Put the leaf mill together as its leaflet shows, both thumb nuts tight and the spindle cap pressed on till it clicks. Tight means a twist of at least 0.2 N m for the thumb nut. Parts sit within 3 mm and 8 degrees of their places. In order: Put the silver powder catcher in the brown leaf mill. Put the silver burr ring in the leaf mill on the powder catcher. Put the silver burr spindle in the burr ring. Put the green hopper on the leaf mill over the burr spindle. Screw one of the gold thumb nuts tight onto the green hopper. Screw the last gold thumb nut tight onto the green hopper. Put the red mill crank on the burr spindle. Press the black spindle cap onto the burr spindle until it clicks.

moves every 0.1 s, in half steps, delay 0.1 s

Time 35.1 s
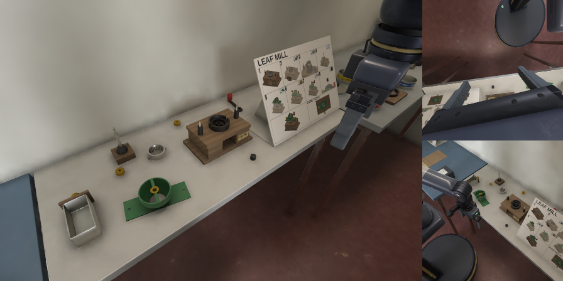C542 R560562321500600500428500430110e523474251

hold
B501497500
B502489500
B503478500
B505468500
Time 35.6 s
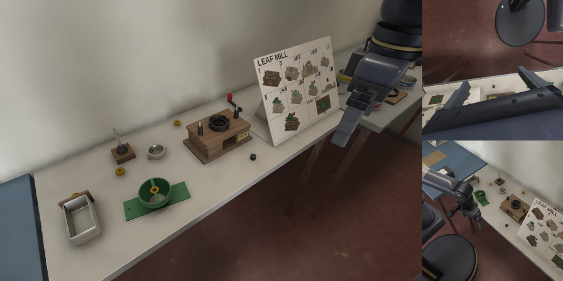C542 R561561324500600500428500430110e524474253

B507459501
B509451501
B510444501
B510439501
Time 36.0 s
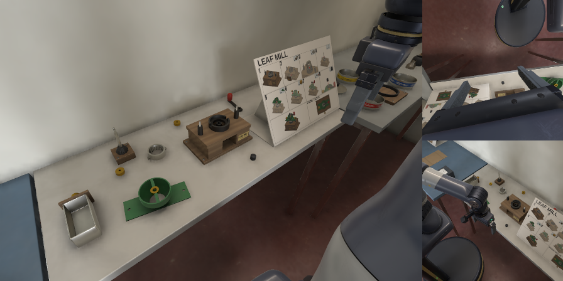C542 R573562340500600500428500430110e534474267

B511437501
B511436500
B511436500
B510439501
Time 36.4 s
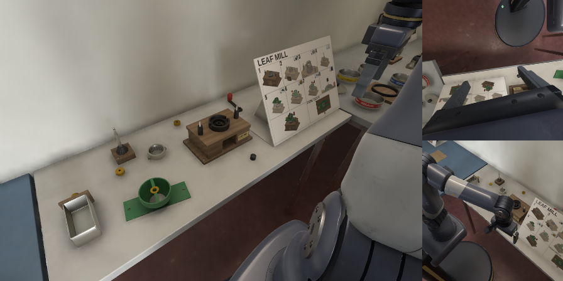C542 R589562363500600500429500430110e551474290

B510442501
B509449501
B508456500
B506466500
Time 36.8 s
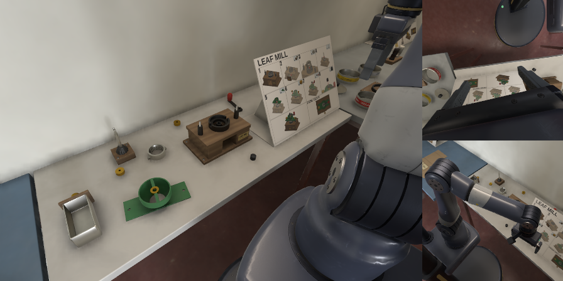C542 R604562384500600500429500430110e566474311

B504476500
B502485501
hold
hold
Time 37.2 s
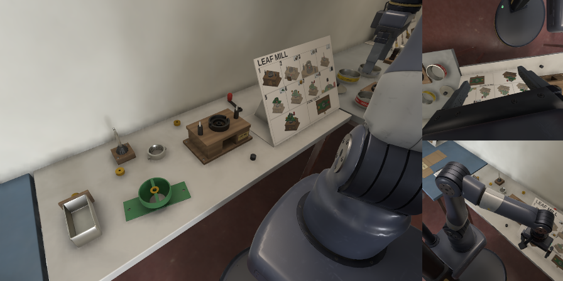C542 R609562391500600500429500430110e573474320

hold
R500500500
hold
hold
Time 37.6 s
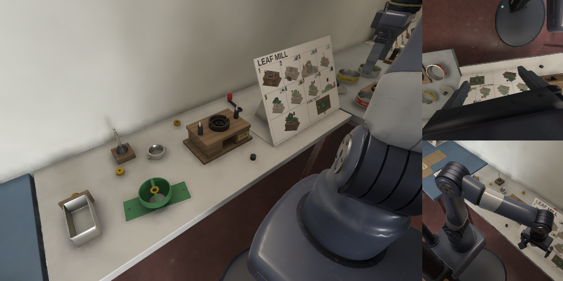C542 R609562391500600500429500430110e573474320

R477506493500490500478
R450512484500480500500
R423516476500468500500
R402520469500458500500
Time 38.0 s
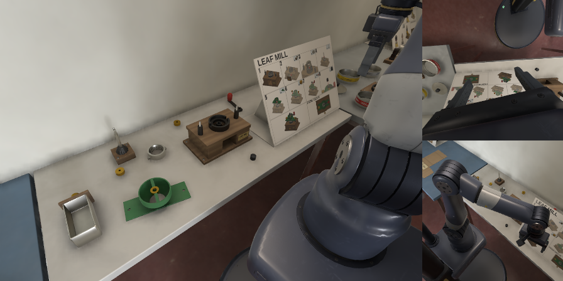C542 R602564389500600500437500423092e571473318

R391524466500454500500
R389524464500454500500
R387528463500452502500
R385530465500452502500
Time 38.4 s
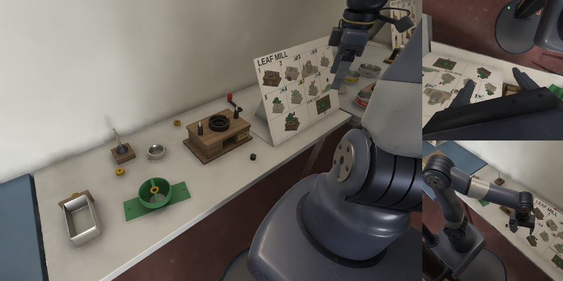C542 R578569381501600500467500405088e564471309

R388530468500452502500
R388530468500452502500
R391530466500452502500
R391530464500452502500
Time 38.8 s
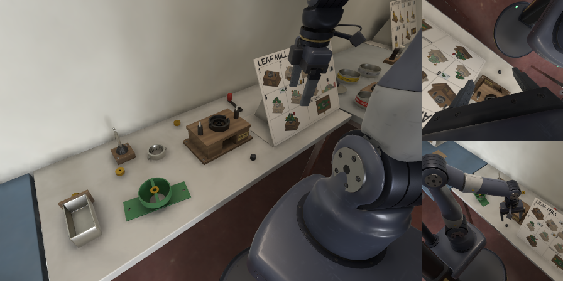C542 R553576374501600500503500400088e562471304

R389530464500452502500
R389530466500452502500
R389530466500452502500
R391530466500452502500
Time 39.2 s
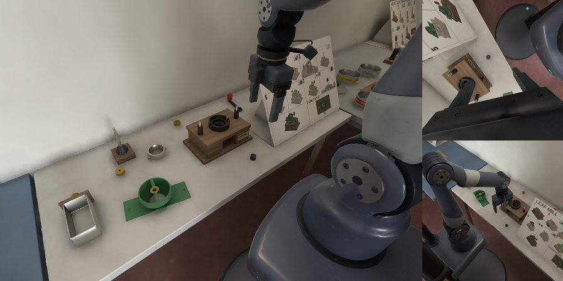C542 R529583365501600500540500408088e560471306

R389530466500452502500
R387528465500452502500
R385528463499452504500
R387528463499452504500
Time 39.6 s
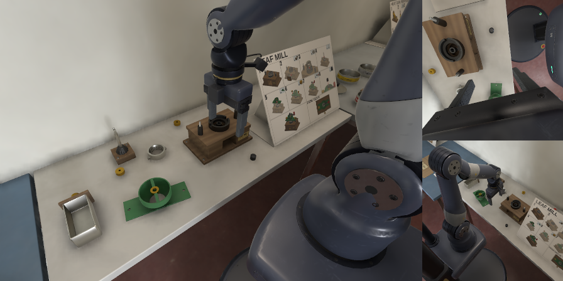C542 R505589357501600500570499429088e550473313

R385528463500452502500
R385528463500452502500
R387528465498452501500
R388528468498452501500
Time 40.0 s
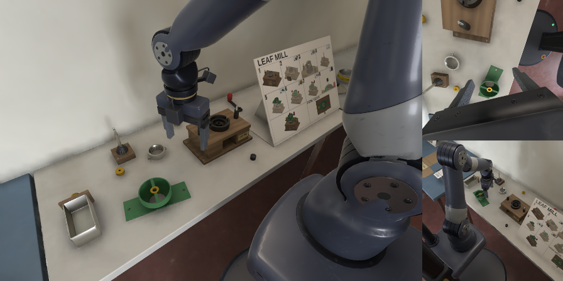C542 R480595349501600500591499459088e534477318

R387528465500452502500
R385528463500452502500
R385528463500452502500
R387528463500452502500
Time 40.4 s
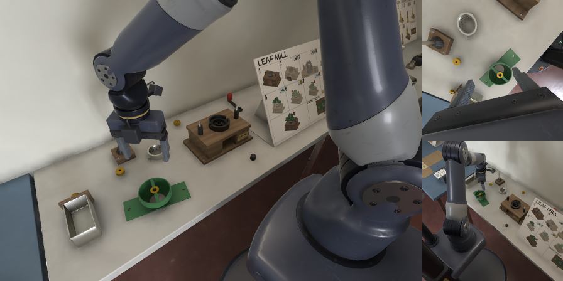C542 R455602341501600500600499494088e516485319

R385530465500452502500
R386532467500452502500
R388530468500452502500
R391528466500454502500
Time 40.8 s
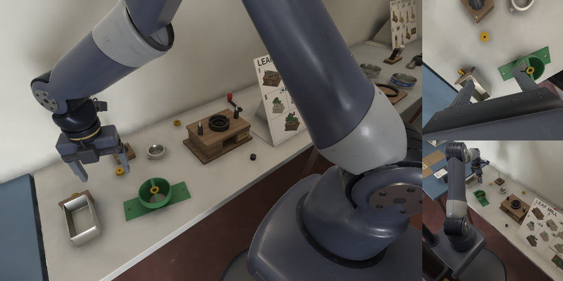C542 R430608333501600500595499531088e499498317

R402526471500458502500
R419526477500466502500
R454528487500480502500
R484528496500492502500
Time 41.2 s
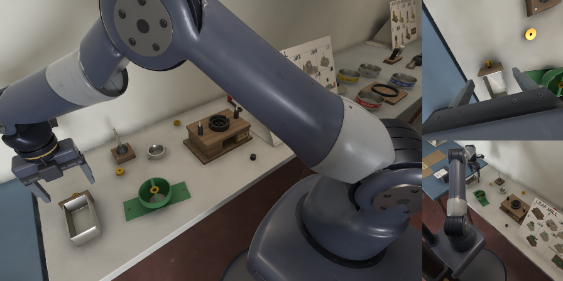C542 R411615327501600500582499557088e485515314

R498516500
hold
R502498500
hold
hold
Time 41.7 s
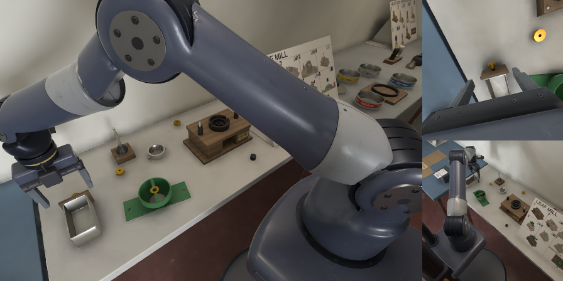C542 R410618326500600500581500558088e483519314

hold
hold
R504496501
R506496501
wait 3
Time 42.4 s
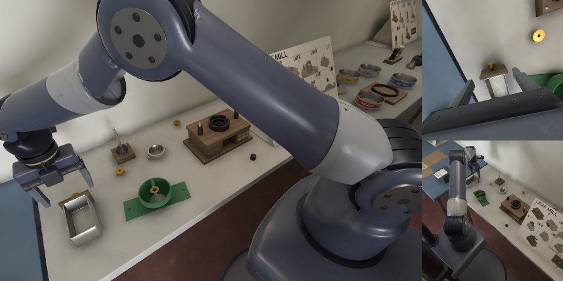C542 R410618327500600500581500558088e483518314

R504476499500508500500
R507458496500520500500
R513468487500546500500
R517490479500572500500
R518500477500584500500
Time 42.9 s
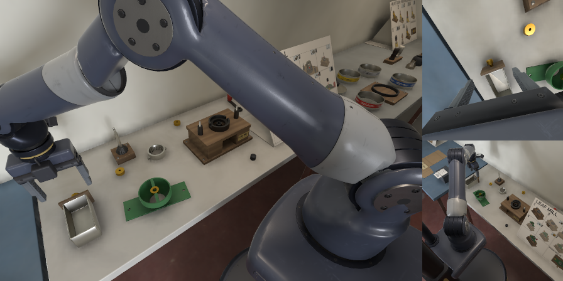C542 R411612325500600500591500542088e486515313

R518502477500584500500
R520502478500586500500
R520502478500588500500
R518502475500586500500
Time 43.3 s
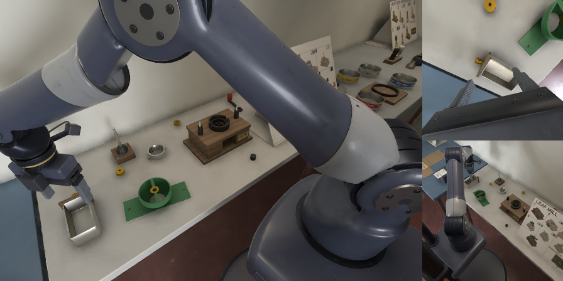C542 R415613320500600500598500478088e487511311

R518502475500586500500
R520502478500586500500
R520502478500588500500
R518502477500588500500
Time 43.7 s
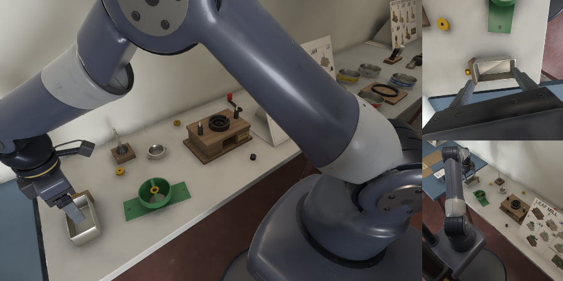C542 R418614315500600500564500423088e489508308

R518502477500586500500
R520504478500586500500
R518502477500586502500
R518504477500586500500
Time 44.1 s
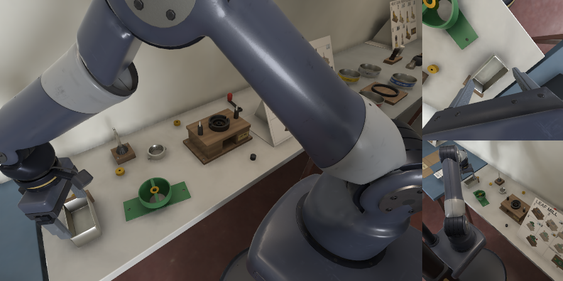C542 R422615310500600500503500400088e490506305

R520508478498588500500
R520514478500588500500
R518522477500582500500
R514540485500558502500
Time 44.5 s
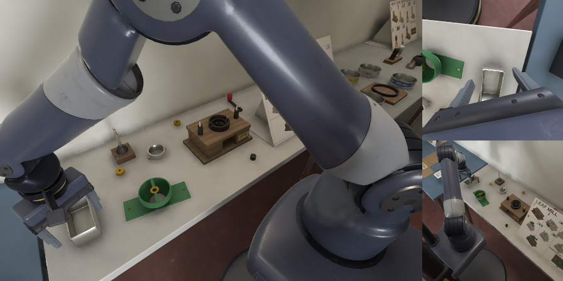C542 R426617305500600500440500420088e491505303

R512556493500534500500
R505550497500516500500
R502536499500504500460
R502516500500500502460
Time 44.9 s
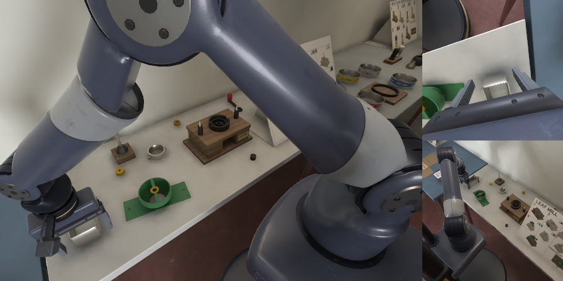C542 R428628303500600500419500442088e488509302

R502502500500500502460
R502498500500500500460
R502498500500500500460
R502498500500500500460
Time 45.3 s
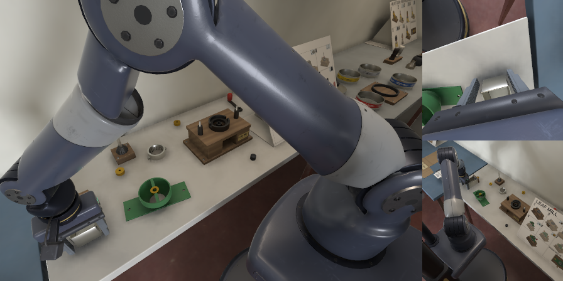C542 R428630303500600500419500442060e487510302

R502498500500500500490
R502498500500500500490
R502498500500500500490
hold
hold
hold
hold
R502498500500500500532
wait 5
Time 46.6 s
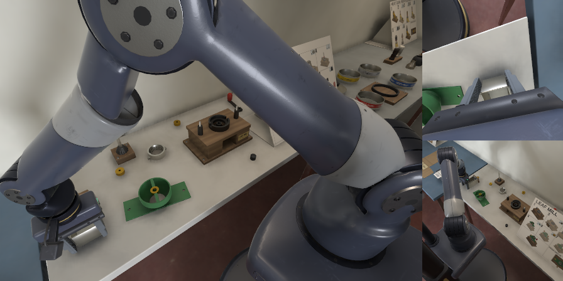C542 R428630303500600500419500442056e487511302

hold
hold
hold
hold
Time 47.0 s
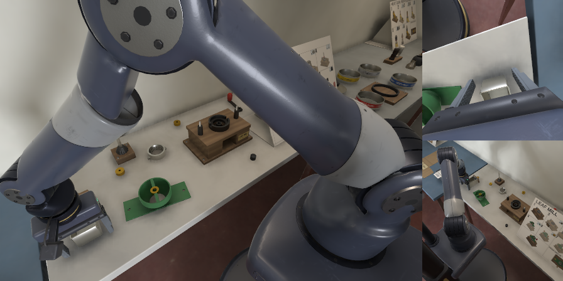C542 R428630303500600500419500442088e487511302

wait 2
R502476500
R502450500
R502428500
R502428500
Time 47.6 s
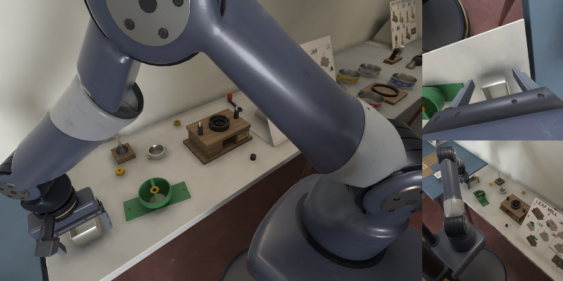C542 R427625303500600500419500442088e489508302

R502466500
R502508500
R502516500
hold
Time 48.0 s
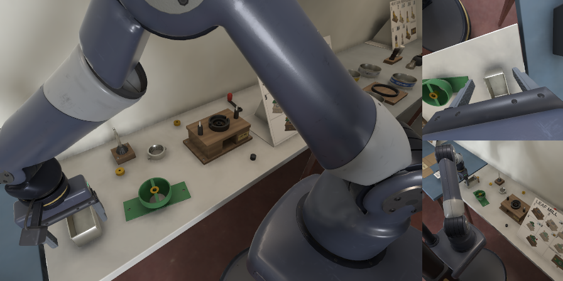C542 R428617303500600500419500442088e492504302

R502500500
hold
hold
hold
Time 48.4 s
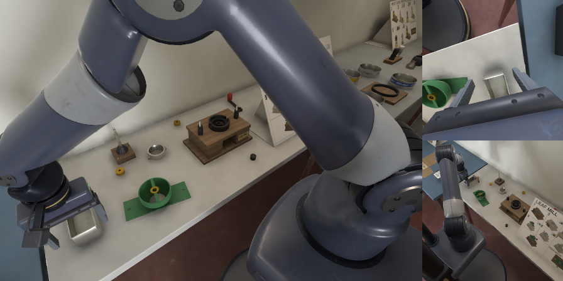C542 R428618303500600500419500442088e492504302

R499486506500482500500
R495476511500462500500
R490480516500442502500
R487490522500422500500
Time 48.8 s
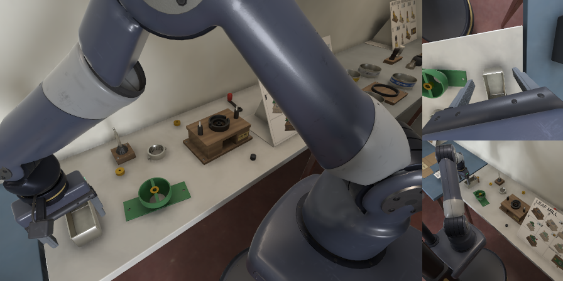C542 R426615305500600500432500427088e492503302

R484496525500414500500
R484496525500414500500
R484496525500412500500
R484494525500414500500
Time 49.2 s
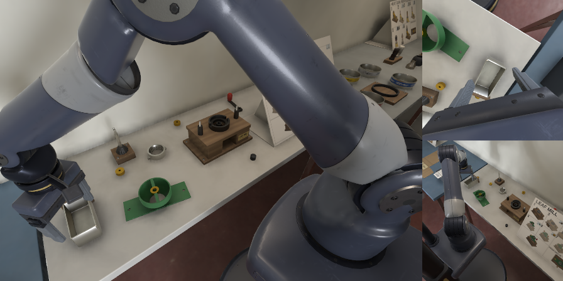C542 R422614310500600500489500401088e491505305

R486494524500412500500
R486496524500414502500
R484496525500414502500
R484496525500414500500
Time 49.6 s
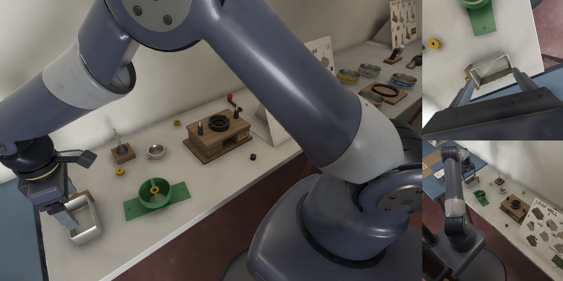C542 R419614315500600499553499415088e489508308

R484496525502412500500
R486494525502414500500
R486494525500414500500
R486496525500414500500
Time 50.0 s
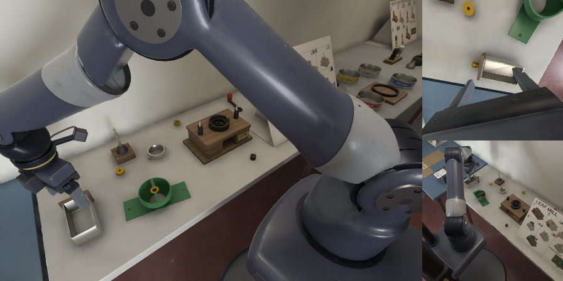C542 R415613321500600500594500466088e487511310

R486500525500414502500
R486504524500414502500
R484518525500414500500
R484534523500422500500
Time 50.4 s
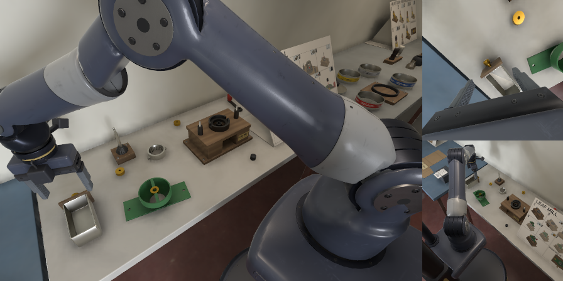C542 R411614326500600499595500531088e485515313

R493556513500452502500
R501566504501482502500
R504554501
R500534498500500500460
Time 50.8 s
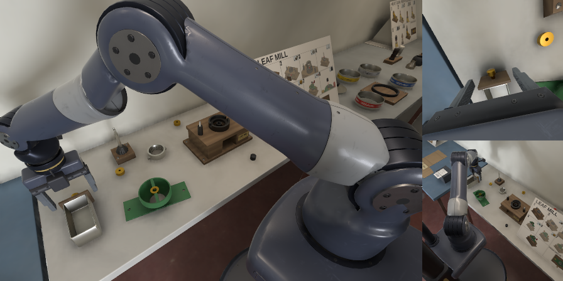C542 R409626329500600500581500558088e481523316

R500516500500500502460
R502504500500500502460
R502496500500500500460
R502496499500500500490
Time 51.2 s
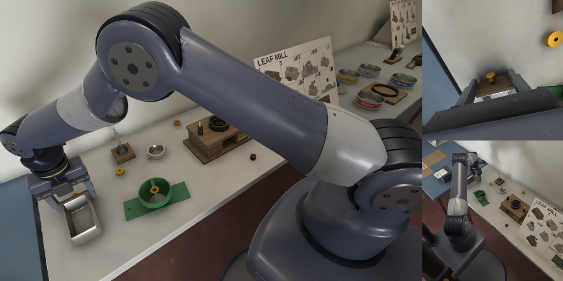C542 R409630329500600500581500558070e480526316

R502498499500500500490
R502496500500500500490
hold
hold
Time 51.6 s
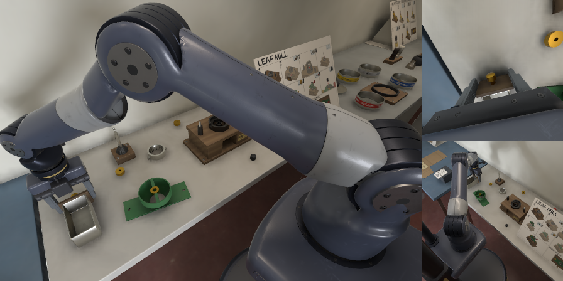C542 R409630329500600500581500558069e480526316

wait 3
R514480501500508500500
R530460505500520500500
R561452512498542500500
R588454519498562500500
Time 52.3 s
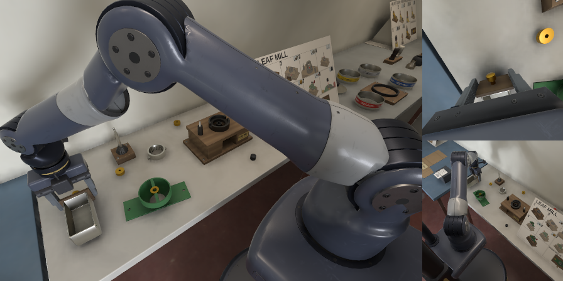C542 R412626329500600500585500552069e482521316

R607448519499576498500
R615446519499580498500
R614448522499580498500
R613450526499580498500
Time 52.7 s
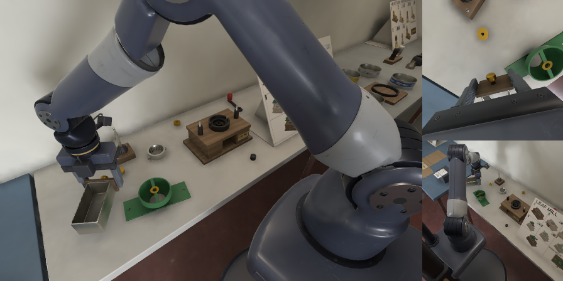C542 R433616333500600499600500501069e496502318

R611452524499580496500
R614454522499580496500
R616456523499578496500
R616456523499578498500
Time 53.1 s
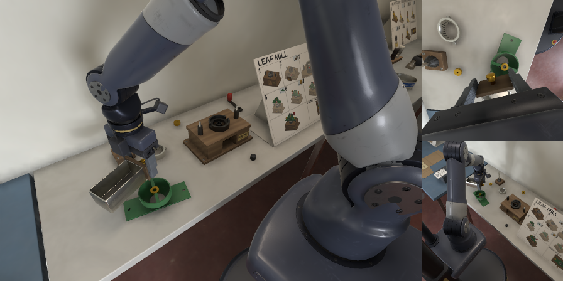C542 R458605339500600499582499443069e514487318

R614454522499580498500
R611454524499582496500
R613460524499582496500
R617468525501582496500
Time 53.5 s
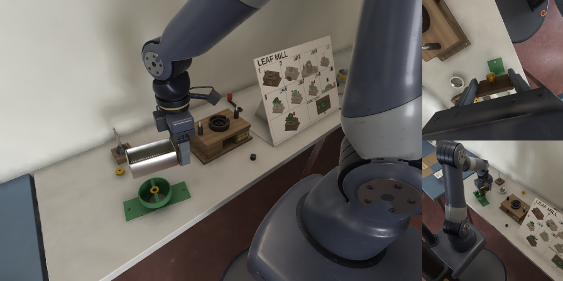C542 R482596344501600497534497406069e534477316

R623480527501584496500
R626492525501584496500
R608504523501574496500
R592516521501566496500
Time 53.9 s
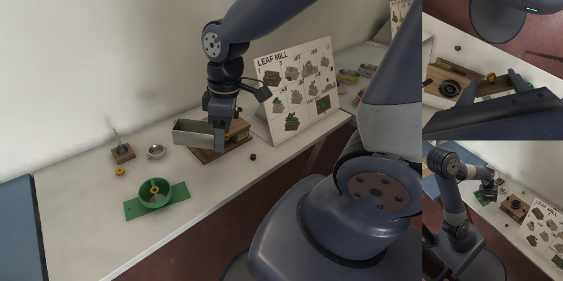C542 R509592349501600497471497404069e551472311

R585534522501562494500
R582552519501560496500
R564576515500548498500
R542594512500530498500
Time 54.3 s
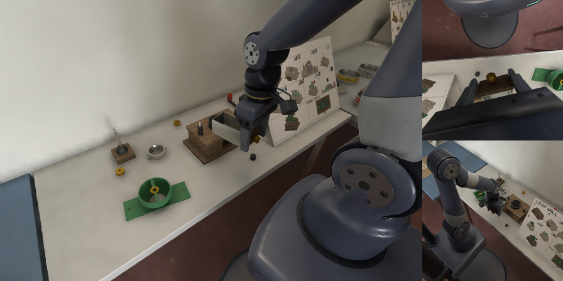C542 R528599353502600496429498430069e554472314

R521596509500514498500
R505590503
R500568502
R498540500
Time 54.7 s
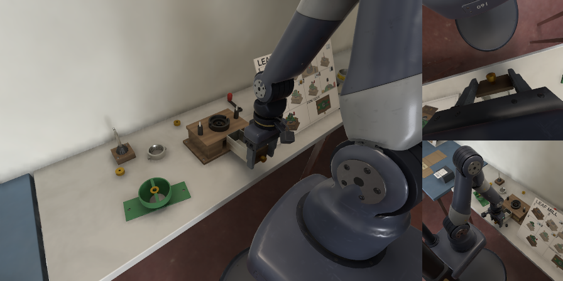C542 R534620354502600495419499441069e544480336

R500518500502500500500
R500504500
hold
hold
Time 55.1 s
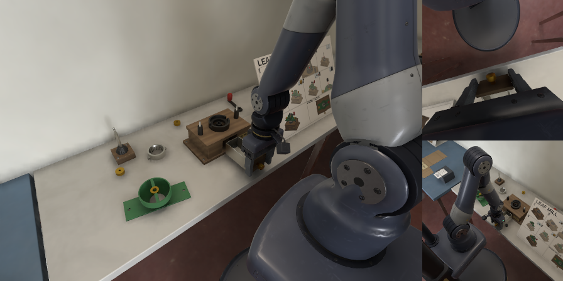C542 R534625354503600496419500441069e540484342

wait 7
R500500500
R498500500
hold
hold
hold
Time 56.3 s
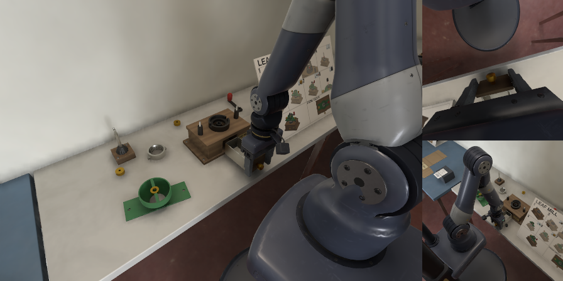C542 R533626354503600496419500441069e540484342

R497498505
R491496512502500500500
R487496520
R481498530
R469498546
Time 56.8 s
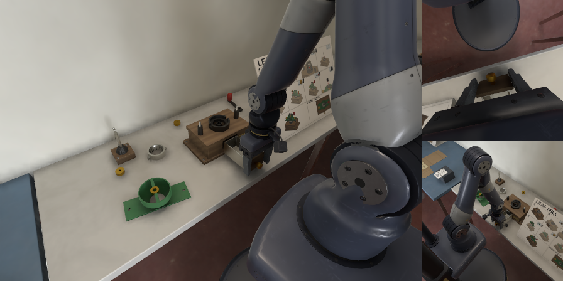C542 R533625355504600495419500441069e539484342

R459502560
R451504569509500506500
R445508578
R448508574513500507490
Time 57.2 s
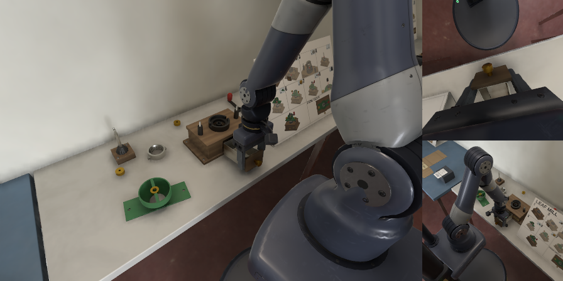C542 R527625362504600494419500441067e537486344

R464508547507500506460
R503498497500500500460
R511496486500500500460
R506498491500500500460
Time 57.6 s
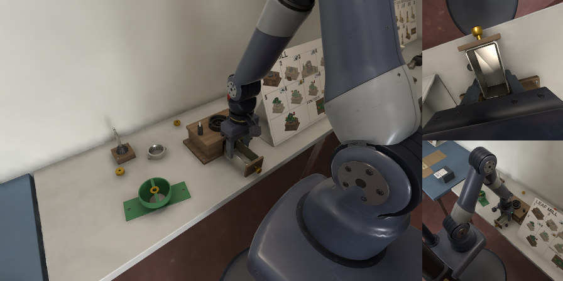C542 R521626371502600498419500441055e535488347

R502500500500500500460
hold
R502498499
hold
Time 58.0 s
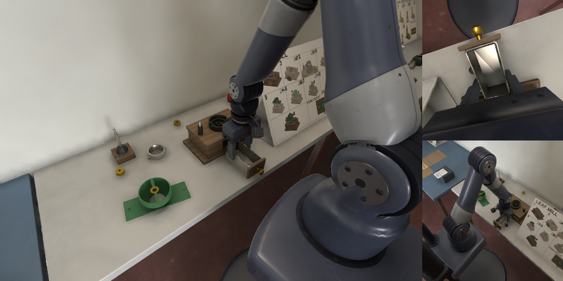C542 R522626370502600498419500441055e535488347

R500502498500500500531
hold
hold
hold
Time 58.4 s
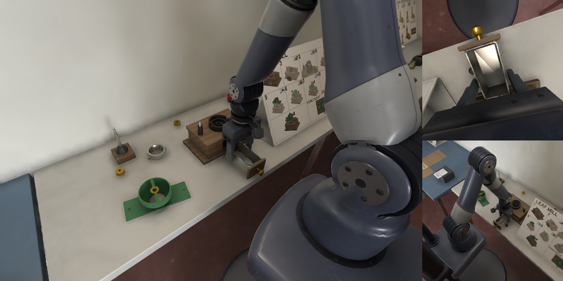C542 R521626370502600498419500441069e535488347

hold
hold
hold
R509498488
R521498470502500500500
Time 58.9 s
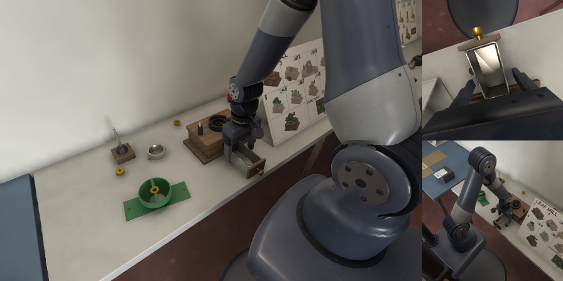C542 R521626370502600498419500441086e535488347

R532498458503500503500
R536498453
R535504455501500502500
R532510458
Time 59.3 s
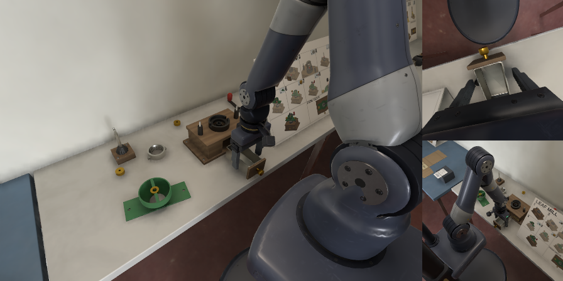C542 R527626362501600499419500441086e538486344

R527514465
R519516472
R513512480
hold
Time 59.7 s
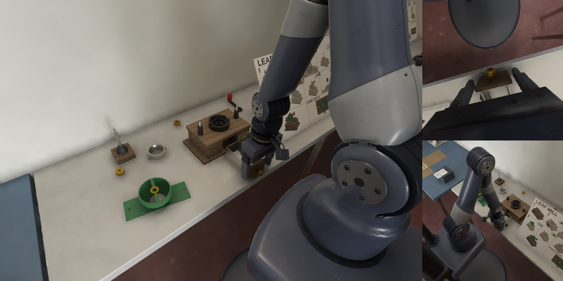C542 R533629354500600500419500441086e538487345

hold
hold
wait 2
R500500502500500500460
R500500502500500500460
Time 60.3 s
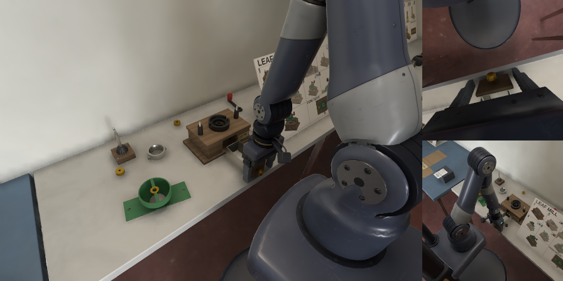C542 R534630353500600500419500441086e538487346

R500500500500500500460
R500498498500500500460
R502498499500500500490
R502500500500500500490
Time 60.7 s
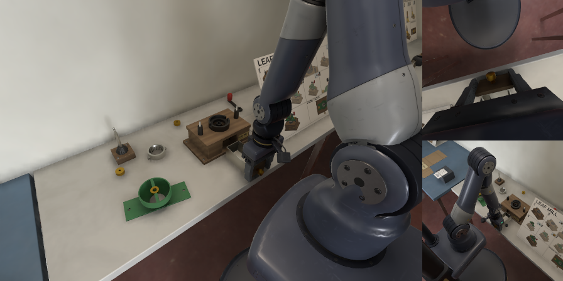C542 R534630353500600499419500441070e538487346

R500500500500500500490
hold
hold
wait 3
R502484500499500498500
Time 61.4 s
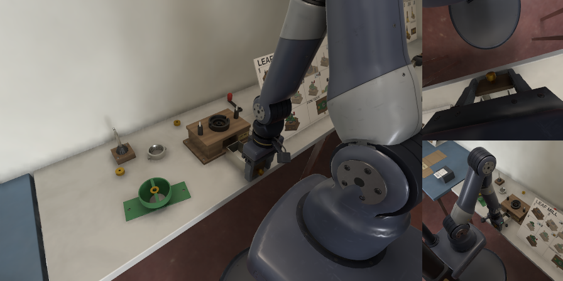C542 R534630353500600500419500441069e538487346

R502472500497500497500
R499474504495500497500
R498480508495500497500
R498490508
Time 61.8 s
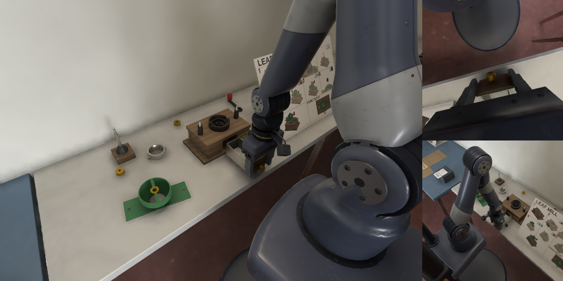C542 R534625354503600496419500441069e540484342

R500496502
hold
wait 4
R500500502
R497500505
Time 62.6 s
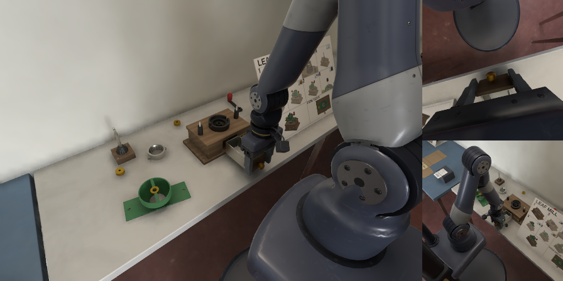C542 R533624355503600496419500441069e540483341

R494502509
R492502508
R494500507
R494498509
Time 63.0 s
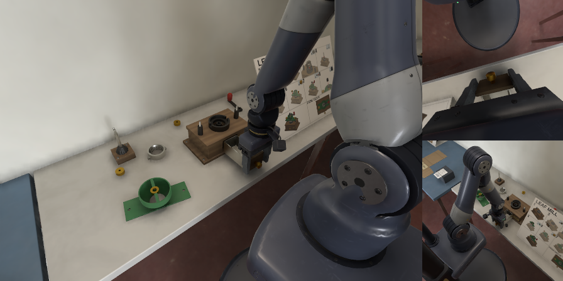C542 R532625356503600496419500441069e539484342

hold
hold
R500498500
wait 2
R494498509
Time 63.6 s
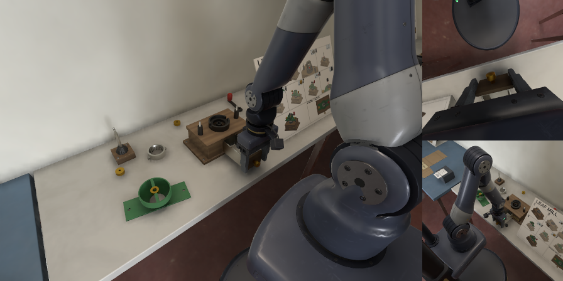C542 R531625357503600496419500441069e539484342

R485500521
R479500530
R475500535
R472500541503500503500
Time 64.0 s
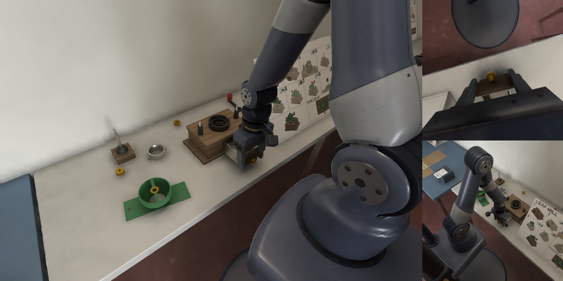C542 R528625361503600495419500441069e538485343

R471504545
R469504544505500503500
R470504542505500503500
R475504537503500503500
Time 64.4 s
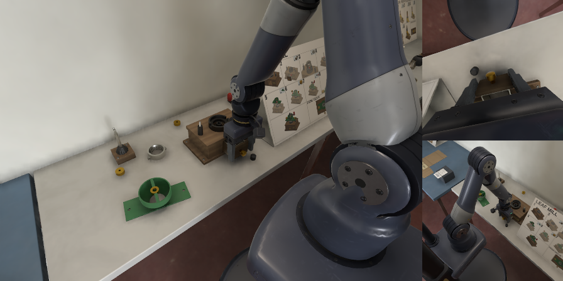C542 R521626371502600498419500441069e535488346

R479502530503500503500
R485500521
R491498514
R494498509
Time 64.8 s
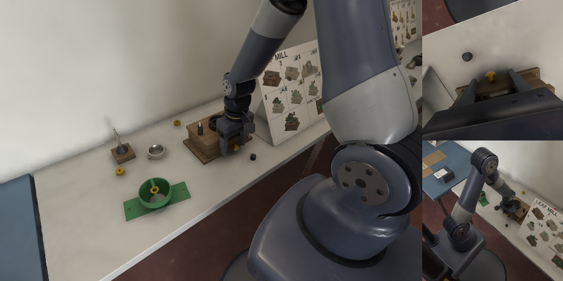C542 R516627377500600500419500441069e533490349

R497498503
hold
hold
hold
R497500503501500502514
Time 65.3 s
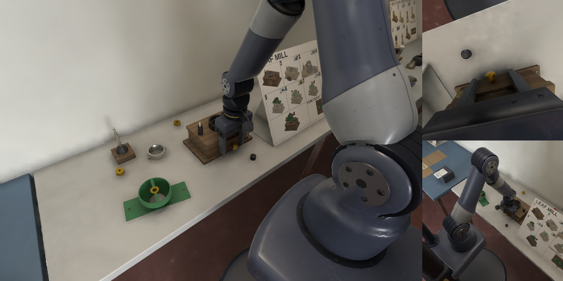C542 R516627378500600499419500441069e533491349

R497500503501500502510
hold
hold
R501496502
R504476499
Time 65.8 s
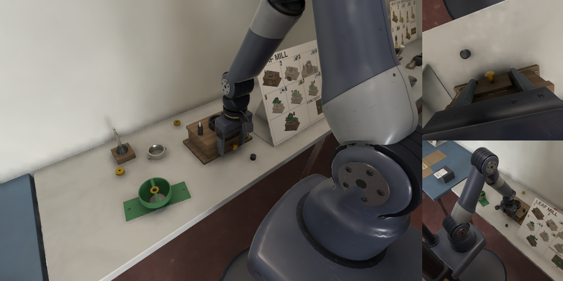C542 R516627378500600500419500441079e533491349

R505450495
R499422494
R484406496500498498500
R451410497500496498500
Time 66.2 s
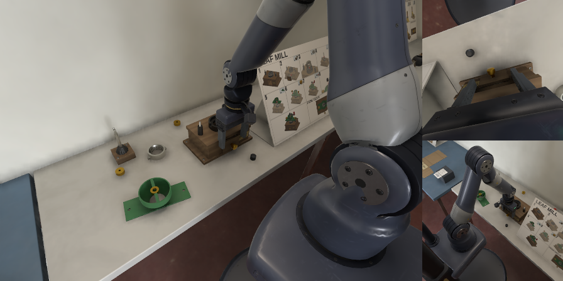C542 R516617378499600500419500441079e538485342

R418420497498494500496
R395434500498492500500
R387450502500492500500
R381474499500492502500
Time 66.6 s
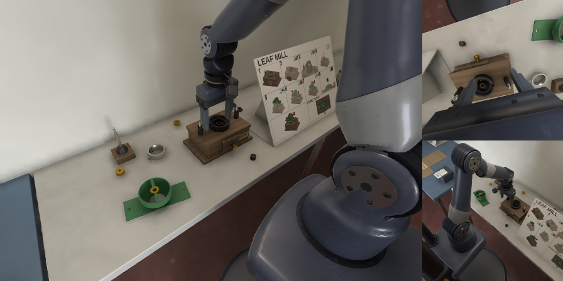C542 R500599377500600500422500438075e537480331

R382500497500492502500
R390524497500492502500
R402544498500492502500
R409560501500494502500
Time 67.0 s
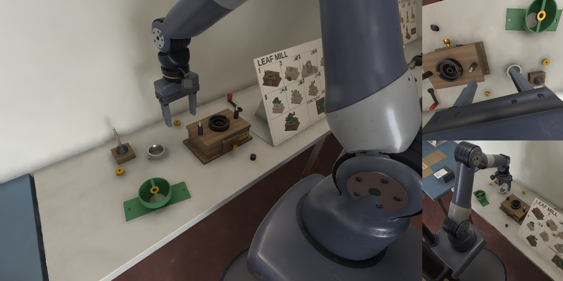C542 R474598377500600500426500433075e524486334

R411570502500494500500
R434578501
R459582501500498502500
R483566502
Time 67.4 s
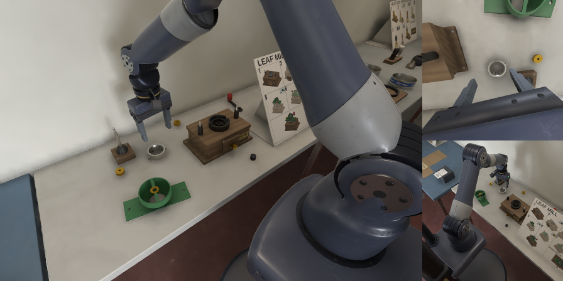C542 R455613377501600500429501430075e508500339

R498544500
R504520499
hold
hold
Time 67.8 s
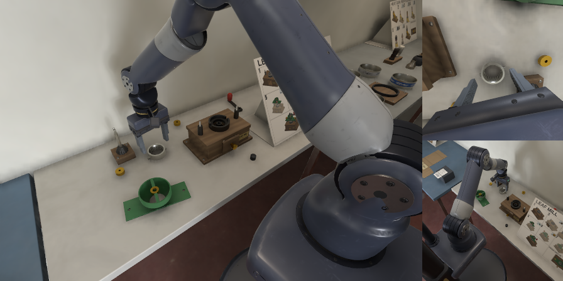C542 R453623377500600500429500430075e503506342

R502498500
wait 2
R502512500
R500526500
R500530498
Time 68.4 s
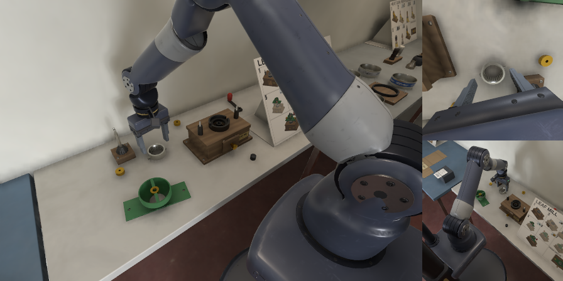C542 R453624377500600500429500430075e503507342

R500524498
R500512498
R500502500
hold
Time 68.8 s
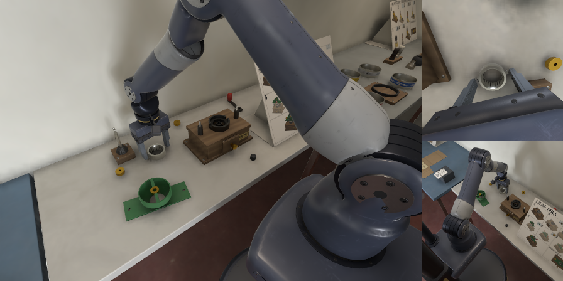C542 R453630377500600499429500430075e501510344

R504498499502500500460
R502498499502500500460
R500498500500500500460
R502498500500500500460
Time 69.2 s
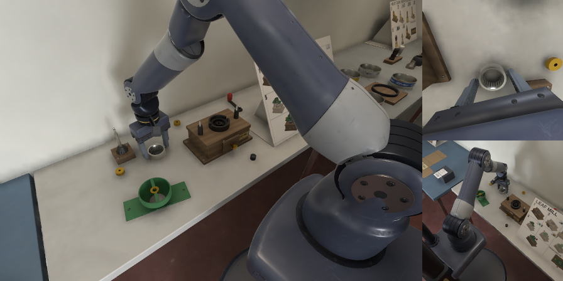C542 R453630377500600500429500430066e501510343

R502500499500500500460
R502500499500500500490
R502500499500500500490
R502500499500500500490
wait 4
R507478504
R516456512
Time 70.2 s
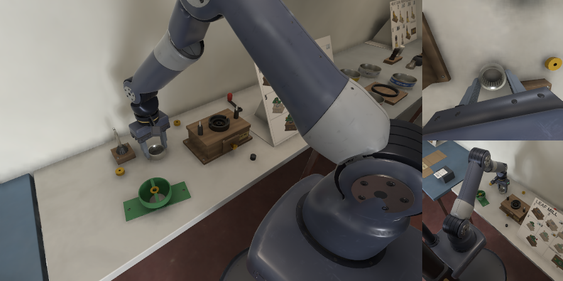C542 R453630377500600500429500430057e501510343

R532432530500502502500
R547422544500506500500
R558418551500506500500
R562420549500506500500
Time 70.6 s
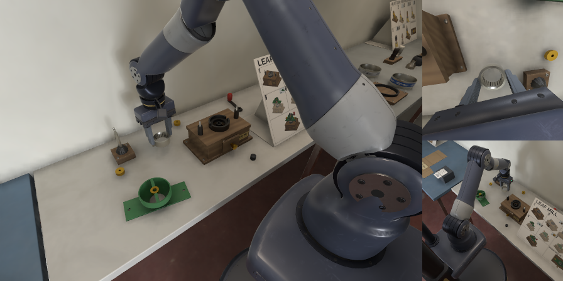C542 R459617383500600500427500431057e509502343

R570422545500506500500
R576434536500506500500
R590450527500508500500
R601468517500508498500
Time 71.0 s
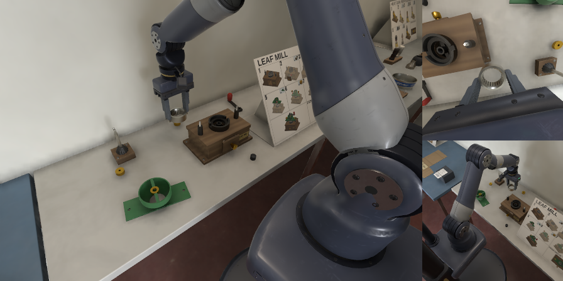C542 R474601393499600500424499435057e522493343

R600486505500508498500
R594502495500508500500
R584510491500506500500
R574510491500504498500
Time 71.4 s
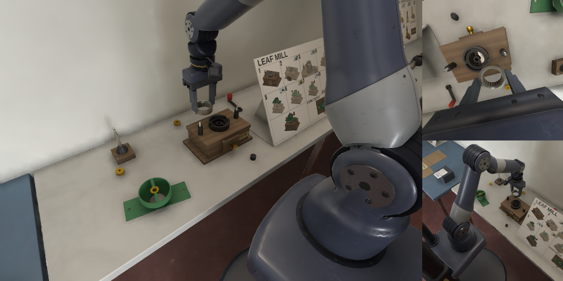C542 R495598395499600500420499440057e533486341

R545516494500504498500
R515522495500502500500
R500516498
hold
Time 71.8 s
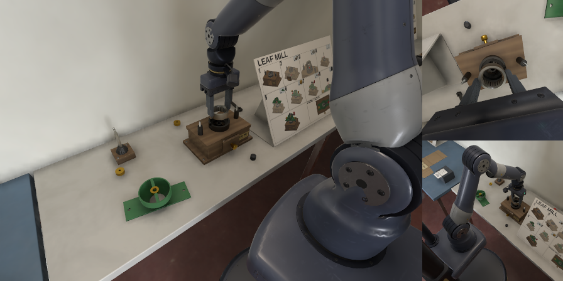C542 R505602394500600500419500442057e537485341

hold
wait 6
R502508499
R502520499
R504520499
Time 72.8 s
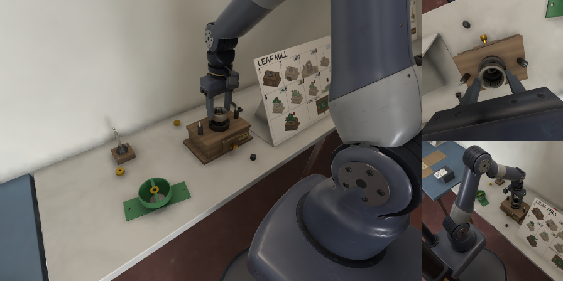C542 R505603393500600500419500441057e537485342

R504514499
R503512497
R503514497
R502512499
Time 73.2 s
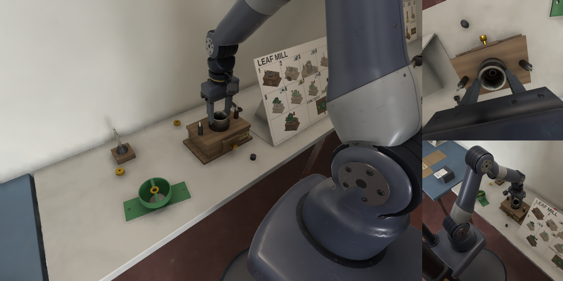C542 R505607393500600500419500441057e536486344

hold
hold
R502502499500500500514
R502502499500500500512
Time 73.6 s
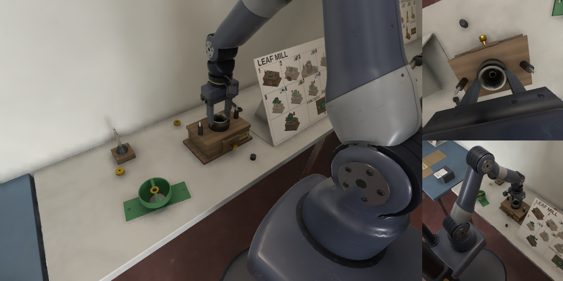C542 R505609393500600500419500441057e535487345

R502500500
hold
R500486498
R500462498
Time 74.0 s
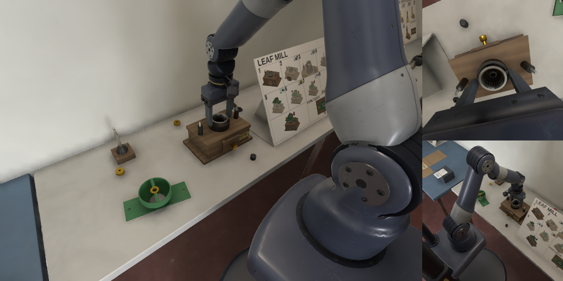C542 R506609393500600500419500441069e535487345

R488438497
R468420495
R439430488500498500461
R412462481498496500500
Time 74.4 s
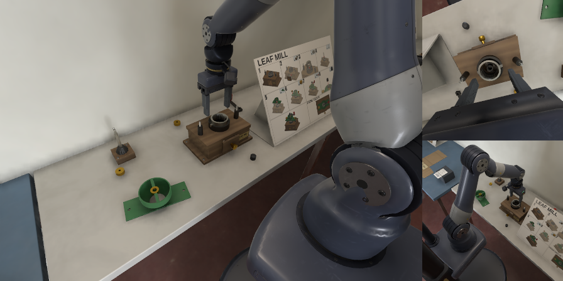C542 R502597393500600500419500441069e537483338

R390490477498496500500
R385504475500496500500
R385508473500496500500
R387510474500496502500
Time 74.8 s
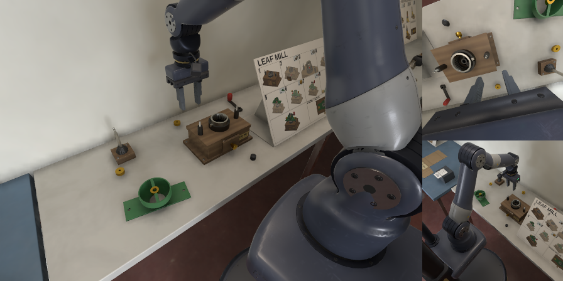C542 R480592388501600500421500439040e528486337

R387510474500496502500
R387510472500496502500
R386508469500496502500
R384506467500496502500
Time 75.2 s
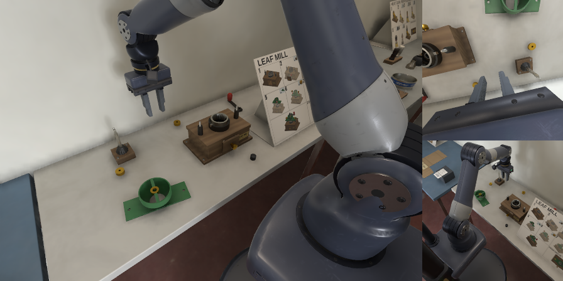C542 R454595382501600500423500437030e513495337

R392506471502496500500
R405510476502496500500
R432516484500496502500
R466522494
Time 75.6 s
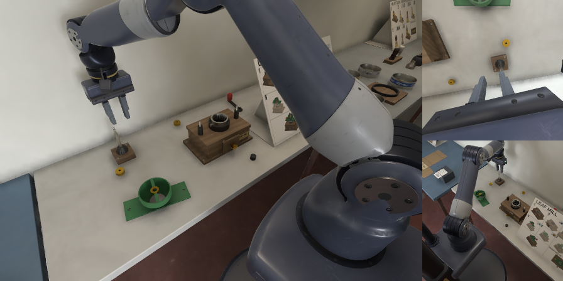C542 R430597375501600500424501435030e499508336

R492520500
hold
hold
hold
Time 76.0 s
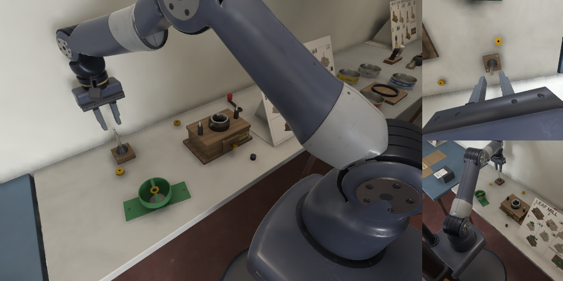C542 R425601375500600500425500434030e495512337

hold
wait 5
R504518501
R504540501
R504550501
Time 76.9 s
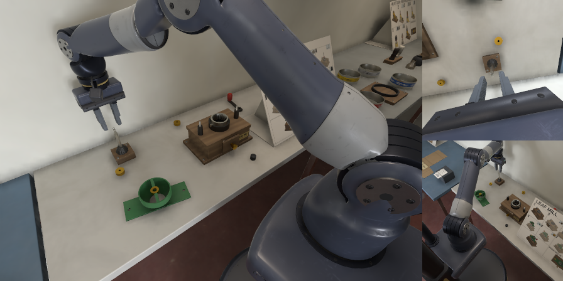C542 R425602375500600500425500434030e495513337

R504550501
R504546501
R502540499
R502522499
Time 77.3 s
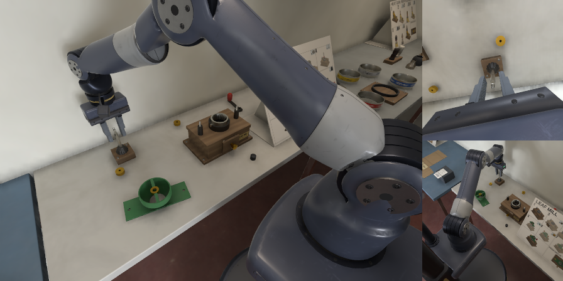C542 R426613375500600500425500434030e493517339

hold
hold
R502496500500502500470
hold
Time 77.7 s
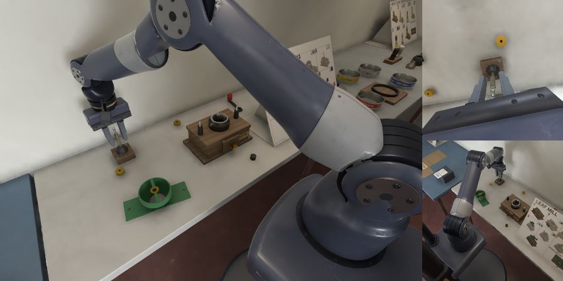C542 R426616375500600500425500434030e492519339

hold
hold
hold
hold
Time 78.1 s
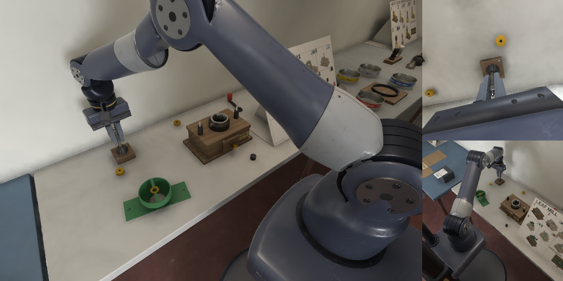C542 R426616375500600500425500434009e492519339

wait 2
R504472501
R508446502
R525432506
R545434509
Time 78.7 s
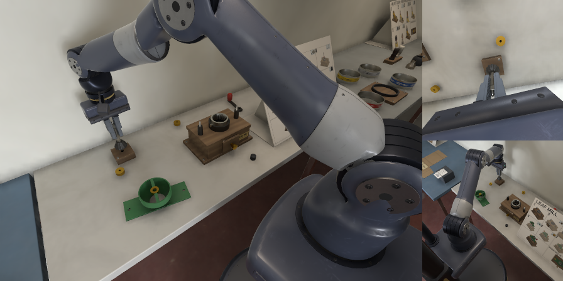C542 R427609375500600500425500434009e493516338

R576444516
R605456525
R621462526
R622464524
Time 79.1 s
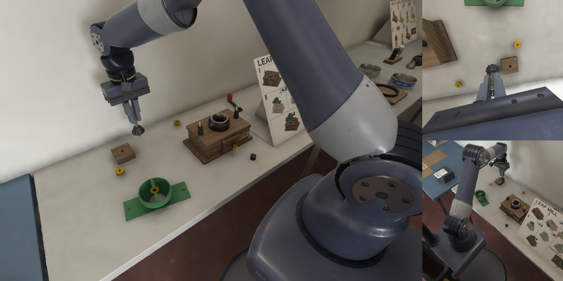C542 R445598380500600500425500434009e505502338

R621466526
R623466529
R623468529
R618470530
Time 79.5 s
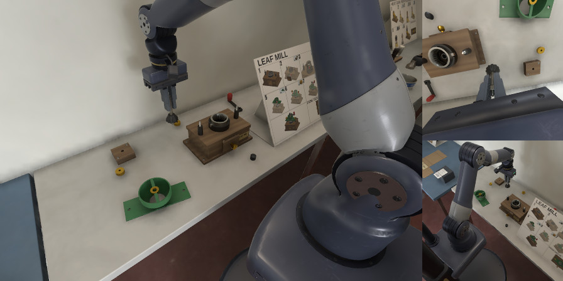C542 R472591385500600500425500434009e522489337

R619470528
R617472527
R606484523
R584498518
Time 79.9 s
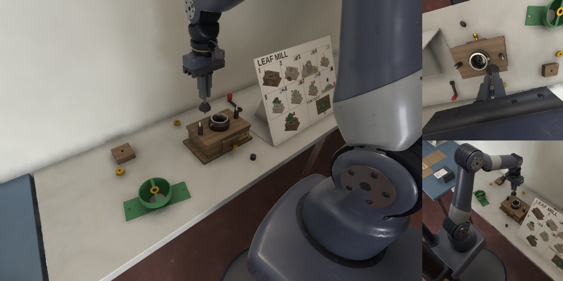C542 R497585391500600500424500434009e537481334

R549516509
R518526504
R500520500
hold
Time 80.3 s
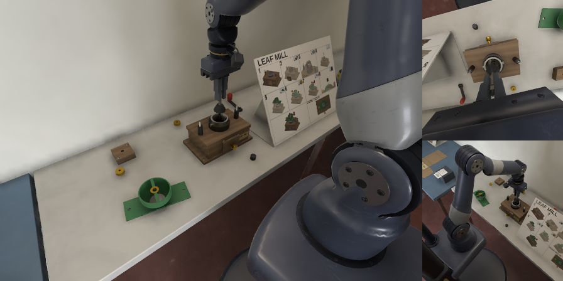C542 R506589393500600500425500434009e541480335

hold
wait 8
R500500498
hold
hold
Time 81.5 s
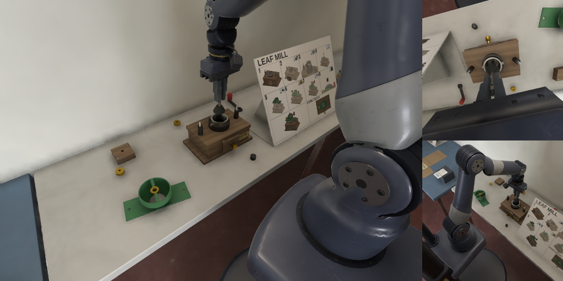C542 R505590393500600500424500434009e541481335

hold
R502516499
R502532499
R500532498
R501522496
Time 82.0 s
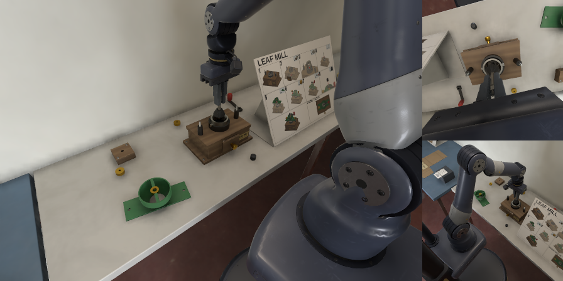C542 R505594393500600500425500434009e540482337

R501518496
R502518499
R502518499
R502516499
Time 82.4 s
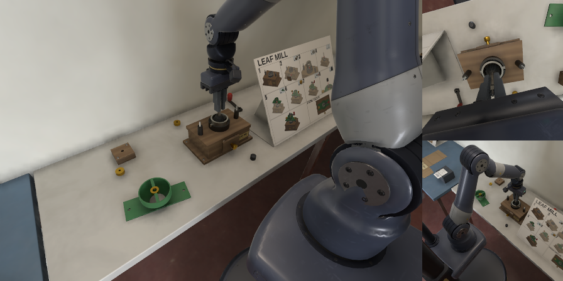C542 R505599393500600500425500434009e538483339

R502510499
hold
hold
R500498500
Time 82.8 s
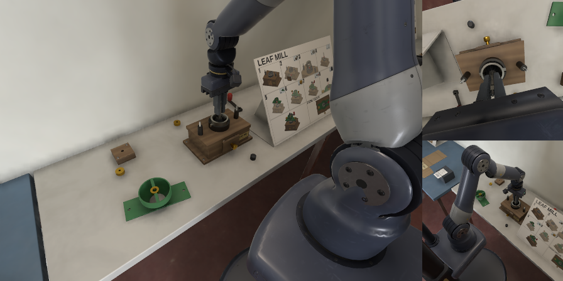C542 R506601392500600500425500434009e538484341

hold
hold
R502498499
R502500499500500500519
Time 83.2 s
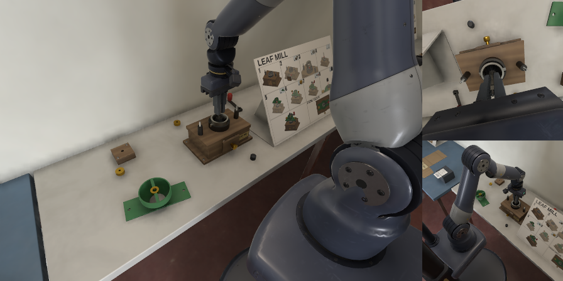C542 R505601393500600500425500434009e537484341

hold
hold
hold
hold
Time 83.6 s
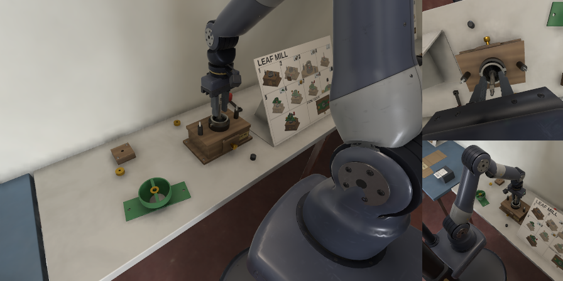C542 R506601392500600500424500434028e537484341

R500482500
R502462500
R500436498
R497416493
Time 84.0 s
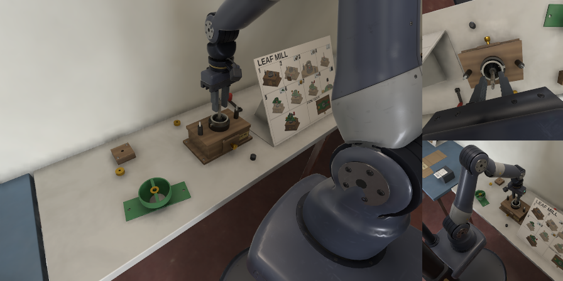C542 R506596393500600500425500434028e539483339

R482420473
R461438446500498502540
R447478426500498500540
R441518417500498500540
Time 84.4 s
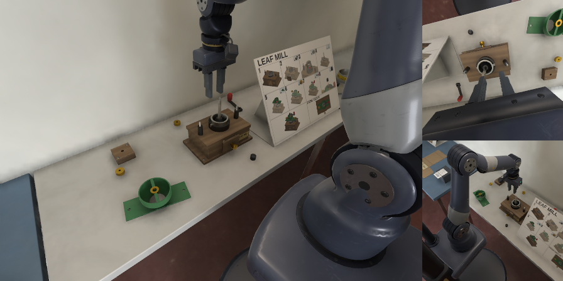C542 R499580385500600500425500434035e543478328

R439544416500500500540
R441552417500500502540
R441556417498498501540
R439558416498498500537
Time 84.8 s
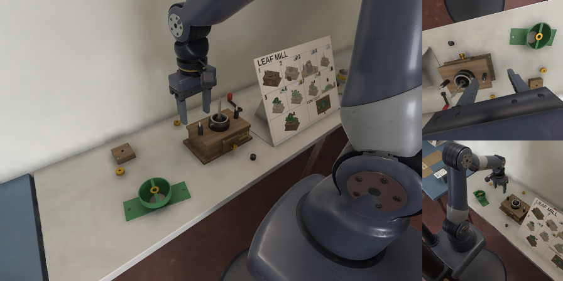C542 R486590366500600500425500433071e537478323

R439558418
R439558416
R441556418500498502500
R444556421
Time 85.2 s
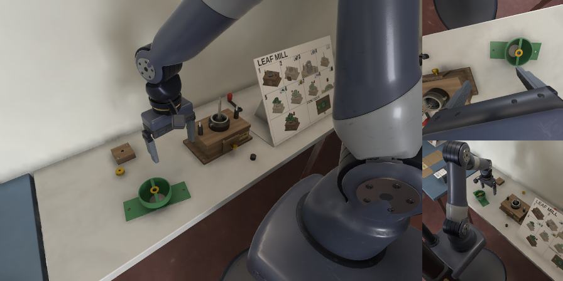C542 R473603348501600500426501433104e525482321

R449554429
R457550439
R472542461
R489532485
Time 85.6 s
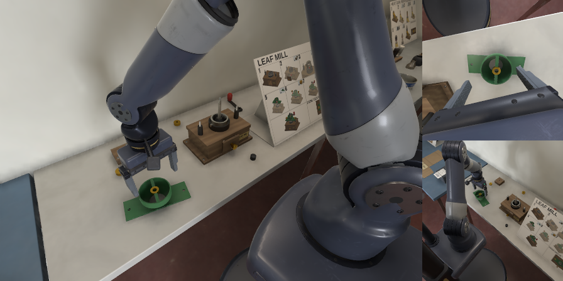C542 R462615333501600500426501432104e512488317

R499520498
hold
hold
hold
hold
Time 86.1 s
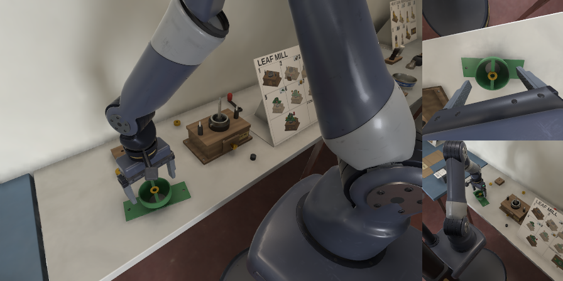C542 R461618332500600500426500432104e508491317

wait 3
R504498501
hold
hold
R501516502
R501530502
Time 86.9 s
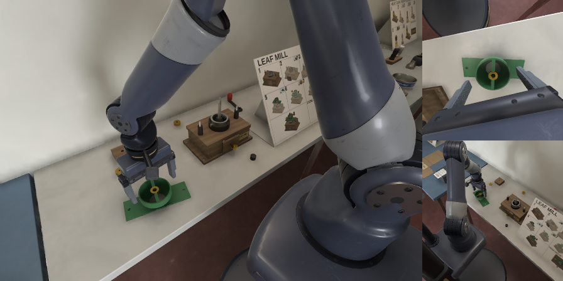C542 R462618332500600500426500432104e508490317

R500534502
R500530500
R502518500
hold
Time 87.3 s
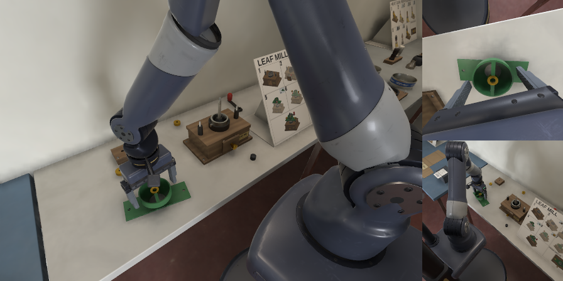C542 R461625332500600500426500432104e504495319

hold
R502498500500500502460
R502498500500500502460
R502498500500500500460
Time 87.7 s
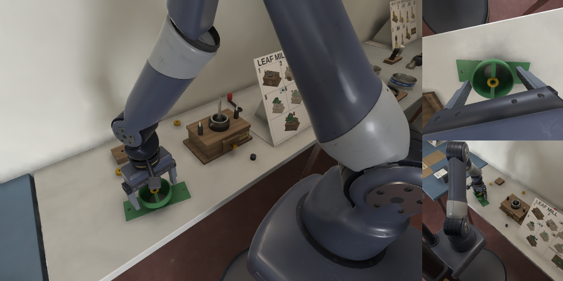C542 R461626332500600500426500432098e504495319

R502500500500500500460
R502500500500500500490
R502500500500500500490
R502500500500500500490
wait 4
R504472501
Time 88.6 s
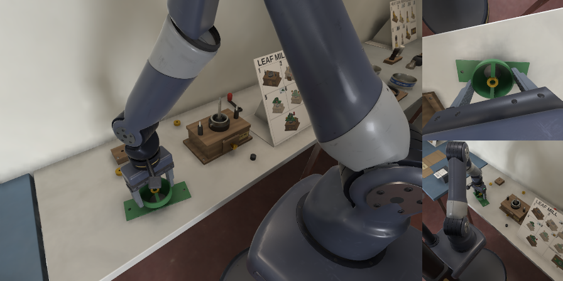C542 R461626332500600500426500432083e504495319

R509444506
R531424524500496500500
R556416544500494500500
R570416560500492500500
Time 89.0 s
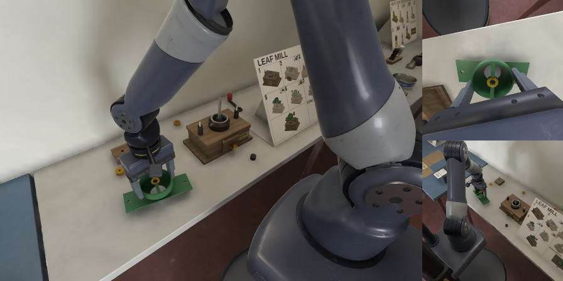C542 R464616335500600500427500431083e511489318

R577424567500492500500
R578426570500492498500
R580424570502492499500
R578422572502492499500
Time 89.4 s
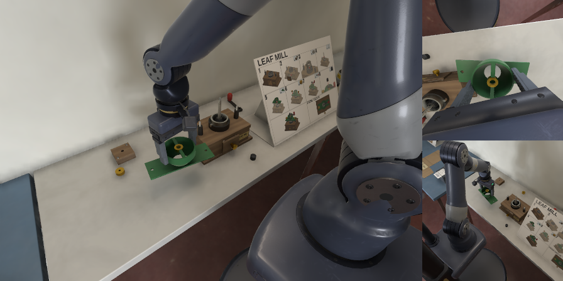C542 R480599349500600499431499427083e530479319

R575422573500492500500
R574424579500490500500
R571432584500490498500
R554446593500492498500
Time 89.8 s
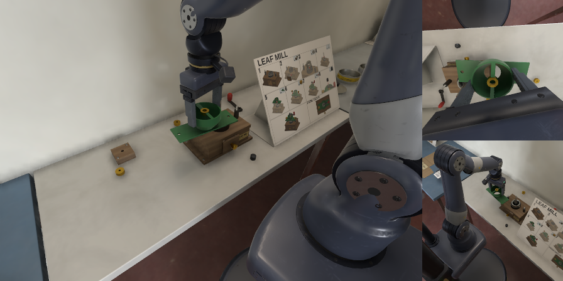C542 R496582365499600500436499423083e546474317

R538462599500492498500
R520480597500492498500
R508492590502494500500
R503510558502496500500
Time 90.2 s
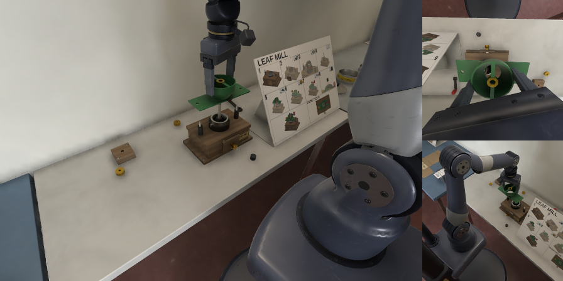C542 R505574385500600499442499419083e547475324

R503522523
R501516504
hold
hold
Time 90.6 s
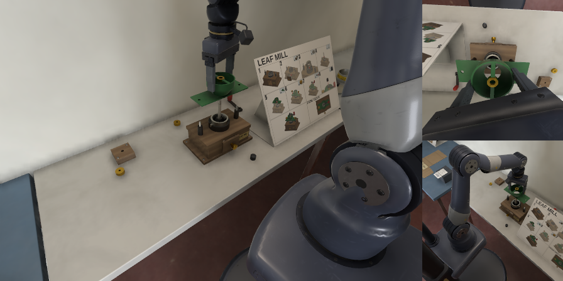C542 R505577393500600500443500418083e544478330

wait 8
R500500498
hold
hold
hold
R500518498
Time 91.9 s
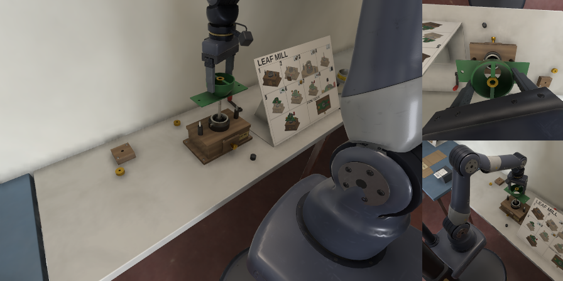C542 R505577393500600500443500418083e544478330

R500538498
R500548500
R502548500
R502544499
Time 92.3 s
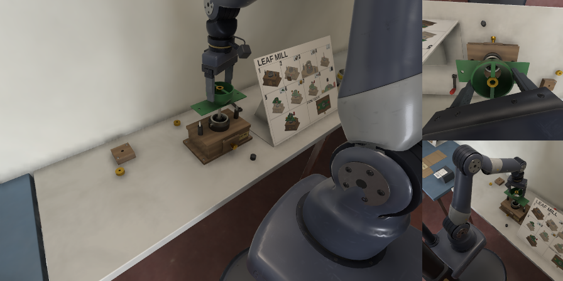C542 R505586393500600500443500418083e542479333

R500534498
R500528498
R502524499
R502520500
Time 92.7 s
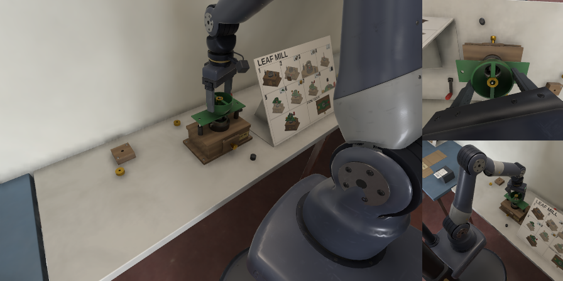C542 R505594393500600500443500418083e540482337

R500518498
R500516498
R501514496
R503510497
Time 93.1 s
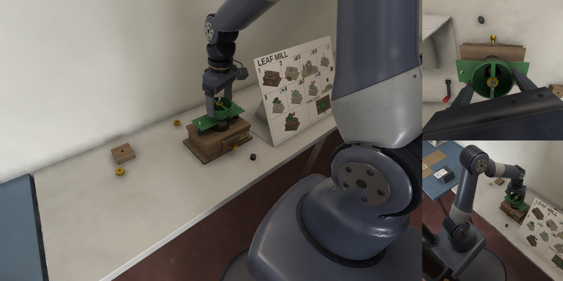C542 R505598393500600500443500418083e538483339

R500504498
hold
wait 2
R500502500500500500514
hold
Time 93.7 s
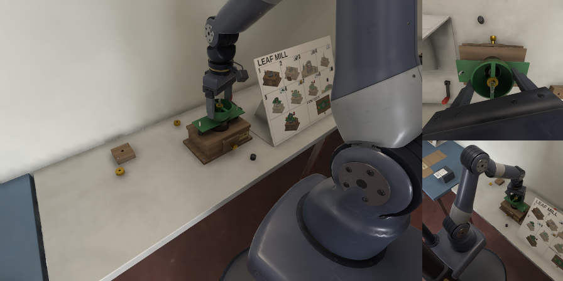C542 R505599392500600500443500418083e538483340

hold
hold
R502494499
R502472499
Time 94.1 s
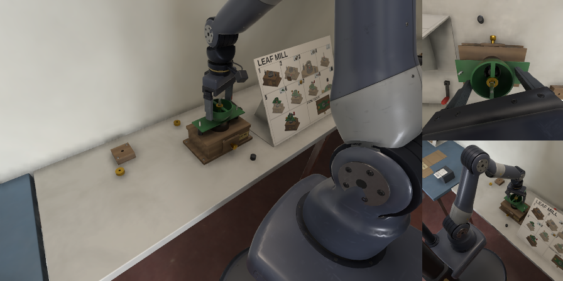C542 R505600393500600500443500418097e538484340

R499450498500498500500
R480434489500484500500
R456436477500466500500
R430474465500448500500
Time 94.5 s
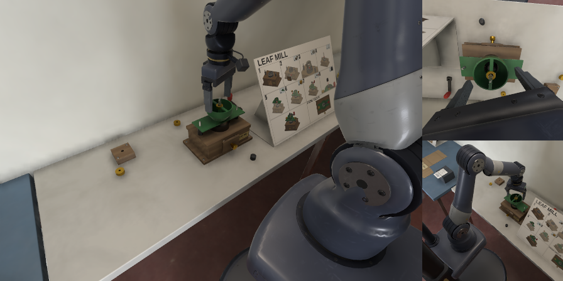C542 R503590392500600500447500415097e540481335

R412518457500434500460
R402542453500426500460
R402544453500426500460
R403544451500426502460
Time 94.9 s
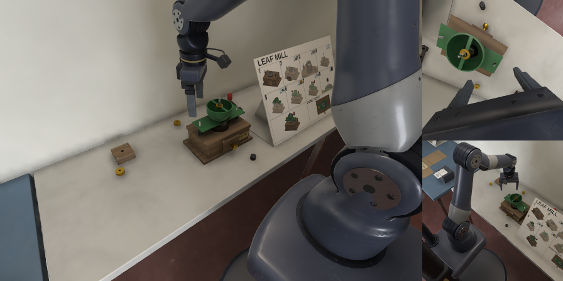C542 R485591383500600500491500400088e532482333

R405542451500428502461
R402542453500428502500
R398544452500426502500
R398546452500426502500
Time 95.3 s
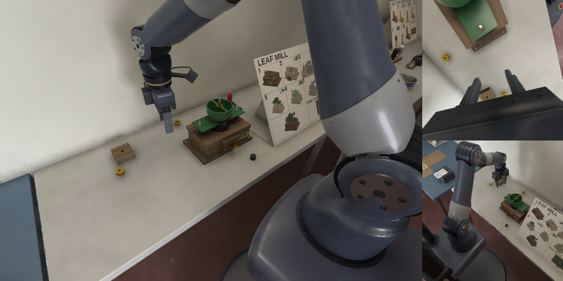C542 R463600372500600500546500411052e517490333

R401548450500428500500
R405548451500428500500
R410550454500430502500
R429550463500444502500
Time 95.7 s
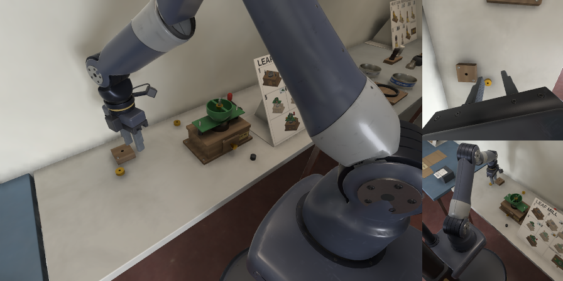C542 R441611361501600500586499450040e501502331

R451550474500462502500
R474542488500480502500
R495532497
R502516500
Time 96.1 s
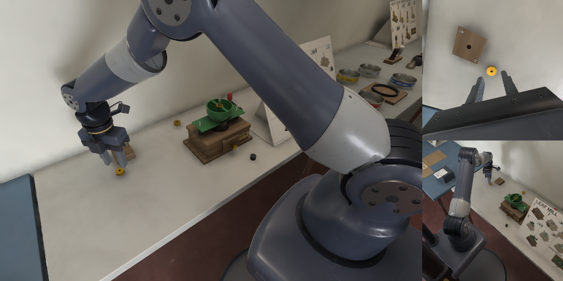C542 R429622355501600500598499479040e491513329

R504504501
hold
hold
hold
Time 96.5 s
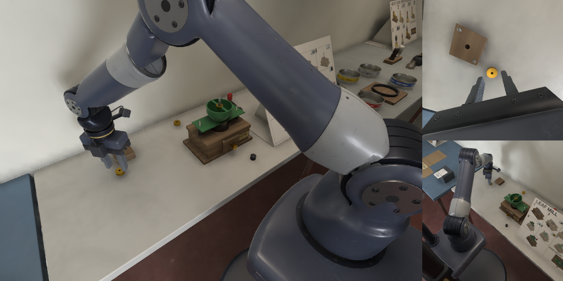C542 R429625355500600500598500479040e491514330

hold
hold
R504496501
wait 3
R504512501
R504526501
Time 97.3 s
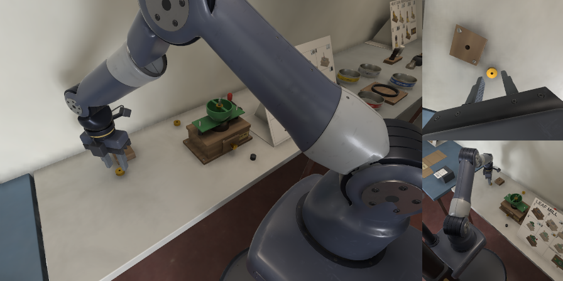C542 R429624355500600500598500479040e491514330

R503530503
R501526502
R502516500
hold
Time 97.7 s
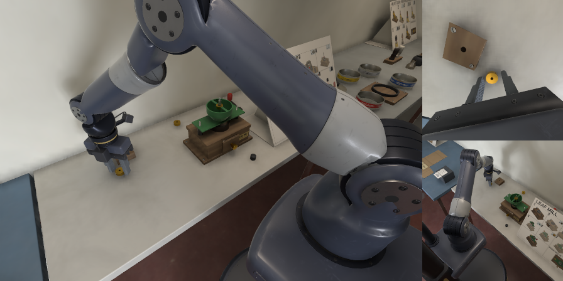C542 R429631355501600500598499479040e489517331

hold
R502498499500500502460
hold
hold
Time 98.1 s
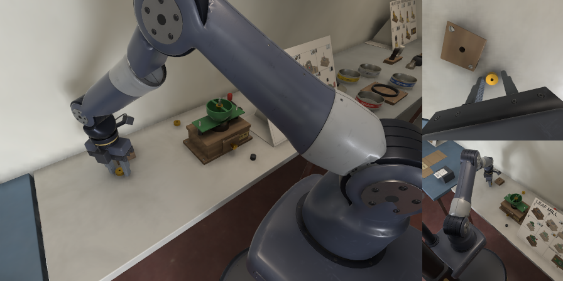C542 R429631355500600500598500479035e489518331

hold
hold
hold
R511478505500496500500
R526458510500492500500
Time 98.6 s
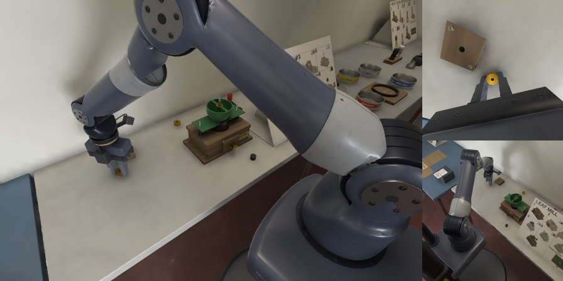C542 R429631355500600500598500479024e489518331

R553448521500486500500
R579448533500478500500
R590444537500472500500
R594442538500472498500
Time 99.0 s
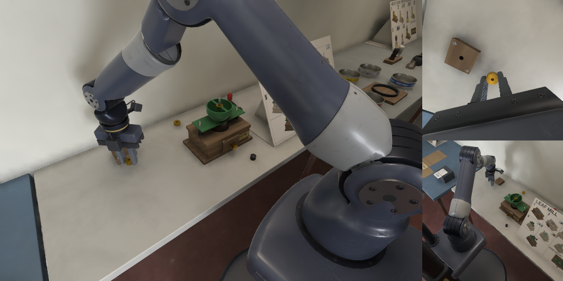C542 R439622360499600500599501490024e497507332

R595442541500472498500
R597444541500470500500
R598446539500470500500
R598446537500472498500
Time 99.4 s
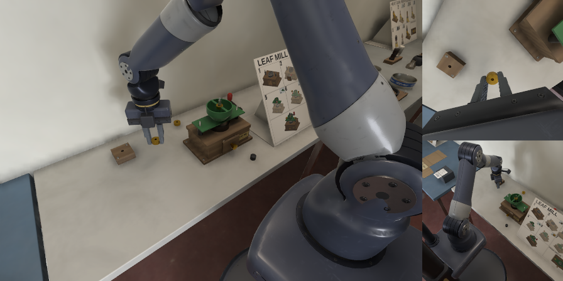C542 R460609369499600500599501512024e512493334

R598448537500472498500
R598448537500472498500
R586454535500474498500
R569466528500478500500
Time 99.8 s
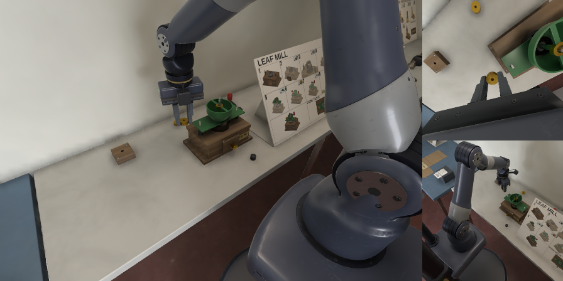C542 R481598377500600500594500533024e528484333

R540492515500488500500
R513514505
R502516500
hold
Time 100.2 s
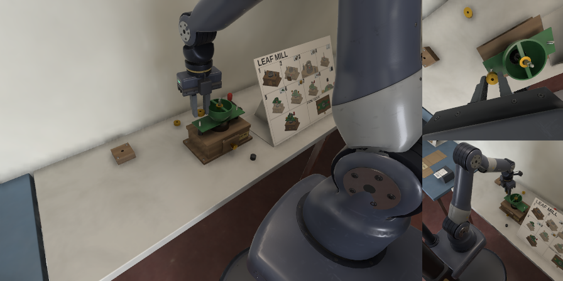C542 R491595381500600500590500543024e534482333

hold
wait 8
R500500500
hold
hold
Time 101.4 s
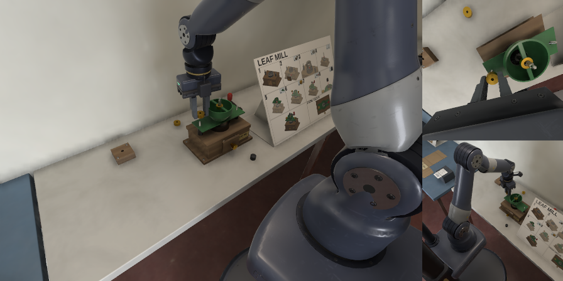C542 R490596381500600500590500543024e533482333

hold
R500502498
R500508498
R500510500
R500510500
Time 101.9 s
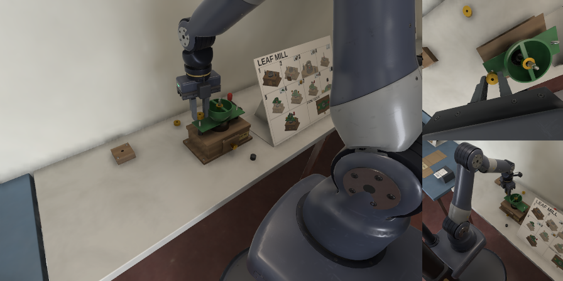C542 R490598381500600500590500543024e533483334

R500510500
R500512500
R502512500
R502510499
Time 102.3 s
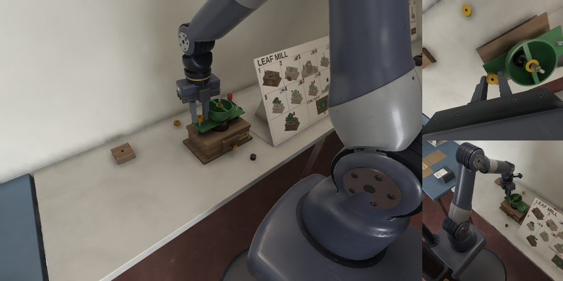C542 R490601381500600500590500543024e531484335

R502508499
R500510500
R500508500
hold
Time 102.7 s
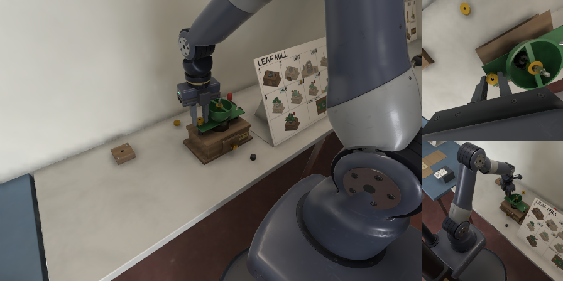C542 R490603381500600500590500543024e530485336

hold
R500502500500548500500
R500502500500596500500
R500502500500616500500
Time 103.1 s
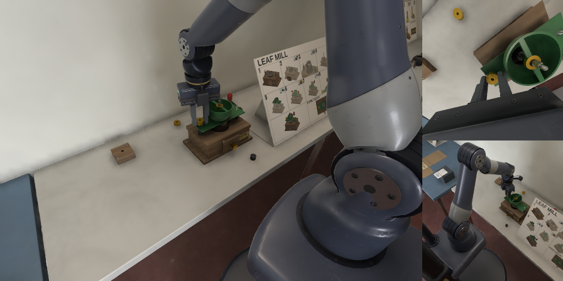C542 R490603381500600500598500520024e530485336

R502502500500618500500
R502502499500616500500
R502502499500616500500
R502502499500618500500
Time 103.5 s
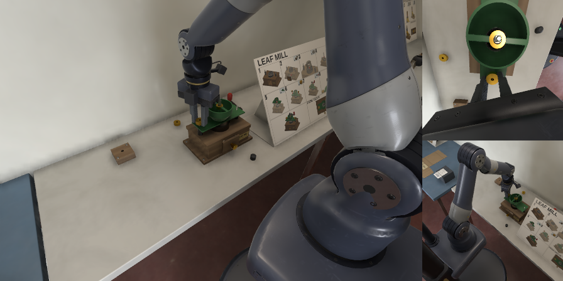C542 R490603381500600500578500438024e530485336

R502502499500618500500
R505502497500618500500
R505504497500616500500
R505504497500616500500
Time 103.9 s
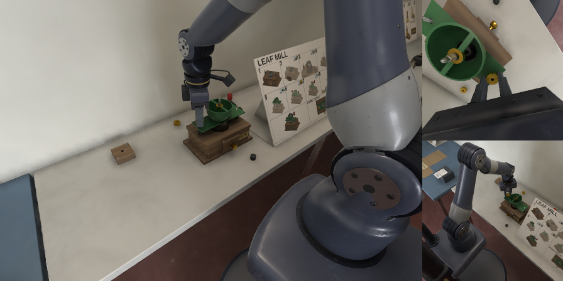C542 R490603381500600500501500400024e530485336

R505502497498616500500
R505502497498618500500
R505502495498618500500
R505502495498618500500
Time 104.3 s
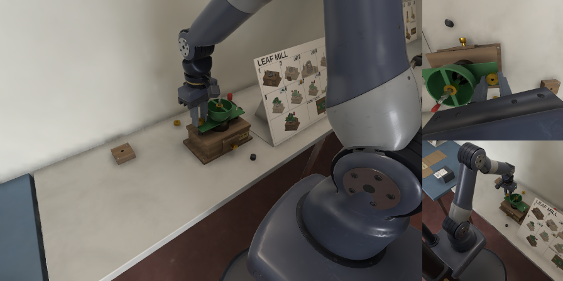C542 R490603382500600501424500435024e530485336

R503502495498616500500
R503502495500616500500
R503504495500618502500
R501504494498618501500
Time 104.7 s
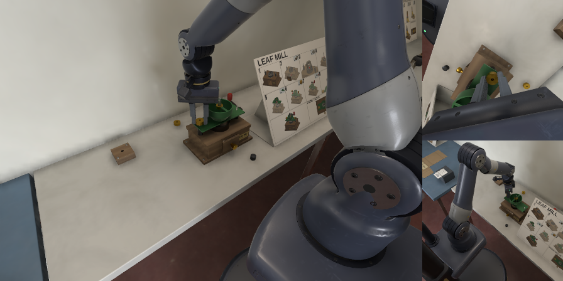C542 R490603382500600501402500517024e530485336

R501504494498616501500
R501504494500616500500
R501504494498616500500
R501504496500618502500
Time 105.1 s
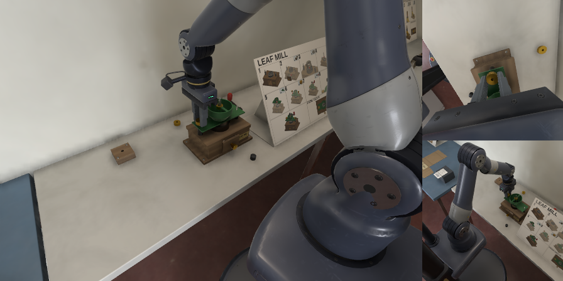C542 R490603382500600501451500587024e530485336

R501502496500616502500
R501504496500616500500
R501504496500608500500
R501504496498568501500
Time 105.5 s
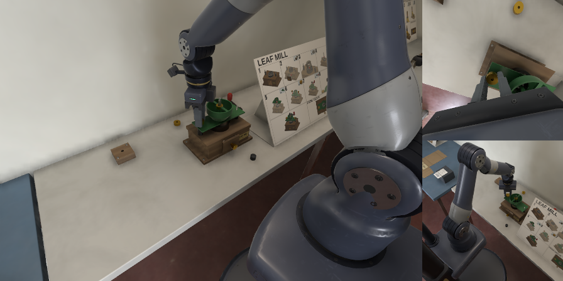C542 R490603381500600501534499594024e530485336

R501504496498526500500
R501504496500506500500
hold
hold
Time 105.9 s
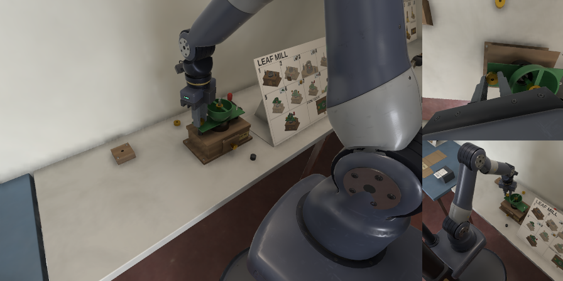C542 R490603381500600501553500585024e530485336

R500502498498452500514
R499500498498402500505
R499500498500384500500
R500498500500384500500
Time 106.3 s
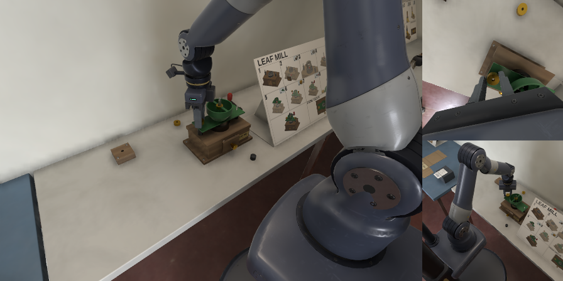C542 R490603381500600500508500600029e530485337

R502498500500386500500
R502500500500386500500
R502500499500384500500
R500498498500382500500
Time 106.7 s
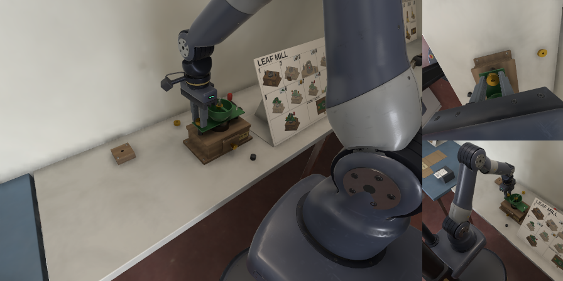C542 R490603381500600500429500570029e530485336

R500498500500384500500
R502498500500386500500
R502500500498386500500
R502500500500384500500
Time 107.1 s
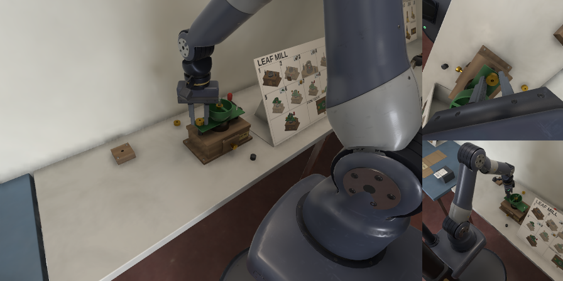C542 R490603381500600500401500490029e530485336

R502500500500384500500
R502498499500386500500
R502500500500384500500
R502500500500384500500
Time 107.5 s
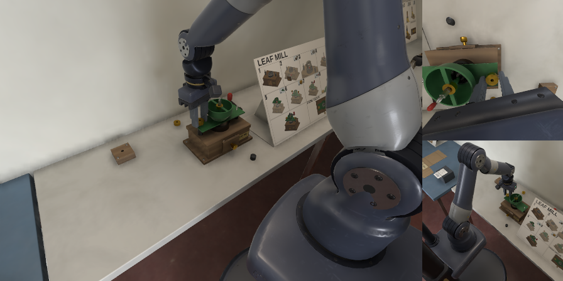C542 R490603381500600500445500417029e530485337

R500500498500384500500
R500498498500384500500
R502498499500386500500
R502498500500386500500
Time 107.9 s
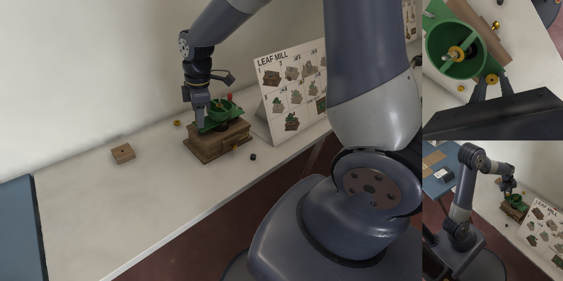C542 R490603381500600500529500404029e530485337

R502500500500384500500
R500500500500384500500
R500498498500386500500
R502498499500384500500
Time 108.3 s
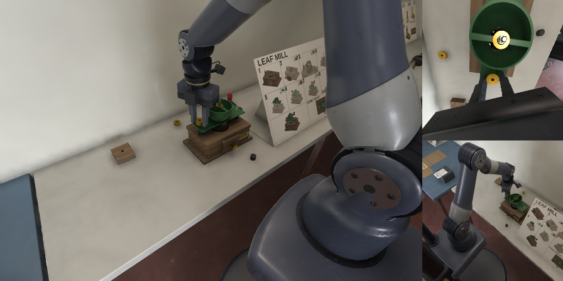C542 R490603381500600500592500461029e530485337

R502500500500384500500
R502500500500392500500
R502500499500434502500
hold
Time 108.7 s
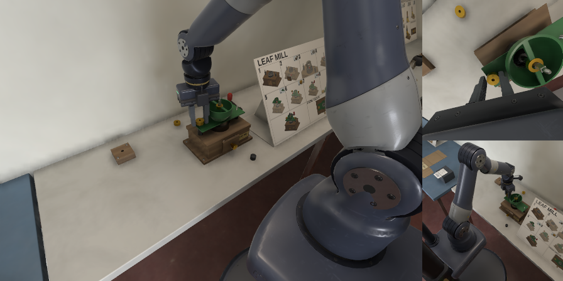C542 R490603381501600500592500540029e530485337

hold
R500498500
R500498500500508500471
R502498500500548500500
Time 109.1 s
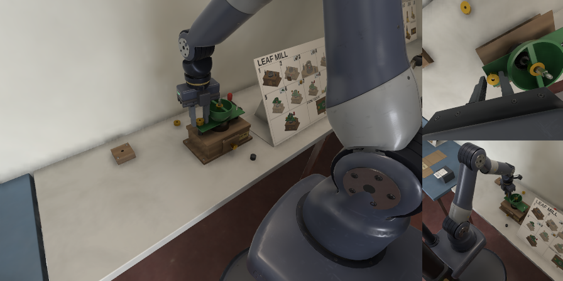C542 R490603381500600500590500543029e530485337

R504498501502592500500
R502498499502614500500
R502498499500614500500
R502498499500616500500
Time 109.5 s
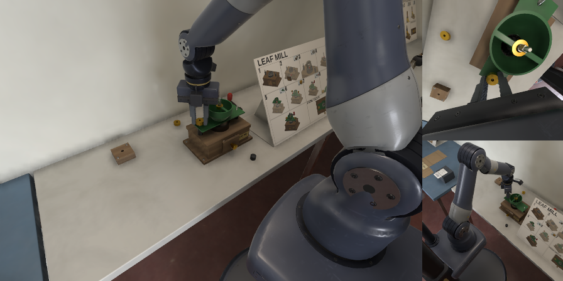C542 R490603381500600500597500477025e530485336

R502498499500616500500
R502498499500616500500
R502498499500616502500
R502498499500616502500
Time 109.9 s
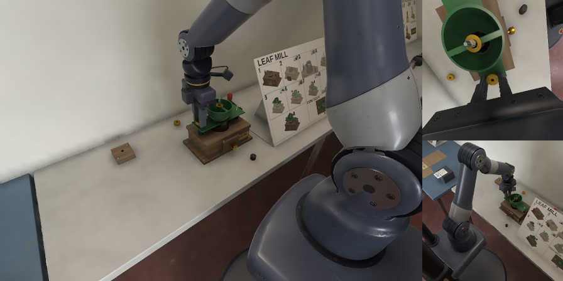C542 R490603381500600500543500410025e530485337

R502498499500614500500
R502498499500614500500
R502498499500616500500
R502498499500618500500
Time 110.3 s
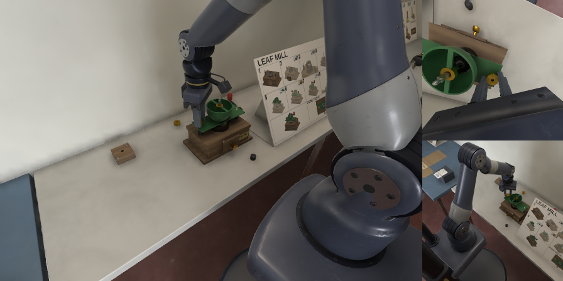C542 R490603382500600500459500409025e530485337

R502498499500618500500
R502498499500616500500
R502498499500614500500
R500498498500614500500
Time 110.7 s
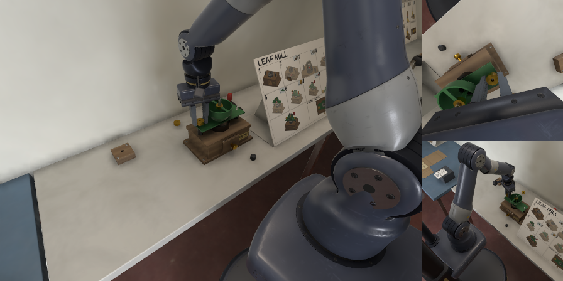C542 R490603382500600500403500474025e530485337

R500498498500616500500
R500498498500616500500
R500498498500614500500
R500498498500616500500
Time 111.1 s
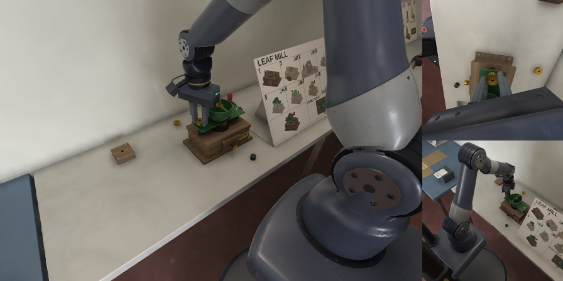C542 R490603381500600500418500558025e530485337

R500498498500616500500
R500498498500614500500
R500498498500616500500
R500498498500616500500
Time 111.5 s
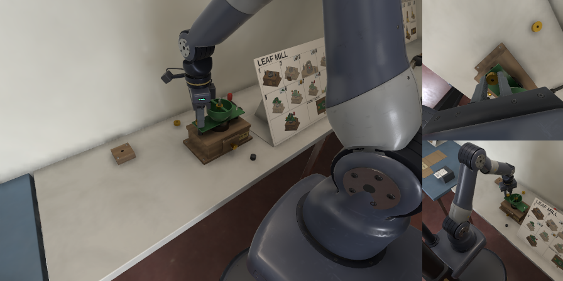C542 R490604381500600500492500600025e530485337

R500498498500608500500
R500498498500568500500
R500498498500524500500
hold
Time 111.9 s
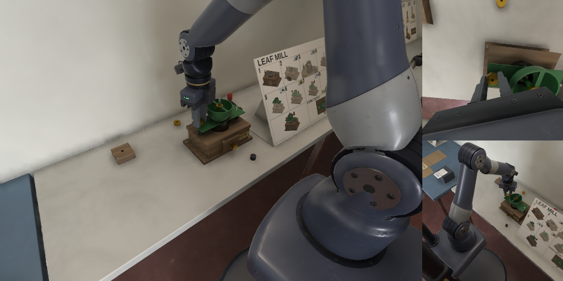C542 R490604381500600500552500585025e530485337

hold
R500498498500450500514
R500498498500402500505
R500498498500384500500
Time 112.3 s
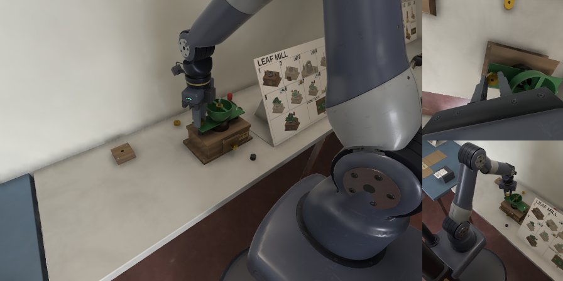C542 R490604381500600500531500595029e530485337

R502500500500382500500
R502500500500382500500
R502498500500384500500
R502498499500384500500
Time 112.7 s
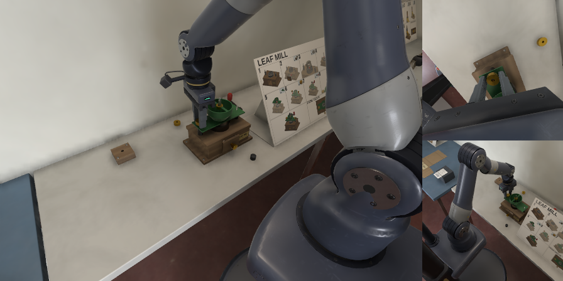C542 R490604381500600500445500584030e530485337

R502498499500386500500
R500498500500386500500
R500500500500386500500
R502500499500384500500
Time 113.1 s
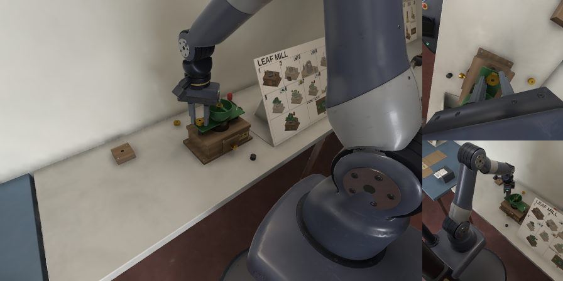C542 R490603381500600500401500511030e530485336

R502498499500386500500
R502498500500386500500
R500500500500386500500
R500500500500386500500
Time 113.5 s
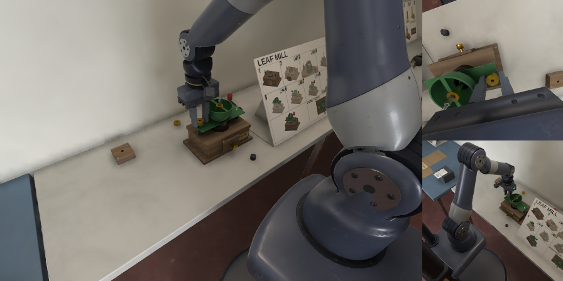C542 R490603381500600500428500430030e530485336

R500498500500386500500
R502498500500384500500
R502498500500384500500
R502500499500386498500
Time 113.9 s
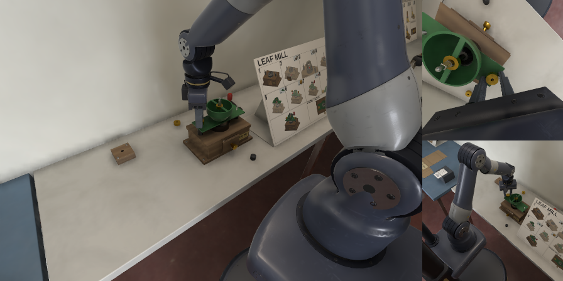C542 R490603381500600500508500400030e530485337

R502500499500386498500
R500498498500384500500
R502498500500384502500
R502500500500384500500
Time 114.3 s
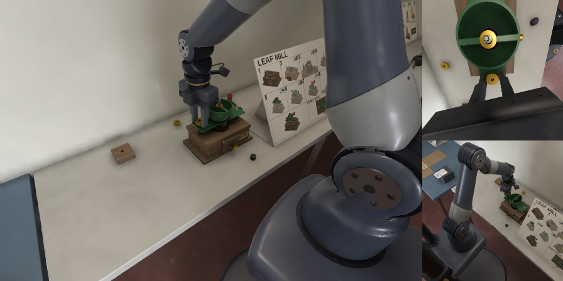C542 R490603381500600500582500443030e530485337

R502500499500386500500
R500498498500384500500
R502498500500392500500
R502498500500432500500
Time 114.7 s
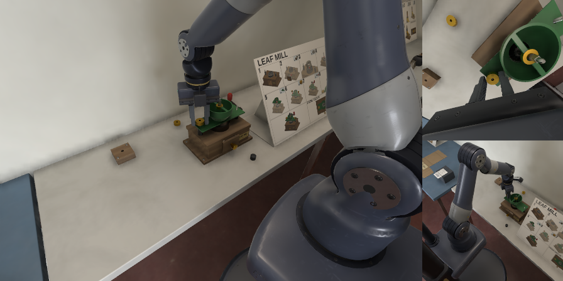C542 R490603381500600500597500525030e530485337

R502498500500476500500
hold
hold
R500500500500550502470
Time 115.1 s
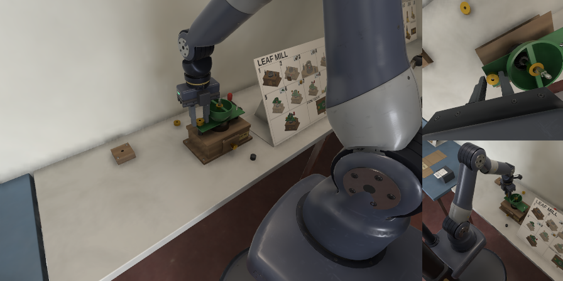C542 R490603381501600500590499544030e530485337

R502500500500598502500
R502500499500614500500
R502500499500614500500
R500500498500616500500
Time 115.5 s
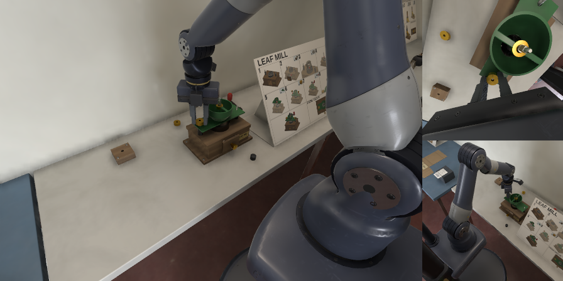C542 R490603381500600500597500476024e530485337

R500502498500616500500
R500502498500616500500
R500502498500614500500
R500502498500616500500
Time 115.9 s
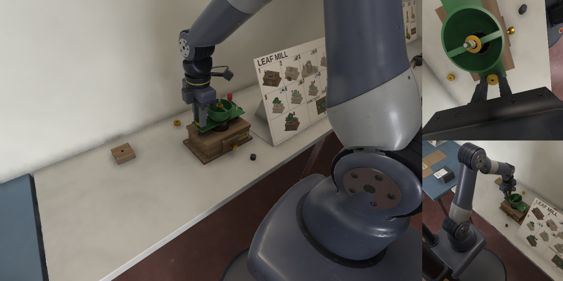C542 R490603381500600500543500410024e530485337

R500502498500616500500
R502502499500616500500
R502502499500614500500
R500502498500616500500
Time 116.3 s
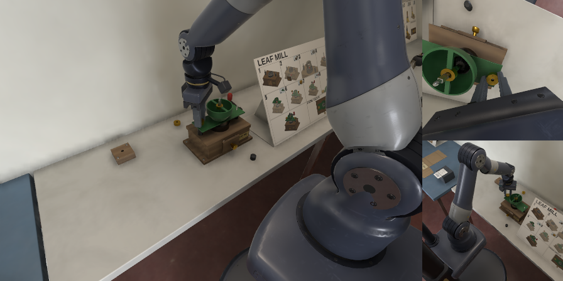C542 R490603381500600500459500409024e530485337

R500502498500616500500
R500502500500616500500
R500502500500616500500
R500502500500614500500
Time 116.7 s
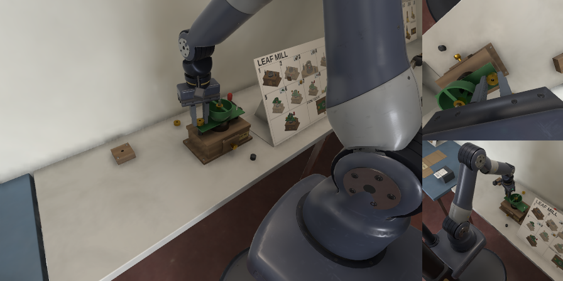C542 R490603381500600500403500475024e530485337

R500502500500614500500
R500502500500618500500
R500502500500618500500
R500502500500614500500
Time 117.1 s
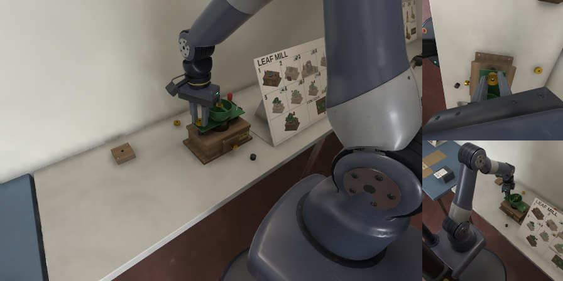C542 R490603381500600500419500558024e530485337

R500500500500616500500
R502500500500616500500
R502500499500616500500
R502500499500616500500
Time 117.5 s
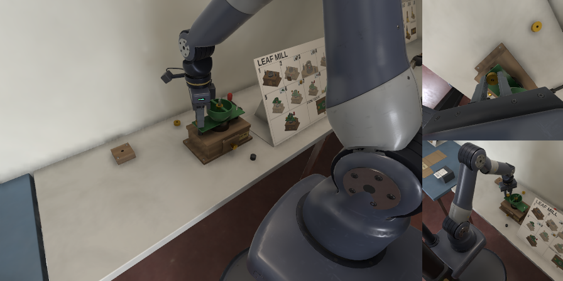C542 R490603381500600500493500600024e530485337

R502500499500608500500
R502500499500568500500
hold
hold
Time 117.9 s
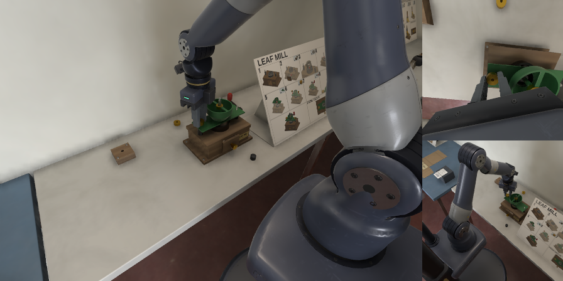C542 R490603381500600500553500585024e530485337

R502500499500500500500
R502500499500492500514
R502500499500452500505
R500500500500408500500
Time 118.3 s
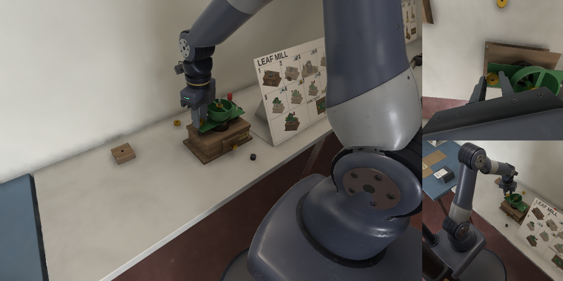C542 R490604381500600500547500589033e530485337

R500498500500388500500
R502498500502386500500
R502498499502384500500
R502498499500384500500
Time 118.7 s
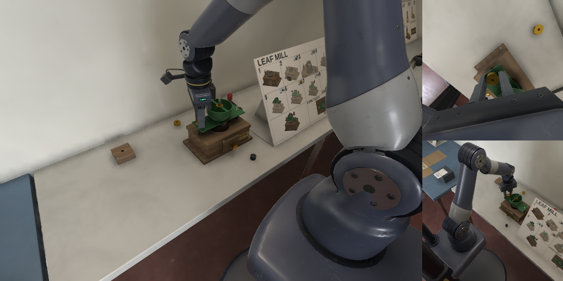C542 R490604381500600501465499594029e530485337

R500498500500384500500
R500500500500384500500
R502500500500384500500
R502500500500384500500
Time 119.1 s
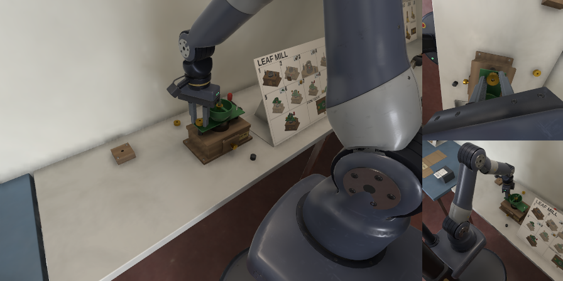C542 R490604381500600500406500533029e530485337

R502500499500386500500
R502500499500384500500
R502500500500384500500
R500498500500384498500
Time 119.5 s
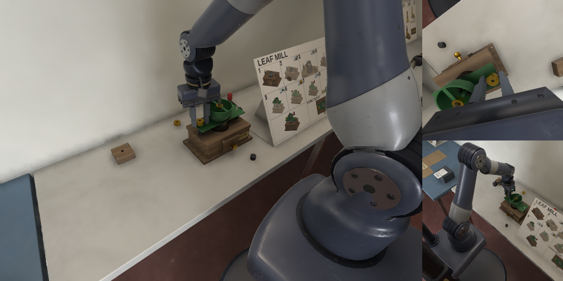C542 R490604381499600500414500448029e530485337

R500498500500386498500
R500498500500386500500
R502500500500384500500
R502500499500384500500
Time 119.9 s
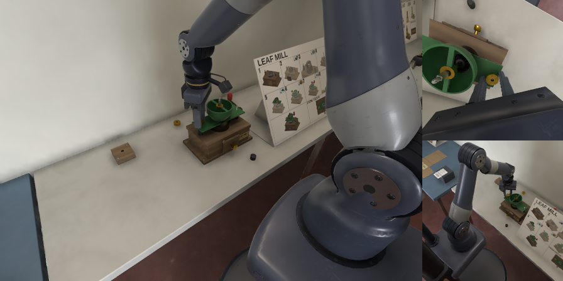C542 R490604381500600500485500401029e530485337

R500500498500384500500
R500498500500386500500
R502498500500384500500
R502498500500384500500
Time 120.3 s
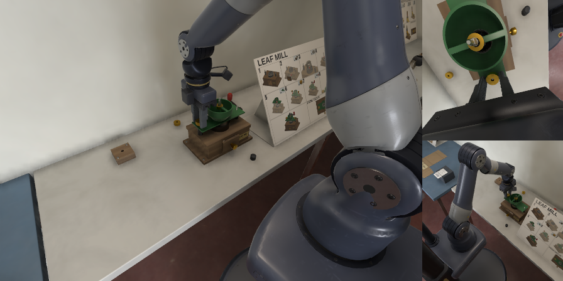C542 R490604381500600500567500425029e530485337

R502500499500384500500
R502500499500386500500
R502500499500384500500
R502498500500392500500
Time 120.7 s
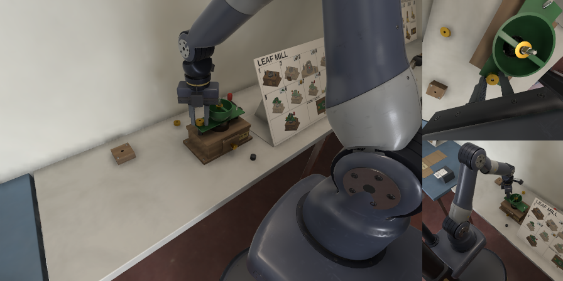C542 R490604381500600500600500504029e530485337

R502498500500432500500
R502498500500478500500
hold
hold
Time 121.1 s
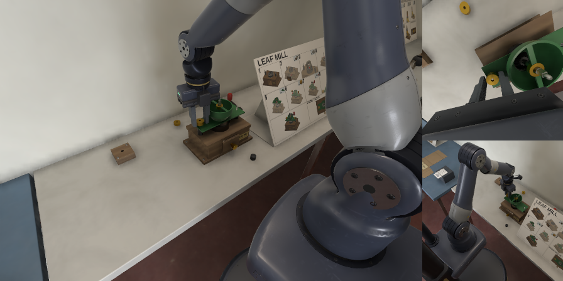C542 R490604381501600500590500544029e530485337

R500500498501550502470
R500500500501598502500
R500498500500614500500
R500498500500616500500
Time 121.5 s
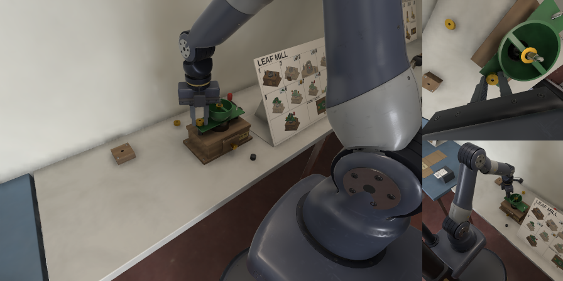C542 R490604381500600500600500498025e530485337

R500498500500614500500
R500498500500614502500
R502498500500616502500
R502498500500618502500
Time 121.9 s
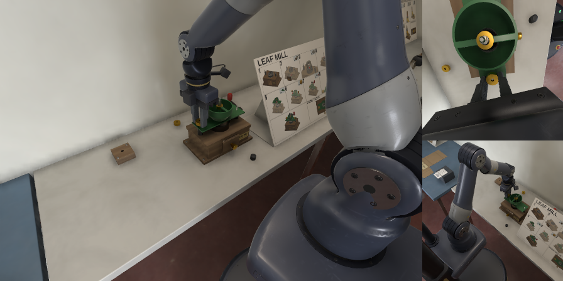C542 R490604381500600500562500421025e530485337

R502498500500614500500
R502498499500616500500
R502498499500616500500
R502498499500614500500
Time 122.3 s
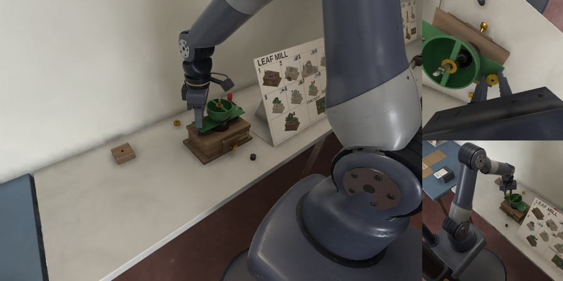C542 R490604382500600500479500402025e530485337

R502498499500618500500
R502498499500616500500
R502498499500616502500
R502498499500616502500
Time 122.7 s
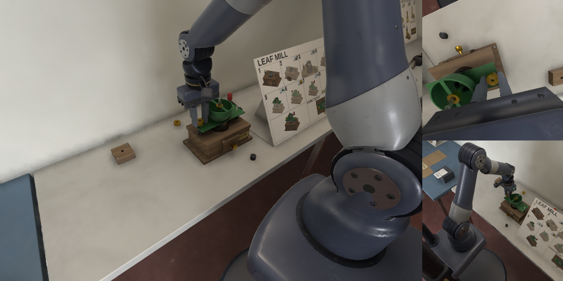C542 R490604382500600500412500453025e530485337

R502498499500618500500
R502498499500616500500
R500498498500616500500
R500498498500614500500
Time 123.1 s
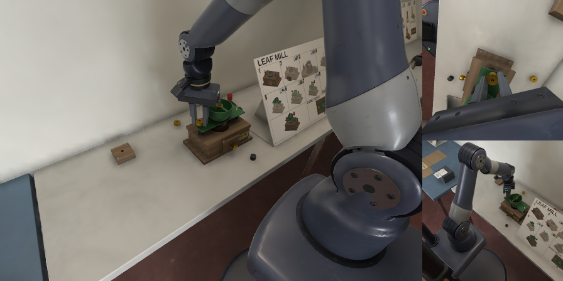C542 R490604382500600500408500539025e530485337

R500500498500614500500
R500500500500616500500
R500500500500616502500
R500500500500616502500
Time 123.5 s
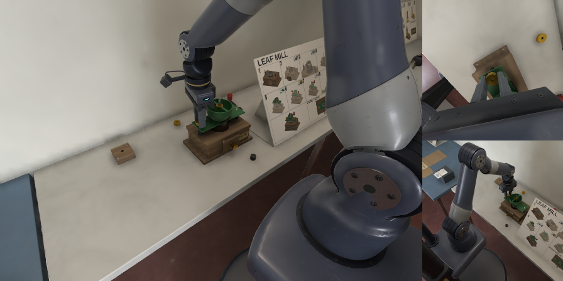C542 R490604381500600500471500596025e530485337

R500500500500616500500
R500500500500608500500
R500500500500566500500
hold
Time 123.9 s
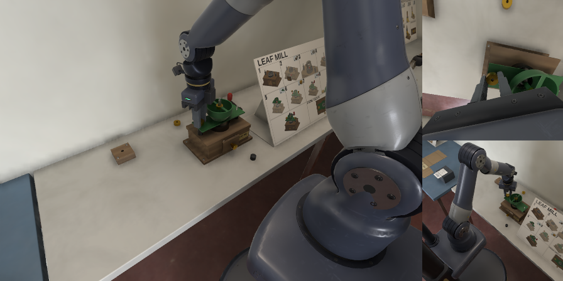C542 R490604381500600500549500587025e530485337

hold
hold
R502500500500454500515
R502498500500408500505
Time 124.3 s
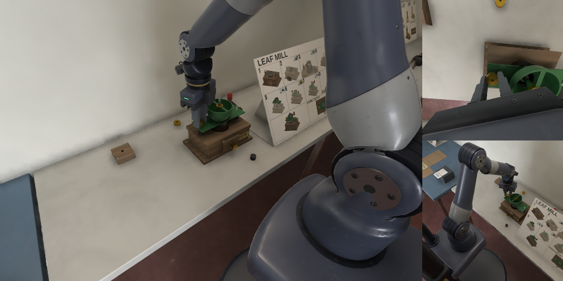C542 R490604381500600500549500587025e530485337

R502498500500394500500
R500498500500392500500
R500500498500390500500
R502500499500392500500
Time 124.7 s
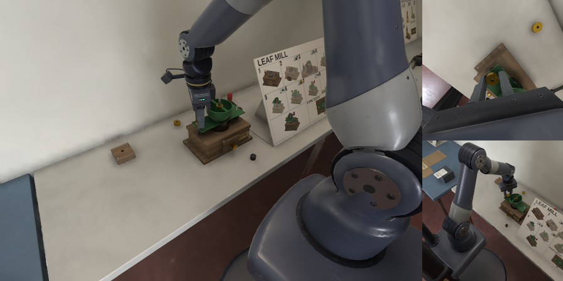C542 R490604382500600500471500596030e530485337

R502500499500390500500
R502498499500390500500
R502498499500390500500
R502498500500392500500
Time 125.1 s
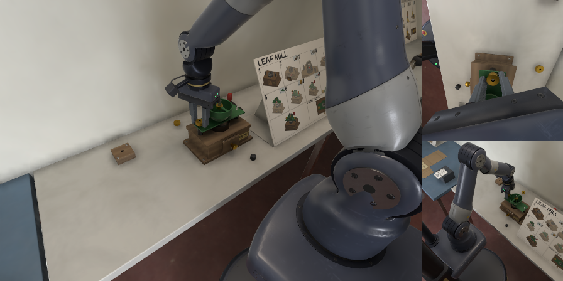C542 R490604381500600500410500543030e530485337

R500500500500394500500
R500500498500392500500
R502498499500392500500
R502498500500390500500
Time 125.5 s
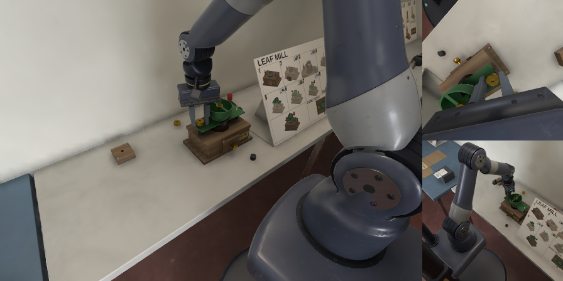C542 R490604381500600500407500463030e530485337

R502498500500392500500
R502500500500394500500
R502500500500392500500
R500498500500392500500
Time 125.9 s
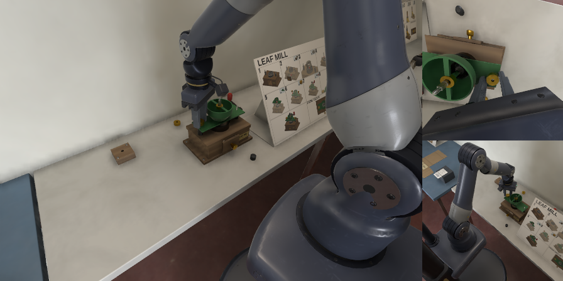C542 R490604381500600500464500407030e530485337

R500498500500392500500
R500498498500392500500
R502500499502394500500
R502500499502392500500
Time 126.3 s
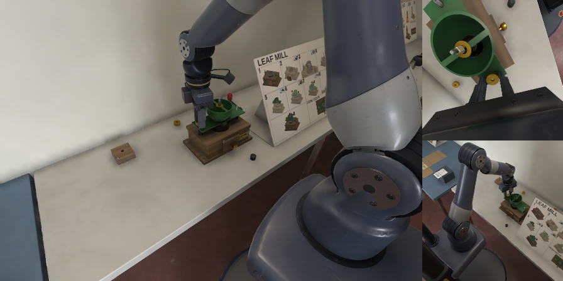C542 R490604381500600500544500410030e530485337

R502500500500392500500
R500500500500392500500
R502498500500392500500
R502498499502400500500
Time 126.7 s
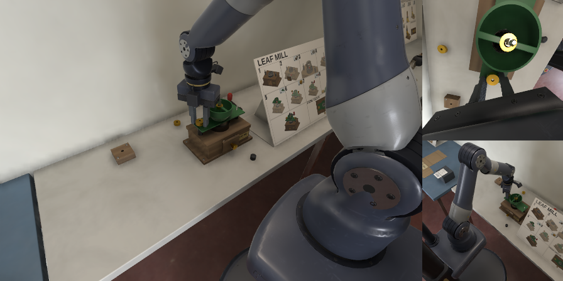C542 R490604381500600500596500472030e530485337

R502498499502436500500
hold
hold
R502500500500500500500
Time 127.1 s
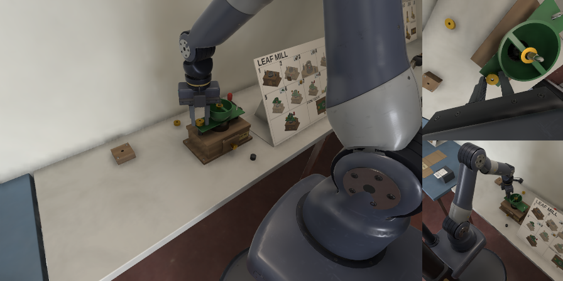C542 R490604381500600500600500509030e530485337

hold
R500500500500508500470
R500498500500550500500
R500498500500594500500
R502498500500612500500
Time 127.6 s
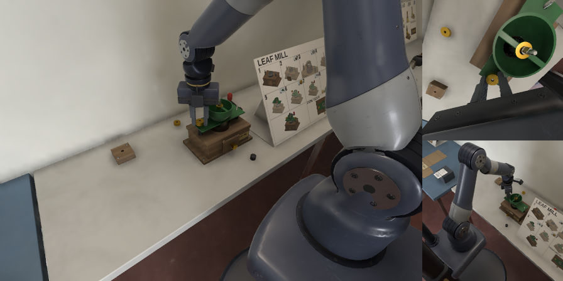C542 R490604381500600500599500484025e530485337

R502498500500616500500
R502498500500616500500
R502498500500616502500
R502498500500616502500
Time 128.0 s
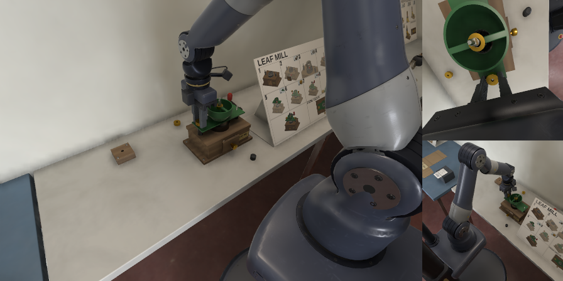C542 R490604381500600500550500414024e530485337

R502498500500616500500
R502498500500618500500
R502498500500616500500
R502498500500616500500
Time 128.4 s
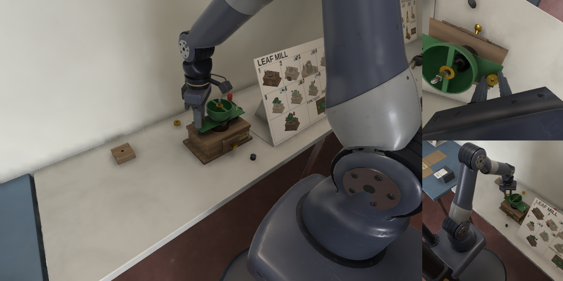C542 R490604382500600500465500406024e530485337

R502498499500616500500
R500498498500616500500
R500498500500616500500
R500498498500616500500
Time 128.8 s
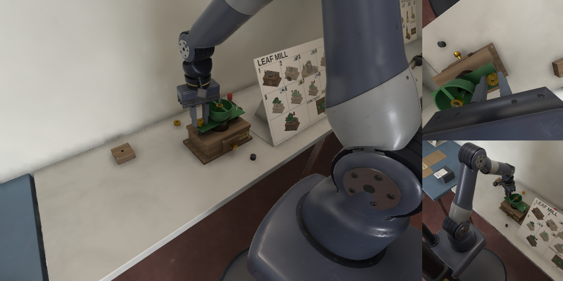C542 R490604382500600500405500468024e530485337

R502498499502616500500
R500498498502618500500
R500498498500610502500
R502498500500570502500
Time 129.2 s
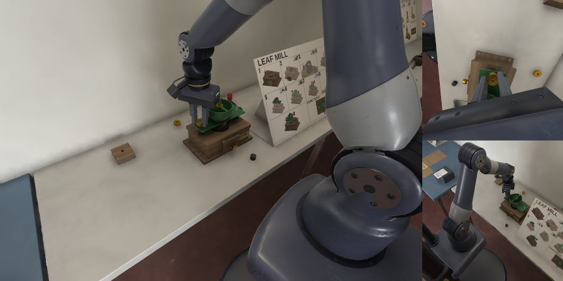C542 R490604381500600500414500552024e529485337

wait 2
R500500500500502500500
hold
R500500500500504500500
R500500500500522500500
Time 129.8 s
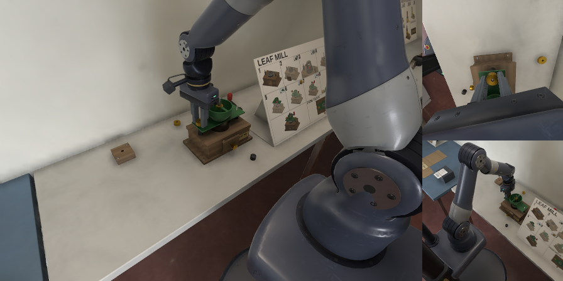C542 R490604381500600500427500568025e530485337

R500500500500538500500
R500500500500528500500
hold
hold
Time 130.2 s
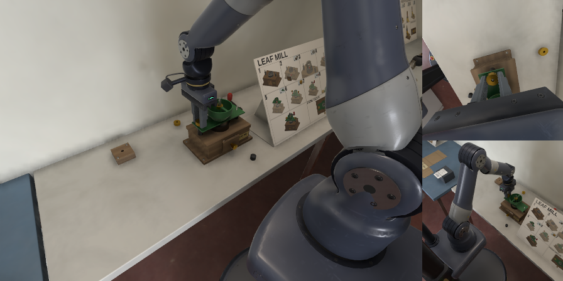C542 R490604381500600500440500580024e529485337

R502498500500500500514
R502498500500500502505
hold
hold
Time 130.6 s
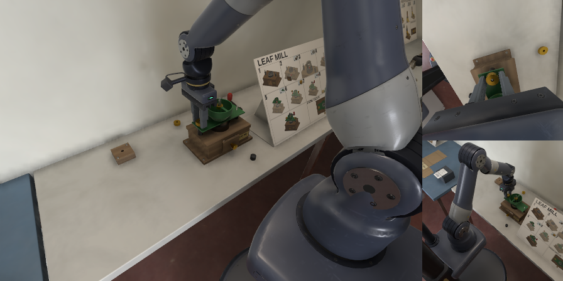C542 R490604382500600500441500581035e530485337

hold
R500484500
R500462500
R491448512504488499500
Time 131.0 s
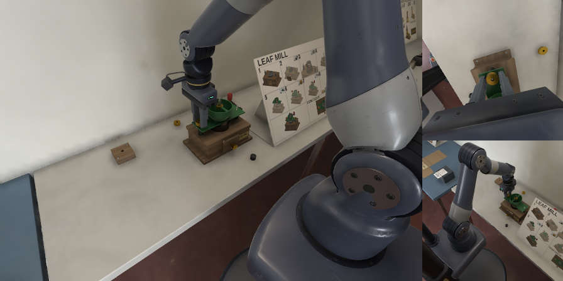C542 R490603382500600500441500581029e530485337

R478446532506474499500
R463482553506460499500
R453534569509448498511
R447566576511444496500
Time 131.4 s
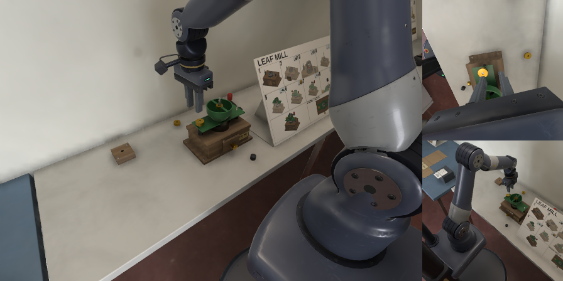C542 R485594388500600504427497569029e530484336

R449570576512444494500
R452570575512444494500
R454574575512444494500
R458566566512450494500
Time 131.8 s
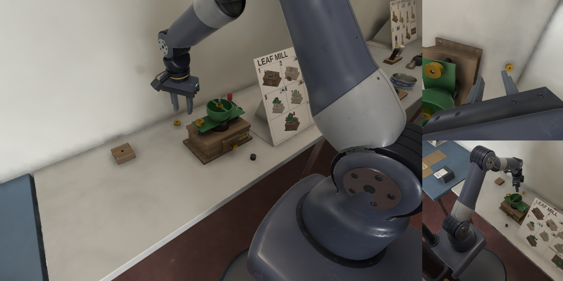C542 R474609405501599511405497532040e518499349

R464556555512458494500
R478542534507474497500
R491534512
R498520501502498500500
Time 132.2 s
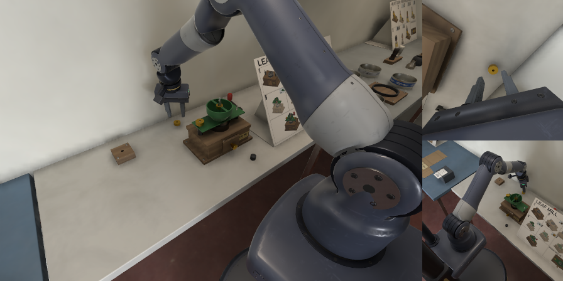C542 R466622417500598517400500502040e511512357

hold
hold
hold
hold
R502512500
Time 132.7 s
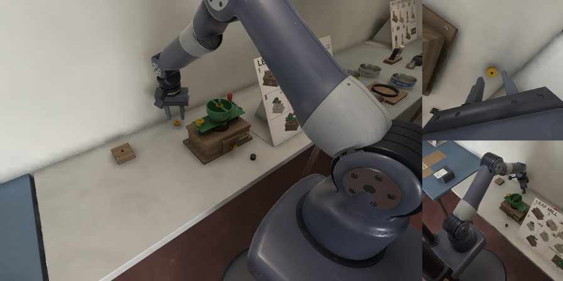C542 R465624417500598518400500501040e510514358

R502526500
R502532500
R502528499
R502514499
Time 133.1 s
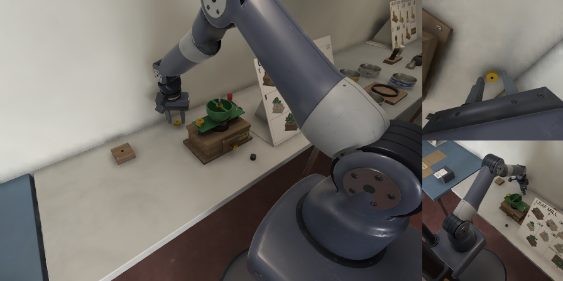C542 R465630417500598518400500501040e509517359

hold
hold
R502498499500500500460
hold
hold
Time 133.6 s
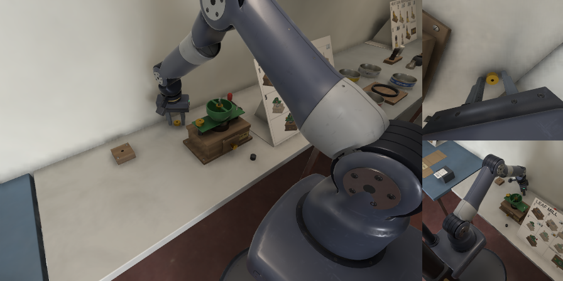C542 R465631417500598518400500501036e508518359

R500500500
hold
hold
hold
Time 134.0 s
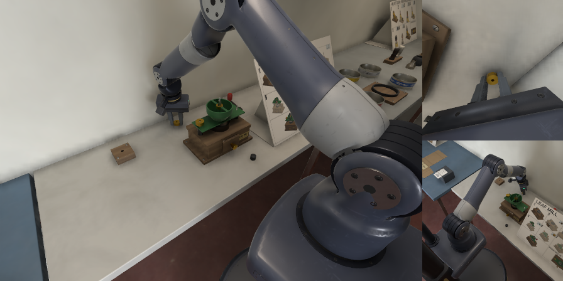C542 R465631417500598518400500501024e508518359

hold
R512476501
R526450504500498502500
R551428510
R577420514500498500500
R589414515500496500500
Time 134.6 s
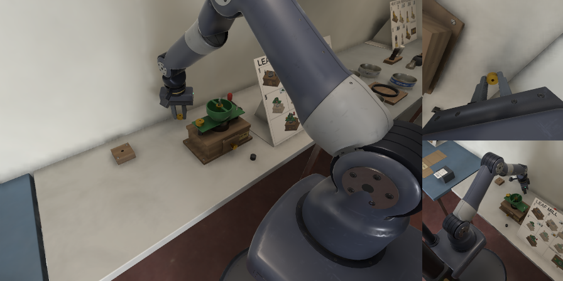C542 R471622419499598518400499500024e514511358

R592416511500496498500
R597414500500496498500
R596418485498496500500
R592428468498496500500
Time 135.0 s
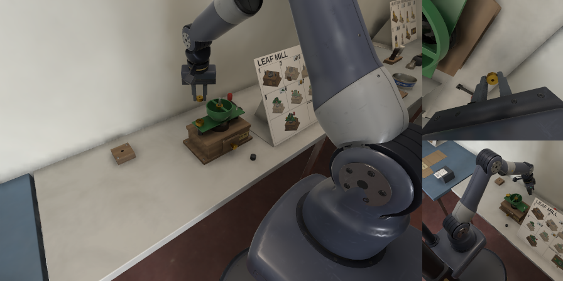C542 R491604421499598519400499497024e529495353

R589440455500496498500
R583452445500496498500
R577466442500496500500
R565500451
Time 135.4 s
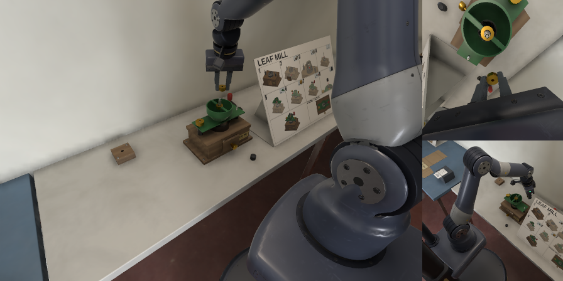C542 R510590412498598519400500493024e542483340

R546532463499498498500
R523544481
R508538494
R500520498
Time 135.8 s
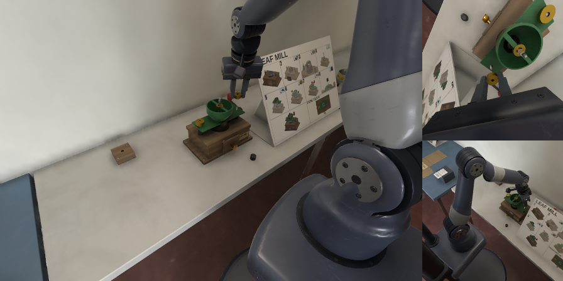C542 R521594404499598518400500492024e547480336

R500504500
hold
hold
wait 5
R500502498
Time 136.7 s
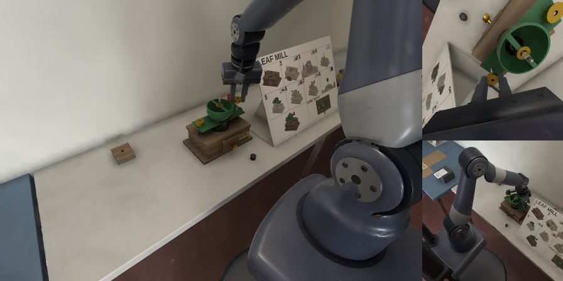C542 R521597404499598518400500492024e546481338

R500506498
R500510498
R502510499
R502508500
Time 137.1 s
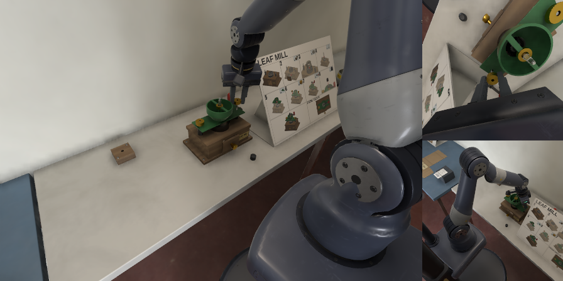C542 R521599404499598518400500492024e545481339

R502508500
R502510500
R502510499
R500510498
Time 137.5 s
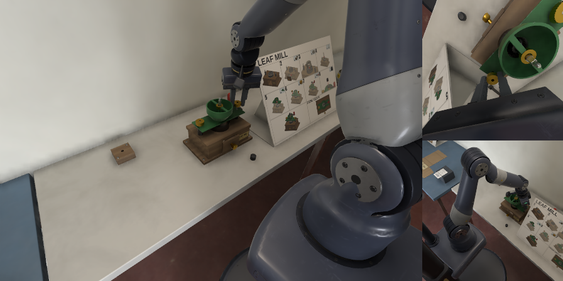C542 R521601404499598518400500492024e545482340

R500510500
R500508500
hold
hold
R502504499500542500500
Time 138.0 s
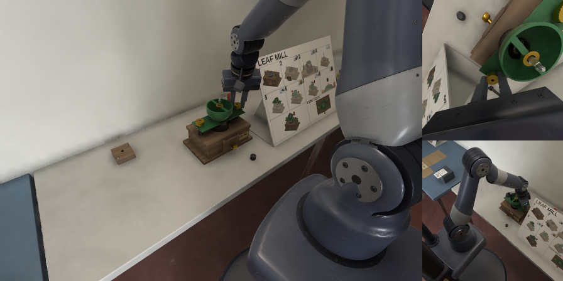C542 R521603404499598518400500492024e544483341

R502504500500584500500
R502504499500600502500
R500504498500602502500
R500502498500600500500
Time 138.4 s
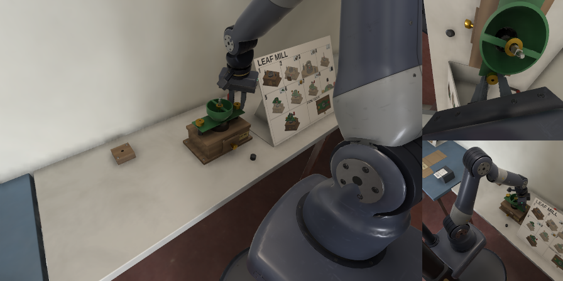C542 R521603404507598517409500541024e542484342

R500502498500600500500
R500502498500600502500
R500502498500600502500
R500502498500600500500
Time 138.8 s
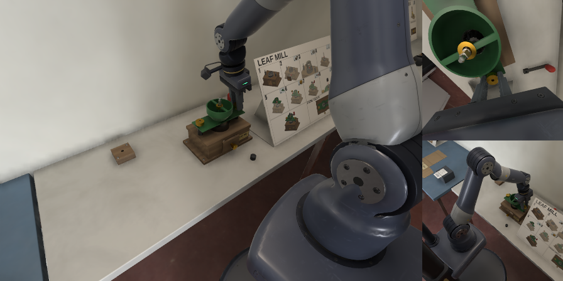C542 R521603404517598507462500592024e539486346

R500502498500602500500
R500504498500602500500
R500504498500594500500
R500504498500558500500
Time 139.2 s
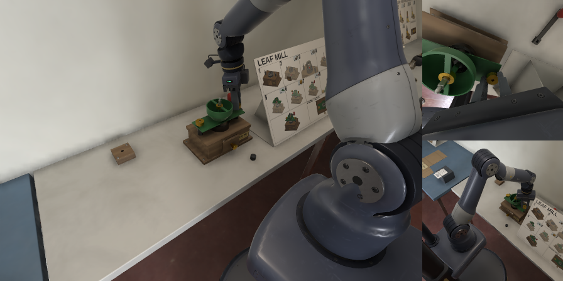C542 R521603404517598493537500593024e538490350

hold
R500502498500504500500
hold
hold
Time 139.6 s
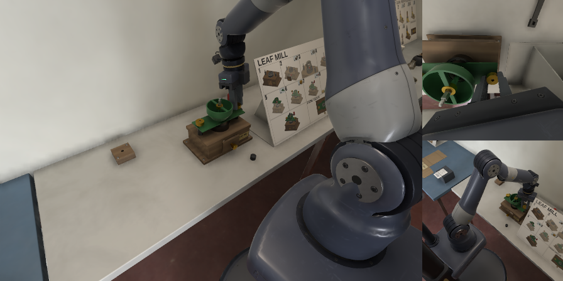C542 R521603404515598489559500581024e539490352

R500502498500458502515
R502502500501416502505
R502500500502400500500
R502498499500400500500
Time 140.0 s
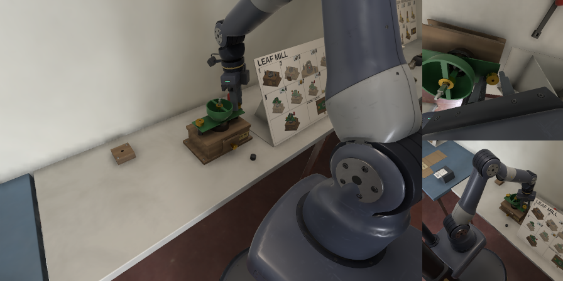C542 R521603404516598494531500595032e539489350

R500498498500400500500
R500498500500400500500
R502498500500400500500
R502500500500400500500
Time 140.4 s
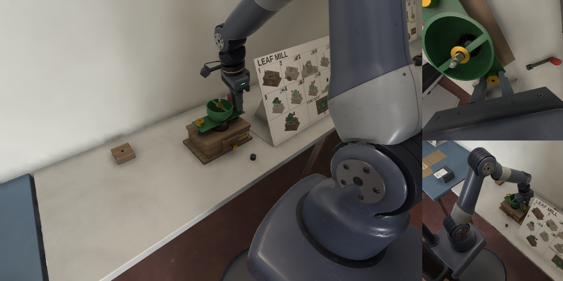C542 R521603404516598508457500590029e539486346

R500500500502400500500
R498500500500400500500
R500498500500400500500
R500498500500406500500
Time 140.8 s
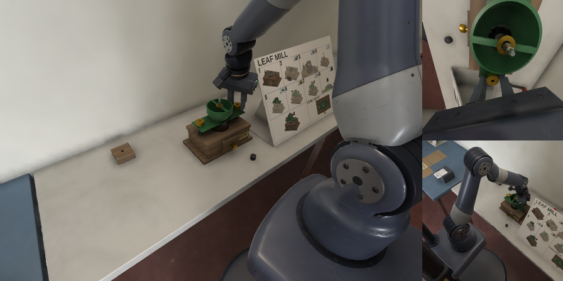C542 R521603404506598517407500536029e542484342

R500498498500442500500
hold
R502500500500498500500
hold
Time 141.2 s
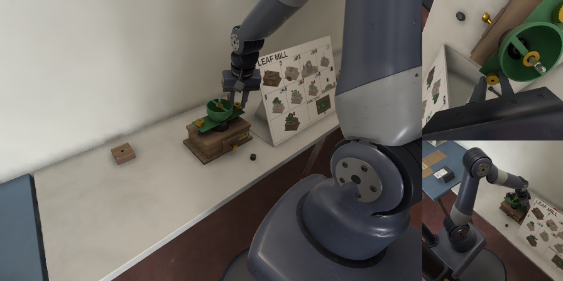C542 R521603404498598518400500492029e544483341

hold
R502498499500542500471
R502498499500584500500
R502498500500598500500
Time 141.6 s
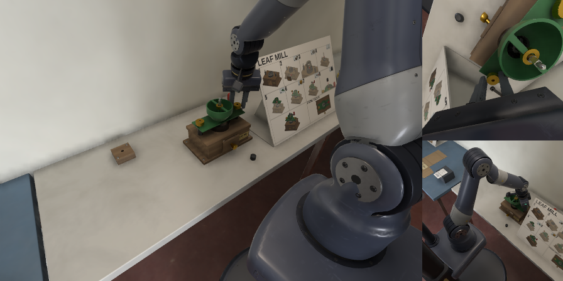C542 R521603404500598518400500505025e544483342

R502498500500600500500
R502498500500600500500
R502498499500600500500
R502498499500600500500
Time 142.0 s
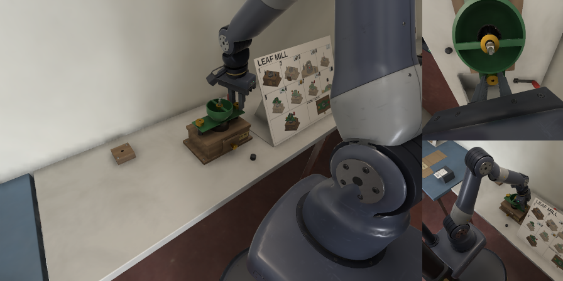C542 R521603404513598512431500572024e540485344

R502498499500600500500
R502498499500600500500
R502498499500600500500
R502500499500600500500
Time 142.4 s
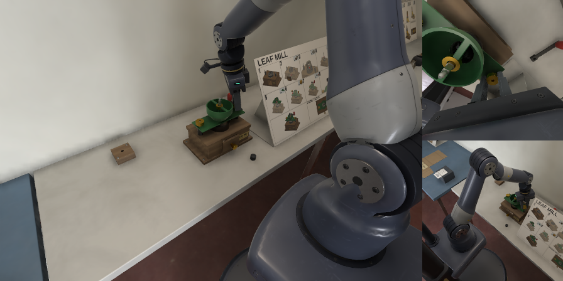C542 R521603404518598500499500600024e539488348

R502500499500594500500
R502500500500558500500
R504500501500512500515
R504500501500460500505
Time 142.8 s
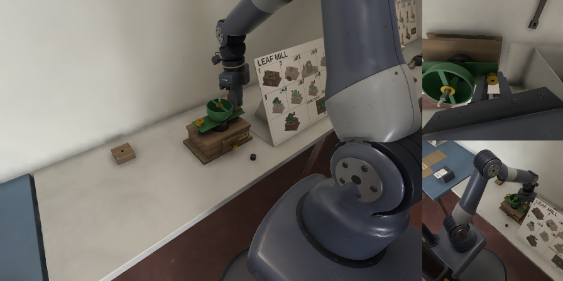C542 R521603404514598489558500581024e539490352

R502500499500418500500
R500498498500402500500
R500498498500400500500
R500498498502400500500
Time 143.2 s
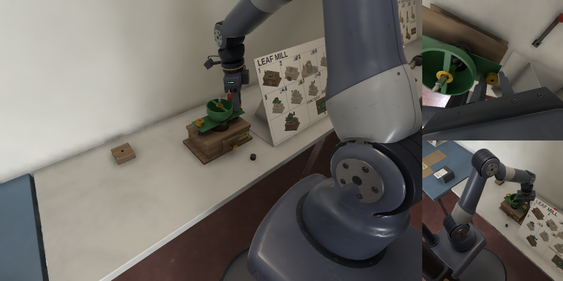C542 R521603404518598497513500599029e539489349

R500500498502400500500
R500498500500402500500
R500498500500400500500
R502498500500400500500
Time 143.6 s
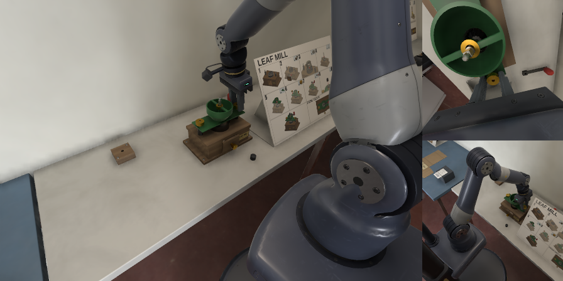C542 R521603404514598511441500581029e540485345

R502500500500400500500
R500500500500400500500
R500498500500406500500
R500498498500442500500
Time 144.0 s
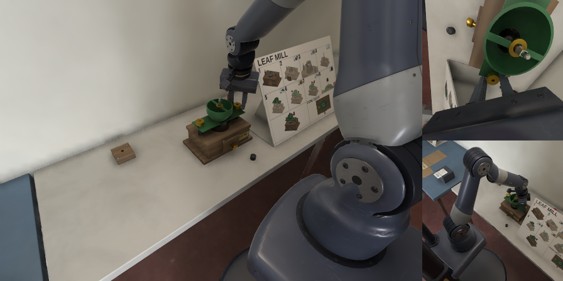C542 R521603404503598518402500517029e543483342

R500498500500480500500
hold
hold
R502498499500542500471
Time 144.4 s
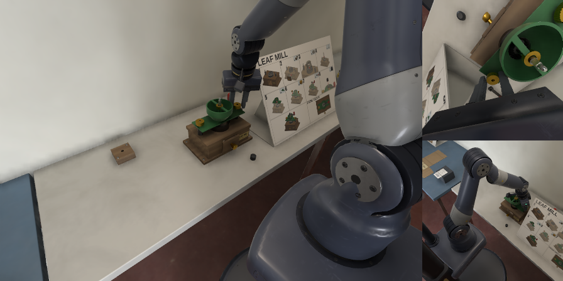C542 R521603404498598518400500491029e545483342

R502498499500586500500
R500500500500600500500
R502500500500600500500
R502498500500600500500
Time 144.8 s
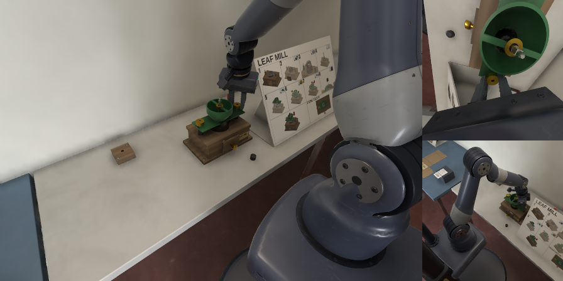C542 R521603404507598516409500541024e542484342

R502498499500598500500
R502498499500600500500
R502498499500600500500
R502500499500600500500
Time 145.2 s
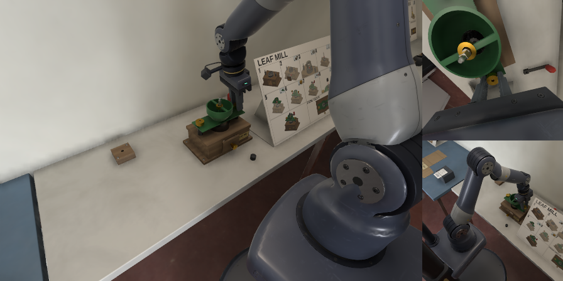C542 R521603404516598507462500593024e539486346

R502500499500600500500
R502500499500600500500
R502500499500592500500
R502500499500556500500
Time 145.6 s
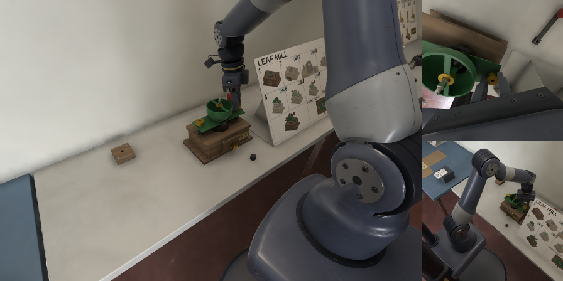C542 R521603404516598493537500593024e539489350

R502500499500512500514
R502500500500460500505
R502500500500420500500
R500500500500402500500
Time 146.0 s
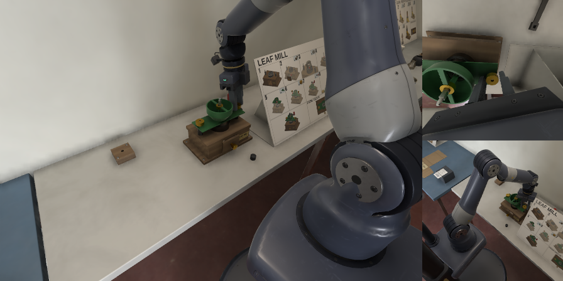C542 R521603404515598491548500588029e539490351

R500498500500400500500
R502498500500400500500
R502498499500400500500
R500498500502402500500
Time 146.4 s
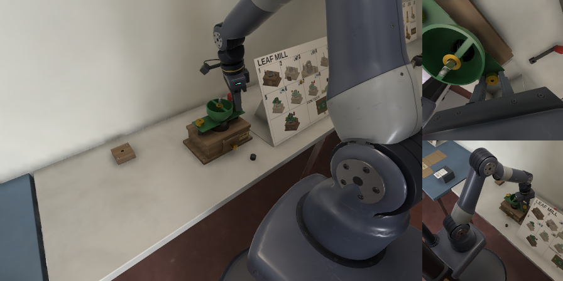C542 R521603404517598504474500597029e539487347

R500500500500402500500
R500500500500400500500
R500500500500400500500
R500498498500400500500
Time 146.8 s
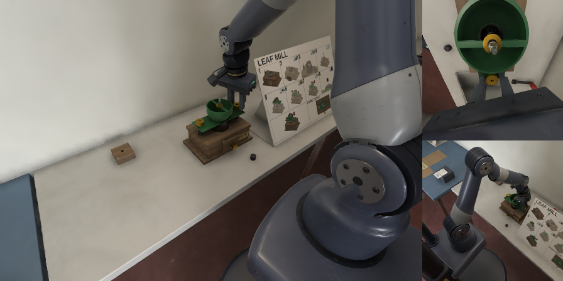C542 R521604404509598515415500553029e541484343

R500498498500406500500
R500500498500440500500
R500500500
hold
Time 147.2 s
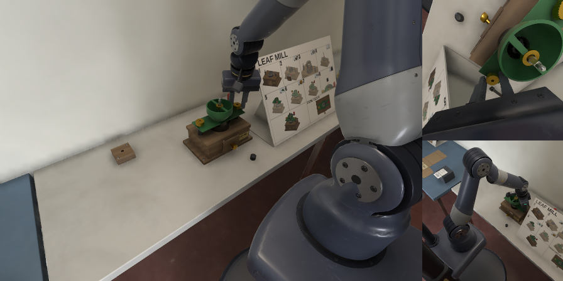C542 R521604404499598518400500493029e544483342

hold
R502498500500542500471
R502498500500584500500
R502498499500600500500
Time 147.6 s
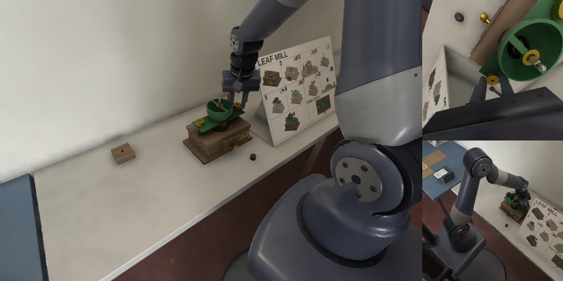C542 R521603404501598518400500504026e544483342

R502498499500600502500
R500498498500600500500
R500498498500600500500
R500498498500600502500
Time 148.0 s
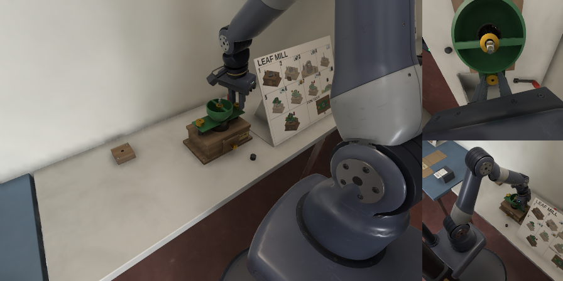C542 R521603404513598512431500572024e540485344

R500498498500600500500
R500498500500600500500
R500498500502600500500
R500498500502600500500
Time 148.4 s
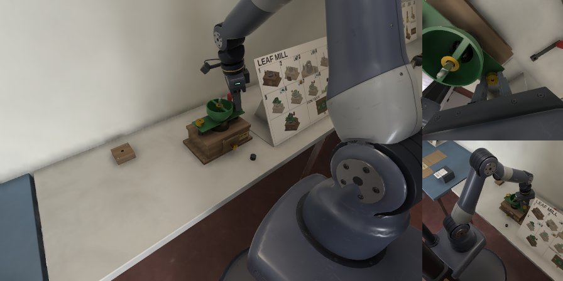C542 R521603404518598499500501600024e538488348

R500498500500594500500
R500498500502558500500
R500498500502512500515
R501498502500460500505
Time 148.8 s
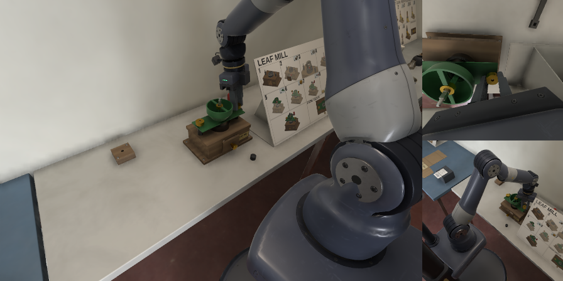C542 R521603403514598489558500581024e539490352

R502498500500420500500
R502498499502402500500
R502498499502400500500
R500498498500402500500
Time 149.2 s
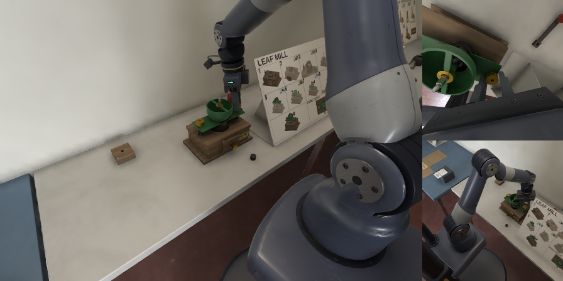C542 R521603404518598498512500599029e539489349

R500500500500400500500
R500498500500400500500
R500498500500400500500
R500500500500400500500
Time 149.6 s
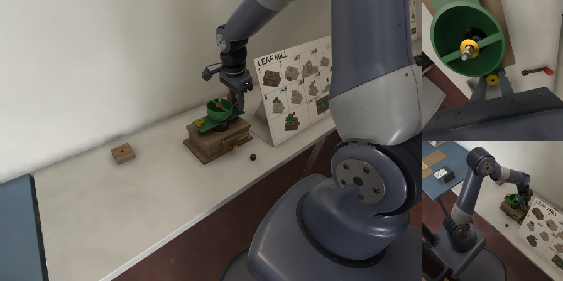C542 R521603404514598510441500580029e540486345

R500500500500400500500
R500498500500400500500
R502498500500408500500
R502500499500442500500
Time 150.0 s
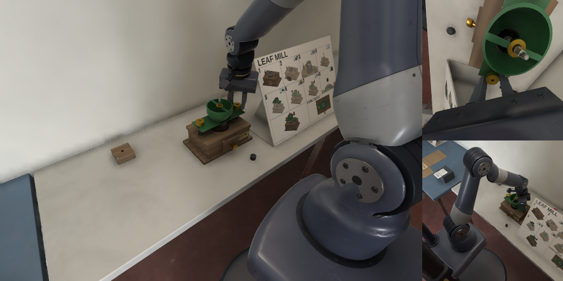C542 R521603404503598518402500517029e543483342

hold
R500498500500496500500
hold
hold
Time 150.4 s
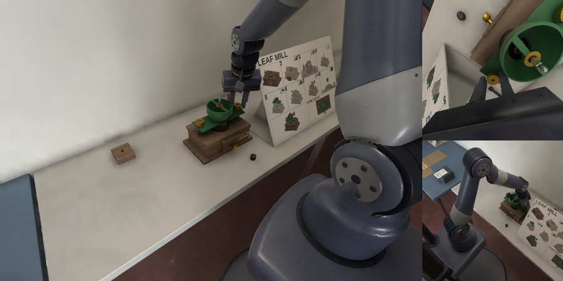C542 R521603404498598518400500491029e544483342

R500500498500544502471
R500500498500586502500
R502500499500600500500
R502500499500600500500
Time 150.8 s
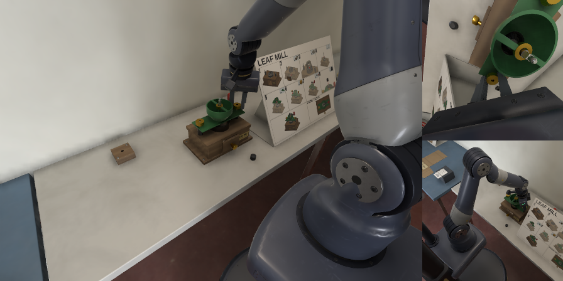C542 R521603404503598517403499523025e543483342

R502500500500600500500
R502500500500600500500
R502500500500600500500
R502500500500600500500
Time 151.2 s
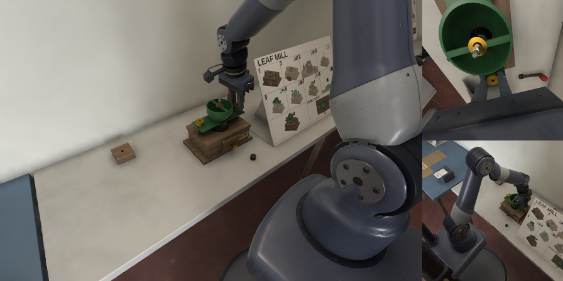C542 R521603404515598510445500584024e540486345

R502500500500600500500
R502500500500600500500
R502500500500600500500
R502500499500594500500
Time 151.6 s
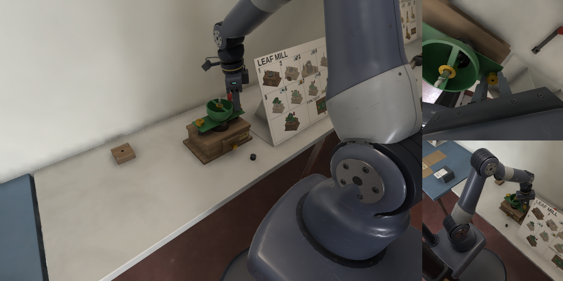C542 R521603404517598497518500598024e538489349

R502500500500558500500
R502500500500512500515
R502500500500460500505
R502500500500420500500
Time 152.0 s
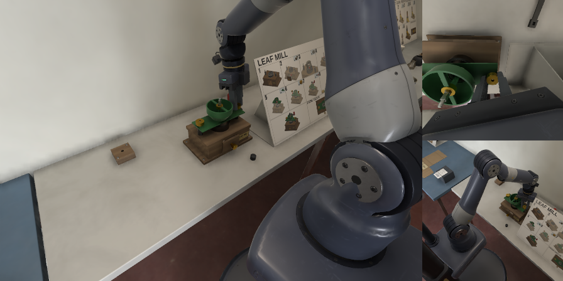C542 R521603404515598490558500582028e539490352

R500500498500402500500
R502498500500400500500
R502498500500400500500
R500498498500402500500
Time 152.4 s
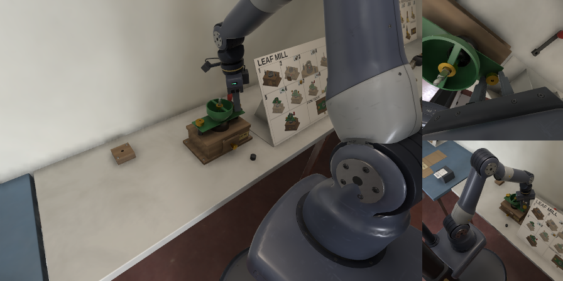C542 R521603404518598501493500600029e538488348

R500498500500400502500
R502500500500400502500
R502500500500400500500
R500498498502400500500
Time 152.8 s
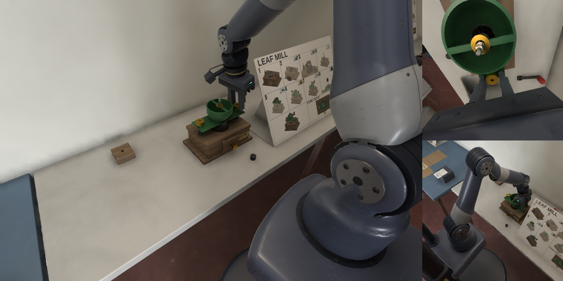C542 R521604404512598513426500568029e541485344

R500498498502400500500
R500498500500408500500
R500500500500442500500
R500500500500480500500
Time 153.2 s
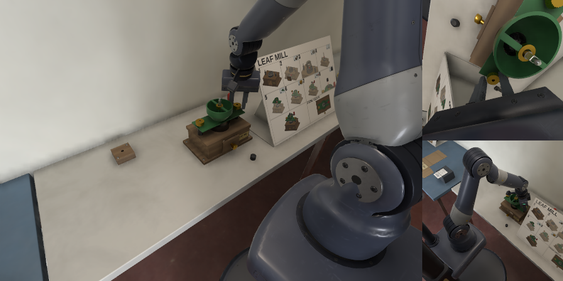C542 R521603404500598518400500501029e544483342

hold
hold
R502498499500542500471
R502498499500584500500
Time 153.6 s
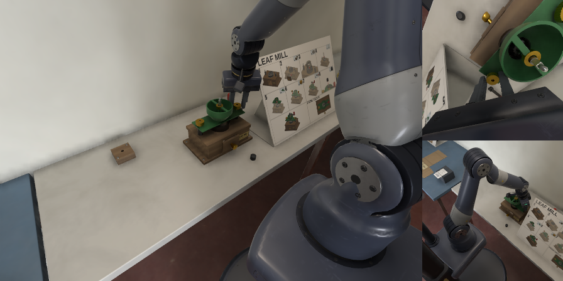C542 R521604404498598518400500492029e544483342

R500500500500598500500
R502500499500602500500
R502500499500600500500
R502500499500600500500
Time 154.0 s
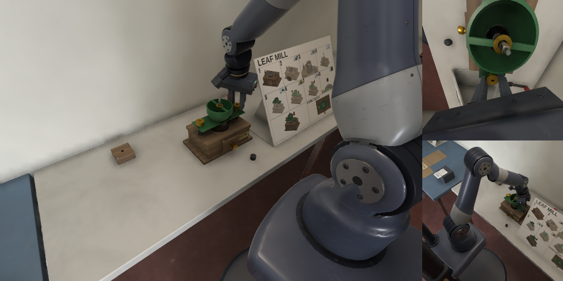C542 R521603404510598515418500557024e541484343

R502500499500600500500
R502500499500600500500
R502500499500600500500
R500500500500600500500
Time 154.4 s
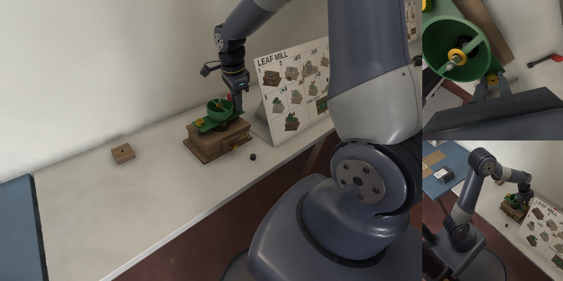C542 R521603404517598504481500598024e539487347

R500500498500602500500
R500500498500592500500
R500500498500556500500
R502500500500512500514
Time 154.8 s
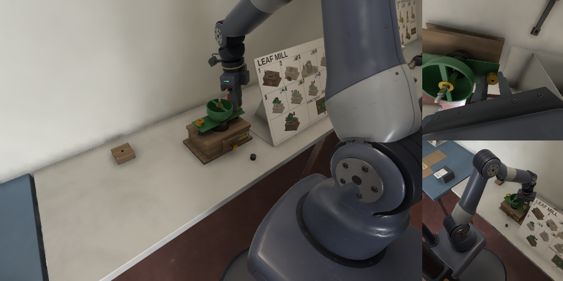C542 R521603404515598491552500585024e539490351

R502500499500460500505
R500500498500420500500
R500498498500402500500
R502498500500400500500
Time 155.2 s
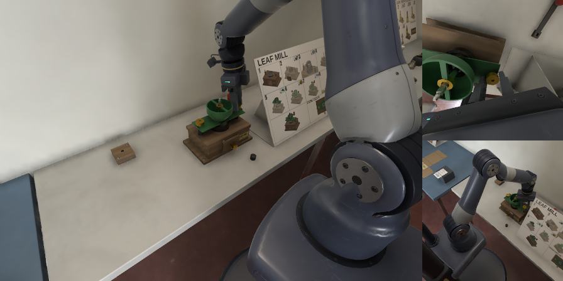C542 R521604404517598494531500595029e538489350

R502498500500402502500
R500500500500400500500
R500500500500400500500
R500500500500402500500
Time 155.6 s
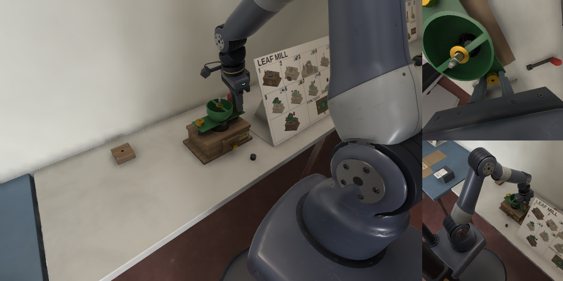C542 R521604404516598508457500590029e539486346

R502498500500400500500
R502498500500400500500
R500500500500400502500
R500500500500408500500
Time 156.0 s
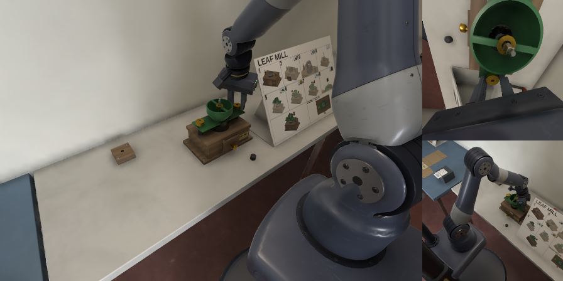C542 R521604404506598517407500536029e542484343

R502498499500442500500
R500498498500480500500
hold
R500500500
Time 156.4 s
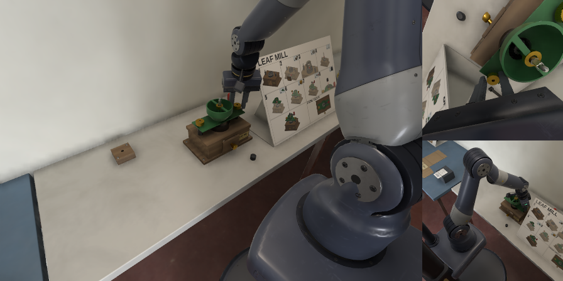C542 R521604404498598518400500492029e544483342

R502500500500508500471
R502498500500542500500
R502498499500580500500
R502498499500598500500
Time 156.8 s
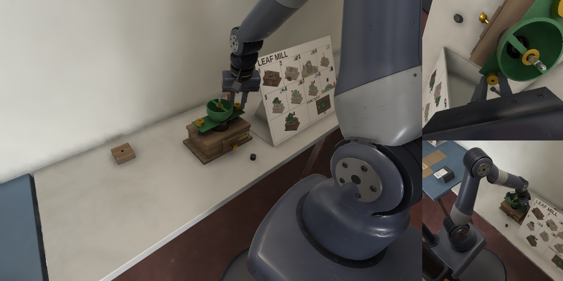C542 R521604404501598518400500505025e544483342

R502498499500600500500
R502498499500598500500
R502498499500600500500
R502498499500600500500
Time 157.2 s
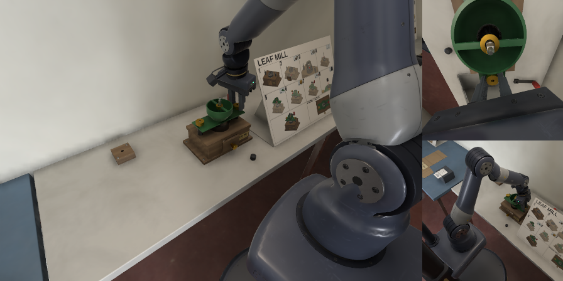C542 R521604404513598512430500572025e540485344

R502498499500600500500
R500498498500598500500
R500498498500600500500
R500498498500600500500
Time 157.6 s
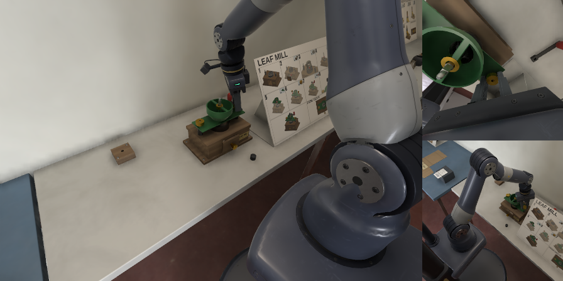C542 R521604404517598500499500600025e538488348

R500498498500594500500
R500498498500558500500
R500498500500514500514
R502498500500460500505
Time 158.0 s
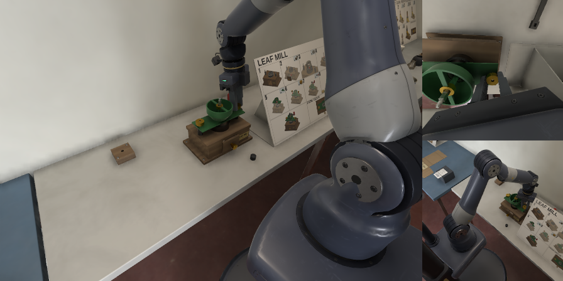C542 R521604403514598490558500581025e539490352

R502498500500420500500
R502498500500402500500
R500498500500400500500
R500498500500398500500
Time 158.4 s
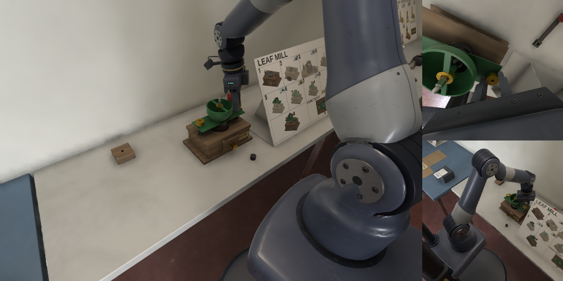C542 R521604404517598497513500599030e538489349

R500498498500400500500
R500498498502400500500
R500500498502400500500
R502500500500402500500
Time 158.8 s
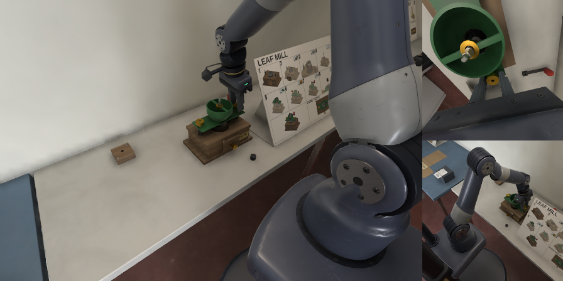C542 R521604404514598511440500580030e540486345

R502500500498400500500
R500500500500400500500
R500498500500408500500
R502498499500442500500
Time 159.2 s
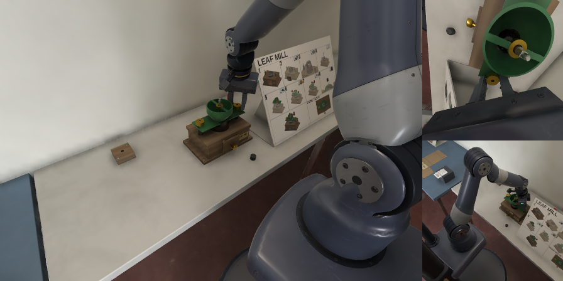C542 R521604404503598518402500518030e543483342

R502498500500480500500
R500500500500496500500
hold
hold
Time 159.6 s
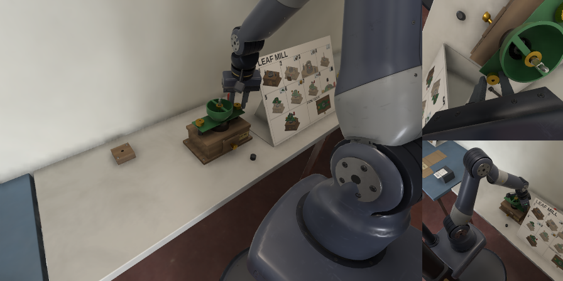C542 R521604404498598518400500491030e544483342

R502498499500544500470
R502498499500586500500
R500498500500598500500
R502500500500600500500
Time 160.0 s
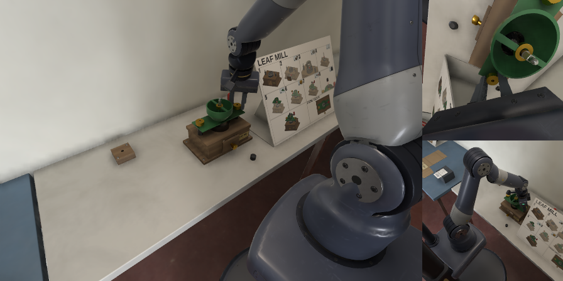C542 R521604404504598517403500523025e543483342

R502498500500600500500
R502498499500600500500
R502498499500600500500
R502498499500600500500
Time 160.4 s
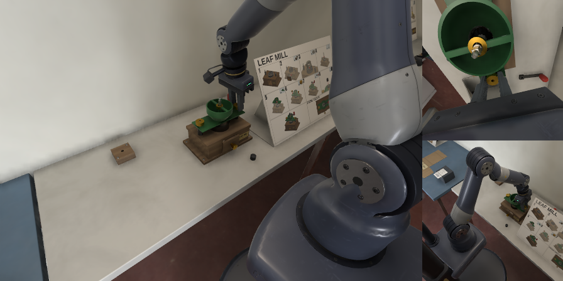C542 R521604404515598510445500584025e539486345

R502498499500598500500
R502498499500600500500
R502498499500600500500
R502498499500594500500
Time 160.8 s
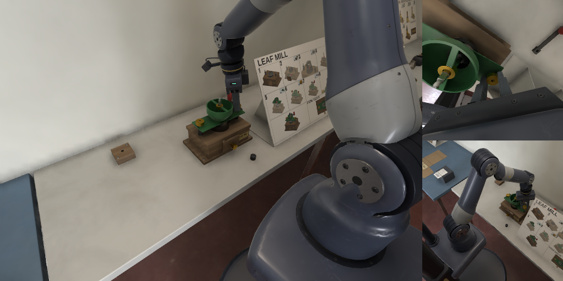C542 R521604404517598497518500598025e538489349

R502498499500558500500
R502498499500512500515
R502498499500460500505
R502498499500420500500
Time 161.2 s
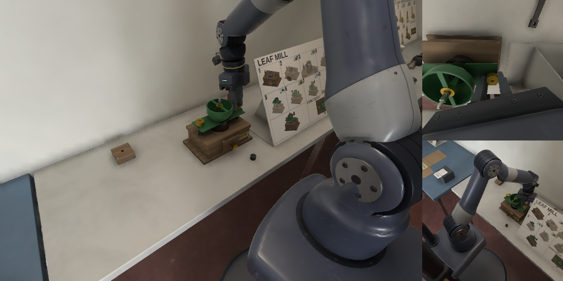C542 R521604404514598490558500582029e539490352

R500500500500402500500
R502500500500398500500
R502498500502400500500
R500498500502402500500
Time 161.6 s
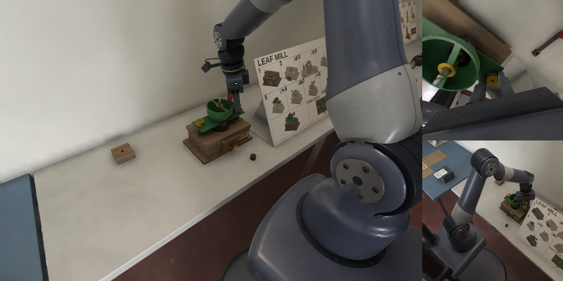C542 R521604404518598501493500600030e538488348

R498498500500400500500
R500498500500400500500
R500498500500400500500
R500500500500402500500
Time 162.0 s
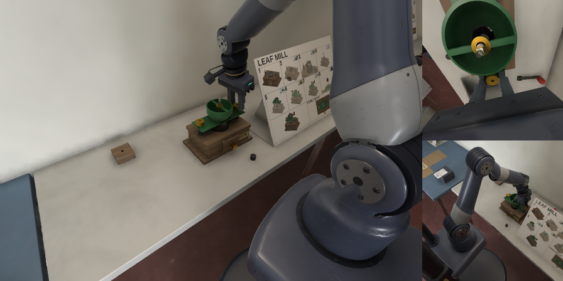C542 R521604404512598513426500568030e540485344

R500500500500402500500
R502498499500406500500
R500500498500442500500
R500500500500480500500
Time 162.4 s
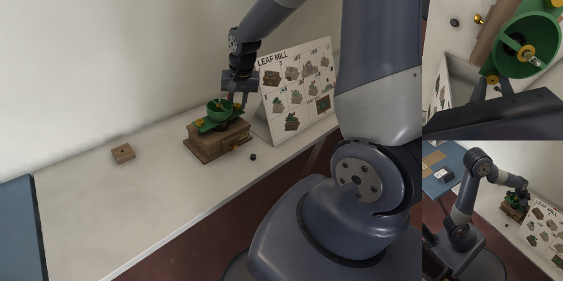C542 R521604404500598518400500500030e544483342

hold
hold
R502498499500542500470
R502498499500584500500
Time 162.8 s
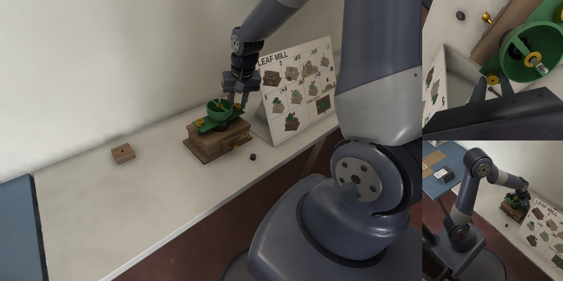C542 R521604404498598518400500491030e544483342

R502498500500598500500
R502498500500602500500
R502498500500600500500
R502500500500600500500
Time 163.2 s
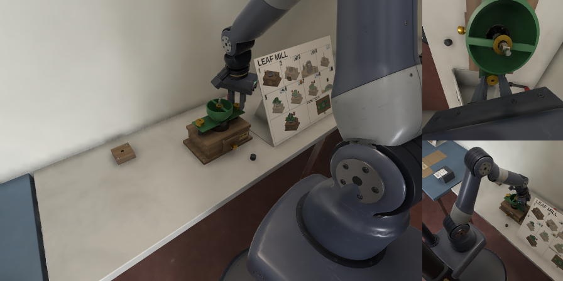C542 R521604404510598514418500558024e541485343

R502498499500600500500
R502498499500600500500
R502498499500600500500
R502498499500600500500
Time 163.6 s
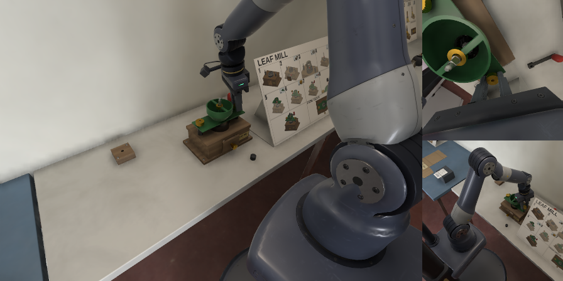C542 R521604404517598503481500598024e539488347

R502498499500600500500
R502498499500594500500
R502498500500556500500
R502498500500512500514
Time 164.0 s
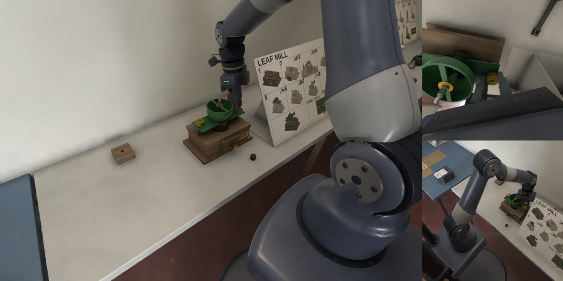C542 R521604404515598491552500585024e539490351

R502498500500460500505
R502500500500420500500
R500500498500404500500
R500498498500398500500
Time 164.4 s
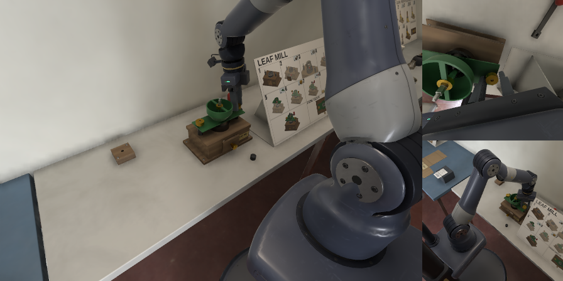C542 R521604404517598494532500595029e538490350

R500498500502400500500
R500500500500402500500
R502500500500400500500
R502498499500400500500
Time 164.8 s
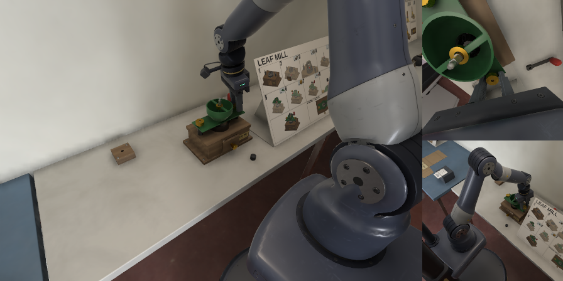C542 R521604404516598508457500590029e539487346

R502498499500402500500
R500498500500400500500
R500500500500400500500
R500500500500406500500
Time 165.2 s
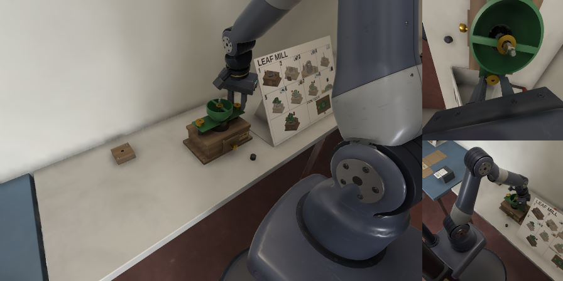C542 R521604404506598517407500536029e542484343

R502500500500442500500
R500498500500480500500
hold
hold
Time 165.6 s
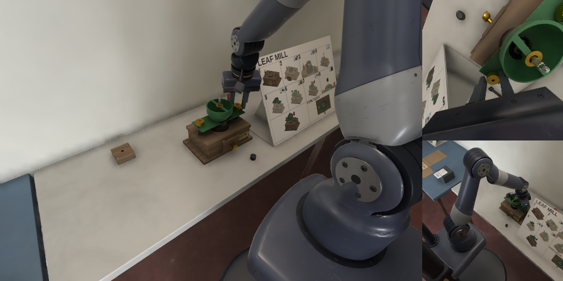C542 R521604404499598518400500491029e544483342

R502498500500542500470
R502498500500586502500
R502500499500598500500
R502500499500598500500
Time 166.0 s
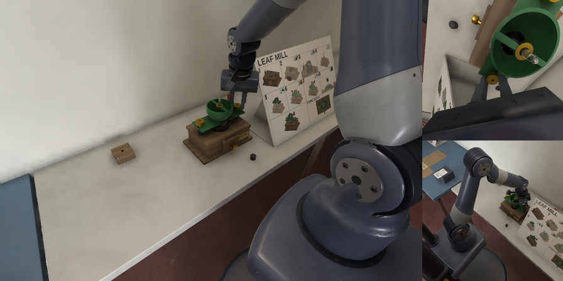C542 R521604404504598517403500523024e543484342

R502500499500602500500
R502500499500602500500
R500500498500600500500
R500500498500598500500
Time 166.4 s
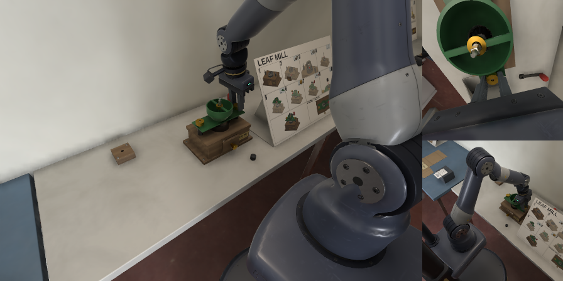C542 R521604404515598510446500584024e539486345

R500500498500598500500
R500500498500600500500
R500500498500602500500
R500500500500594500500
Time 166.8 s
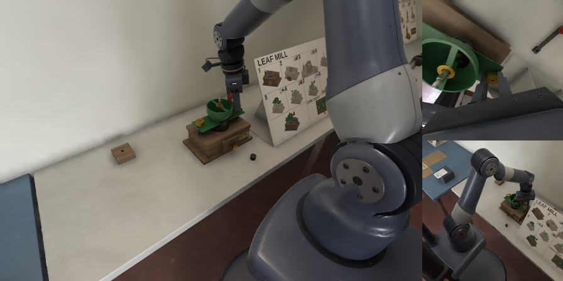C542 R521604404518598497518500598024e538489349

R500500500500556500500
R500500500500512500515
R502500500502460500505
R502498500502418500500
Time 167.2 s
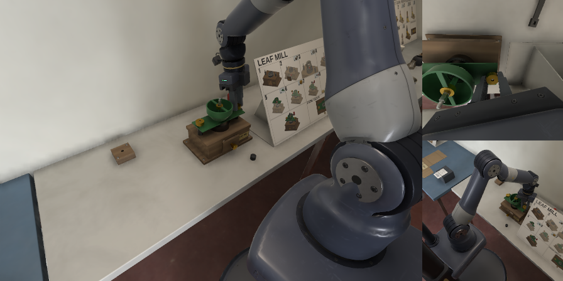C542 R521604403515598489558500582028e539491352

R500498498500404500500
R500498498500400500500
R500498500500400500500
R500500500500400500500
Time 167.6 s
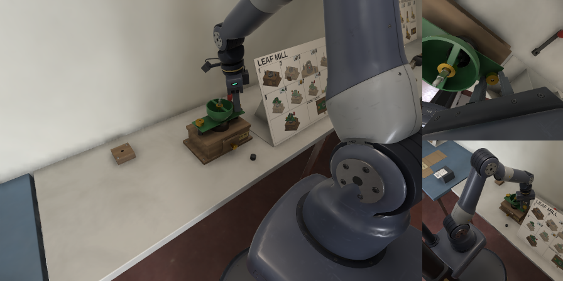C542 R521604404518598501494500600029e538488348

R502500500500400500500
R502500500500400500500
R502498500500400500500
R500498498500402500500
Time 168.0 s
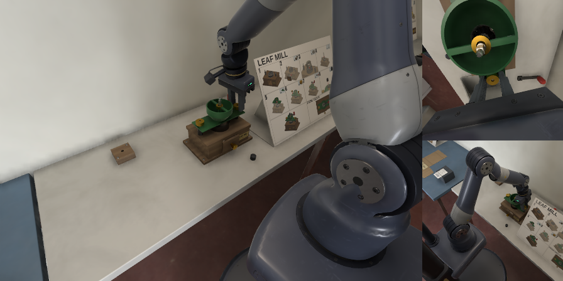C542 R521604404512598513426500567029e540485344

R500498498500400500500
R500500500500408500500
R502500500500442500500
R502498500500478500500
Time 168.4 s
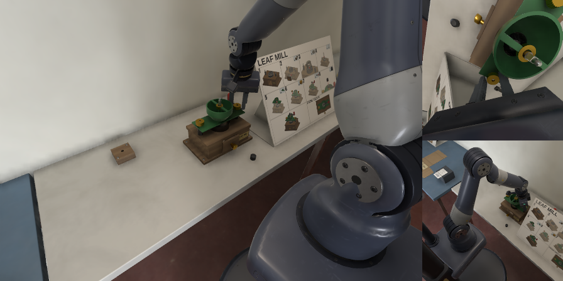C542 R521604404500598518400500501029e544483342

hold
hold
R500500500500544500471
R500500500500586500500
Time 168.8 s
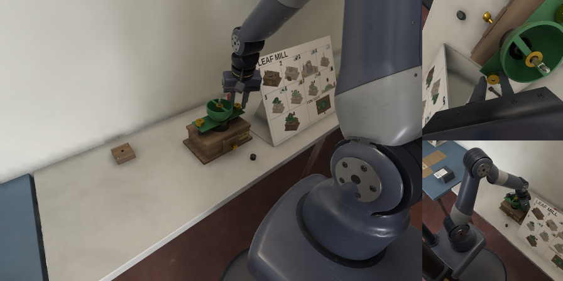C542 R521604404498598518400500491029e544483342

R504500501500598500500
R502498500500600500500
R502498500500600500500
R502498499500600500500
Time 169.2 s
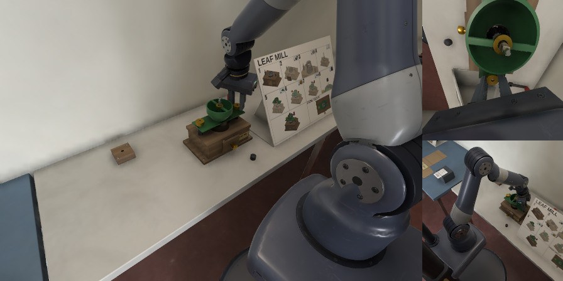C542 R521604404510598514418500557024e541485344

R502498499500600500500
R500500498500600500500
R500500500500602500500
R500500500500600500500
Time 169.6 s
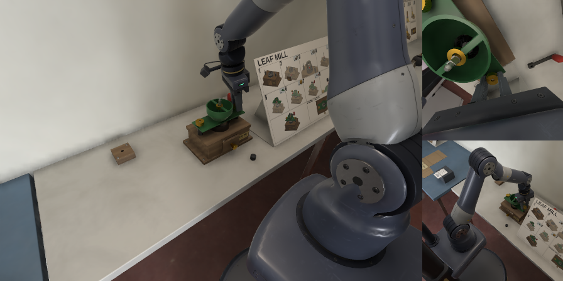C542 R521604404517598503481501598024e539488347

R500500498500598500500
R502500499500592500500
R502500500500558500500
R502500500500514500515
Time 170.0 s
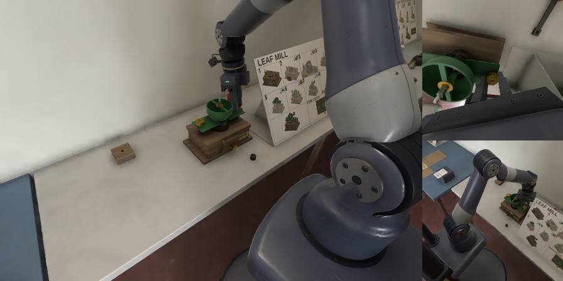C542 R521604403515598490552501586024e539490351

R502500500500460500505
R502500500500418500500
R500498498502402500500
R502498499502400500500
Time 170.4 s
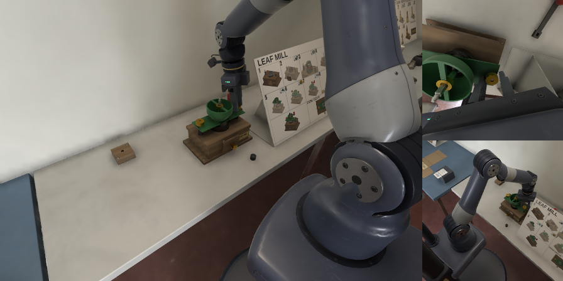C542 R521604404517598494532501595029e539490351

R502498499500400500500
R500500500500400500500
R500500500500402500500
R500498500500402500500
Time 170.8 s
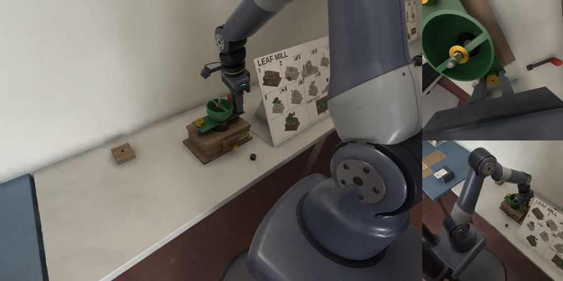C542 R521604404516598508457500590029e539487346

R500498500500400500500
R500498500500400500500
R500500500500400500500
R502500500502408500500
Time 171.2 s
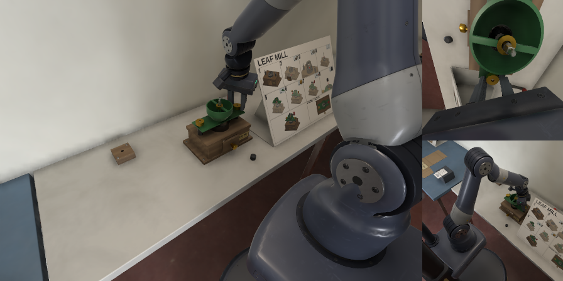C542 R521604404506598516406500535029e542484343

R502500500500442500500
R500498500500480500500
hold
hold
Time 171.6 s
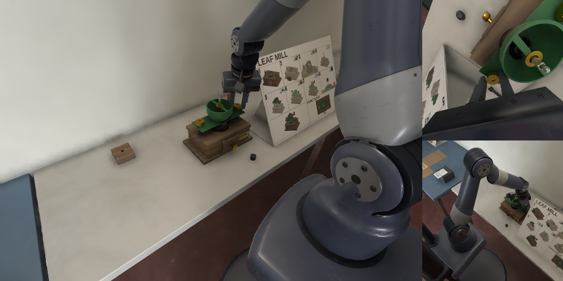C542 R521604404498598518400500492029e544483342

R502498499500542500471
R502498499500584500500
R500500498500600500500
R502500499500600500500
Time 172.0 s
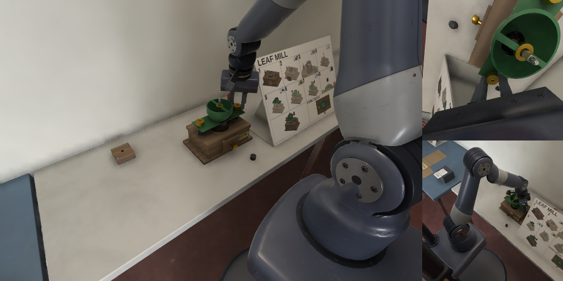C542 R521604404504598518403500523025e543484342

R502500500500600502500
R502500500500602502500
R502500500500600500500
R502500499500600500500
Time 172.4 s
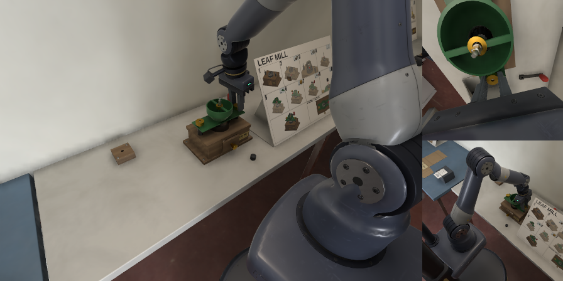C542 R521604404515598509445500584024e540486345

R500500498500600500500
R500500498500600500500
R500500498500600500500
R500500498500592500500
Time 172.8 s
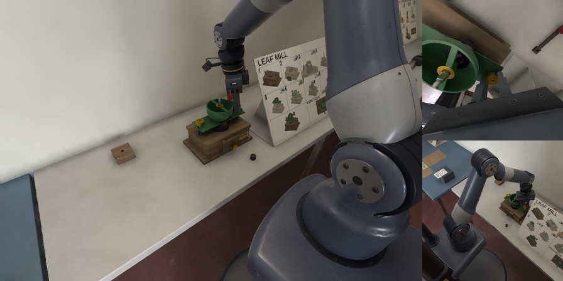C542 R521604404517598497519500598024e538489350

R500500500500558500500
hold
R502500500500504500500
hold
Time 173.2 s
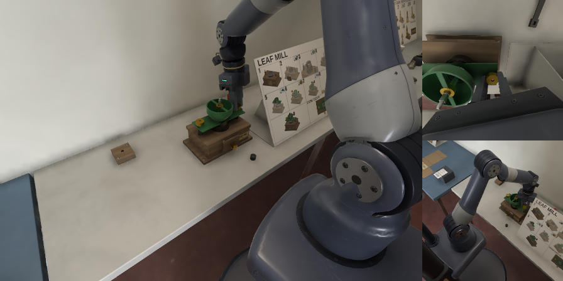C542 R521604403514598489559500581024e539491352

R502500500500494500515
R502500500500460500505
R500500500500422500500
R500498498502406500500
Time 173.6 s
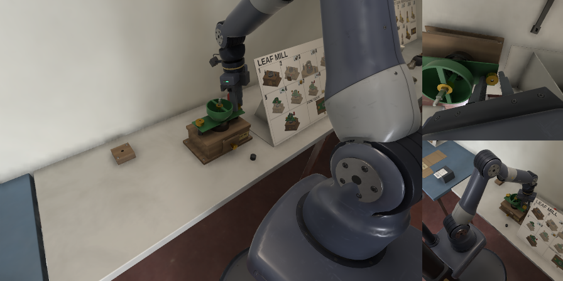C542 R521604404516598492541500591029e539490352

R502498500502404500500
R502498500500406500500
R500498500500404500500
R500498500500404500500
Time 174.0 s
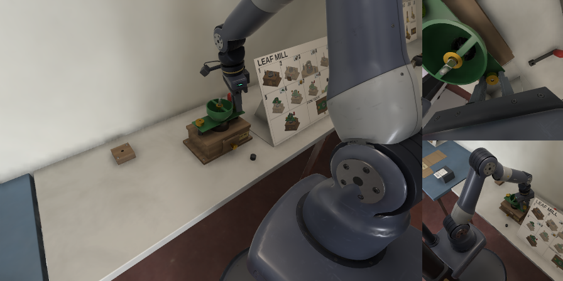C542 R521604404517598505470500595029e539488347

R500498500500406500500
R502500500500406500500
R500498500500412500500
R500498498500444500500
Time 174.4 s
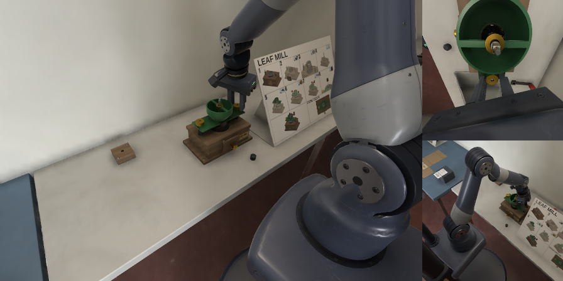C542 R521604404509598515414500552029e541485344

hold
hold
R502500500500500500500
hold
hold
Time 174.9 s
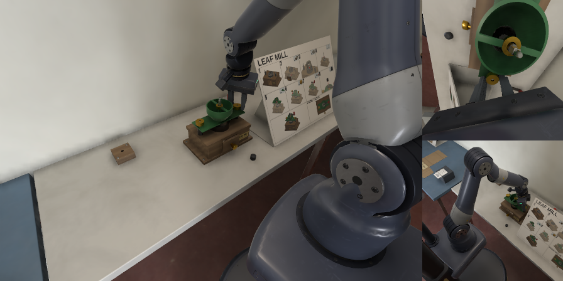C542 R521604404506598517407500536029e542484343

R500498498500518500471
R500500498500536500500
R502500500500542500500
R502500500500540500500
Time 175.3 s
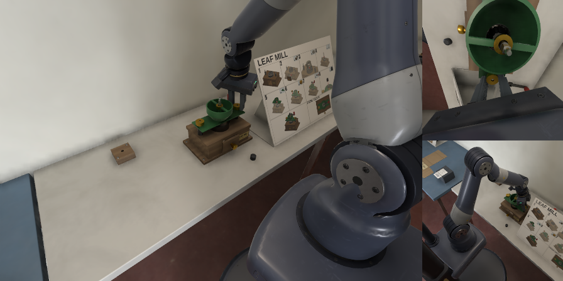C542 R521604404509598515415500552025e541484343

R500500498500526500500
R500500498
hold
hold
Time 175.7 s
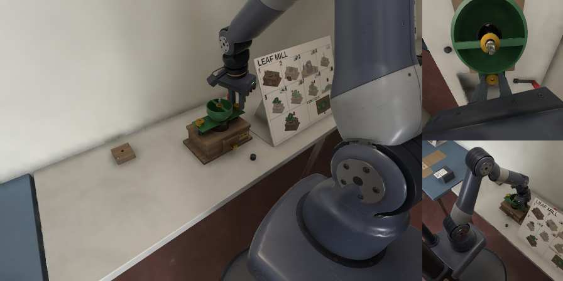C542 R521604404512598514423500564024e540485344

R500500498500524502500
R500500498500546502500
R500500498500556500500
R500498500500554500500
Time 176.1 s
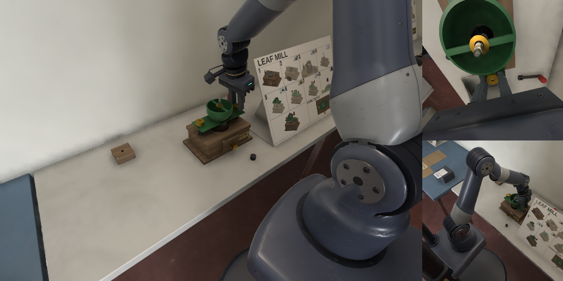C542 R521604404514598511439500579024e540486345

R500498500500534500500
hold
hold
R502500500502502500514
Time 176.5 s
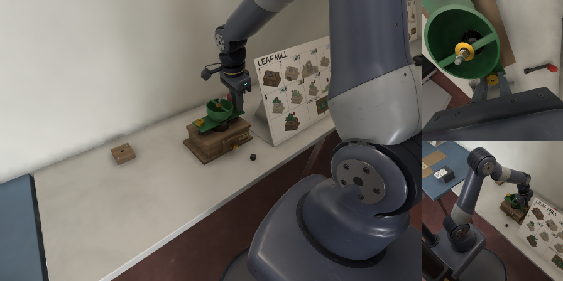C542 R521604404516598508455500589024e539487346

R502500500502502500505
R500494500
R500472500
R497452505498494501500
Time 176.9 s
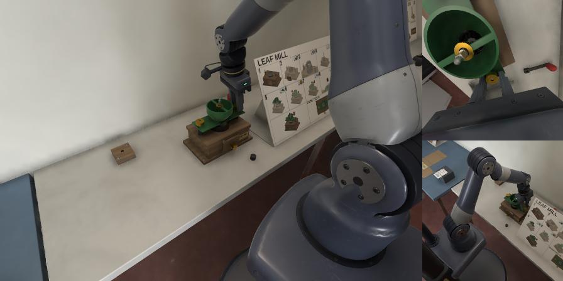C542 R521603404516598508456500590029e539486346

R476454531493468503500
R453476561487440501500
R438508582485424501500
R434534589487416503500
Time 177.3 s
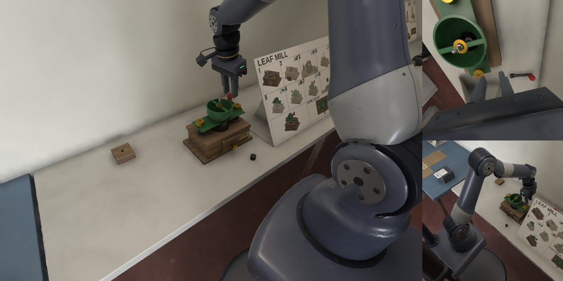C542 R514596413513599506430505572029e539487347

R442548591488410506500
R458552591488408506504
R498552580490410506500
R540548565492416508500
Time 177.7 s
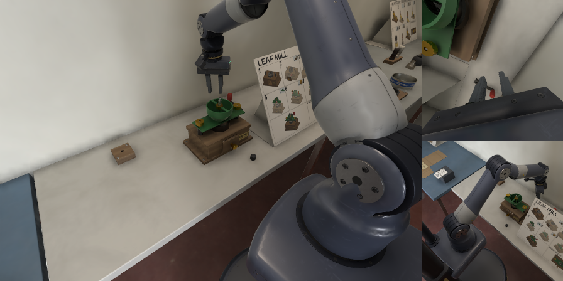C542 R503606433507600503401506512033e531504363

R574538542496434507500
R592528521499450506500
R592522509499460504500
R588522508499464504500
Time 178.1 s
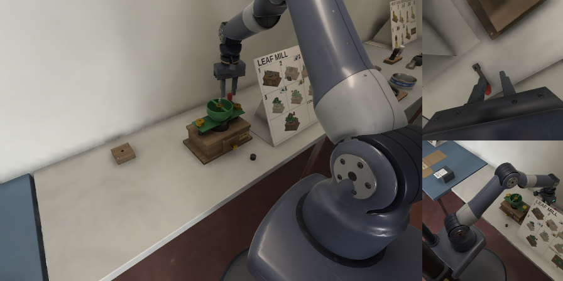C542 R519614442501600501406501465033e538511372

R556526505500476502500
R522528501500490500500
R503518497
hold
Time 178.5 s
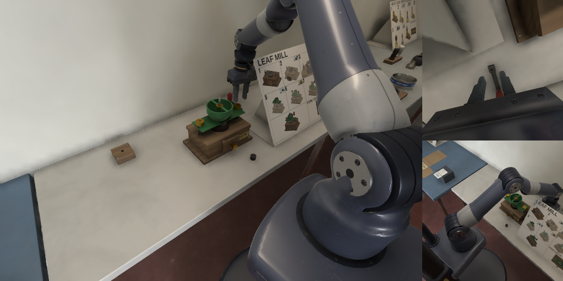C542 R529620443499600500412499452033e545512375

hold
hold
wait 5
R501514496
R501530496500502500500
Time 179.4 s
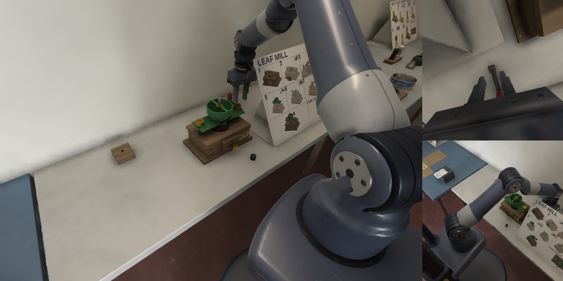C542 R529620443500600500412500452033e545513375

R503540497
R502538499
R502536499
R500528498
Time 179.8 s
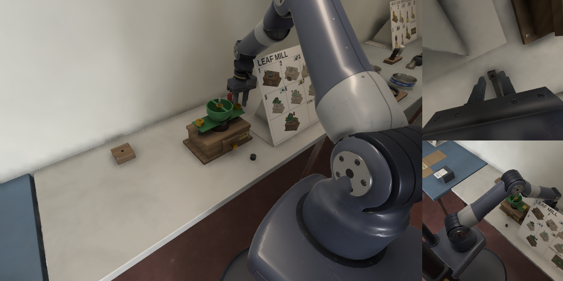C542 R529629442500600500412500453033e544517378

R500516498
hold
hold
R501502496500500500466
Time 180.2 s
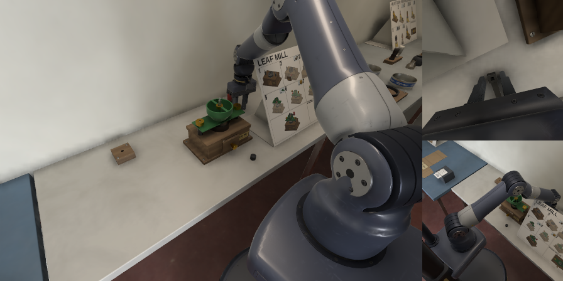C542 R529632443500600500412500453033e544519379

hold
hold
R501500494
hold
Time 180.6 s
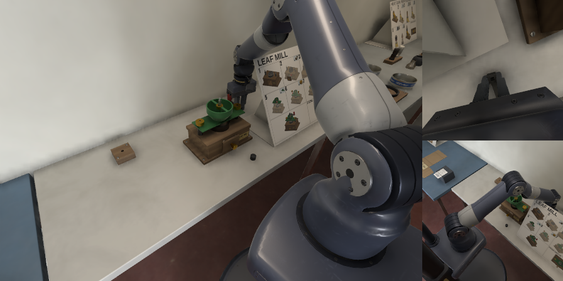C542 R529632443500600501412500453018e544519379

hold
hold
R496476491498506500500
R486452482498516500500
R467426466500532500500
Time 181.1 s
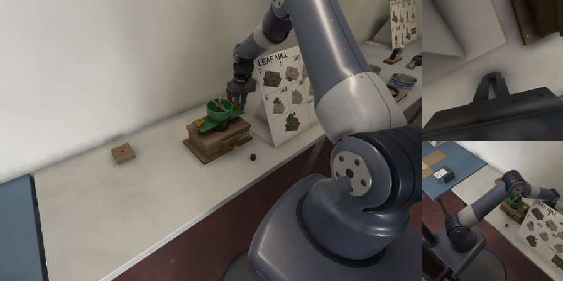C542 R528629441500600500410500456018e544518378

R451416447500550500500
R444410440500558500500
R441406435500562500500
R444406433500562502500
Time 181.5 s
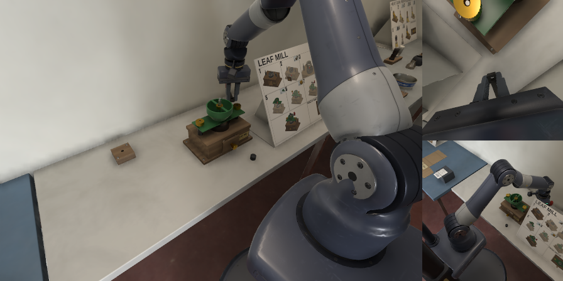C542 R517611430500600500400500493018e540504367

R444406432498562501500
R448410430498564501500
R457418428500566500500
R473430422500566500500
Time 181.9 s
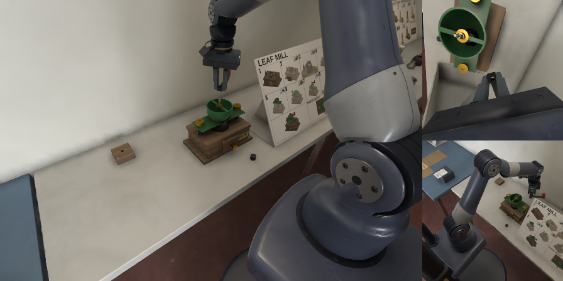C542 R506591415500600500409500540018e538491352

R489442413498562500500
R508460414498554501500
R522480425500544500500
R518504451500528500500
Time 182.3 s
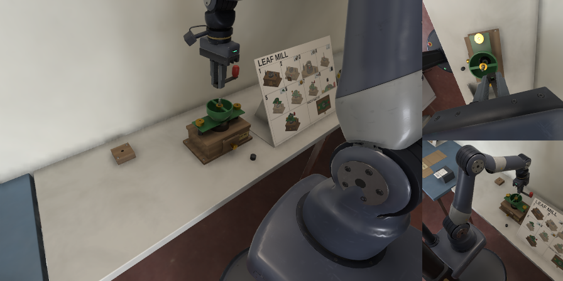C542 R505581397499600500435500576018e542481336

R507522479498510500500
R501518496
R502506500500500500500
hold
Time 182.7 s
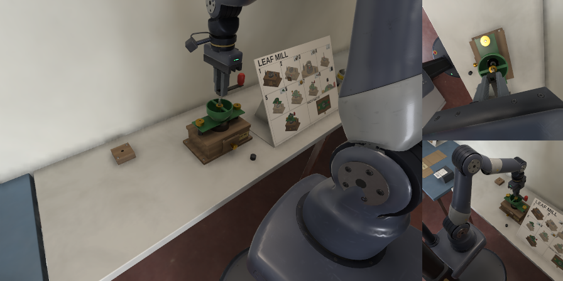C542 R506584392500600499441500581018e543479332

hold
hold
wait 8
R500502500
R500508500
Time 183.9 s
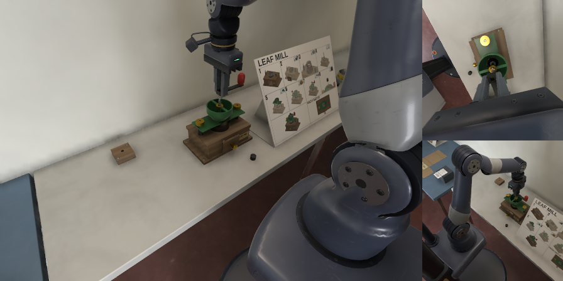C542 R506584393500600500441500581018e543479332

R500512500
R500512500
R500510500
R500510498
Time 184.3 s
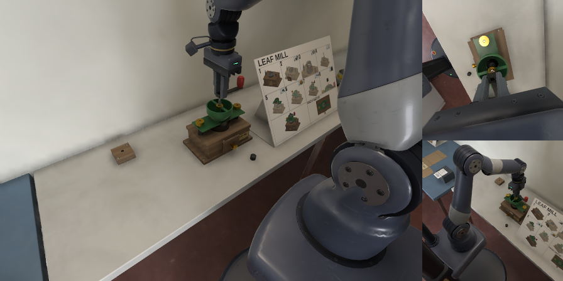C542 R506586393500600500441500581018e542479333

R500512498
R500512500
R500510500
R502508499
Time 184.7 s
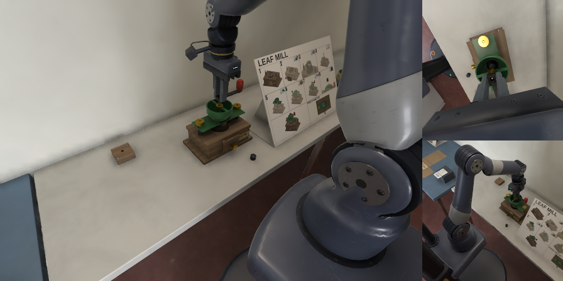C542 R506589393500600500441500581018e541480335

R502510499
R502510499
R502510499
R500508498
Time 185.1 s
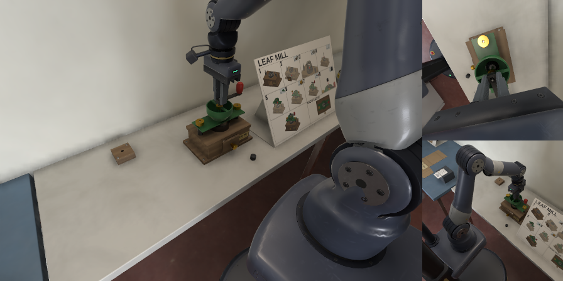C542 R506591393500600500441500581018e541481336

R500504500
R500502500
hold
hold
R500498500
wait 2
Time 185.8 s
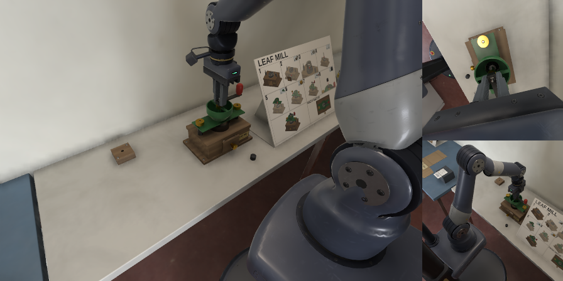C542 R505592393500600500441500581018e540481336

hold
R502500499500500500514
hold
hold
hold
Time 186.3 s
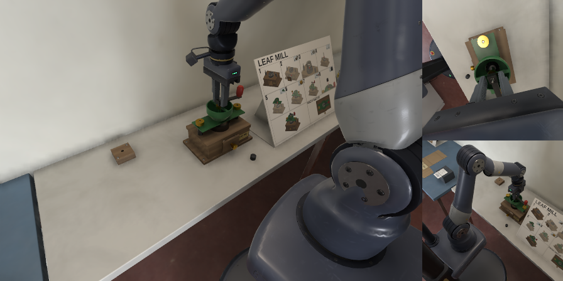C542 R506592393500600500441500581032e540481336

hold
R500484498
R500462498
R512442491
R527428480500502500504
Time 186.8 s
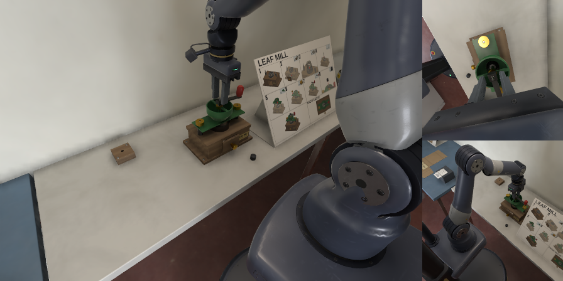C542 R505588392500600500441500581032e542480334

R547460464500504500500
R567516450500506500500
R573556443
R570566445500504498500
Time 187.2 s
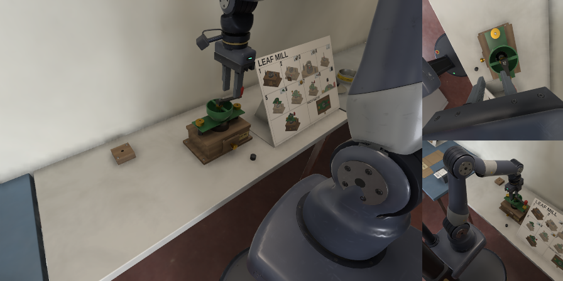C542 R515582385499600500444500583036e549475324

R565572449500506498500
R560580454500504500503
R545588467500502500500
R529596482500502500494
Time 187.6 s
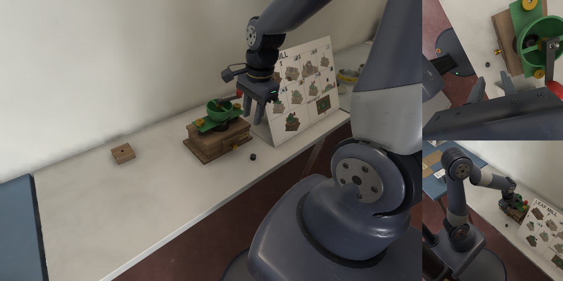C542 R530598374500600500446499584039e552475324

R514596491
R505588495
R500566498
R500544498
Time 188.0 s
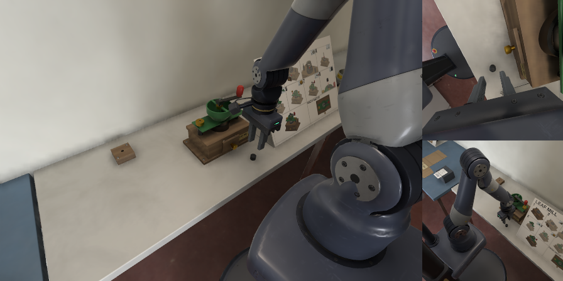C542 R533619371500600500447500585033e546482341

R500524498500500500500
hold
hold
hold
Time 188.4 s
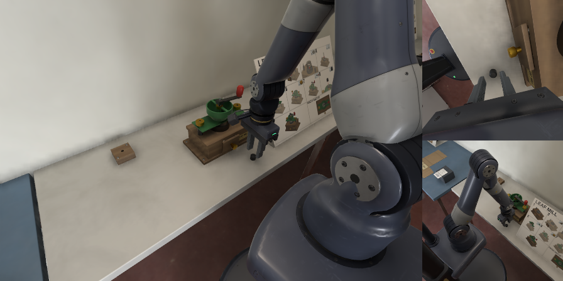C542 R533625371500600500447500585033e543486347

hold
R500514500
R498528500
R498530500
R500526500
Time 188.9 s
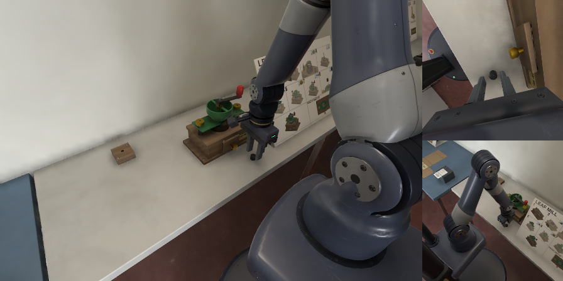C542 R533628371500600500447500585033e542488350

R502516500
hold
R500498500
R500498500500500500466
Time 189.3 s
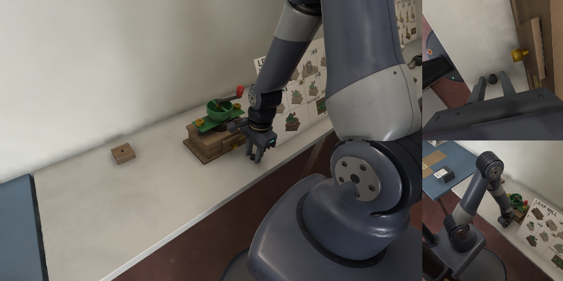C542 R533632371500600500447500585033e541491354

hold
hold
hold
hold
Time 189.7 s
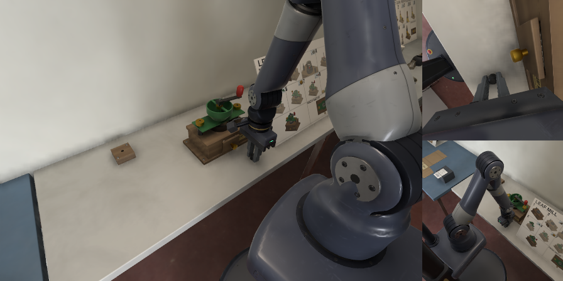C542 R533632371500600500447500585018e541491353

hold
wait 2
R500476498
R500450498
R500424500
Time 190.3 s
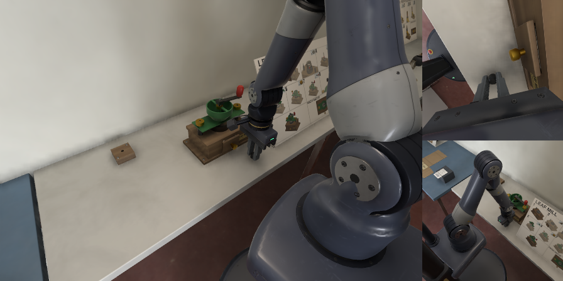C542 R533628371500600500447500585018e541490352

R498410501
R490402508
R480404514
R465404525
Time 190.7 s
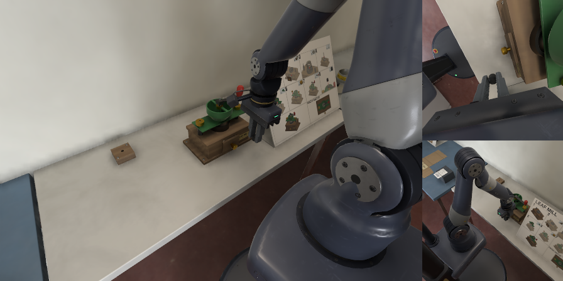C542 R531609373500600500447499585018e548479334

R453408534
R445418541
R442434544
R435440551500502500500
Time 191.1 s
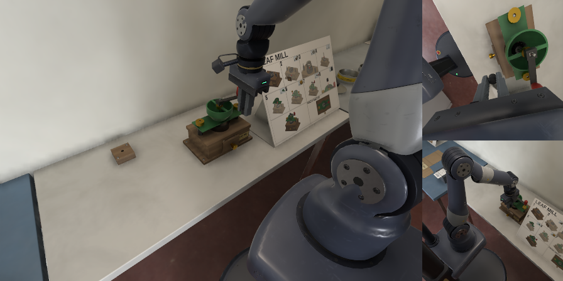C542 R521590380500600500447500585018e550475324

R432448552
R438468545
R453488536
R472508522
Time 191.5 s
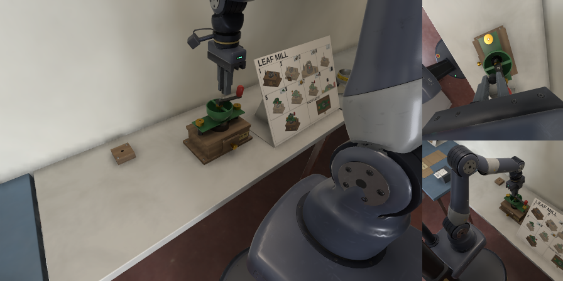C542 R507581390500600500448500585018e545477328

R490522508
R500518500
hold
hold
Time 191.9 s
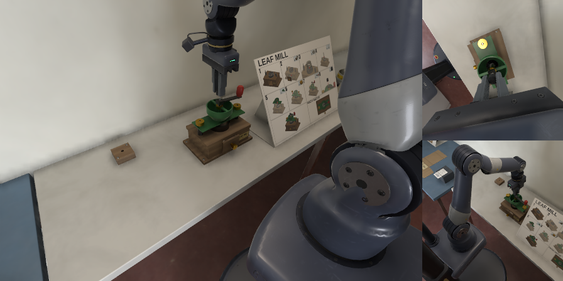C542 R505584392500600500448500585018e542479332

hold
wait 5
R500502498
R502506499
R502508500
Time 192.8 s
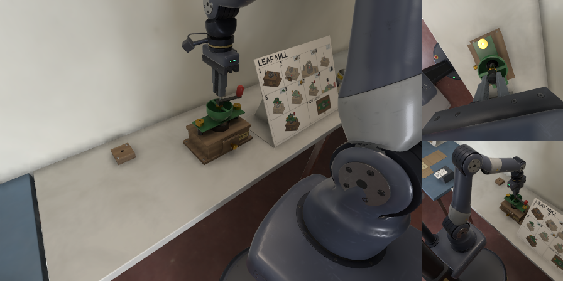C542 R505584392500600500448500585018e542479332

R502508500
R500510498
R502510499
R502510499
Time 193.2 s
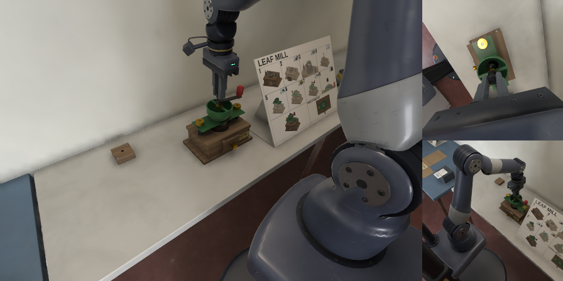C542 R505586392500600500448500585018e542479333

R502510499
R500510498
R500510498
R500510498
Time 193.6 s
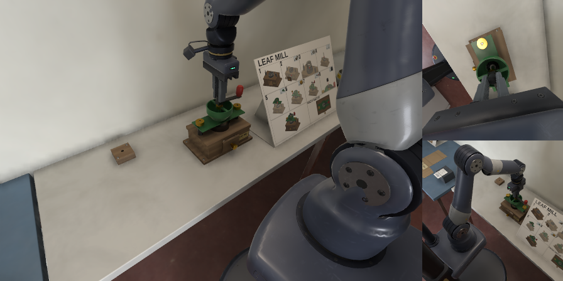C542 R505589392500600500448500585018e541480334

R500514498
R500518498
hold
R502518499
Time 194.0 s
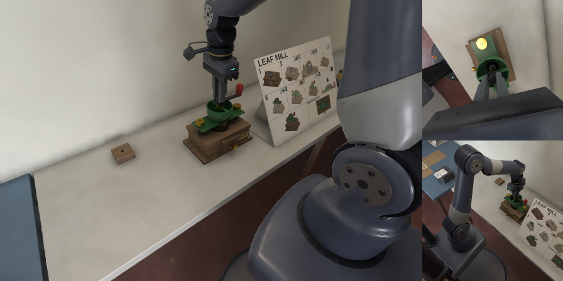C542 R505589392500600501448499585018e541480334

hold
hold
R500512498
R500506498498500500518
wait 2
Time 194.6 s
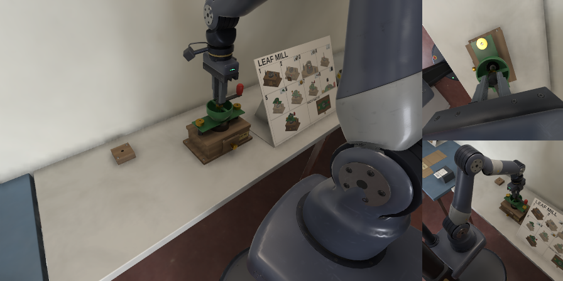C542 R505590392500600500448500585027e541480334

hold
R502494499
R502474499
R503452497
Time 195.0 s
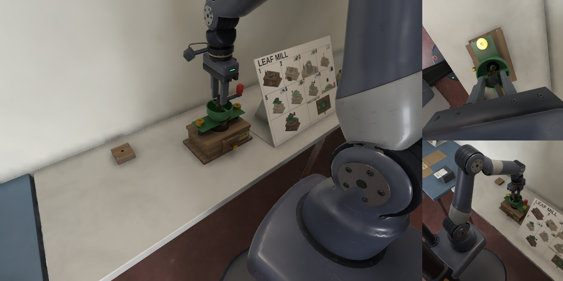C542 R505589392500600500448500585036e541480335

R511428488
R521412478
R531414464
R534428452
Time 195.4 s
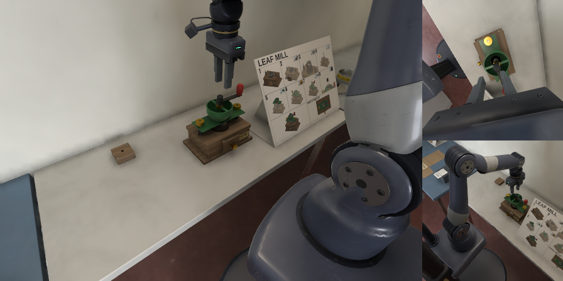C542 R508572389500600500448500585036e546476326

R530448458
R524464469
R514482485
hold
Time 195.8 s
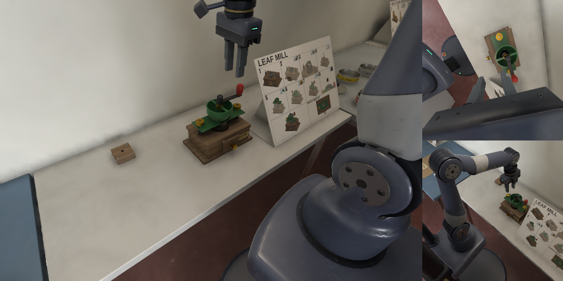C542 R514562380500600500448500585036e554472314

hold
R500500500
hold
hold
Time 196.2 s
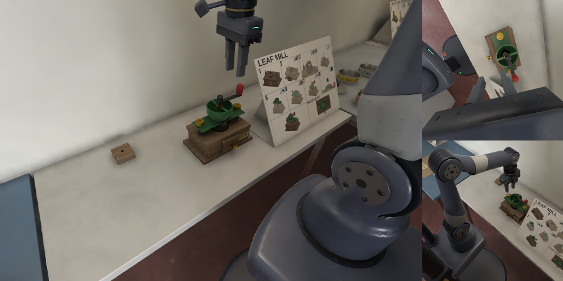C542 R514562380500600500448500585036e555472313

hold
hold
hold
hold
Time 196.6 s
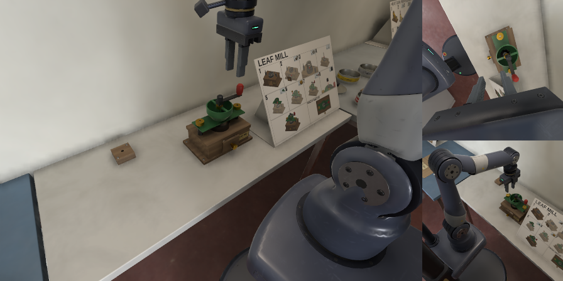C542 R514562380500600500448500585036e555472313

hold
hold
hold
hold
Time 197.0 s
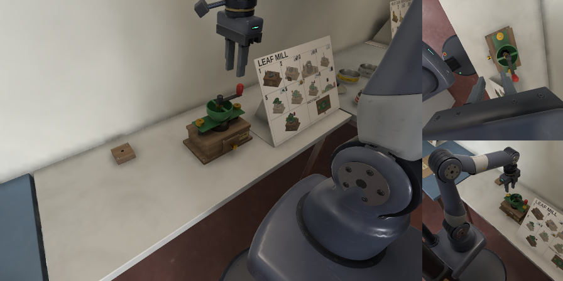C542 R514562380500600500448500585036e555472313

done
